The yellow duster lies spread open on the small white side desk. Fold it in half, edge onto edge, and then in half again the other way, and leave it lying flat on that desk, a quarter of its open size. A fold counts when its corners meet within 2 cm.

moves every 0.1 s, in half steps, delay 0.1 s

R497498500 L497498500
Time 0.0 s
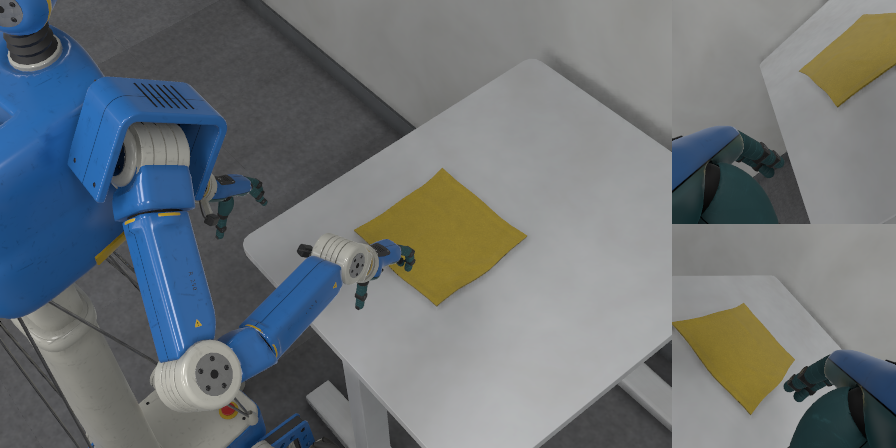C551 R490856506500600500569500572096t515488623i521606624m504606625e426789423 L419875565500600500431500428096t515512623i521394624m504394625e322824576

Le505500509
Le511498524
R499496502
R499496502
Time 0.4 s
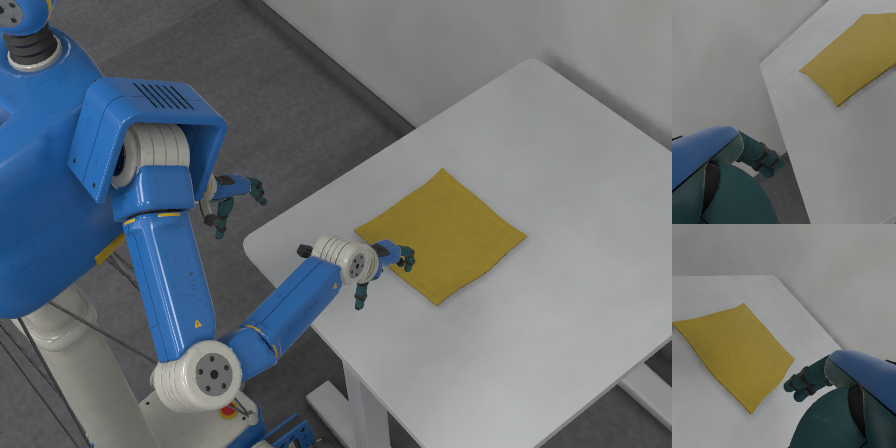C551 R490856506500600500569500572096t515488623i521606624m504606625e426790423 L419875565500600500431500428096t515512623i521394624m504394625e323824578

hold
hold
B500496498
B500485492
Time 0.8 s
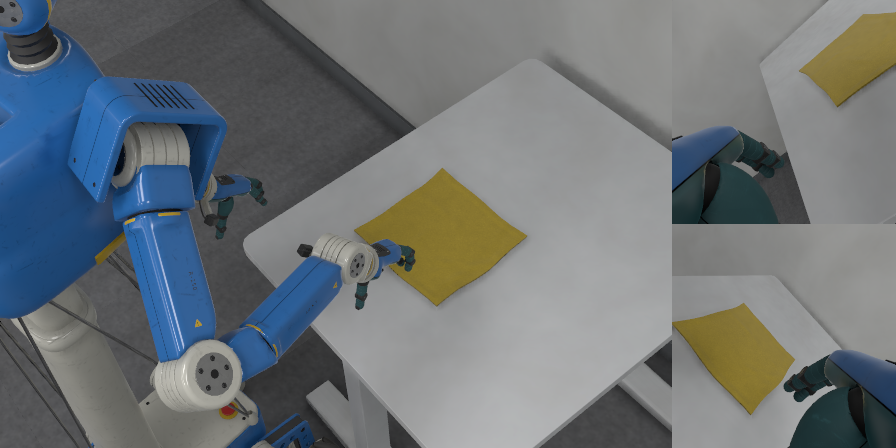C551 R490856506500600500569500572096t515488623i521606624m504606625e426789423 L419875565500600500431500428096t515512623i521394624m504394625e323824579

B500470484
B499455477
B498445472
B498440469
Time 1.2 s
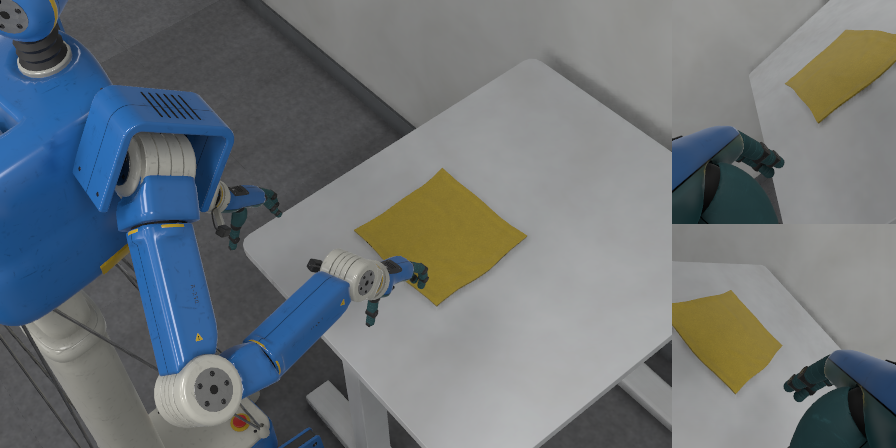C551 R498855492501600499573500569096t515488623i521606624m504606625e430789413 L429875554501600499427500431096t515512623i521394624m504394625e334824573

B499441469
B499448473
B499461479
B499476487
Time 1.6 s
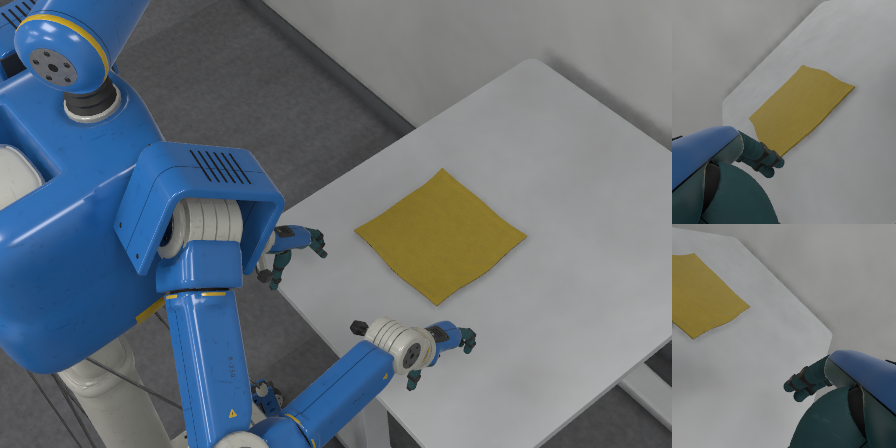C551 R514857460499600501578500563096t515488623i521606624m504606625e438789390 L451875528499600501422500438096t515512623i521394624m504394625e355824557

hold
hold
hold
hold
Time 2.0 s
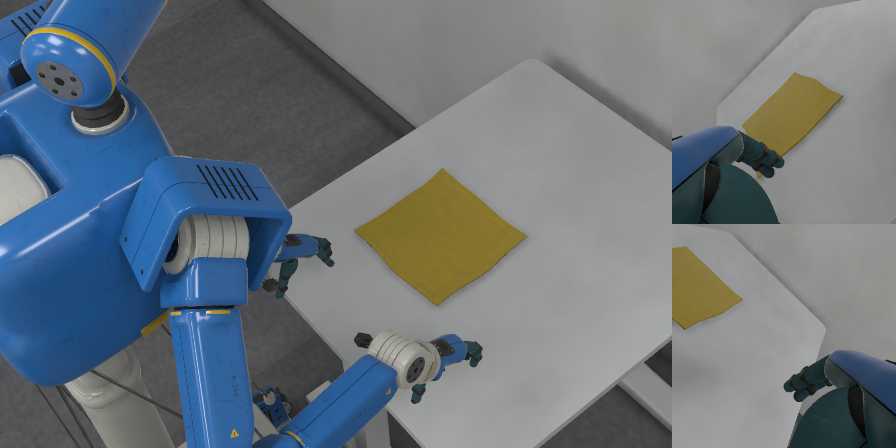C551 R514856457500600500579500561096t515488623i521606624m504606625e438790385 L452875526500600500421500439096t515512623i521394624m504394625e359823554

hold
hold
hold
hold
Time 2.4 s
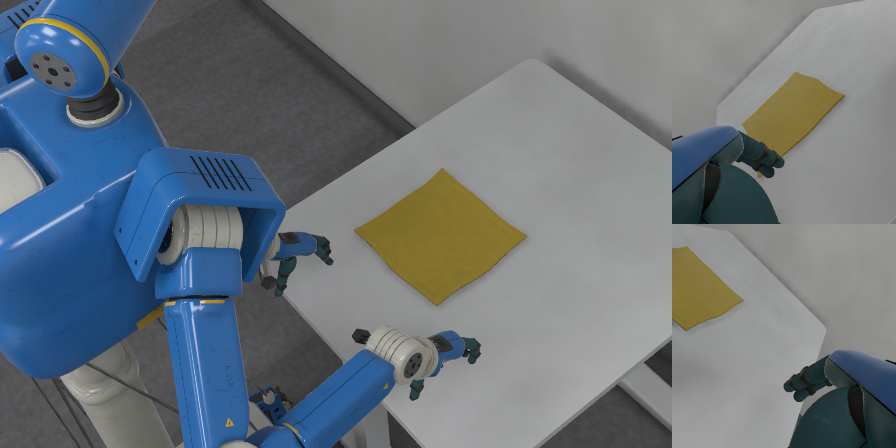C551 R514856457500600500579500561096t515488623i521606624m504606625e439789384 L452875526500600500421500439096t515512623i521394624m504394625e360824554

L497498503
hold
Rt500503501i500497501m500496500 Lt500497501i500503501m500504500 B500500500
R507492526t500512501i500488501m500488500 L515488520t500489501i500512501m500512500
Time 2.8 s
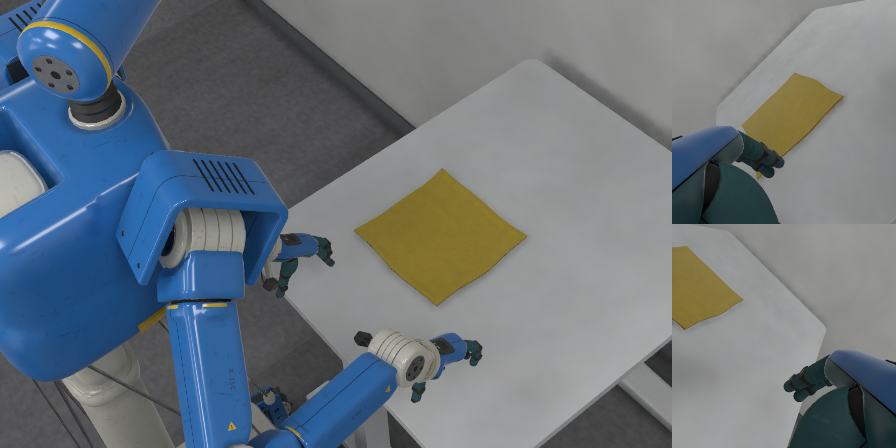C551 R515856457500600500579500561096t515488623i521606624m504606625e439789384 L453875526500600500421500439096t515512623i521394624m504394625e360824553

R523486555m500488500 L537478540t500488501m500512500
R535482580t500512500i500489500m500488500 L556468558t500488500i500511500m500512500
R539480594t500511500i500489500m500488500 L562466569t500489500i500511500m500512500e546494535
R539478601t500512500i500489500m500488500 L564462576t500488500i500511500m500512500e552492540
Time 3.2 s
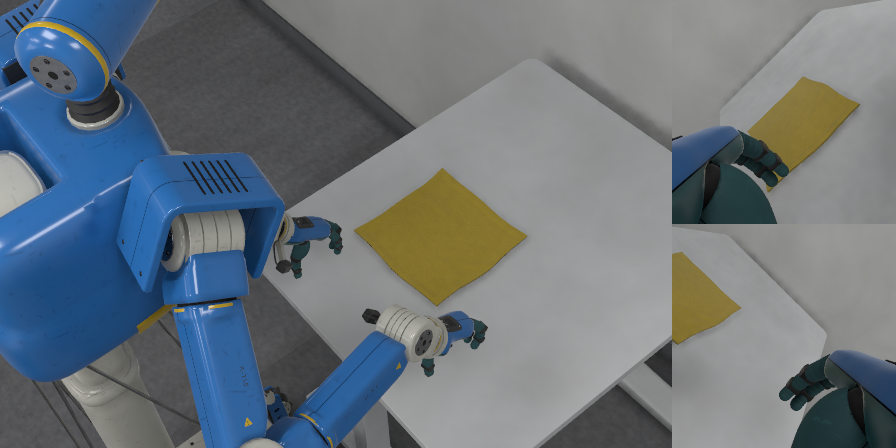C551 R519854468500600500579500561074t515502624i521591626m504591625e445795389 L461871534500600500421500439073t515498624i521409626m504409625e364823556

R537478600t500513500i500489500m500488500 L563462578t500487500i500511500m500512500e552488537
R537476600500498500500t500501500i500498500m500497500 L563462575500498500500t500494500i500506500m500503500e553486536
R535476599t501510499i500493499m500496499 L563462572t500494500i500504500m500502500
R537476597t500503500i500495500m500496500 L564460573t499500500i500503500m500503500
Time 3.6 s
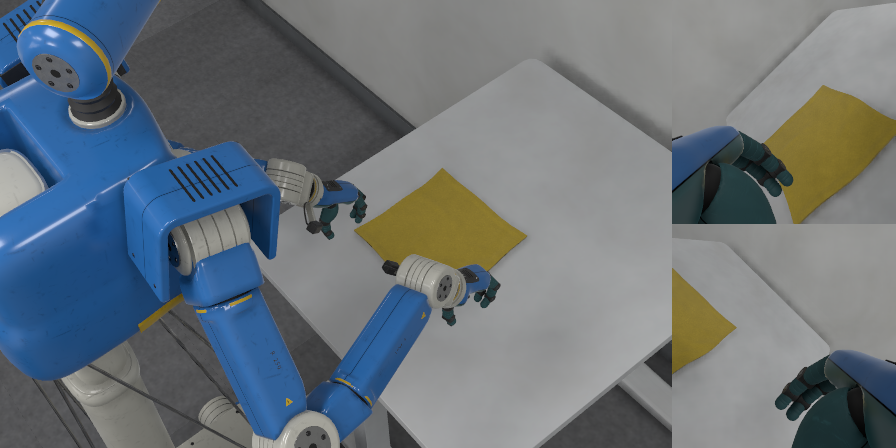C551 R528850489500600500578501562053t515513625i521580626m504580625e460804404 L474864550499600500421499438050t515485625i521421626m504420625e375821564

R537478597500500500500t500504500 L563460572498500499500t500497500i500503500m500505500
R537476597t500507499i500495499 L564462573t501490499i500508499m500504499
R537476597t500501500i500499500m500499500 L563462572t500498500i500501500m500502500
R537476597i500501500 L561460573i500499500e559468535
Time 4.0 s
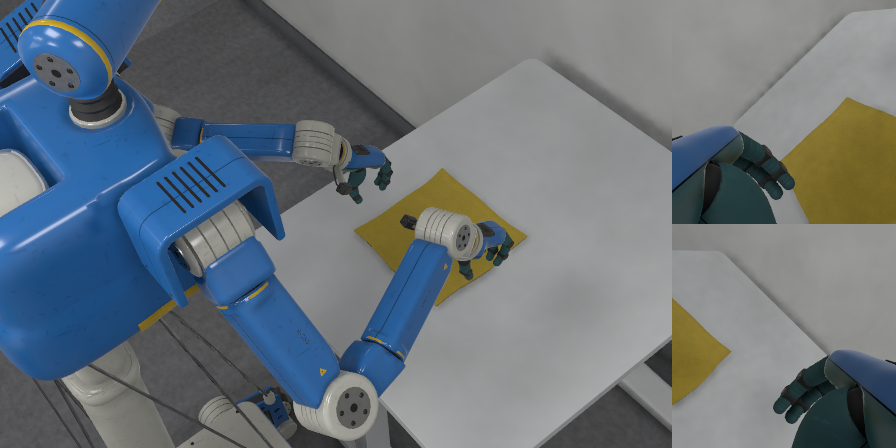C551 R536846509499600499578501562039t515521624i521573625m504576625e473809421 L488857565499600499422499438038t516479624i521427625m504425625e386817570

R535476599 L561460573500498500500e559464535
R535476599498498499500 L563462575t500501500e560462531
R537476597 L563462572e559460525
R537476597 L561462573e559456525
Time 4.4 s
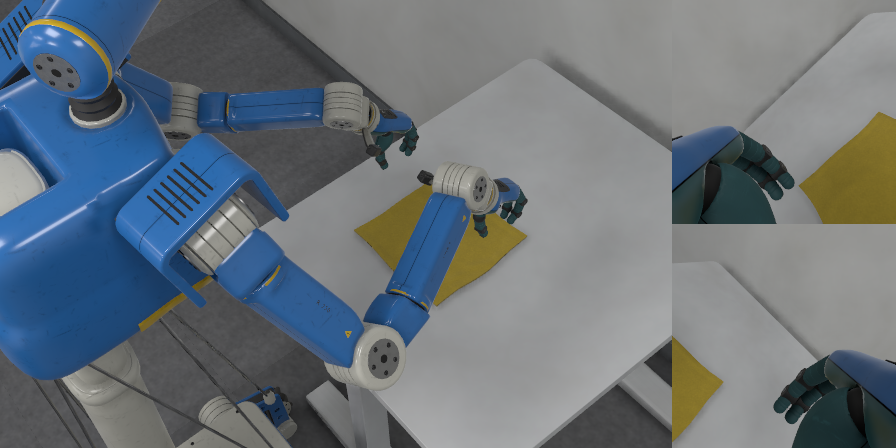C551 R544842529499600499578502563042t515519624i521575625m504576625e484809440 L501849579499600499422498437042t515482625i521425625m504425625e398810577

R535476596 L563460572
R537476597 L563460572
R537476597 L563460572
R535476599 L561460573
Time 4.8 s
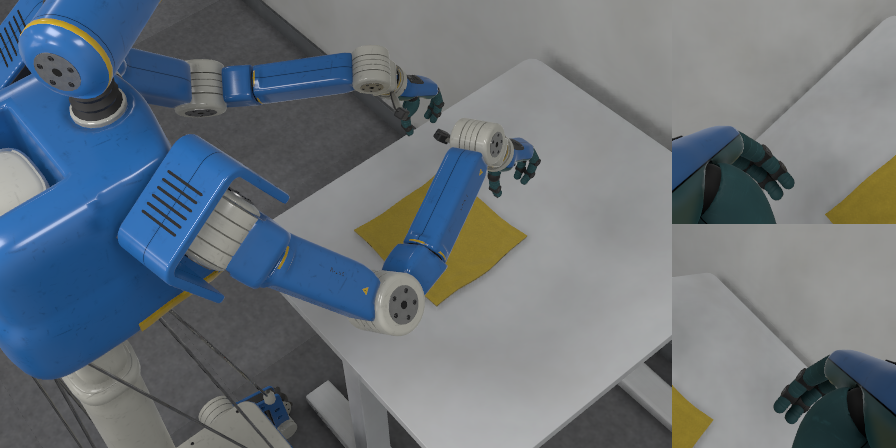C551 R552838549499600498578502563042t515519624i521575625m504576625e492803460 L514842594499600499422498437041t515481624i521425625m504425625e410801582

R535478596 L560462572
R529480581 L551466560500498500500
R520482561500498500500 L539474544
R512488533 L519482524
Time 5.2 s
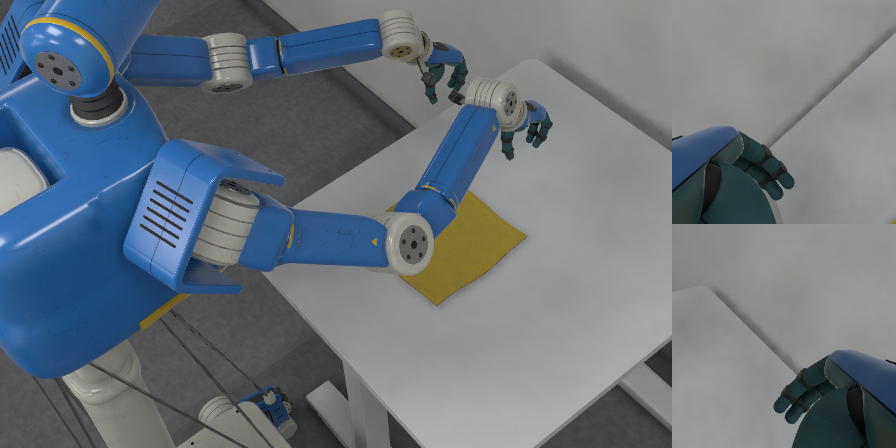C551 R559835567499600498578502563042t515519624i521575625m504576625e496793480 L527836608498600498422497437041t515481624i521425625m504425625e423788583

R501492511501500498500 L504490508
R497496497
hold
hold
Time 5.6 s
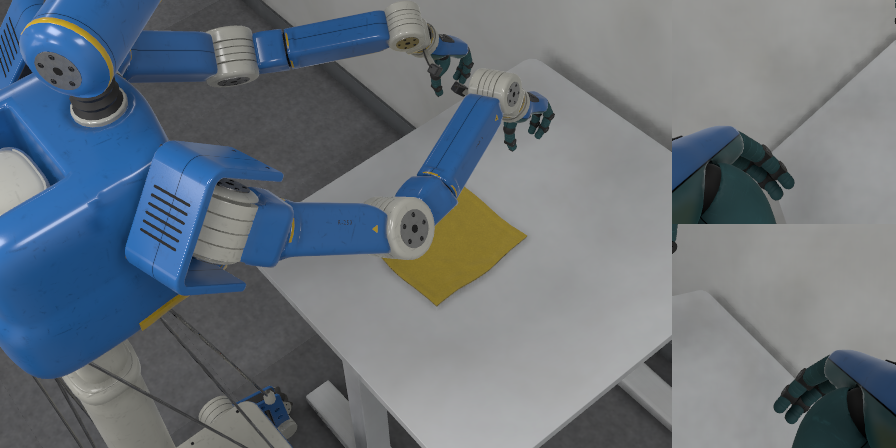C551 R560834570499600498578502563042t515519624i521575625m504576625e497790485 L528834610498600499423498437041t515481624i521425625m504425625e427784583

hold
hold
R497496500 L497496500
R496494499 L496494499
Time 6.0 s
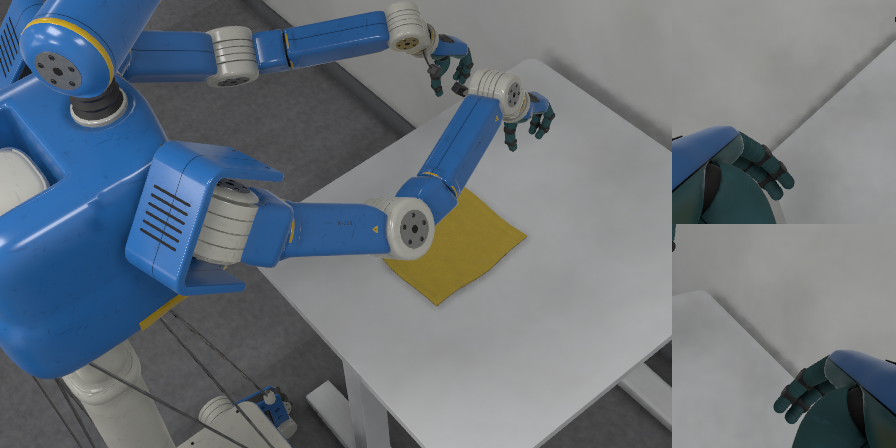C551 R560834570499600498578502563042t515519624i521575625m504576625e497790484 L528834610499600499423498437041t515481624i521425625m504425625e426784583

hold
hold
hold
hold
R498500499 L497500500
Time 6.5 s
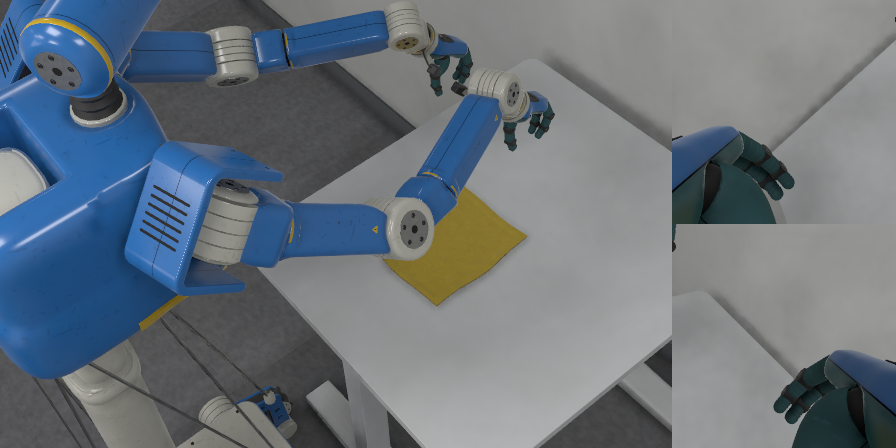C551 R560834570499600498578502563042t515519624i521575625m504576625e497790484 L528834610499600499423498437041t515481624i521425625m504425625e426784583

R498508499e502506504 L497508500e503506503
R496518499e502520504 L497518497e503518503
R496528499e502532504 L496530499e503532500
R497538500e501536506 L497538500e504538498
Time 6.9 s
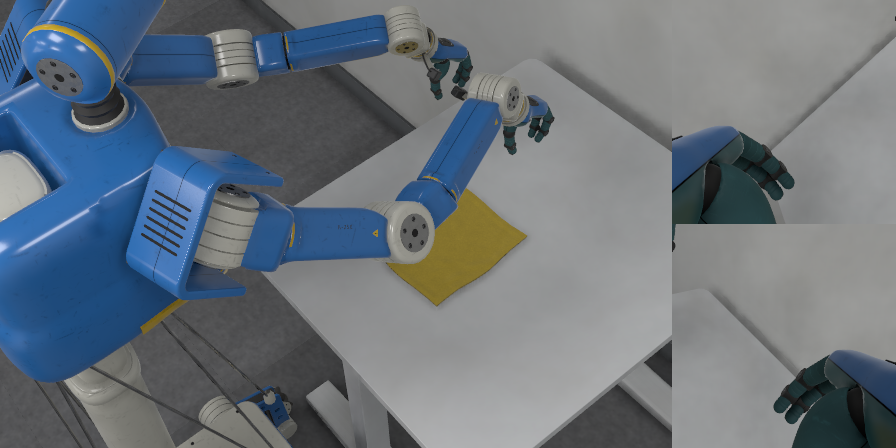C551 R560837570499600498578502563042t515519624i521575625m504576625e497792484 L528837610499600499423498437041t515481624i521425625m504425625e426786584

R498548499e501542506 L497548500e505542497
R498554499e498544506 L498554499e504544495
R498552499e498544506 L498550499e504544495
R496544499e499544504 L496546499e504544498
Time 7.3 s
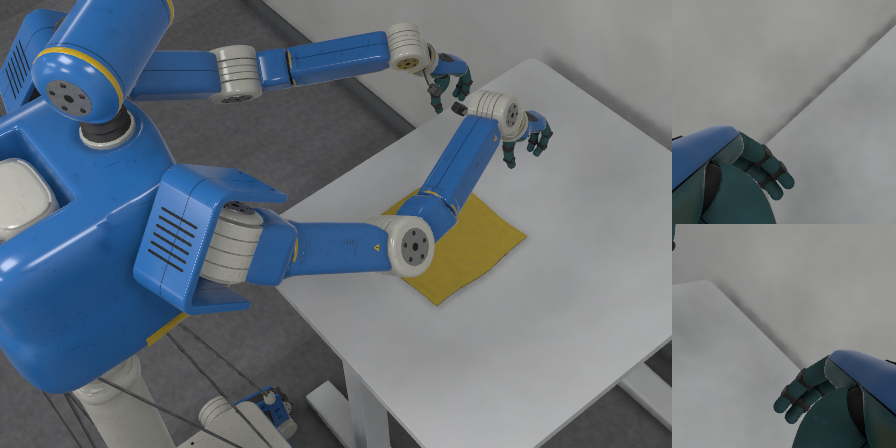C551 R560848570499600498578502563042t515519624i521575625m504576625e497801484 L528848610498600499423498437041t515481624i521425625m504425625e426795583

R496538499e501542506 L496540499e504542498
R497540497e501540506 L496542499e504542498
R498540499e501538506 L498538499e504540498
R498540499e501540506 L498540499e504540498
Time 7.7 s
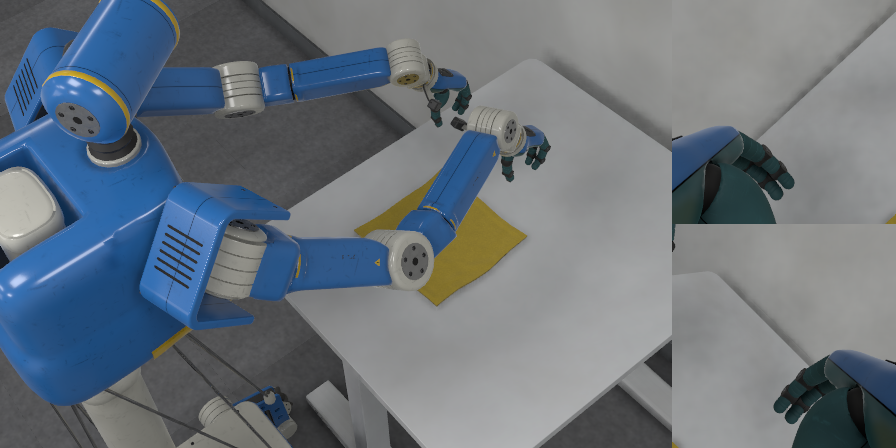C551 R560857570499600498578502563042t515519624i521575625m504576625e497810484 L528857610499600499423498437041t515481624i521425625m504425625e426805583

R497538500e502540504 L498538499e504540498
R497540500e501540506 L497540500e504542498
R498542499e501542506 L497542500e504542498
R498544499e499544504 L497544497e504544498
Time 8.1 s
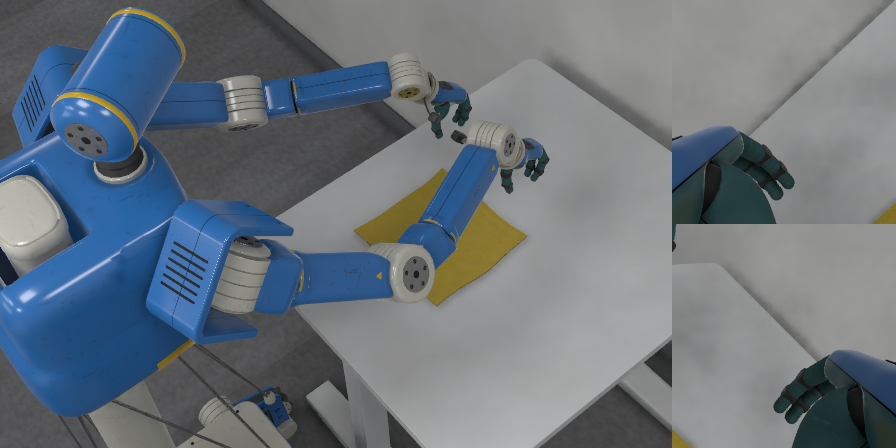C551 R560866570499600498578502563042t515519624i521575625m504576625e497819484 L528866610499600499423498437041t515481624i521425625m504425625e426814583

R497544497e500542503 L497544497e503544500
R496542499e500542503 L497542500e503542500
R497540500e501540506 L497540500e504542498
R497542500e501542506 L498540499e504542498
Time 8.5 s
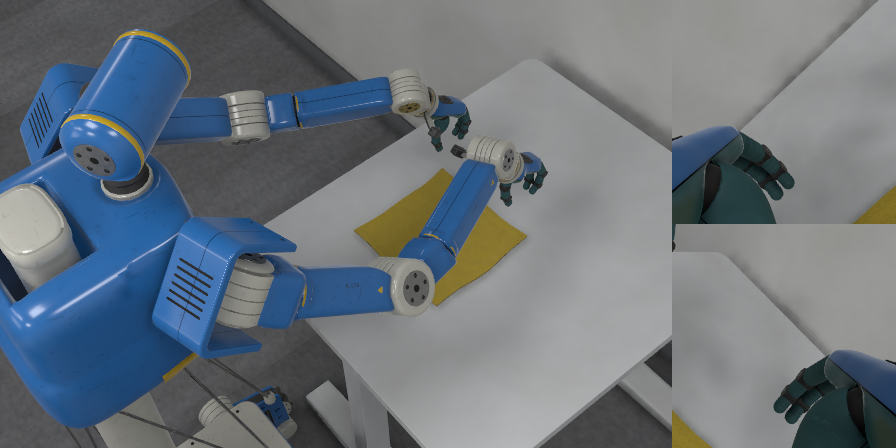C551 R560876570499600498578502563042t515519624i521575625m504576625e497829484 L528876610499600499423498437041t515481624i521425625m504425625e426823583

R498542499e501542506 L497542497e504544498
R498542499e500544503 L497542500e503544500
R498542499e499544504 L497544500e503544500
R497542500e499544504 L497544500e504544498
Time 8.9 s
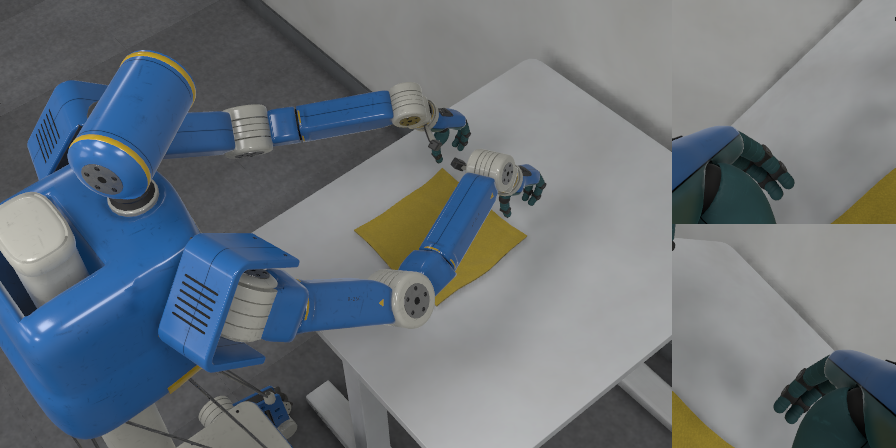C551 R560885570499600499578502563042t515519624i521575625m504576625e497838484 L528885610499600499423498437041t515481624i521425625m504425625e426833583

R496538499e500542503 L497538500e503544500
R497530497e503540503 L497530497e502542501
R498520499e503530503 L497520497e502530501
R498510499 L498510499
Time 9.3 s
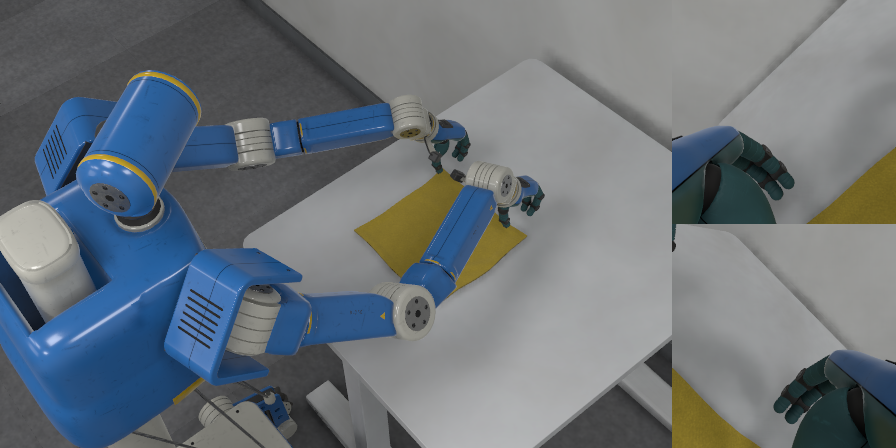C551 R560893570499600498578502563042t515519624i521575625m504576625e497847484 L528893610499600499423498437041t515481624i521425625m504425625e426842583

hold
hold
L496498499
hold
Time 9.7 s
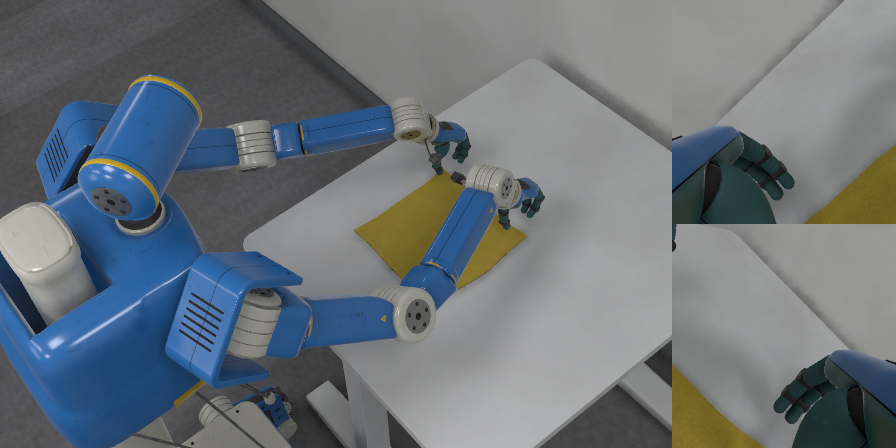C551 R560894570499600499578502563042t515519624i521575625m504576625e497849484 L528894610499600499423498437041t515481624i521425625m504425625e427844583

hold
R497510497 L495510496
R495524493 L494522492
R495534493 L495532491
R497530497 L497530495
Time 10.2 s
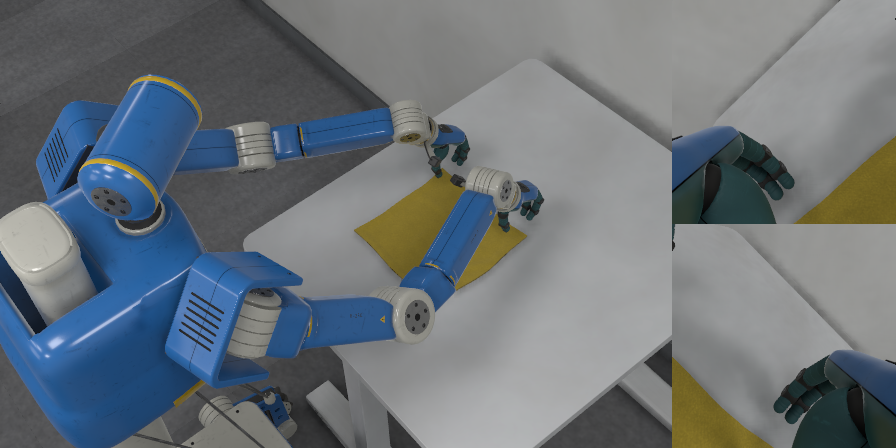C551 R560896569499600498578502563042t515519624i521575625m504576625e497850484 L528896610498600499423498437041t515481624i521425625m504425625e426845583

R498526499 L497526497
R498520499 L497520497
R498512499 L497512497
R496506499 L497506500
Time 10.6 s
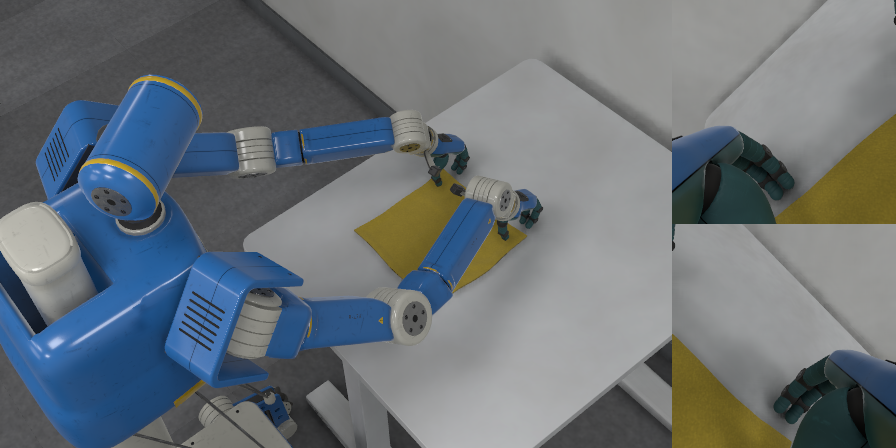C551 R560902569499600498578502563042t515519624i521575625m504576625e496851484 L528902609498600499423498437041t515481624i521425625m504425625e426846581

L497506500
R498504499
hold
hold
R497504497 L494504498
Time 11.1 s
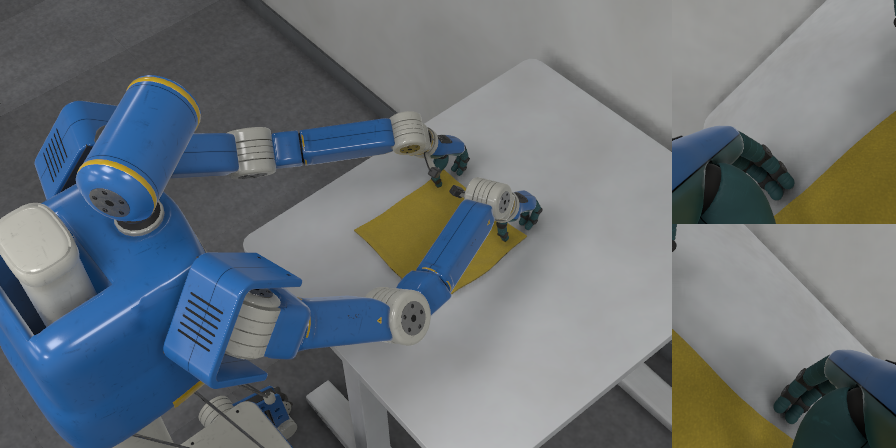C551 R560903569499600499577502563041t515519624i521575625m504576625e495851485 L528903609499600499423498437041t515481624i521425625m504425625e427846581

R494504495t500506499i500496499m500498499 L493504496t501494499i500504499m500502499
R492504494t500504500i500496500m500495500 L491504495t502483497i500511498m500506499
R492502494t500503500i500496500 L491504495t502480495i500513497m500507498
R492502494t500502501i500497501m500496501 L491502495t502475492i499516496m500510498
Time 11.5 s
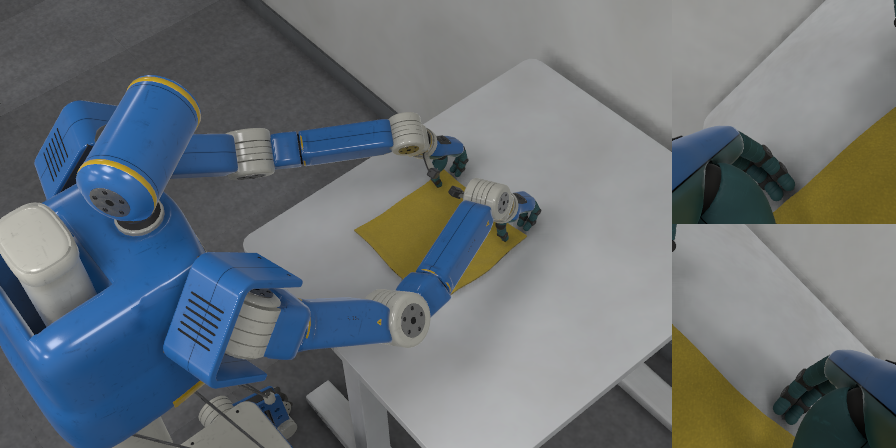C551 R559903568499600499578502563035t515523624i521572625m504573625e495852484 L527903608499600499423498437032t515475623i521430624m504427625e426847581

R492502494t500502501i500496500m500495500 L493502496t502476491i499517495m500511497
R491502492t500502501i500495500m500495500 L491498495i500514496m500509498
R491504492t500503501i500495500m500494500 L491498495t502484493i500514495m500507498
R491504492t500503500i500495500m500495500 L492498494t502483493i499516495m500507499
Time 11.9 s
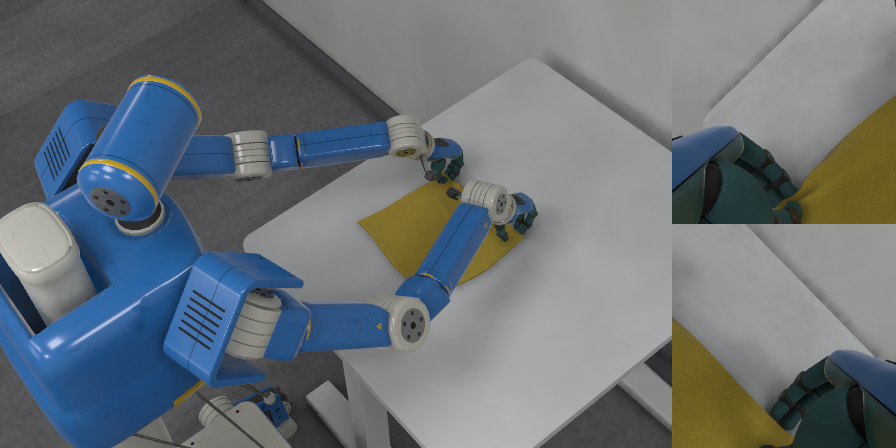C551 R558903568499600499578502563025t515528624i521568625m504567625e495854482 L526903607499600499423498437002t517457619i521440623m504439622e424849581

R492504491t500503500i500495500m500494500 L492498494t502482492i499517494m500507499
R494504492t500502501i500495500m500494500 L492500494t502481491i499518493m500507498
R492504494t500501501i500495500m500494500 L491500495t502480490i500520492m501508497
R491504492t500502501i500495500m500494500 L491500495t502479490
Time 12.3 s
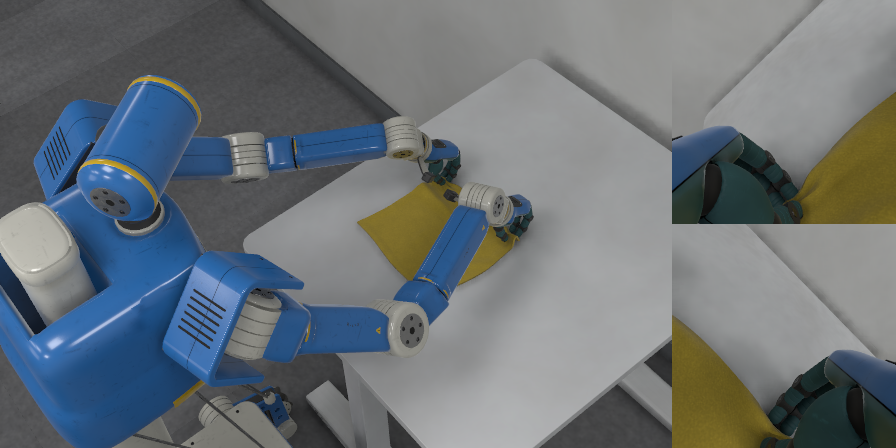C551 R557903567499600499577501563012t515534624i521561626m504560626e494855480 L524903606499600499423498437000t517456620i520440624m504442623e422850582

R491504492t500503501i500494500m500494500 L493500496
R495504493t500503500i500493499m500494499 L495500496t501478489m500508497
R497502495t500504500i500491499m500493499 L497500497i496520492
R494494492t500505500i500493499m500493499 L494490495t501477489
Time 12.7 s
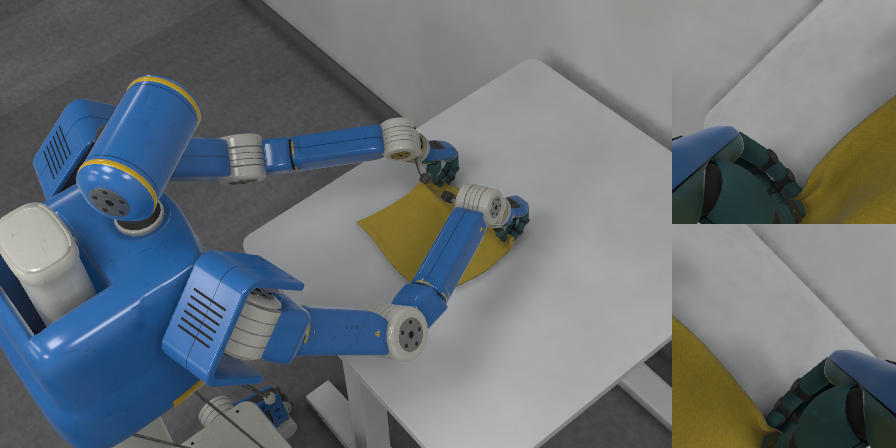C551 R555902566499600499577501563003t515538625i521557626m504555626e494856479 L523903605499600499423498437000t519456621i524441624m505443623e421851582

R489480488t500501500i500492499m500493499 L488478493i497521491m500508497
R483466486t501509497i499492497m500495497 L482464488
R478454482t503524491i498484493m501490494 L479454485t503476488i501522491m501508497
R475452480t504537483i497478489m501487492 L477452481t504475487i503522490
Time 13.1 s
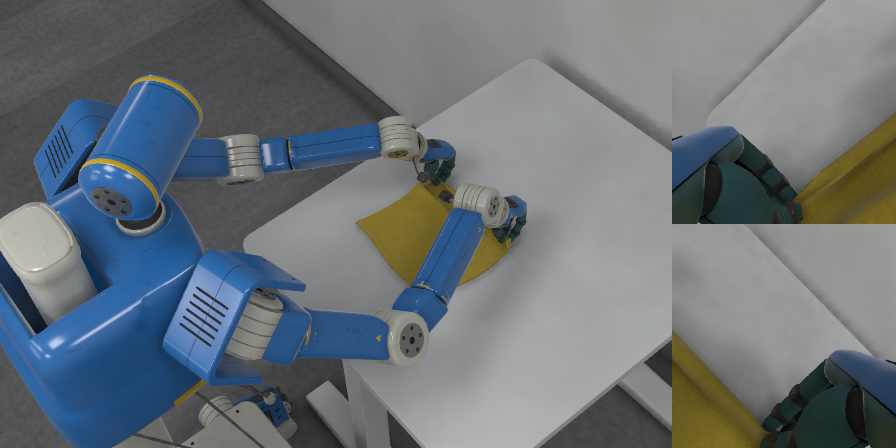C551 R554900564499600499578502563001t515536626i522552626m504551627e494857477 L521900604499600499423498437000t516457621i517441625m504445623e419853583

R477458481t505541480i497476487m501486492 L476458483i501523490m501509496
R483474489 L483474486t502474487
Lm500509496
hold
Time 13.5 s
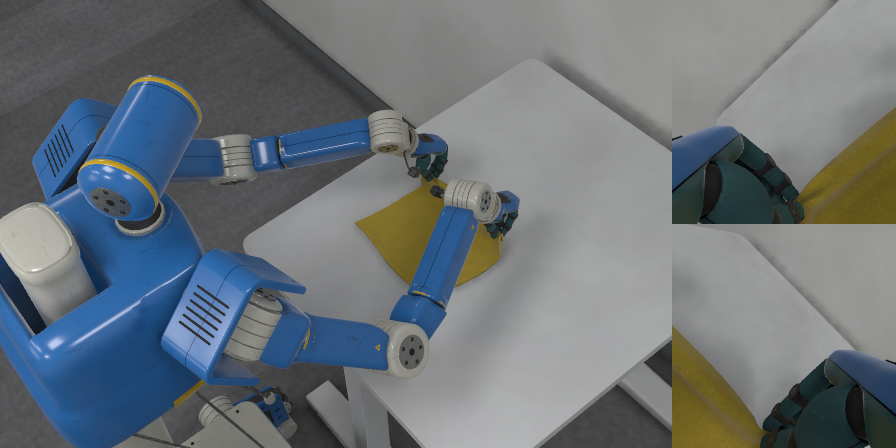C551 R550892561499600499578501563000t515538625i522552626m506551626e494859472 L517892601499600499423498437000t517457622i520442625m505445624e415854585

Lt502474486i499524489
Lm500510495
hold
Lt501473486
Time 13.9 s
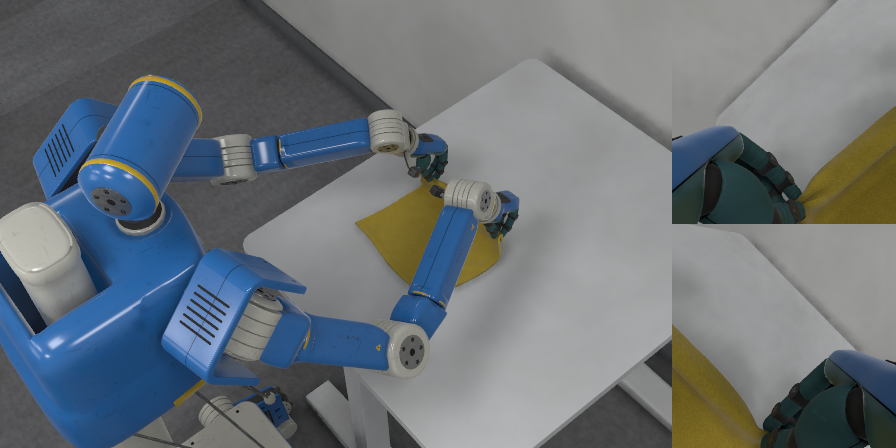C551 R550892561499600499578502563000t515538625i522552626m506551626e494859472 L517892601498600499423498437000t518457622i523442625m505445624e415854585

R497496500 L498496499
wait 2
R483480489 L485480490
R471464479500502500500 L472464480498504499500
R457456467500504500500 L459456471
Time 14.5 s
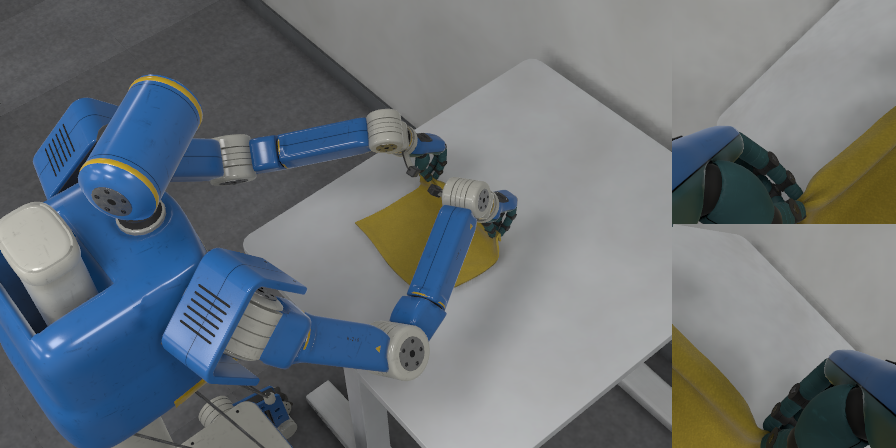C551 R548890560499600499578502563000t515538625i522552626m506551626e494859472 L516890599499600499422498437000t519457622i523442625m504445624e415855585

R449460464500504500500 L450462467500504500500
R442472460500504500500 L445472463
R442486457500504500500 L444488462502504501500e462520508
R442502457499504502500 L443502459500504500500
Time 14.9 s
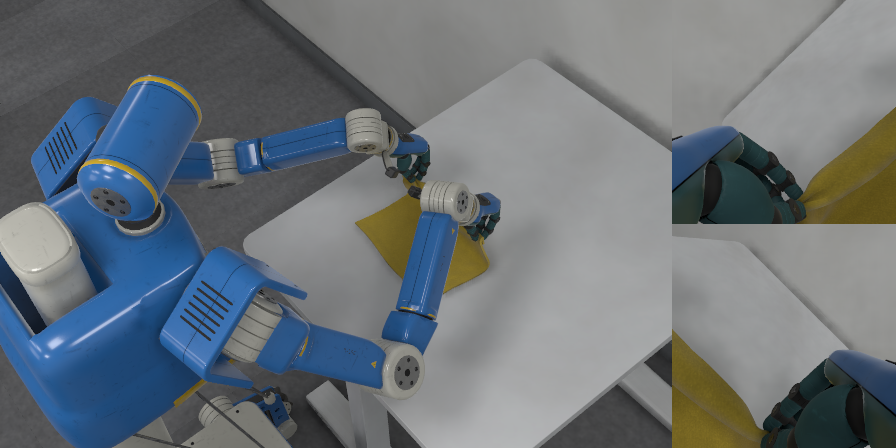C551 R538883552500600499579501561000t515538625i522552626m506551626e491863465 L506883592499600499421499439000t519457622i523442626m504445624e408858587

R442514457499504502500 L443516459499504502500
R444526462 L448528463499504502500
R449538464500504500500 L453538466500504500500
R456548469 L459548471500504500500
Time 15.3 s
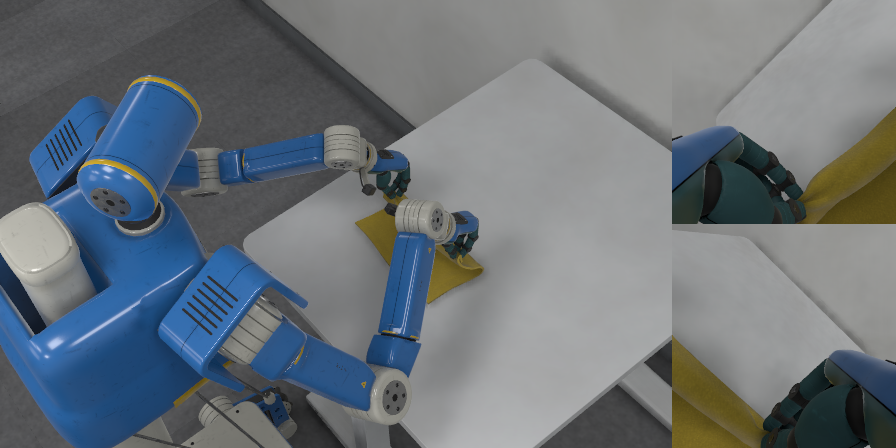C551 R526887544499600499581501559000t515538625i522552626m506551626e485869456 L496887584499600499419498441000t519457622i523442626m504446624e399864586

R462552474499504502500 L465550474499504502500
R471546482499504502500 L474544481499504502500
R480536486500504500500 L482534488500504500500
R491518492 L491518492
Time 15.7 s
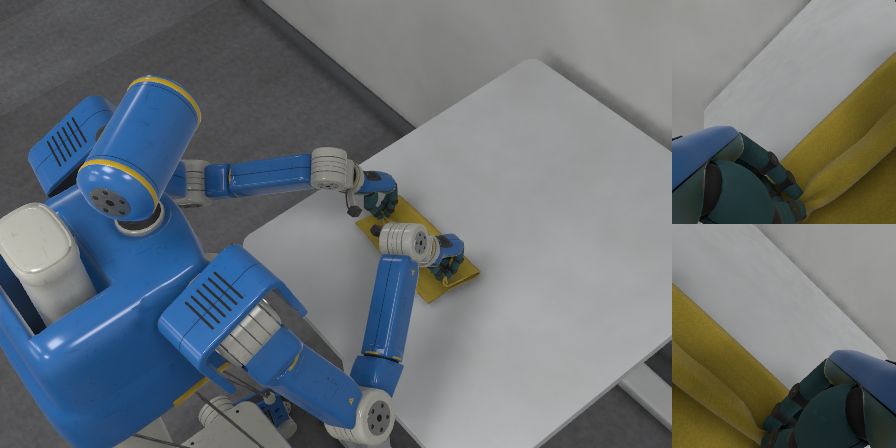C551 R520897539499600499583502556000t515538625i522552626m506551626e478874450 L489897580499600498418498444000t519457622i523442626m504446624e391869584

L495506496
R498498499
hold
hold
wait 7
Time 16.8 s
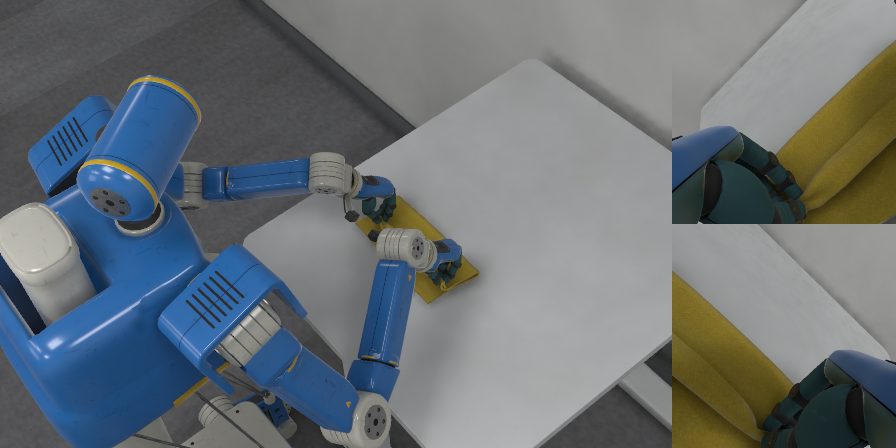C551 R519899538499600499583502556000t515538625i522552626m506551626e476875448 L489899579499600499417498444000t519457622i523442626m504446624e389870583

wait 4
R496498499t505537481i497476487m499486492 L497498497t501474486i496523490
R493498496t503527488i498484492m499492494 L494498495t499484493i497515494m500504498
R489496494t501507497i499500498m498503498e501498493 L488498493t497500499i498504498m500498500
R488496493t501499499i501503499m498505499e502498491 L488496493t497511502i499496500m500492502
R486494491t501490499i502510499m500512499 L486496491t497514502i499494500m500490502
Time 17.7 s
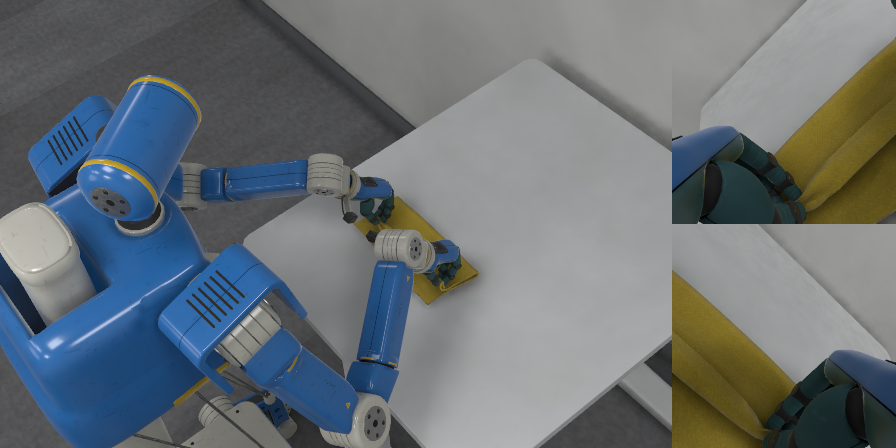C551 R518899538499600499583502556001t514539624i520556626m504554625e476875447 L487899578499600499417498444001t517459623i522442625m504444624e388870583

R488494490t501493500i501506499m500508500 L486494491t498513502i499493500m500492501
R488490490t500489500i500511500m500510500 L485490493t499509501i500494500m500494500
R486486491t500494500i500506500m500505500 L485484493t500504500i500496500
R486478491t500493500i500506500m500506500 L485476493t500504500i500495500m500495500
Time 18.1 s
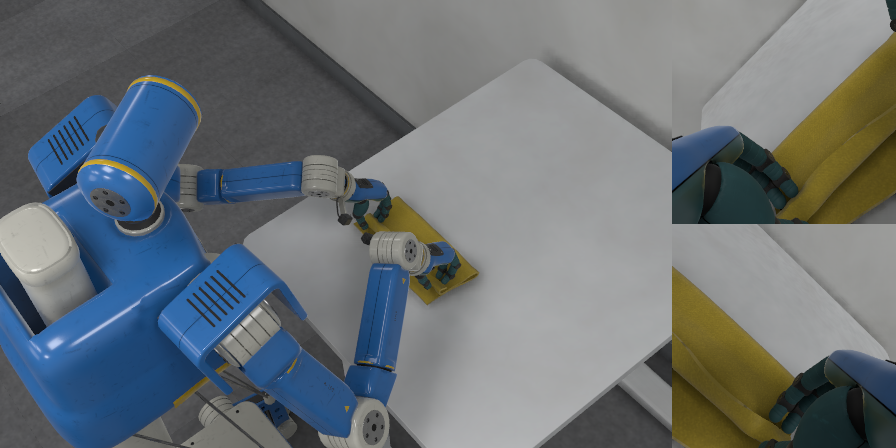C551 R515898536499600499583501556022t515529624i521566625m504566625e475875445 L485898577499600499417498444024t515473625i521434625m504434626e386871583

R488468490t500495500i500505500m500505500 L487468494i500496500
R493456489t500494500i500505500m500505500 L488458498t500505500i500495500m500495500
R498450490 L492452501
R501466493 L493466502
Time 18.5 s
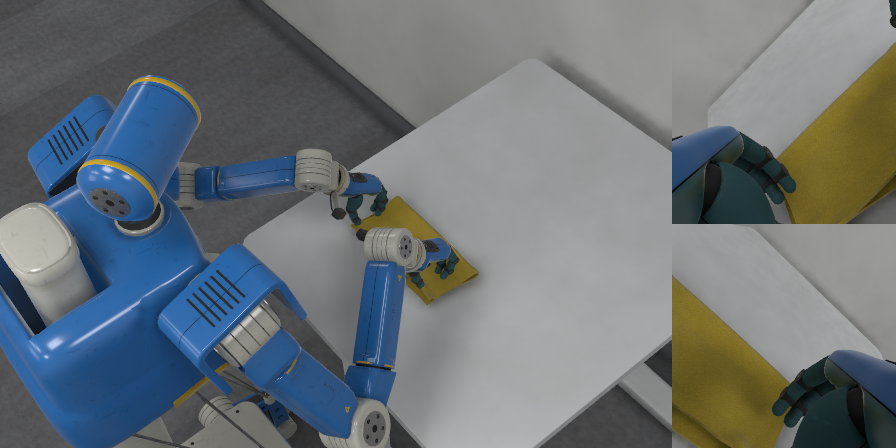C551 R514891534499600499583501556035t515522624i521572625m504572625e476875445 L482891576499600499417498444034t515477625i521429625m504428626e386871583

R500486497 L497484500i500499500
R498496499
hold
hold
hold
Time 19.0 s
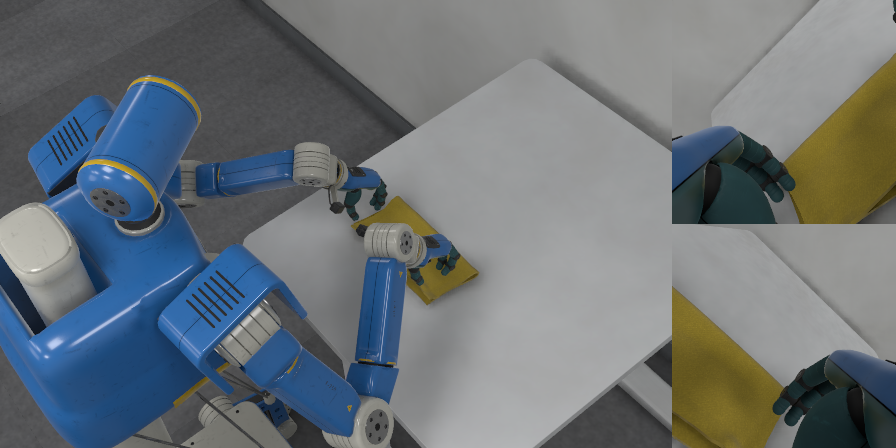C551 R514889533499600499583502556037t515521624i521573625m504573625e477874445 L482889576499600499417498444037t515479625i521427625m504427626e387870584

R501490493t500498500i500502500m500502500 L500498503500516500500t500499500i500501500m500501500e493490518
R505480488 L505498507500532500500
R507474482 L507498511500540500500
R508474478 L508496509500540497500
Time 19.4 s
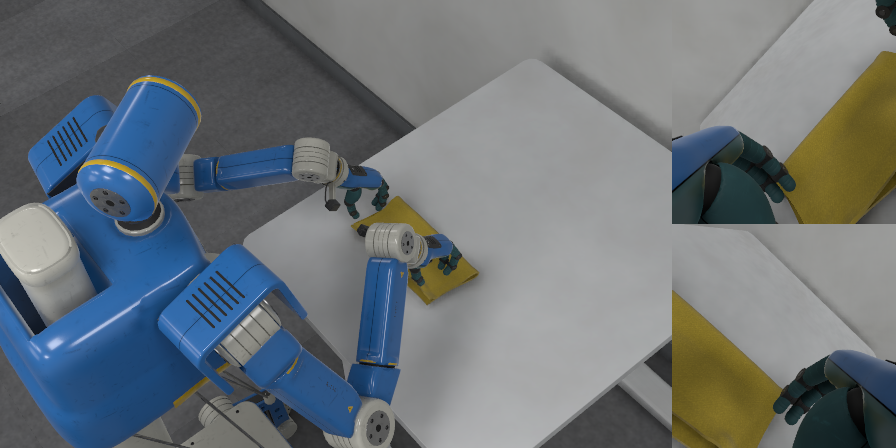C551 R515886532499600499583502556040t515519624i521574625m504574625e477873445 L483889577498600499410498456035t515478625i521428625m504428626e386868587

R510474475 L508498509500540497500
R510476472 L508498509498540499500
R510478472 L509500508498540499500
R510480472 L509500508498540499500
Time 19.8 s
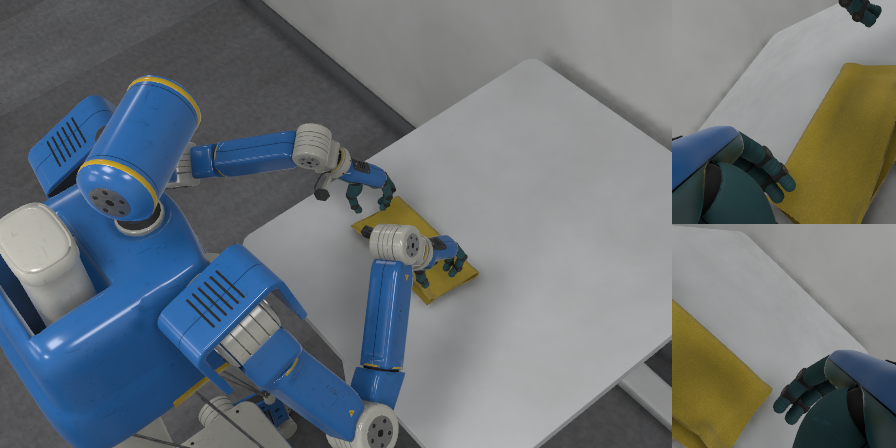C551 R517882527499600499583502556041t515519624i521575625m504575625e479872442 L485889579499600499401499484035t515478625i521428625m504428626e384864593

R512480473 L509500505500540500500
R511482470501502498500 L509500505500542500500
R511484470 L509502505500540497500
R511486470 L511502506498540499500
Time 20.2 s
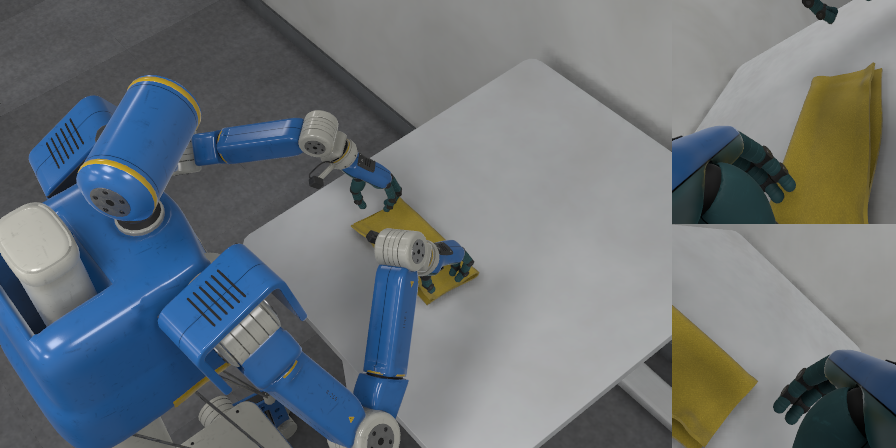C551 R519879521499600500583501555041t515519624i521575625m504575625e480871438 L487890580499600500401499513035t515478625i521428625m504428626e385860598

R513488469 L510502503500540500500
R513490469 L510502503500540500500
R514490467 L510504503498540499500
R513490469 L509504505498540499500
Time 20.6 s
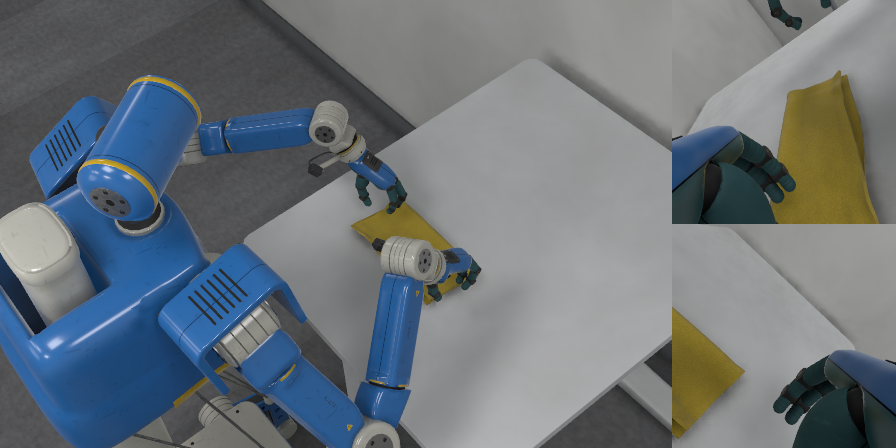C551 R522877515500600500583501555041t515519624i521575625m504575625e479870434 L490891581499600500408499540035t515478625i521428625m504428626e388856601

R513492469 L510504503501542498500
R513494469 L509502502501540498500
R512494466 L510504500500540500500
R511496468 L510504500500540500500
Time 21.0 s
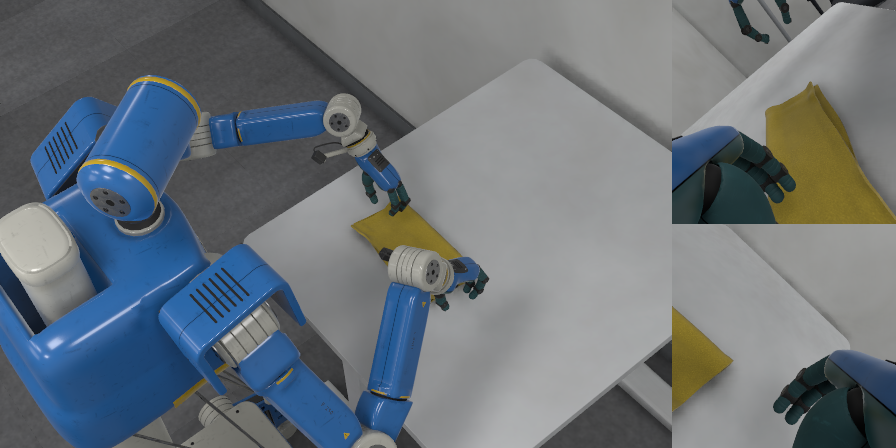C551 R525876509499600500583501555041t515519624i521575625m504575625e479869429 L492892582499600500423500564035t515478625i521428625m504428626e394852602

R510496475500500497500 L507502501500540500500
R507498482 L504502501500538500500
R503496490 L500500500500524500500
hold
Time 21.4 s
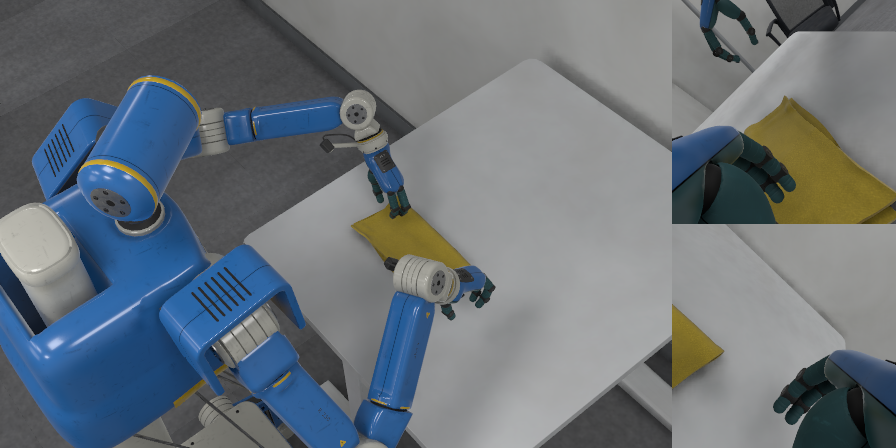C551 R528876504500600500583500555041t515519624i521575625m504575625e477868424 L494893582499600500443500582035t515478625i521428625m504428626e401849601

L497498500500502500500
hold
L498496499
L497502495500498500500
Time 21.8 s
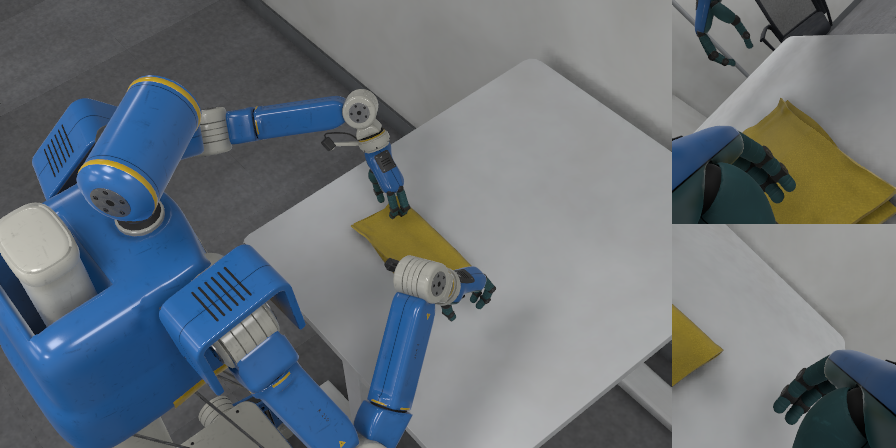C551 R528876504501600500583500555041t515519624i521575625m504575625e477868424 L494893582499600500445500584035t515478625i521428625m504428626e402849600

L492512491501496498500
L489524488500494500500
L489528491500494500500
L494526495498496499500
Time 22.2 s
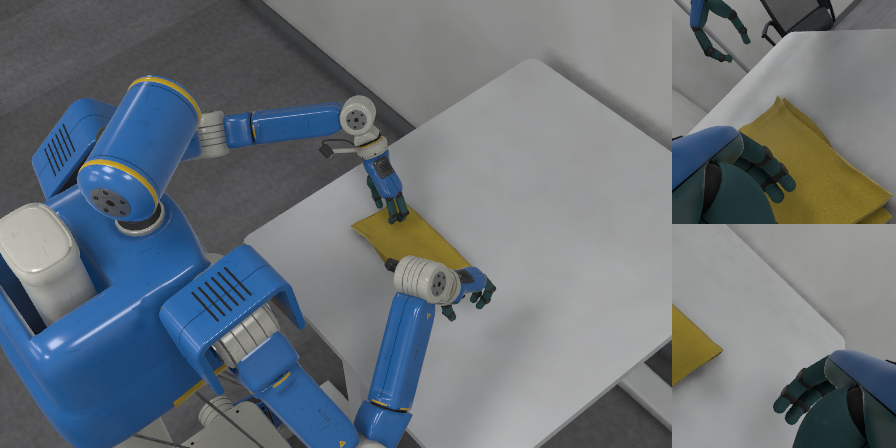C551 R528876504500600499583500555041t515519624i521575625m504575625e477868424 L493897581499600500443500582035t515478625i521428625m504428626e401850600

L497522497
L498516499
L497510500
hold
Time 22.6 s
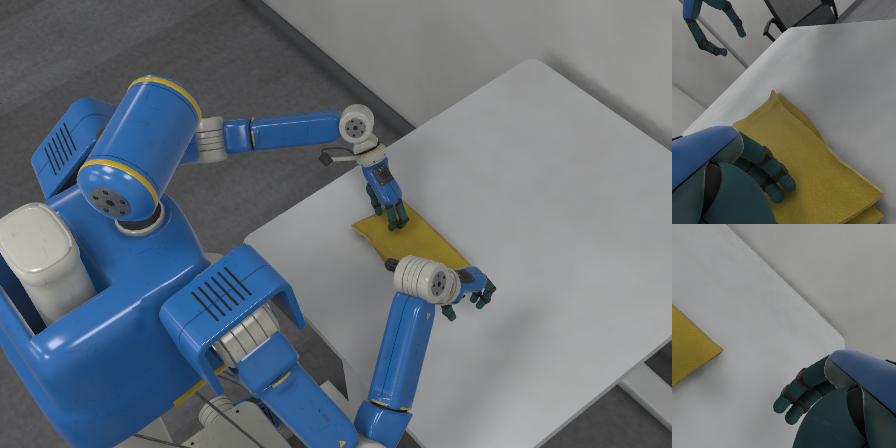C551 R528876504500600499583500555041t515519624i521575625m504575625e477868424 L492901580500600499442501581035t515478625i521428625m504428626e400853599

L497502500
hold
Lt501500500i500501500
hold
Lt501499500m500501500
L498502499t501490498i500506499m500503499
L501500496t502481495i500512497m500506498
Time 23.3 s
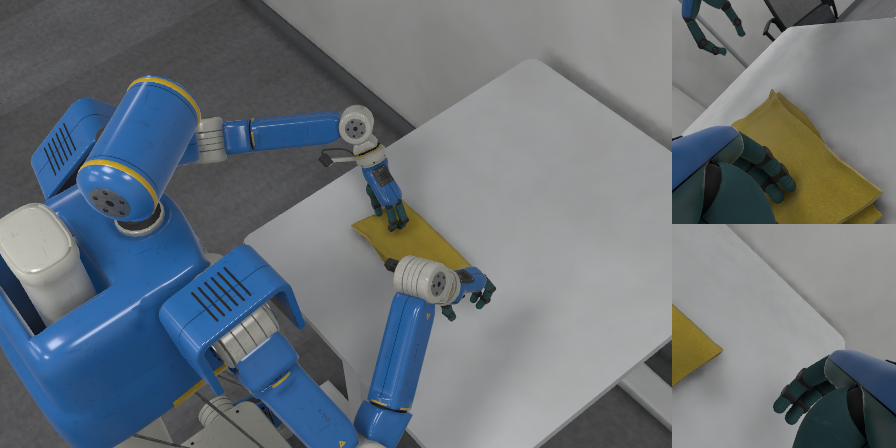C551 R528876504501600500583500555041t515519624i521575625m504575625e477868424 L492902580500600499442501581034t515478625i521429625m504429625e400853598

L502500494t503471491i499518495m500510497
L502500494t503472489i499519494m500511497
R497496500 L502498494i499515495m500509498
L502498494t502481491i500516494m501507498
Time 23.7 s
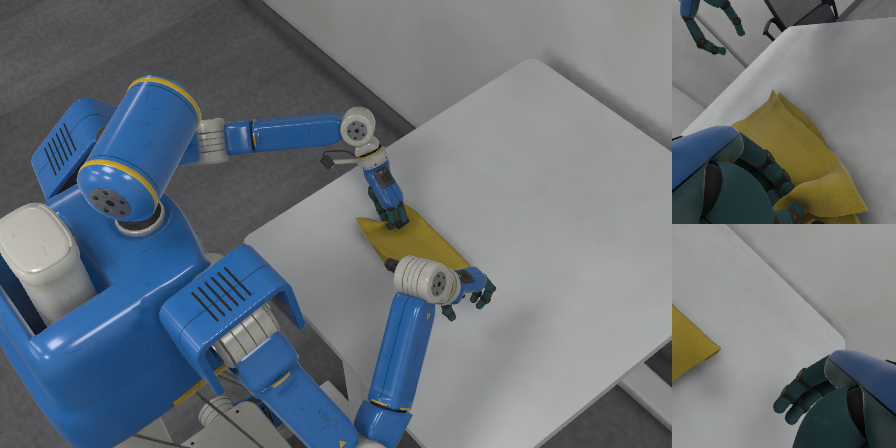C551 R528876504500600499583500555041t515519624i521575625m504575625e477868424 L493902579500600499442500581004t517458620i520440623m504439623e400853598

L504498493t502480491i500517494m501507498
L504498493t502479490i500518493m500507498
L504498493t502478490m500507498
L502498494t501477489i498519492m500508497
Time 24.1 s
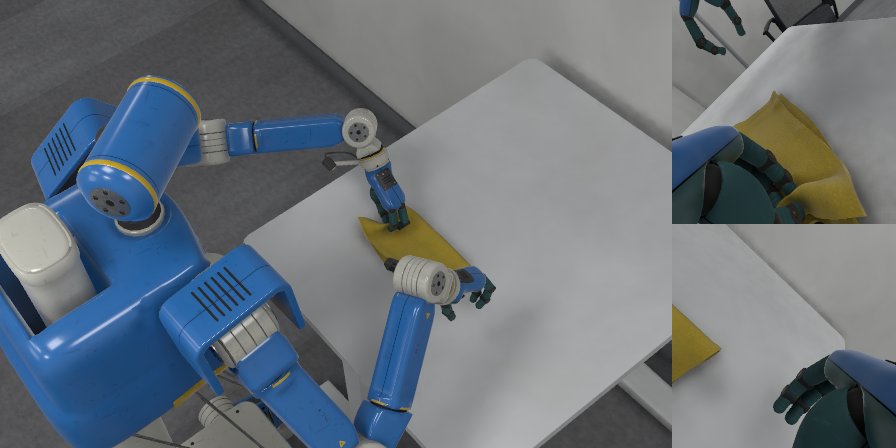C551 R527876504501600499583500555041t515519624i521575625m504575625e477868424 L494902578500600499441500581002t518458621i522441624m504442623e401853597

L504498493t501477489
L502500494i498520492m500508497
L503500497t502476488
L501498498i498521491
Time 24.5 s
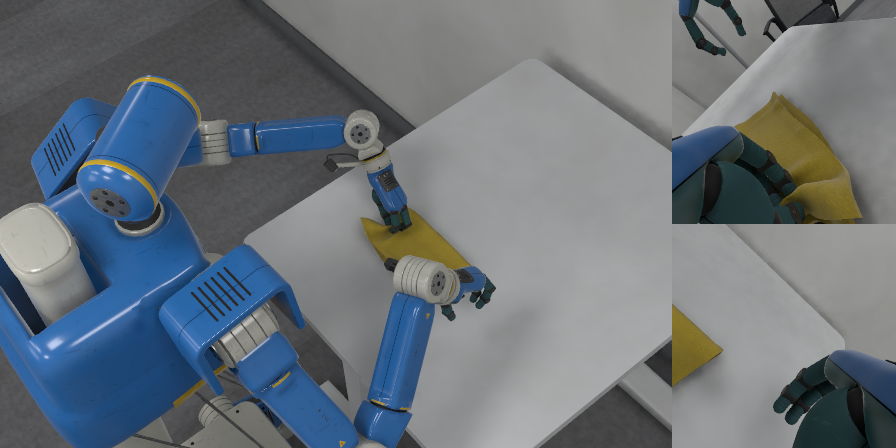C551 R527876504501600499583500555041t515519624i521575625m504575625e477868424 L495902576500600499442500581001t518458621i522441624m504443623e402853597

L502488494t501475488m501508497
L505476488i499521491m501508497
L510464485
L512456479t503475487m500509496
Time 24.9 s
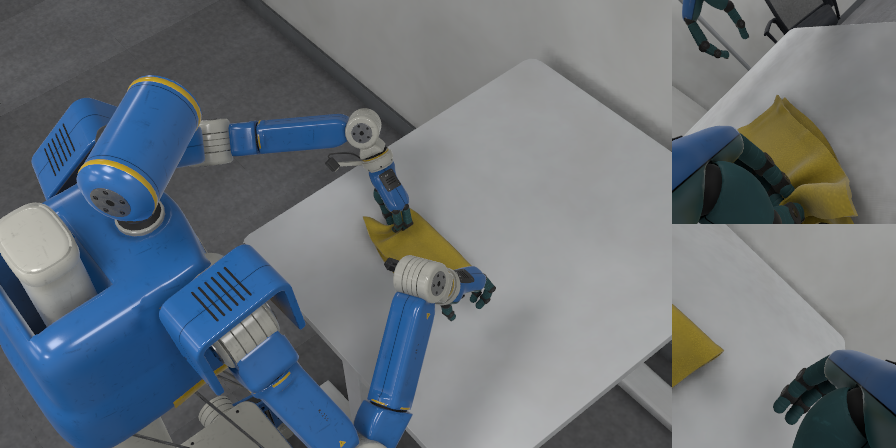C551 R528876504500600499583500555041t515519624i521575625m504575625e477868424 L496899575500600499442500581001t518458622i522441625m505443624e403852597

L515454476t500474487i496522491
L515458476i494521491
L510472485i497522490
Lt502473487i500524490m501508497
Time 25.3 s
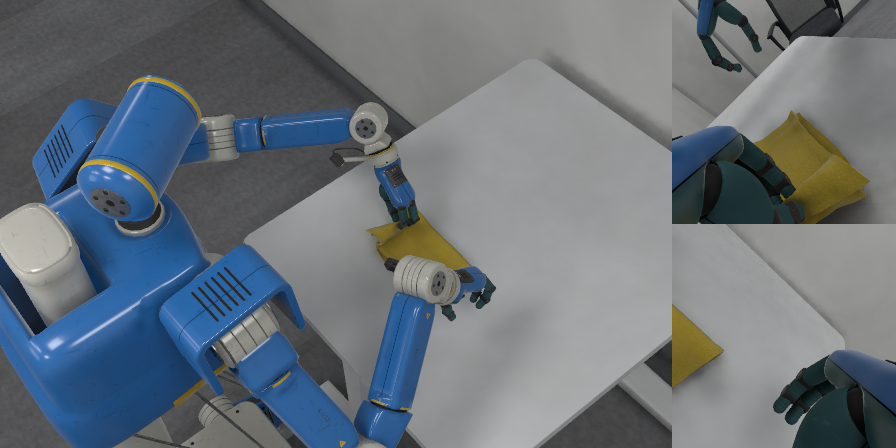C551 R528876504500600499583500555041t515519624i521575625m504575625e477868424 L499891570500600499442500581000t518458622i520441625m503445623e407850597

Lt501473486
Lt501473486m501509496
Lt501472486i496524489m501510496
Lt500472485
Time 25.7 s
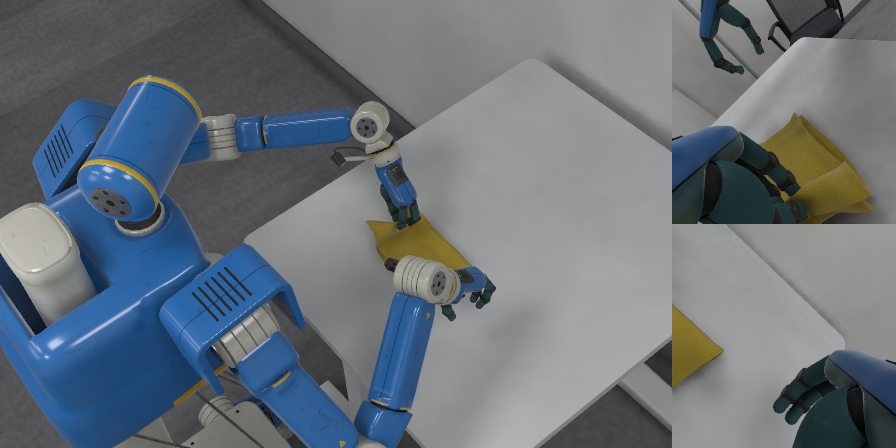C551 R528876504500600499583500555041t515519624i521575625m504575625e477868424 L500890570500600499441500581000t519458623i524442626m504445624e407850597

Lt501471485
L496498502t501471485m501510495
hold
Li497525488
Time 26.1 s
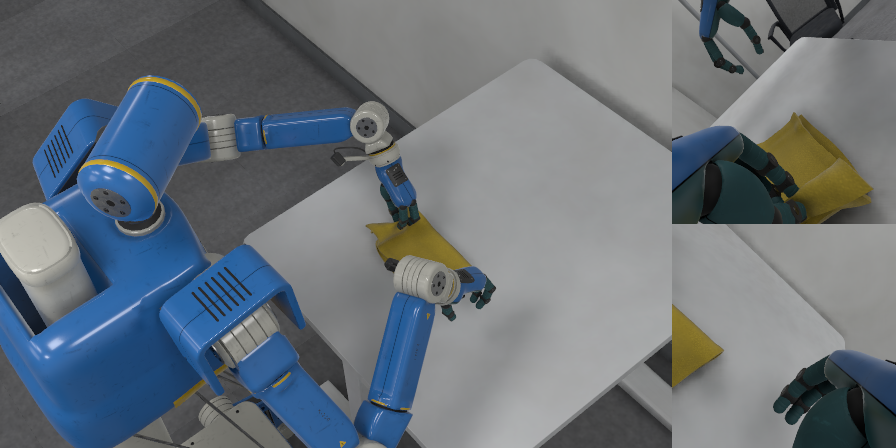C551 R528876504500600499583500555041t515519624i521575625m504575625e477868424 L500891570500600499441500581000t518458623i522441626m504446624e407850597

hold
hold
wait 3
L509480486
L518466471
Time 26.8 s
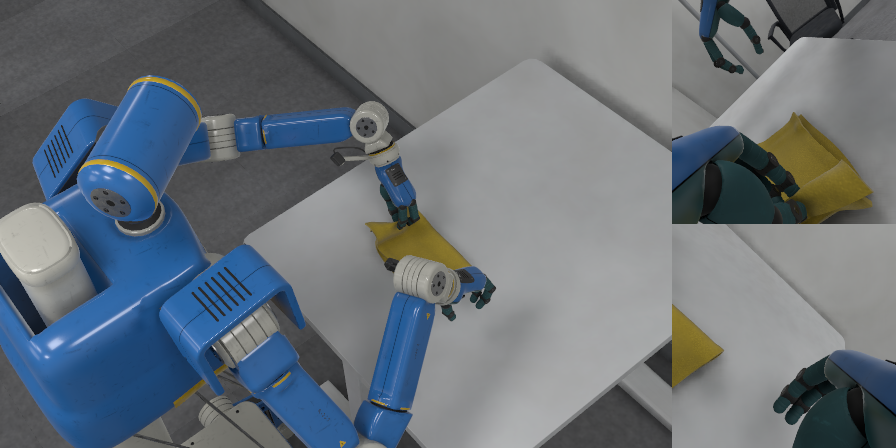C551 R528876504500600499583500555041t515519624i521575625m504575625e477868424 L499891570500600499441500581000t519458623i523442626m504446624e407850597

L528460456
L535468448
L540480442
L541496440
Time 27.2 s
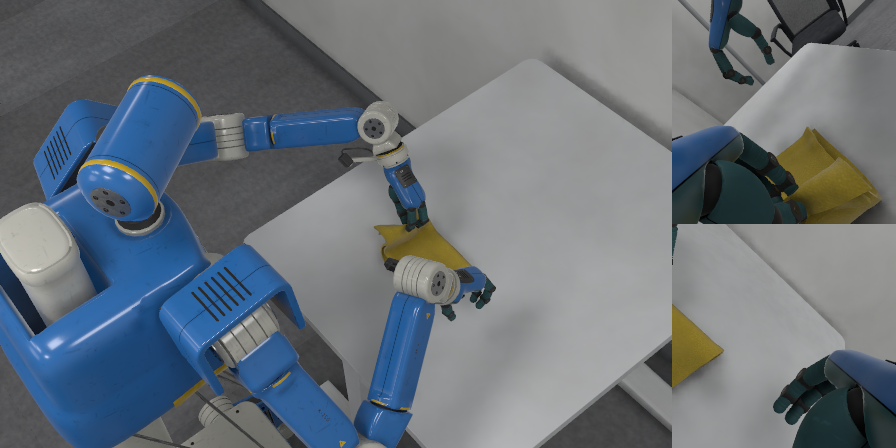C551 R527876504501600499583500555041t515519624i521575625m504575625e477868424 L505884563500600499442500581000t519458623i523442626m504446624e413847594

L540514442
L536528447
L531542453
L524548461
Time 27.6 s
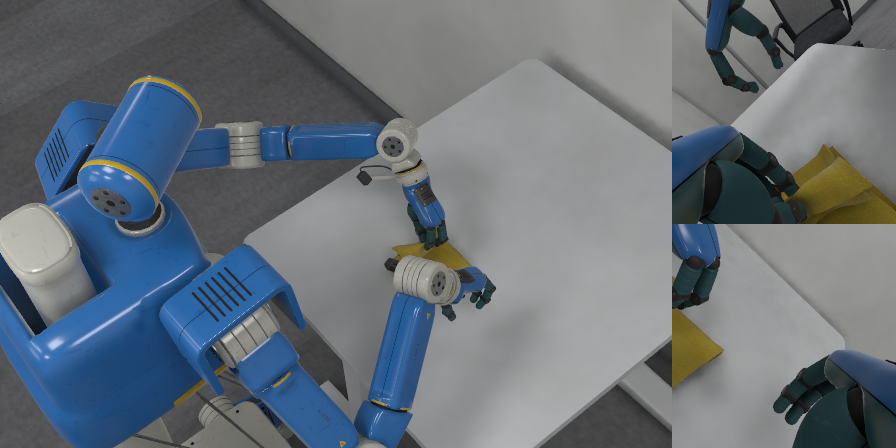C551 R528876504500600499583500555041t515519624i521575625m504575625e477868424 L514887551499600499442500581000t519458623i523442626m504446624e422846586

L517544473
L510536482
L504518493
hold
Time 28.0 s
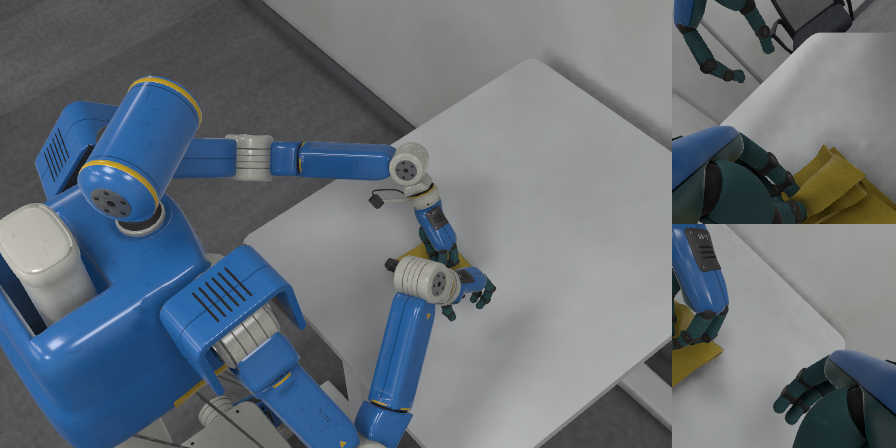C551 R528876504500600499583500555041t515519624i521575625m504575625e477868424 L518896545499600499442500581000t519458623i523442626m504446624e426848580

hold
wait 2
L498498499t500474487i497523490m501509496
L500498497t499487495i497513495m500503498
L502496494t497503500i499502498m500496500
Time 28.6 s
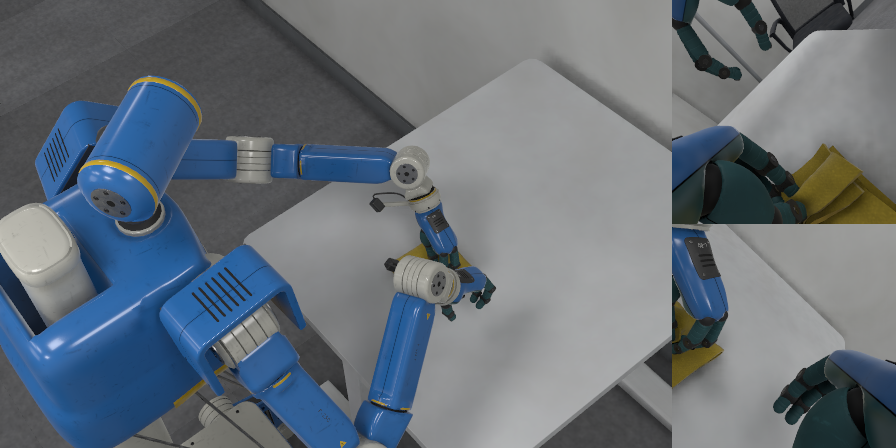C551 R528876504500600500583500555041t515519624i521575625m504575625e477868424 L518897545500600499441500581000t518458623i522441626m504446625e426848579

L502496494t497510501i501497499m500493500
L504496493t497513501i501495499m501491500
L504496493t498512501i501494500m500493501
L505492488t499513501i500494501m500494501
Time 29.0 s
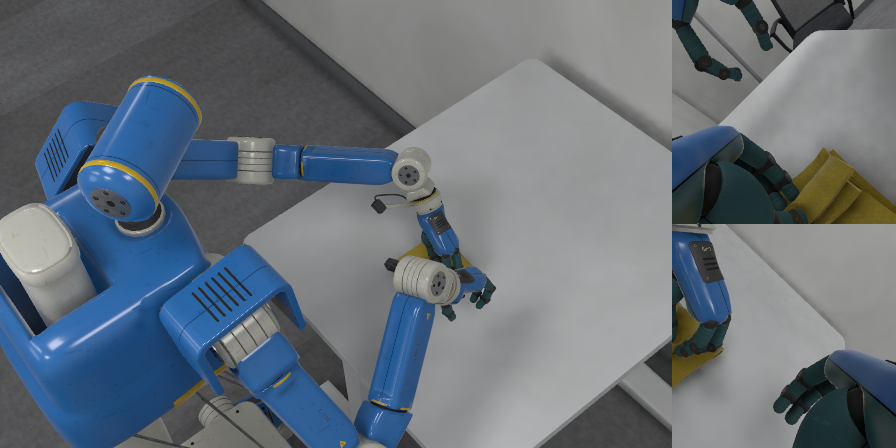C551 R528876504500600500583500555041t515519624i521575625m504575625e477868424 L519897543500600499441500581013t515466624i521439625m504439625e427848578

L506488487t499513500i500494500m500495500
L510480485t500511500m500496500
L511472483t500508500i500495500m500495500
L510456482t501503500i500494500m500493500
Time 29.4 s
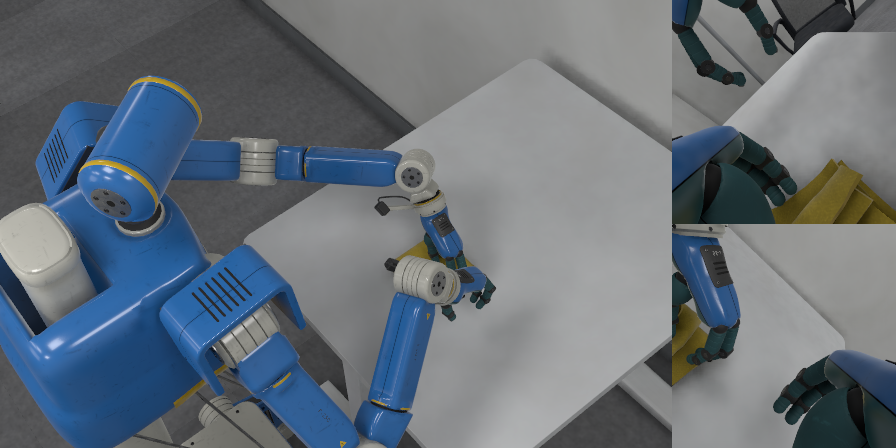C551 R528876504500600499583500555041t515519624i521575625m504575625e477868424 L521896541500600499441500581034t514481624i521431625m504431625e429846577

L508444484i500493500m500493500
L502432494t501503500i500492500m500492500
L493428505i500494500
L478422526t500505500i500494500m500494500
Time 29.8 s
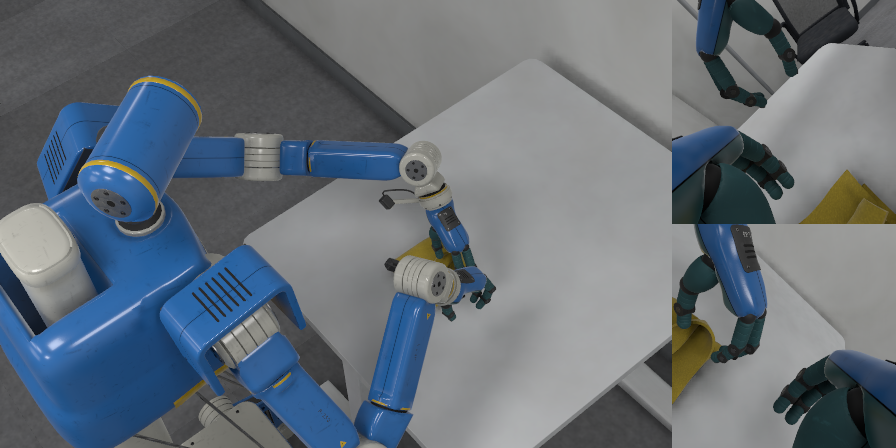C551 R528876504500600500583500555041t515519624i521575625m504575625e477868424 L523886538500600499441500581046t515484624i521423625m504423625e432843577

L467424543500500500500
L457430558e473480558
L453438560e470482556
L466458542
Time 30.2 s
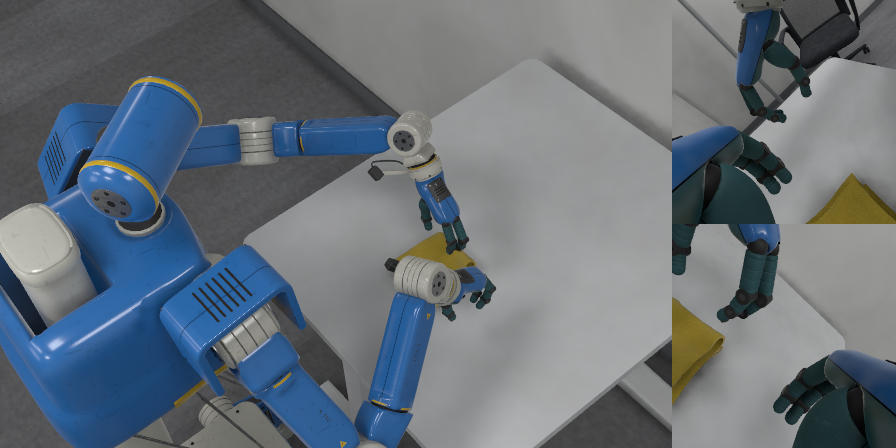C551 R528876504500600500583500555041t515519624i521575625m504575625e477868424 L518871545500600500441500581056t515489624i521417625m504417625e428839586

hold
hold
hold
hold
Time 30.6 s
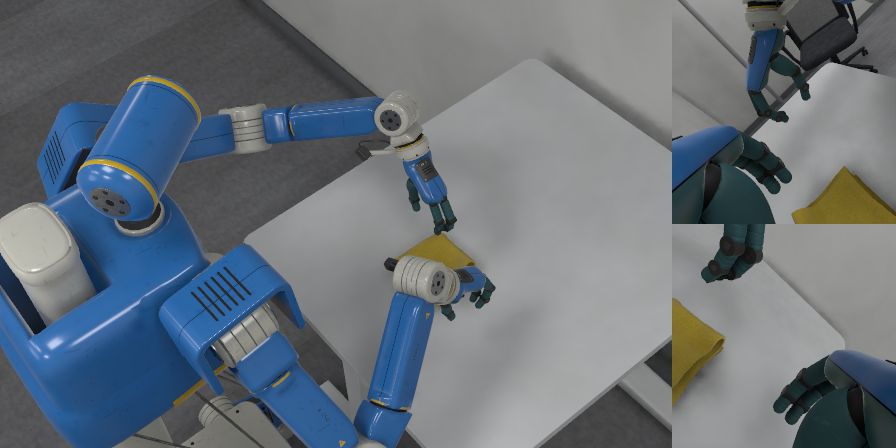C551 R527876504501600500583500555041t515519624i521575625m504575625e477868424 L514866551500600499441500581057t515489624i521417625m504417625e425838590

L481516508
L465534515
L454550519
L451554519
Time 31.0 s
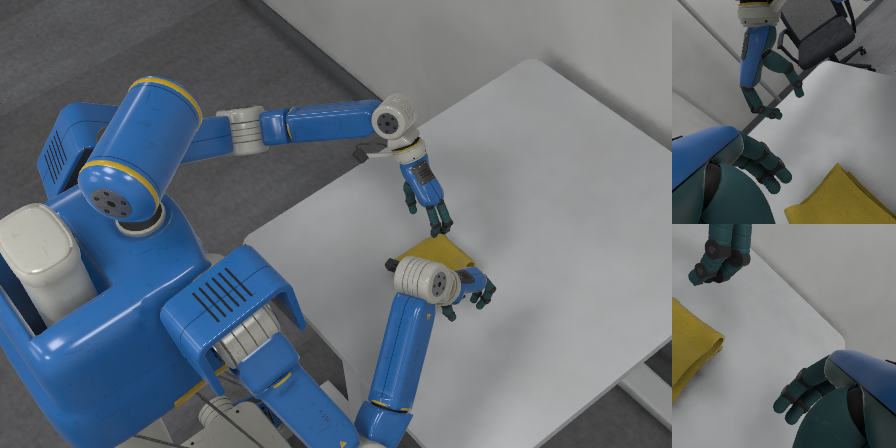C551 R528876503500600500583500555041t515519624i521575625m504575625e477868424 L511870552500600500441500581057t515489624i521417625m504417625e422840592

L450560516
L455562514
L460564514
L464564512
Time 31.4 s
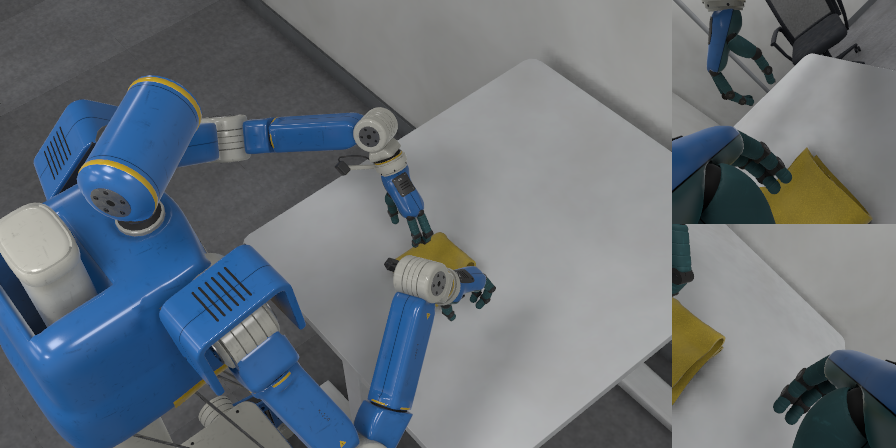C551 R527876504500600500583500555041t515519624i521575625m504575625e477868424 L502882555500600500441500581057t515489624i521417625m504417625e412848594

L474554510
L483540505
L490520502
hold
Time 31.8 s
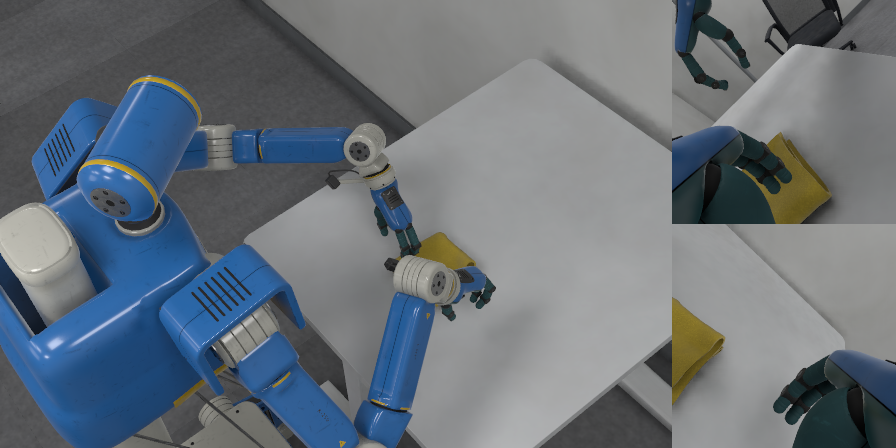C551 R527876504500600500583500555041t515519624i521575625m504575625e477868424 L497893557500600499441500581057t515489624i521417625m504417625e406854594

hold
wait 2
L503508500
L506518502
L504520501
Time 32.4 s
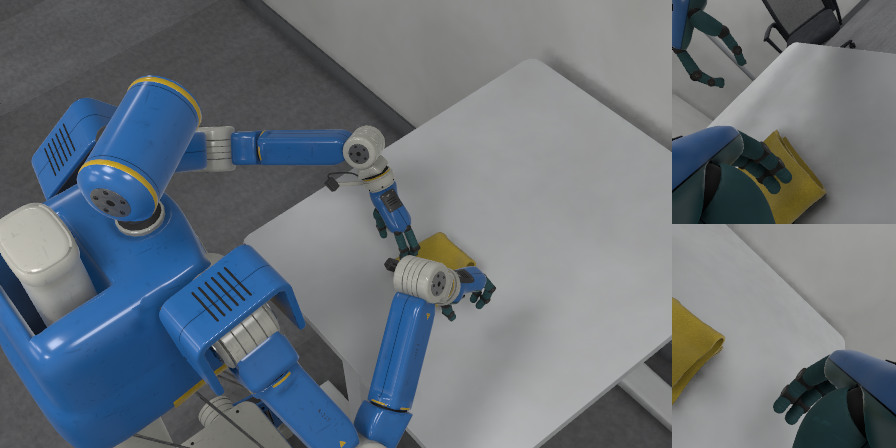C551 R528876504500600499583500555041t515519624i521575625m504575625e477868424 L497895557500600499441500581057t515489624i521417625m504417625e405854594

L500514503
L497510500
L497506500
L496502502
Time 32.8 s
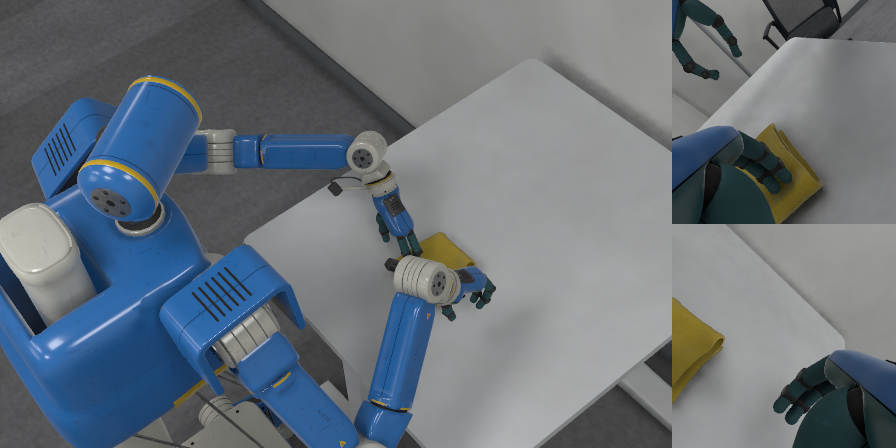C551 R528876504500600499583500555041t515519624i521575625m504575625e477868424 L497899557499600499441500581057t515489624i521417625m504417625e406855592

L496498505
L495498506
L493498505
L495498503
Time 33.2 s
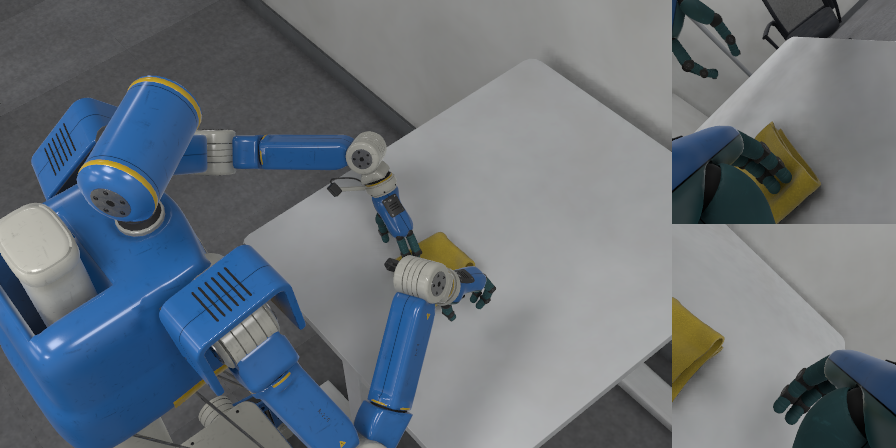C551 R528876504500600500583500555041t515519624i521575625m504575625e477868424 L497899558500600499441500581057t515489624i521417625m504417625e405855593

hold
hold
R488518508
R479538519500498500500
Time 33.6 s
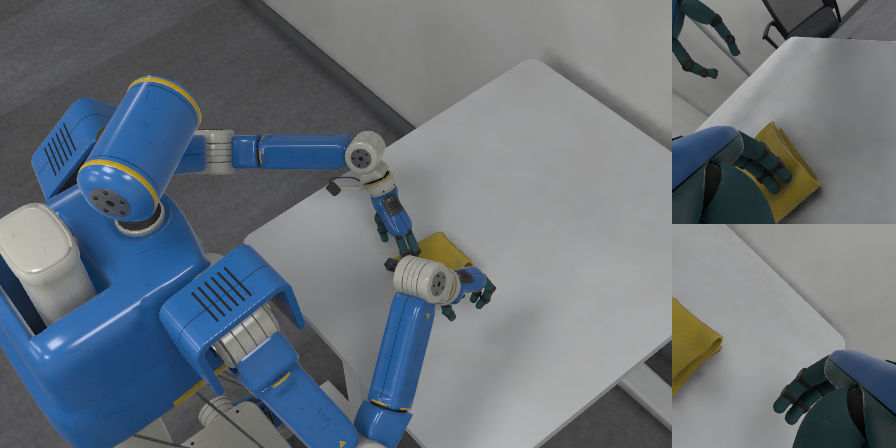C551 R528876504500600500583500555041t515519624i521575625m504575625e477868424 L497899558500600499441500581057t515489624i521417625m504417625e405855593

R471554526
R470554527500498500500 Lm500501500
R469558529500498500500
R469558532
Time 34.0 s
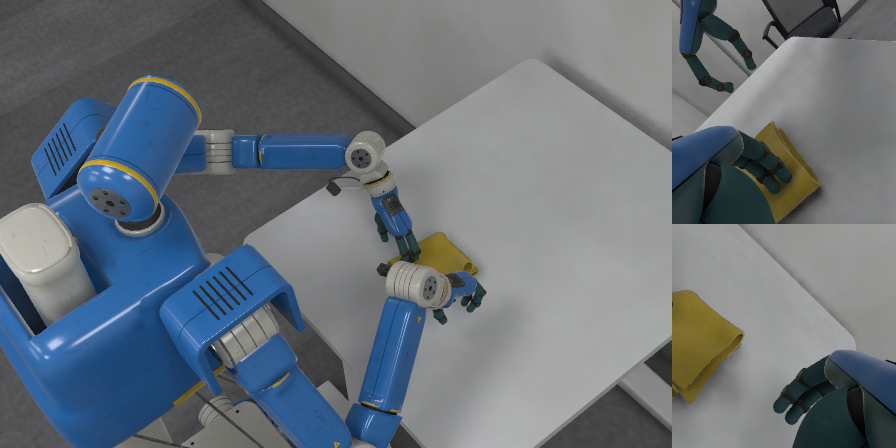C551 R523885508500600499583500556041t515519624i521575625m504575625e472871425 L497899558500600499441500581057t515489624i521417625m504417625e405855593

R468556533501498498500 Li500500501
R466554532500496500500
R470542527
R477528522
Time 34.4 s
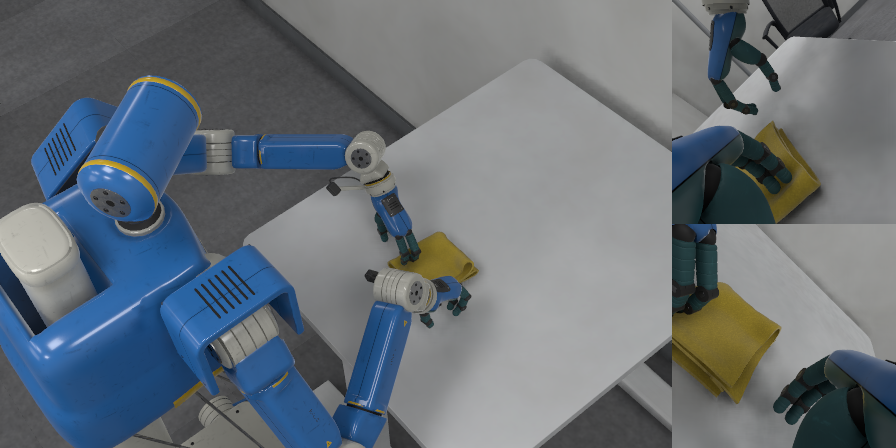C551 R517898514500600499582500558041t515519624i521575625m504575625e466875427 L497899558500600499441500581057t515490624i521417626m504417625e405855593

R483512517
R490502512 Li500500499
R492498509
R492498509
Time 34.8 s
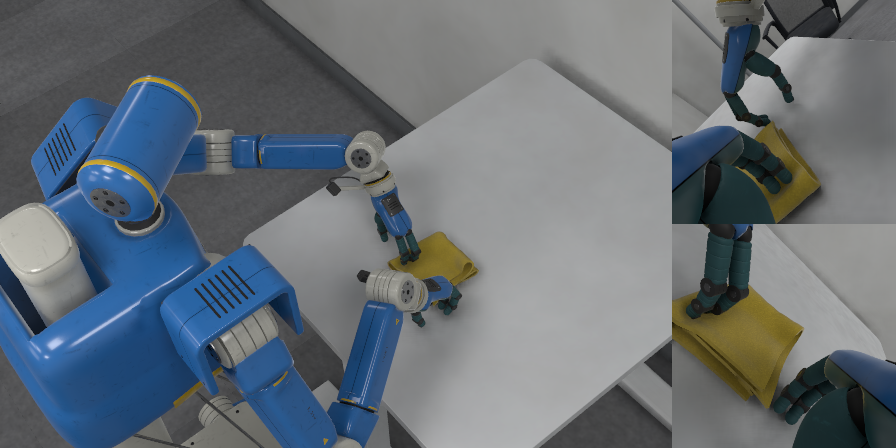C551 R513902518500600499581500558041t515519624i521575625m504575625e464876429 L497899558500600499441500581057t515490624i521417626m504417625e405855593

R492496509
R494496508
R492496506
R492498506
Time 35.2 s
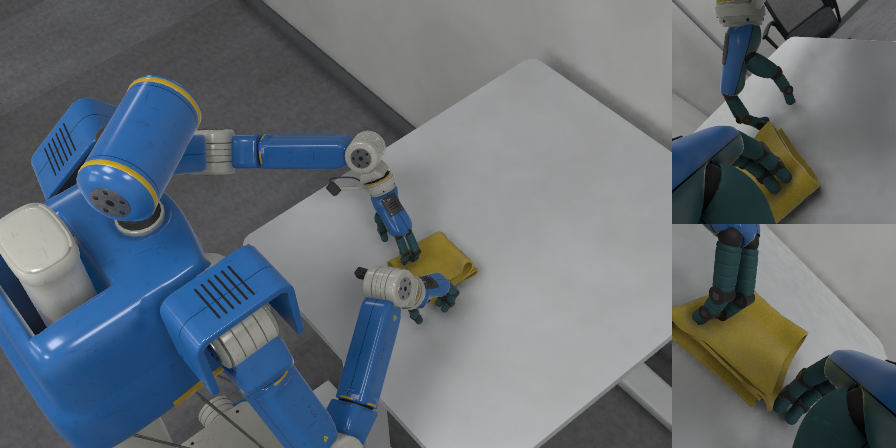C551 R512902520500600499581500558041t515519624i521575625m504575625e464877431 L497899558500600499441500581057t515490624i521417625m504417625e405855593

Li499500500
R497498500500498500500
hold
hold
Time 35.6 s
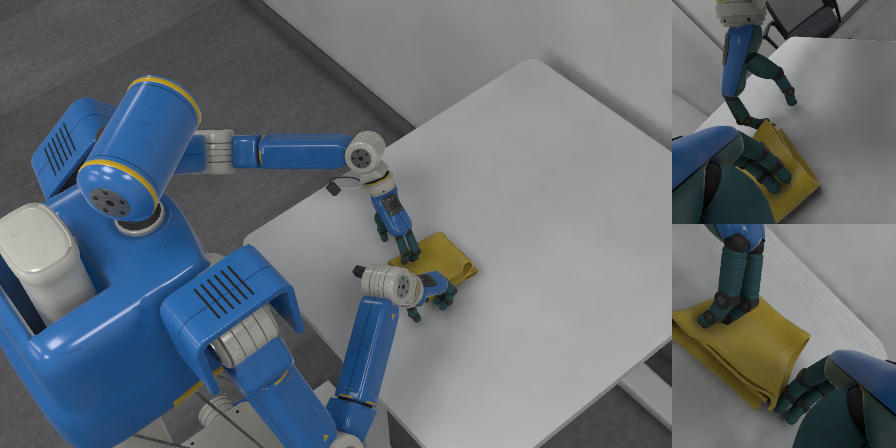C551 R512902521500600499581500559041t515519624i521575625m504575625e464877431 L497899558500600499441500581057t515490624i521417625m504417625e405855593

hold
R504494493 Li501500500
R509490486501502498500
R509482486506506489500
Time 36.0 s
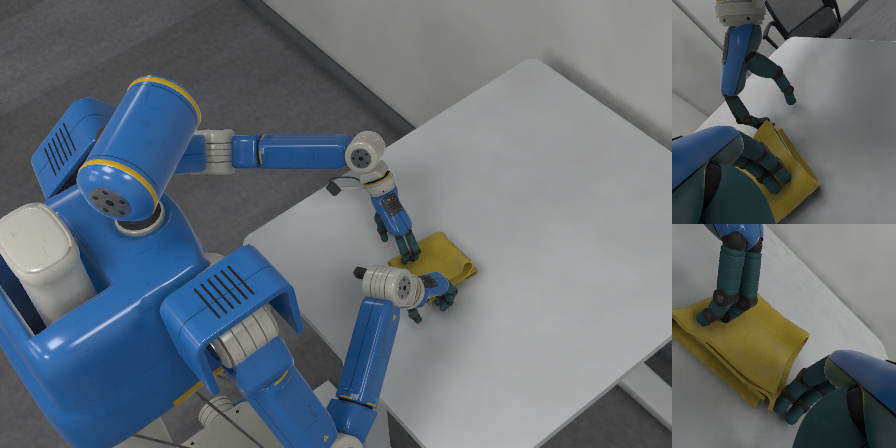C551 R512901520500600499581500559041t515519624i521575625m504575625e464877431 L497899558500600499441500581057t515490624i521417625m504417625e405855593

R505472491511512480500
R499468507513516475500
R497470523516518471500 L497496500i500500501
R494480536515518469500 L497492500
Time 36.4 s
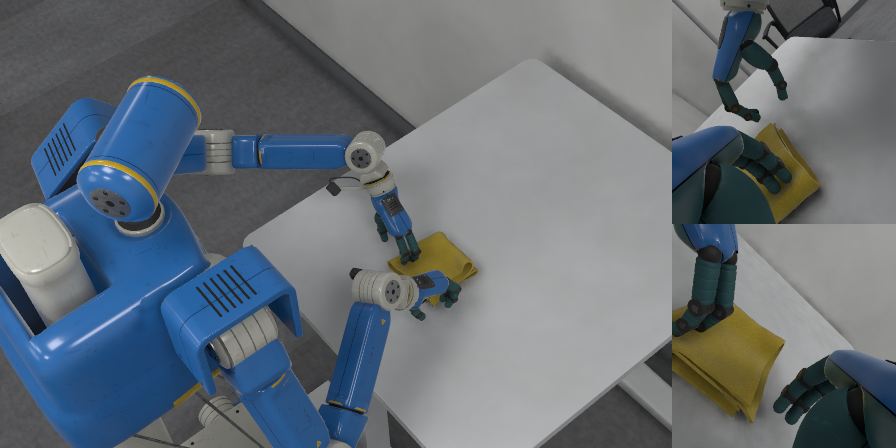C551 R514896520514599506585485551041t515519624i521575625m504575625e460878428 L497899558500600499441500581057t515490624i521417625m504417625e405855593

R491490542517520467500e459518528 L497486500
R489502542517520467500 L496482502
R485512537517518470500 L496482505i500500499
R490518525511512480500 L495488506
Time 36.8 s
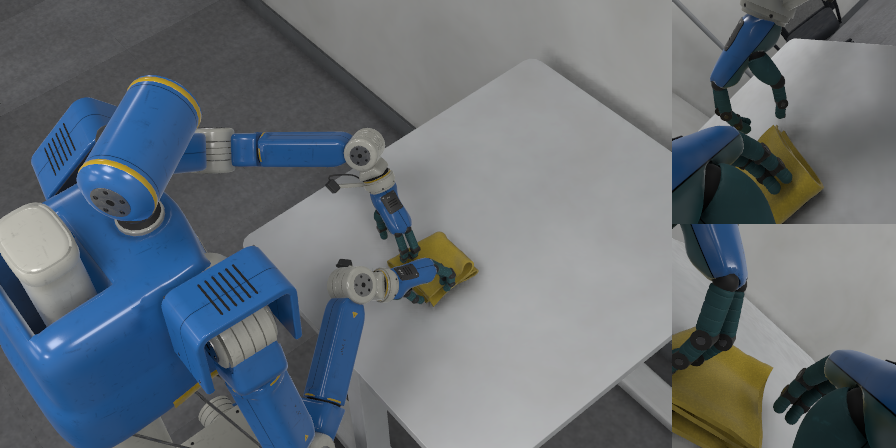C551 R513895528536592514585461536041t515519624i521575625m504575625e452881434 L496897559500600500441500581057t515490624i521417626m504417625e405855593

R497516513505504491500 L493496505
R506512505 L495504503
R507508504 L497508500
R506504502 L498510499
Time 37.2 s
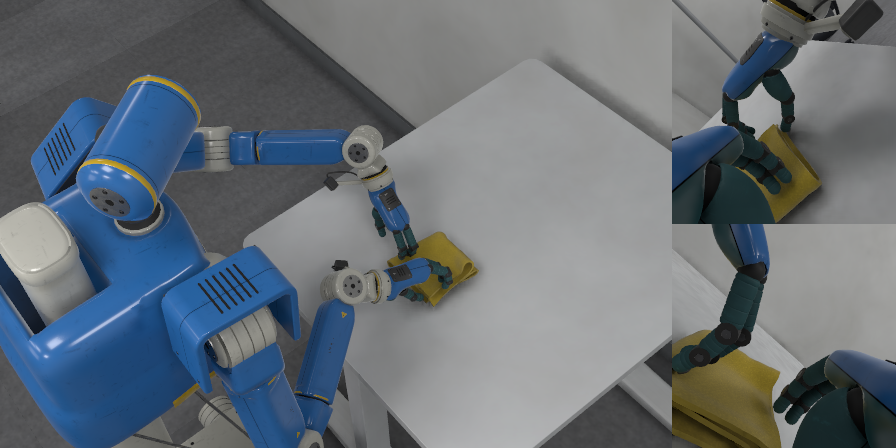C551 R514899531543589516583455532041t515519624i521575625m504575625e447883436 L496897560500600499441500581057t515490624i521417625m504418625e404855594

R502504501 L498508499
Lm500499500
L498500499
hold
R500498500
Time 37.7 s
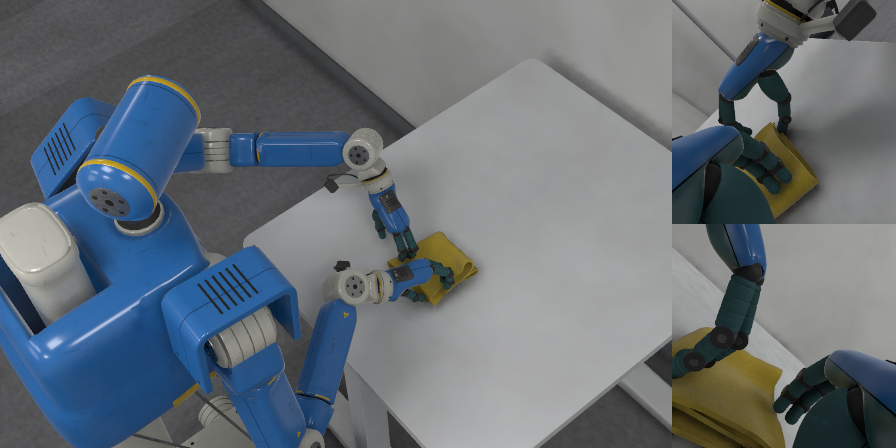C551 R514900531542589516583455532041t515519624i521575625m504575625e447883437 L496899560500600499441500581057t515490624i521417625m504417625e404855594

hold
Rt500499501
hold
R500500500
Rt501499500
L501498498
Rt501498500
hold
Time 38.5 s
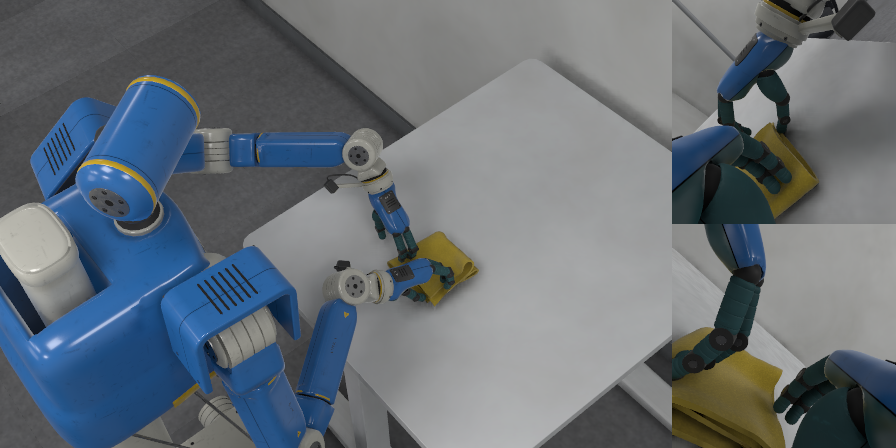C551 R514900531542589516583455532041t515519624i521575625m504575625e447883437 L496899560500600499441500581057t515490624i521417625m504417625e404855594

hold
L496498502
L495498503
L495498506
Rt501498500 L496498505
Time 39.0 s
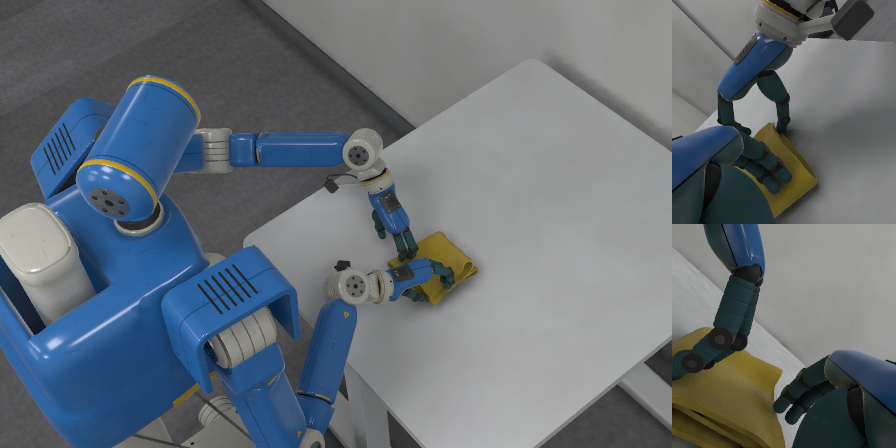C551 R514900531542589516583455532041t515519624i521575625m504575625e448883437 L495899560500600499441500581058t515490624i521417625m504417625e404855594

hold
Rt501497500
Li500500501
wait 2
L497496500i500501500
L496494502
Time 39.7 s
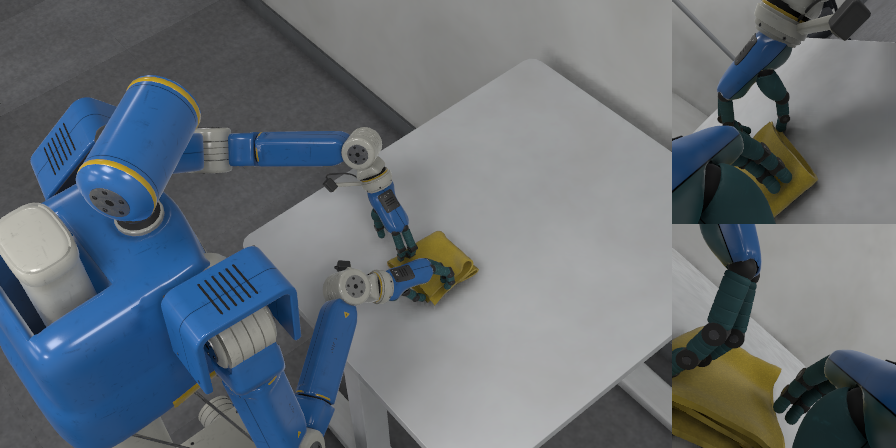C551 R514900531542589516583455532041t515519624i521575625m504575625e448883437 L495899560500600499441500581058t515490624i521417626m504416625e403855594

Rt501498501 L497494503
L497494503
L497496503
L496498502
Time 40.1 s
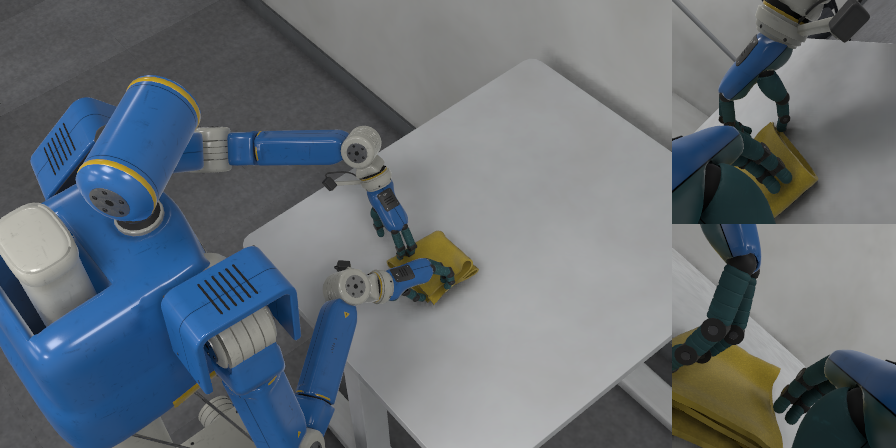C551 R514900531542589516583455532041t515519625i521575625m504575625e448883437 L495898561500600499441500581058t515490624i521417626m504416625e403855594

Rt501497500 L496498502
hold
hold
hold
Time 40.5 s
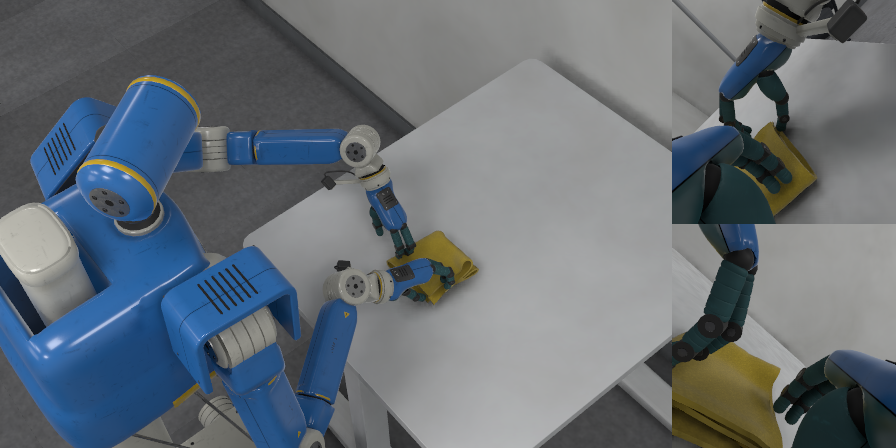C551 R514900531542589516583455532041t515519624i521575625m504575625e448883437 L494898561500600499441500581058t515490624i521417626m504416625e402855595

L499498502
L497498503
L496498505
L495498503
L495498503
hold
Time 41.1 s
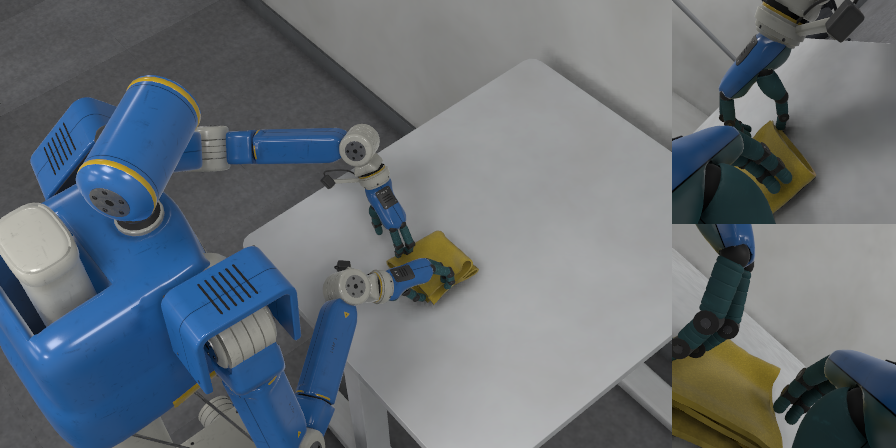C551 R514900532542589516583455532041t515519624i521575625m504575625e448883437 L494898562500600499441500581058t515490624i521417626m504416625e402855595

hold
hold
L499500502
L499502502
L497504500
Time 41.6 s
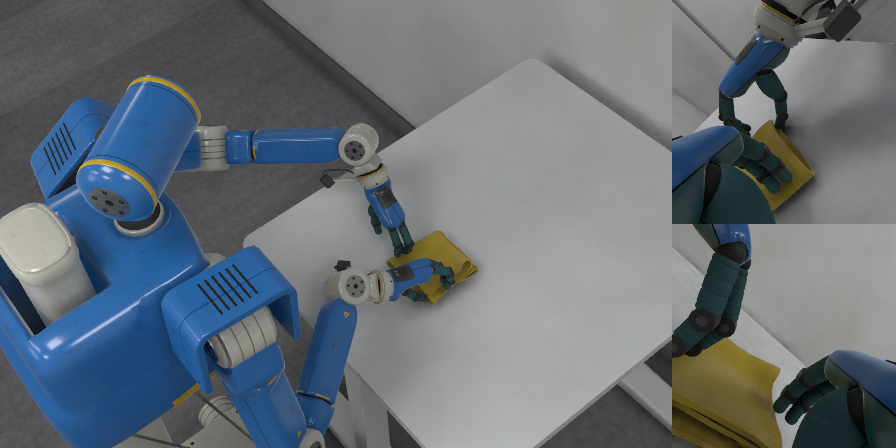C551 R514900531542589516583455532041t515519624i521575625m504575625e448883437 L493898563500600499441500581058t515490624i521417626m504416625e402855595

L497502500
L496500502
L496498505
L496498505
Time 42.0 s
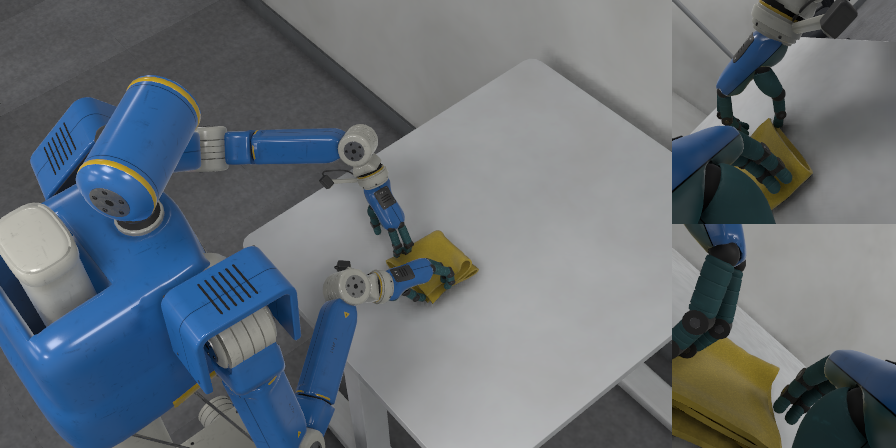C551 R514900531542589516583455532041t515519624i521575625m504575625e448883437 L493899563500600499441500581058t515490624i521417626m504416625e401855595

L496498505
hold
hold
hold
L498492499
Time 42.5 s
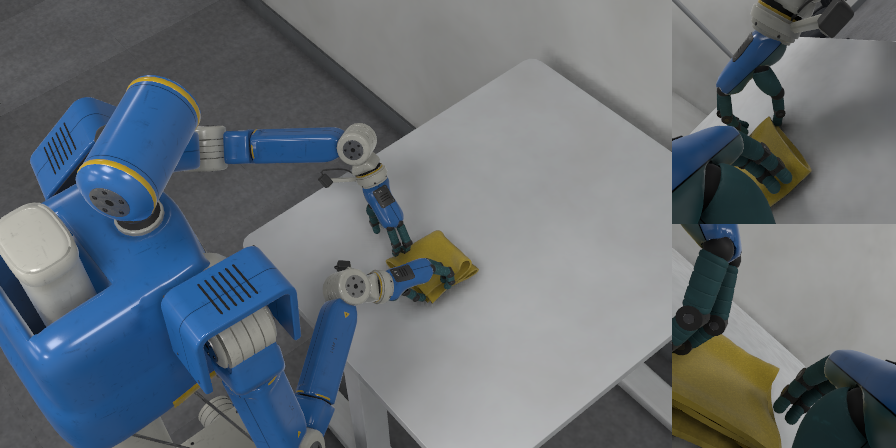C551 R514900532542589516583455532041t515519624i521575625m504575625e448883437 L493899564500600499441500581058t515490624i521417626m504416625e401855595

Rt500497500 L498484499
L500476500
L500468500
R498496499t501497501 L498458499
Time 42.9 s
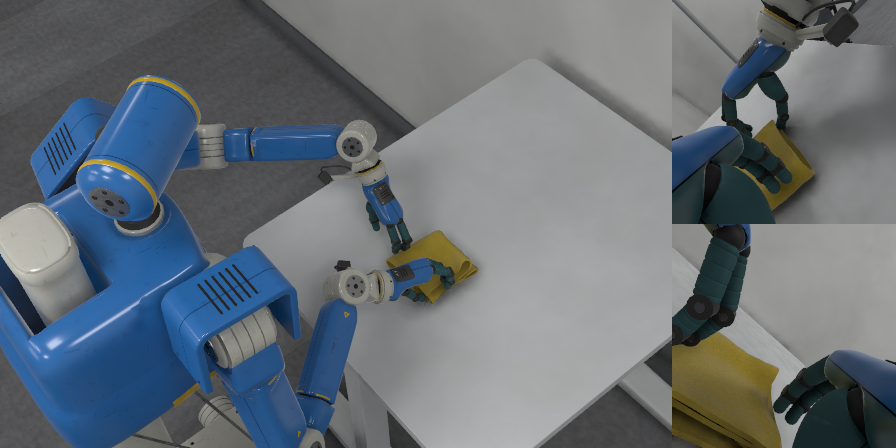C551 R514900532542589516583455532041t515518624i521575625m504575625e448883437 L493896564500600500441500581058t515490624i521417626m504416625e401855596

R495492496 L500448497
R491488492 L503440497
R489482486500500500500 L508436494
R493460471496496507500t499502499 L509438492
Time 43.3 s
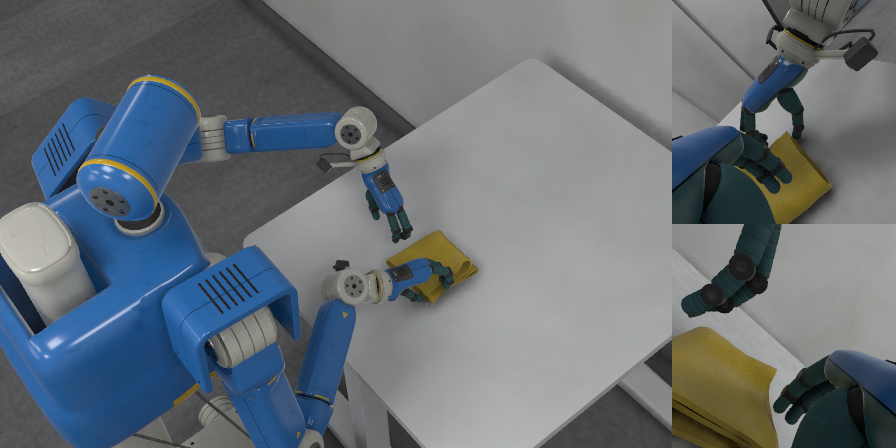C551 R513898531542589516583455532044t516516625i521575625m504575625e447883437 L493886564500600500441500581058t515490624i521417626m504416625e402852598

R503442456492490516500t499503499 L512442489
R513436440488486521500 L514448486
R519444433487486523500e558476457 L517454486
R524454427488488521500 L514466489
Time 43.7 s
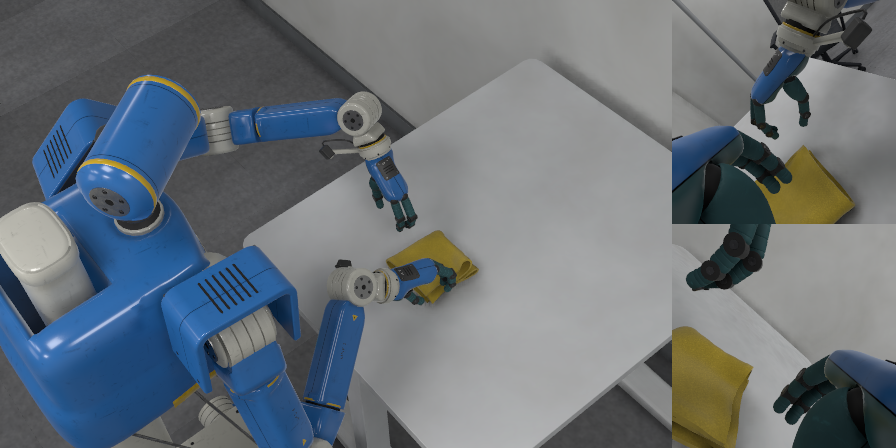C551 R514888521531594513585466540042t515518624i521575625m504575625e452881431 L496875561500600499441500581058t515490624i521417626m504416625e407847599

R524460429489488520500 L510476490
R514476452493492512500 L505486494
R504488483
R498496499499500502500
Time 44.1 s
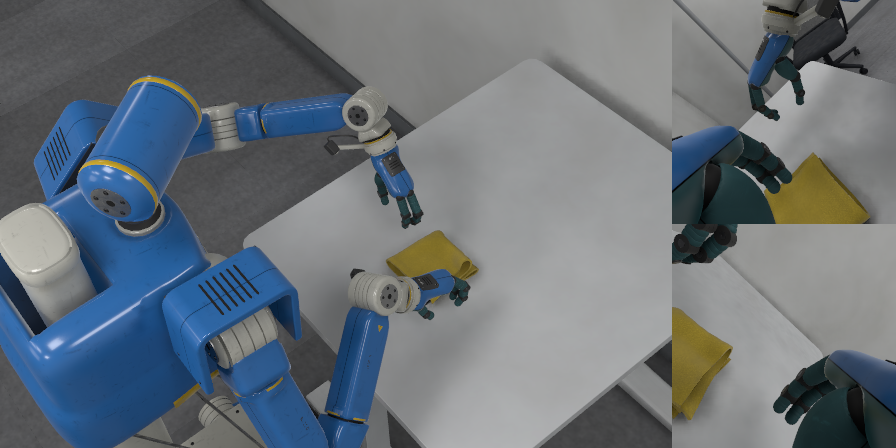C551 R518882509520598509585478548041t515518624i521575625m504575625e460875422 L498871560500600500441500581058t515490624i521417626m504416625e410844599

hold
hold
hold
R497498500 L527504489506500505500
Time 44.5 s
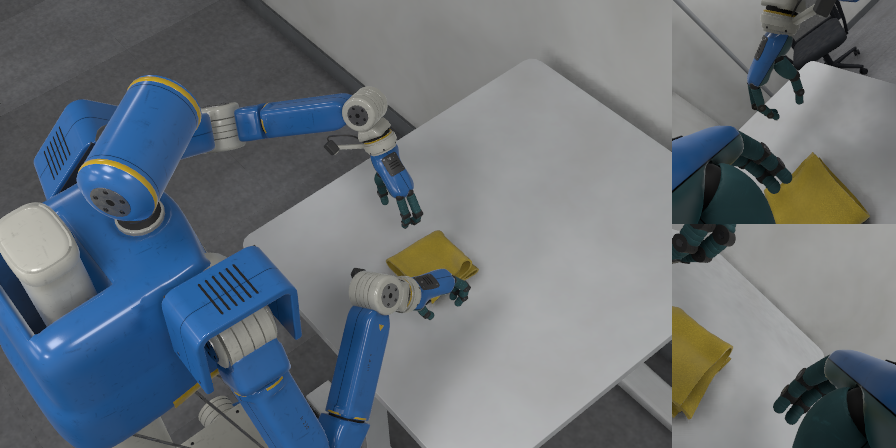C551 R518882509519598508585479548041t515518624i521575625m504575625e461875422 L498871560500600499441500581058t515490624i521417626m504416625e410844599

L555514477514500509500
L576526467517500511500
L579536467517500511500
L576546467517500511500
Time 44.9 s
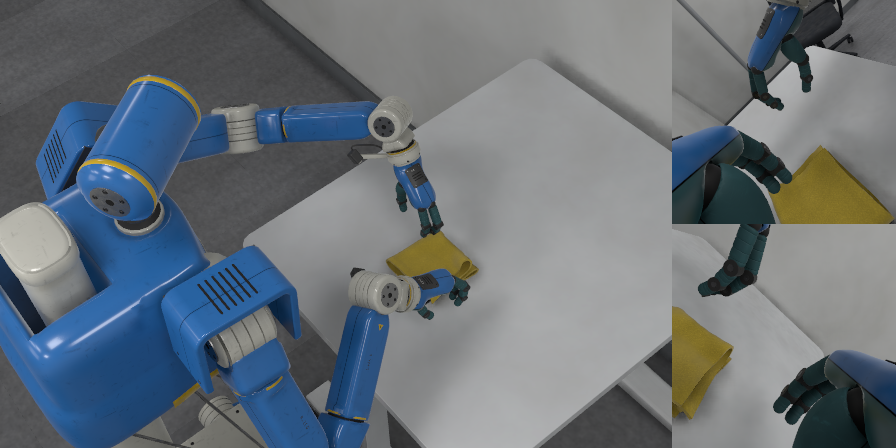C551 R518882509519598508585479548041t515518624i521575625m504575625e461875423 L510875556493599508442490581058t515490624i521417626m504416625e421840593

L567552472518500510500
L551550479516500508500
L533542488516500508500
L515530497
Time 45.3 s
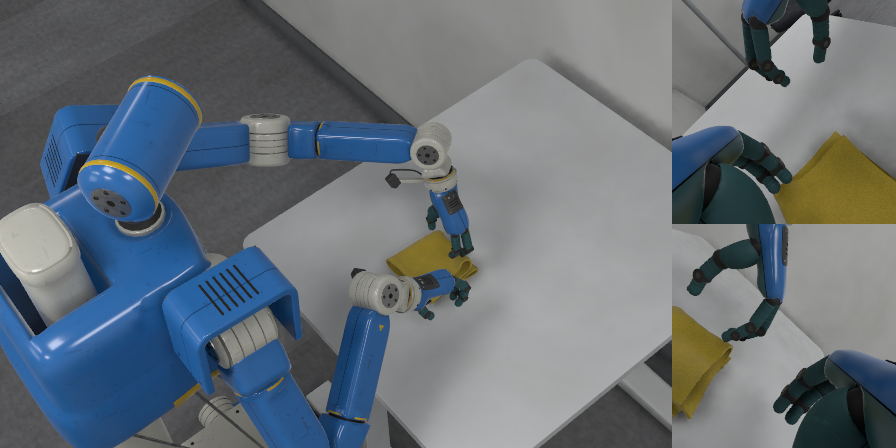C551 R518882509519598508585479548041t515518624i521575625m504575625e461875423 L522886551485597519443476579058t515490624i521417626m504416625e436833578

L507522501504500501500
L503518505
L505516507
L505516507
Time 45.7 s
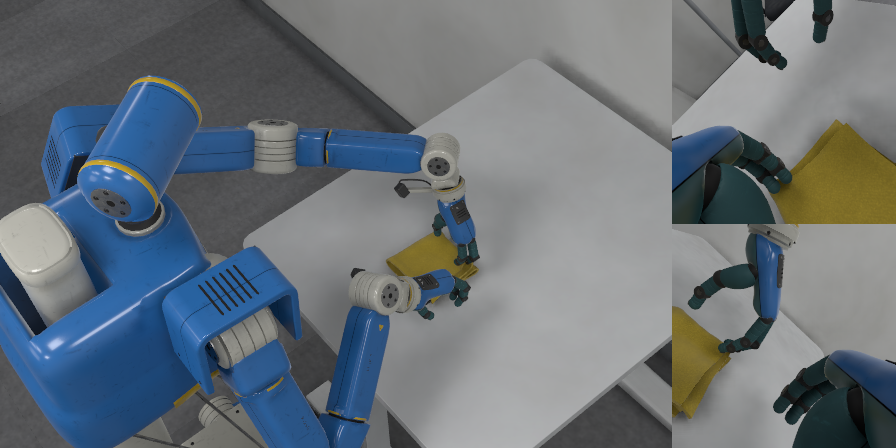C551 R518882509519598508585479548041t515518624i521575625m504575625e461875423 L524891551483596522444472578058t515490624i521417626m504416625e440831571

L505514507
L503512503
L502508504
L502504504e509486492
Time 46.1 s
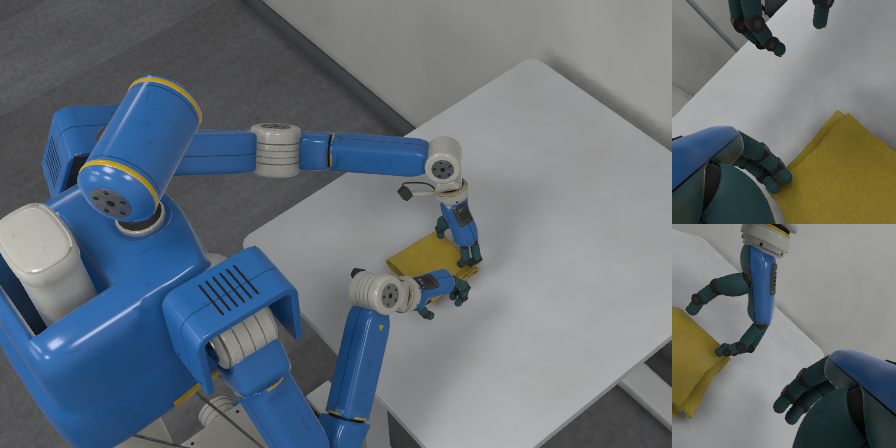C551 R518882509519598508585479548041t515518624i521575625m504575625e461875423 L526894552483596522444472578058t515490624i521417626m504416625e442831568

L502500504
L500498503
hold
hold
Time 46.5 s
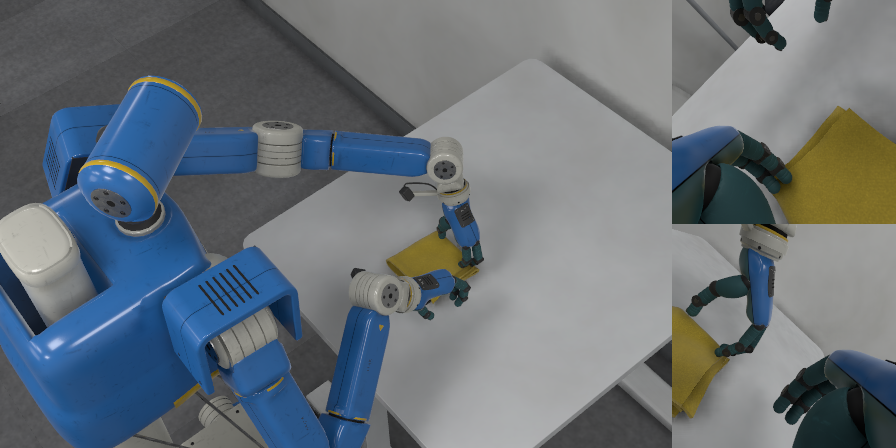C551 R518882509519598508585479548041t515518624i521575625m504575625e461875423 L527895553483596522444472578058t515490624i521417626m504416625e443829567

L497496500
hold
L497498500
L497500500
L499502502
L500502503e508488491
L502500504e510484490
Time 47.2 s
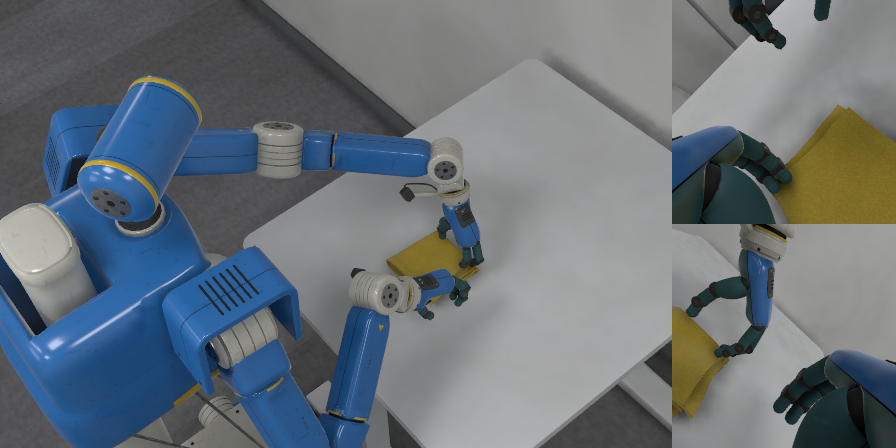C551 R518882509519598508585479548041t515518624i521575625m504575625e461875423 L527896553483596522444472578058t515490624i521417626m504417625e443829566

L502498507e510484488
L502498504m500501500e510488482
L502498504e509488479
L500498503e508490484
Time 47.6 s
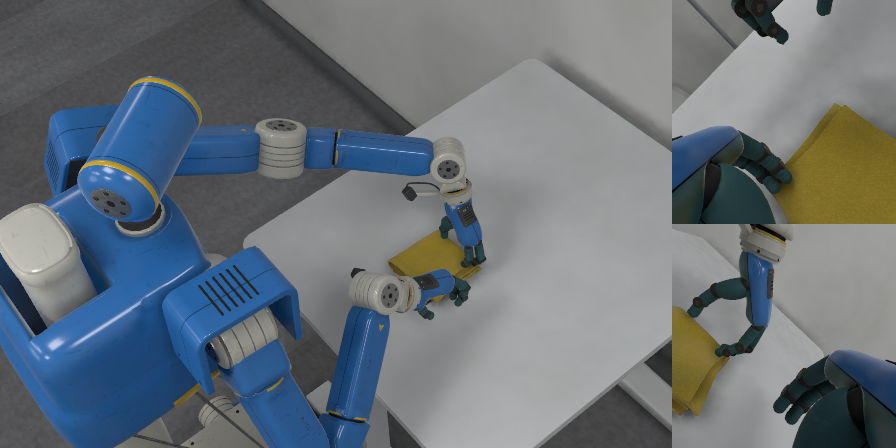C551 R518882509519598508585479548041t515518624i521575625m504575625e461875423 L528896554483596522444472578057t515490624i521417626m504417625e445826565

Le506492489
Li500499499
hold
Lm500499500
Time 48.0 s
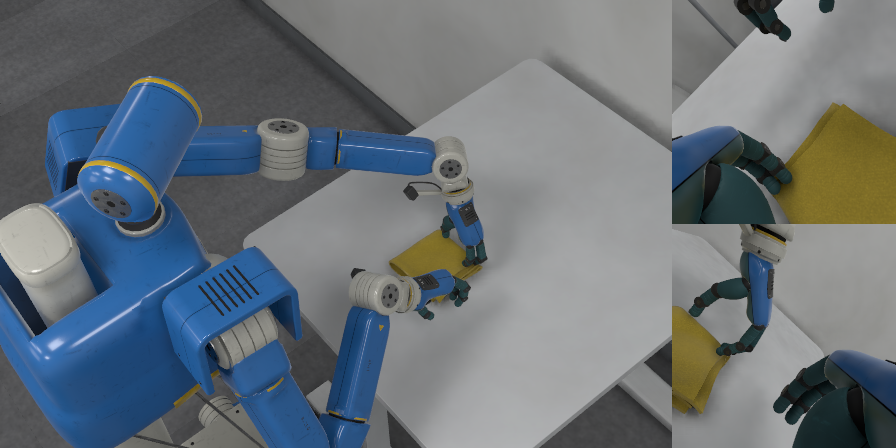C551 R518882509519598508585479548041t515518624i521575625m504575625e461875423 L529896554483596522444472578057t515490624i521417625m504418625e446825563

hold
hold
L494496501
hold
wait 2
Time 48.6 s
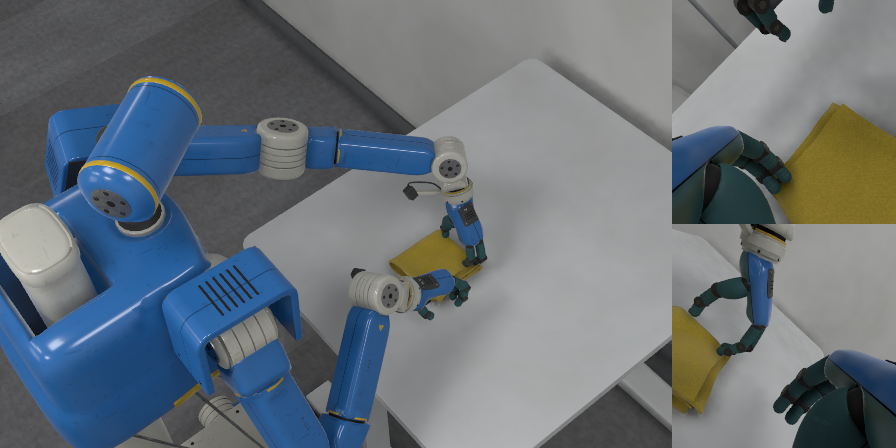C551 R518882509519598508585479548041t515518624i521575625m504575625e461875423 L528896555483596522444472578058t515490624i521417625m504417625e446825564

L497488500
L497480500
L497470503
L496462502498500499500
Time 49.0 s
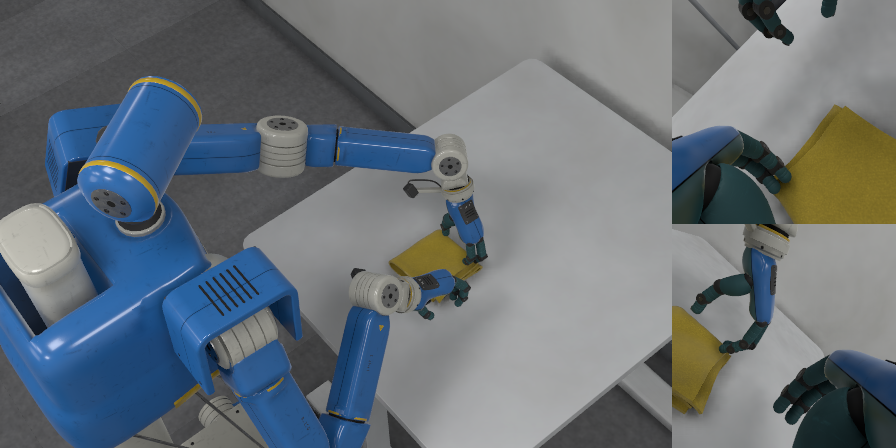C551 R518882509519598508585479548041t515518624i521575625m504575625e461875423 L529894554483596522444472578058t515490624i521417625m504417625e446824564

L493440505494500495500e484484554
L485422506486500491500e474484579
L473414511483500489500
L460418514483500489500
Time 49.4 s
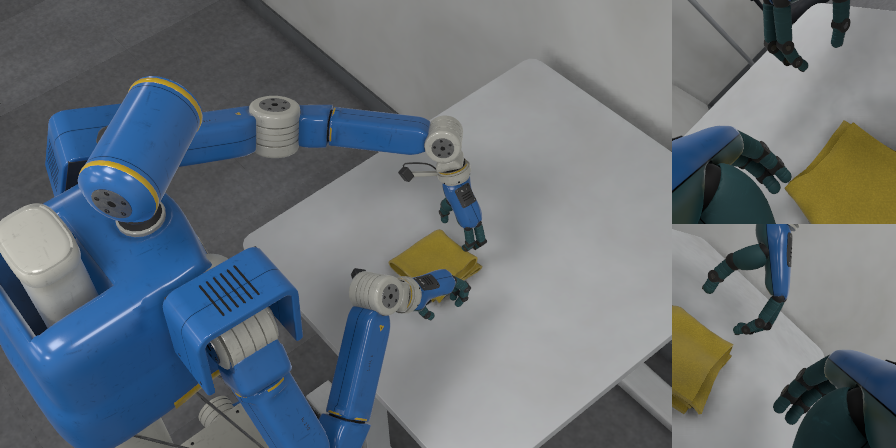C551 R518882509519598508585479548041t515518624i521575625m504575625e461875423 L527882555487598517443479579058t515490624i521417625m504417625e442822575

L451428519483500489500
L445440520485500490500
L459462515489500494500
hold
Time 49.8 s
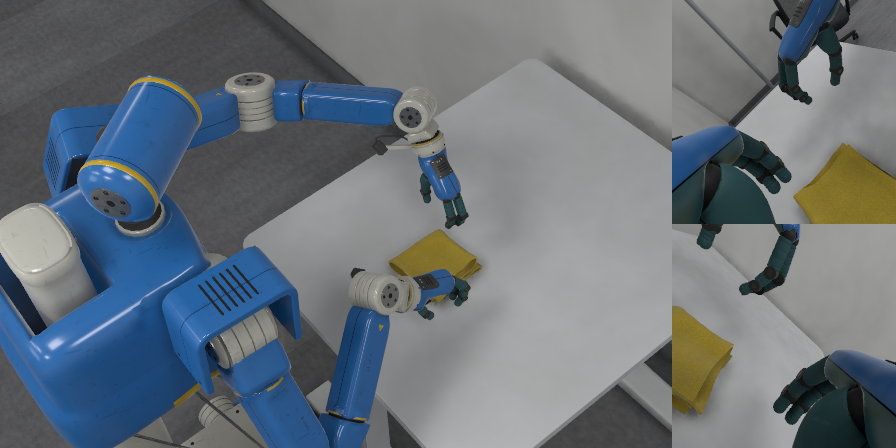C551 R518882509519598508585479548041t515518624i521575625m504575625e461875423 L518869558495600507442492581058t515490624i521417625m504417625e431822593

hold
hold
hold
hold
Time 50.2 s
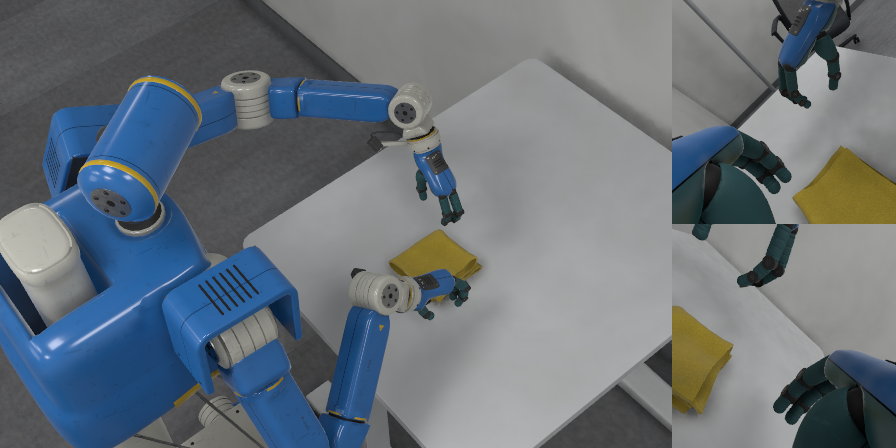C551 R518882509519598508585479548041t515518624i521575625m504575625e461875422 L518868559495600506442493581058t515490624i521417625m504417625e429823595

hold
hold
hold
hold
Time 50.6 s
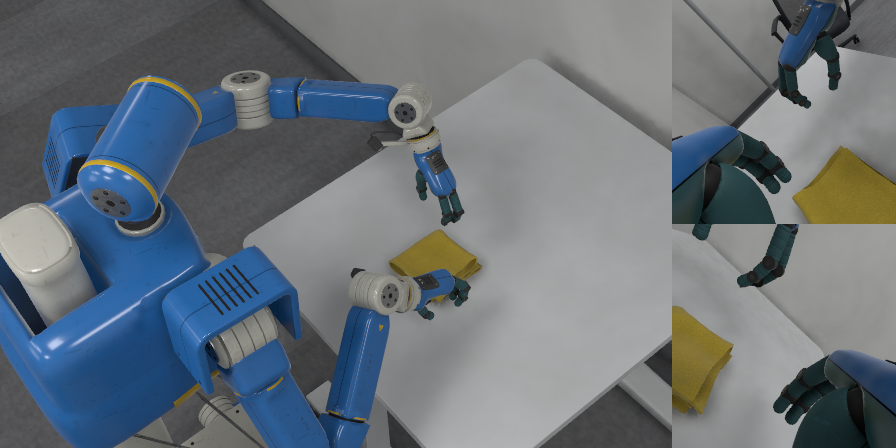C551 R518882509519598508585479548041t515518624i521575625m504575625e461875422 L518868559495600506442493581058t515490624i521417625m504417625e429823595

hold
hold
hold
hold
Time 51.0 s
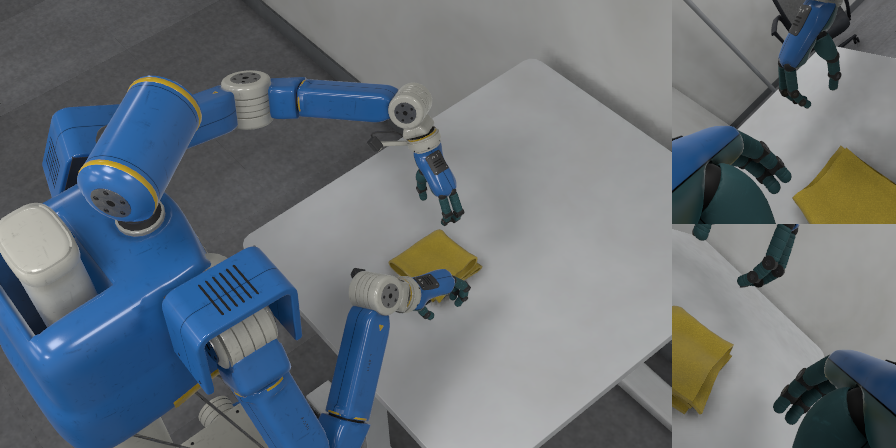C551 R518882509519598508585479548041t515518624i521575625m504575625e461875422 L518868559495600506442493581058t515490624i521417625m504417625e429823595

done
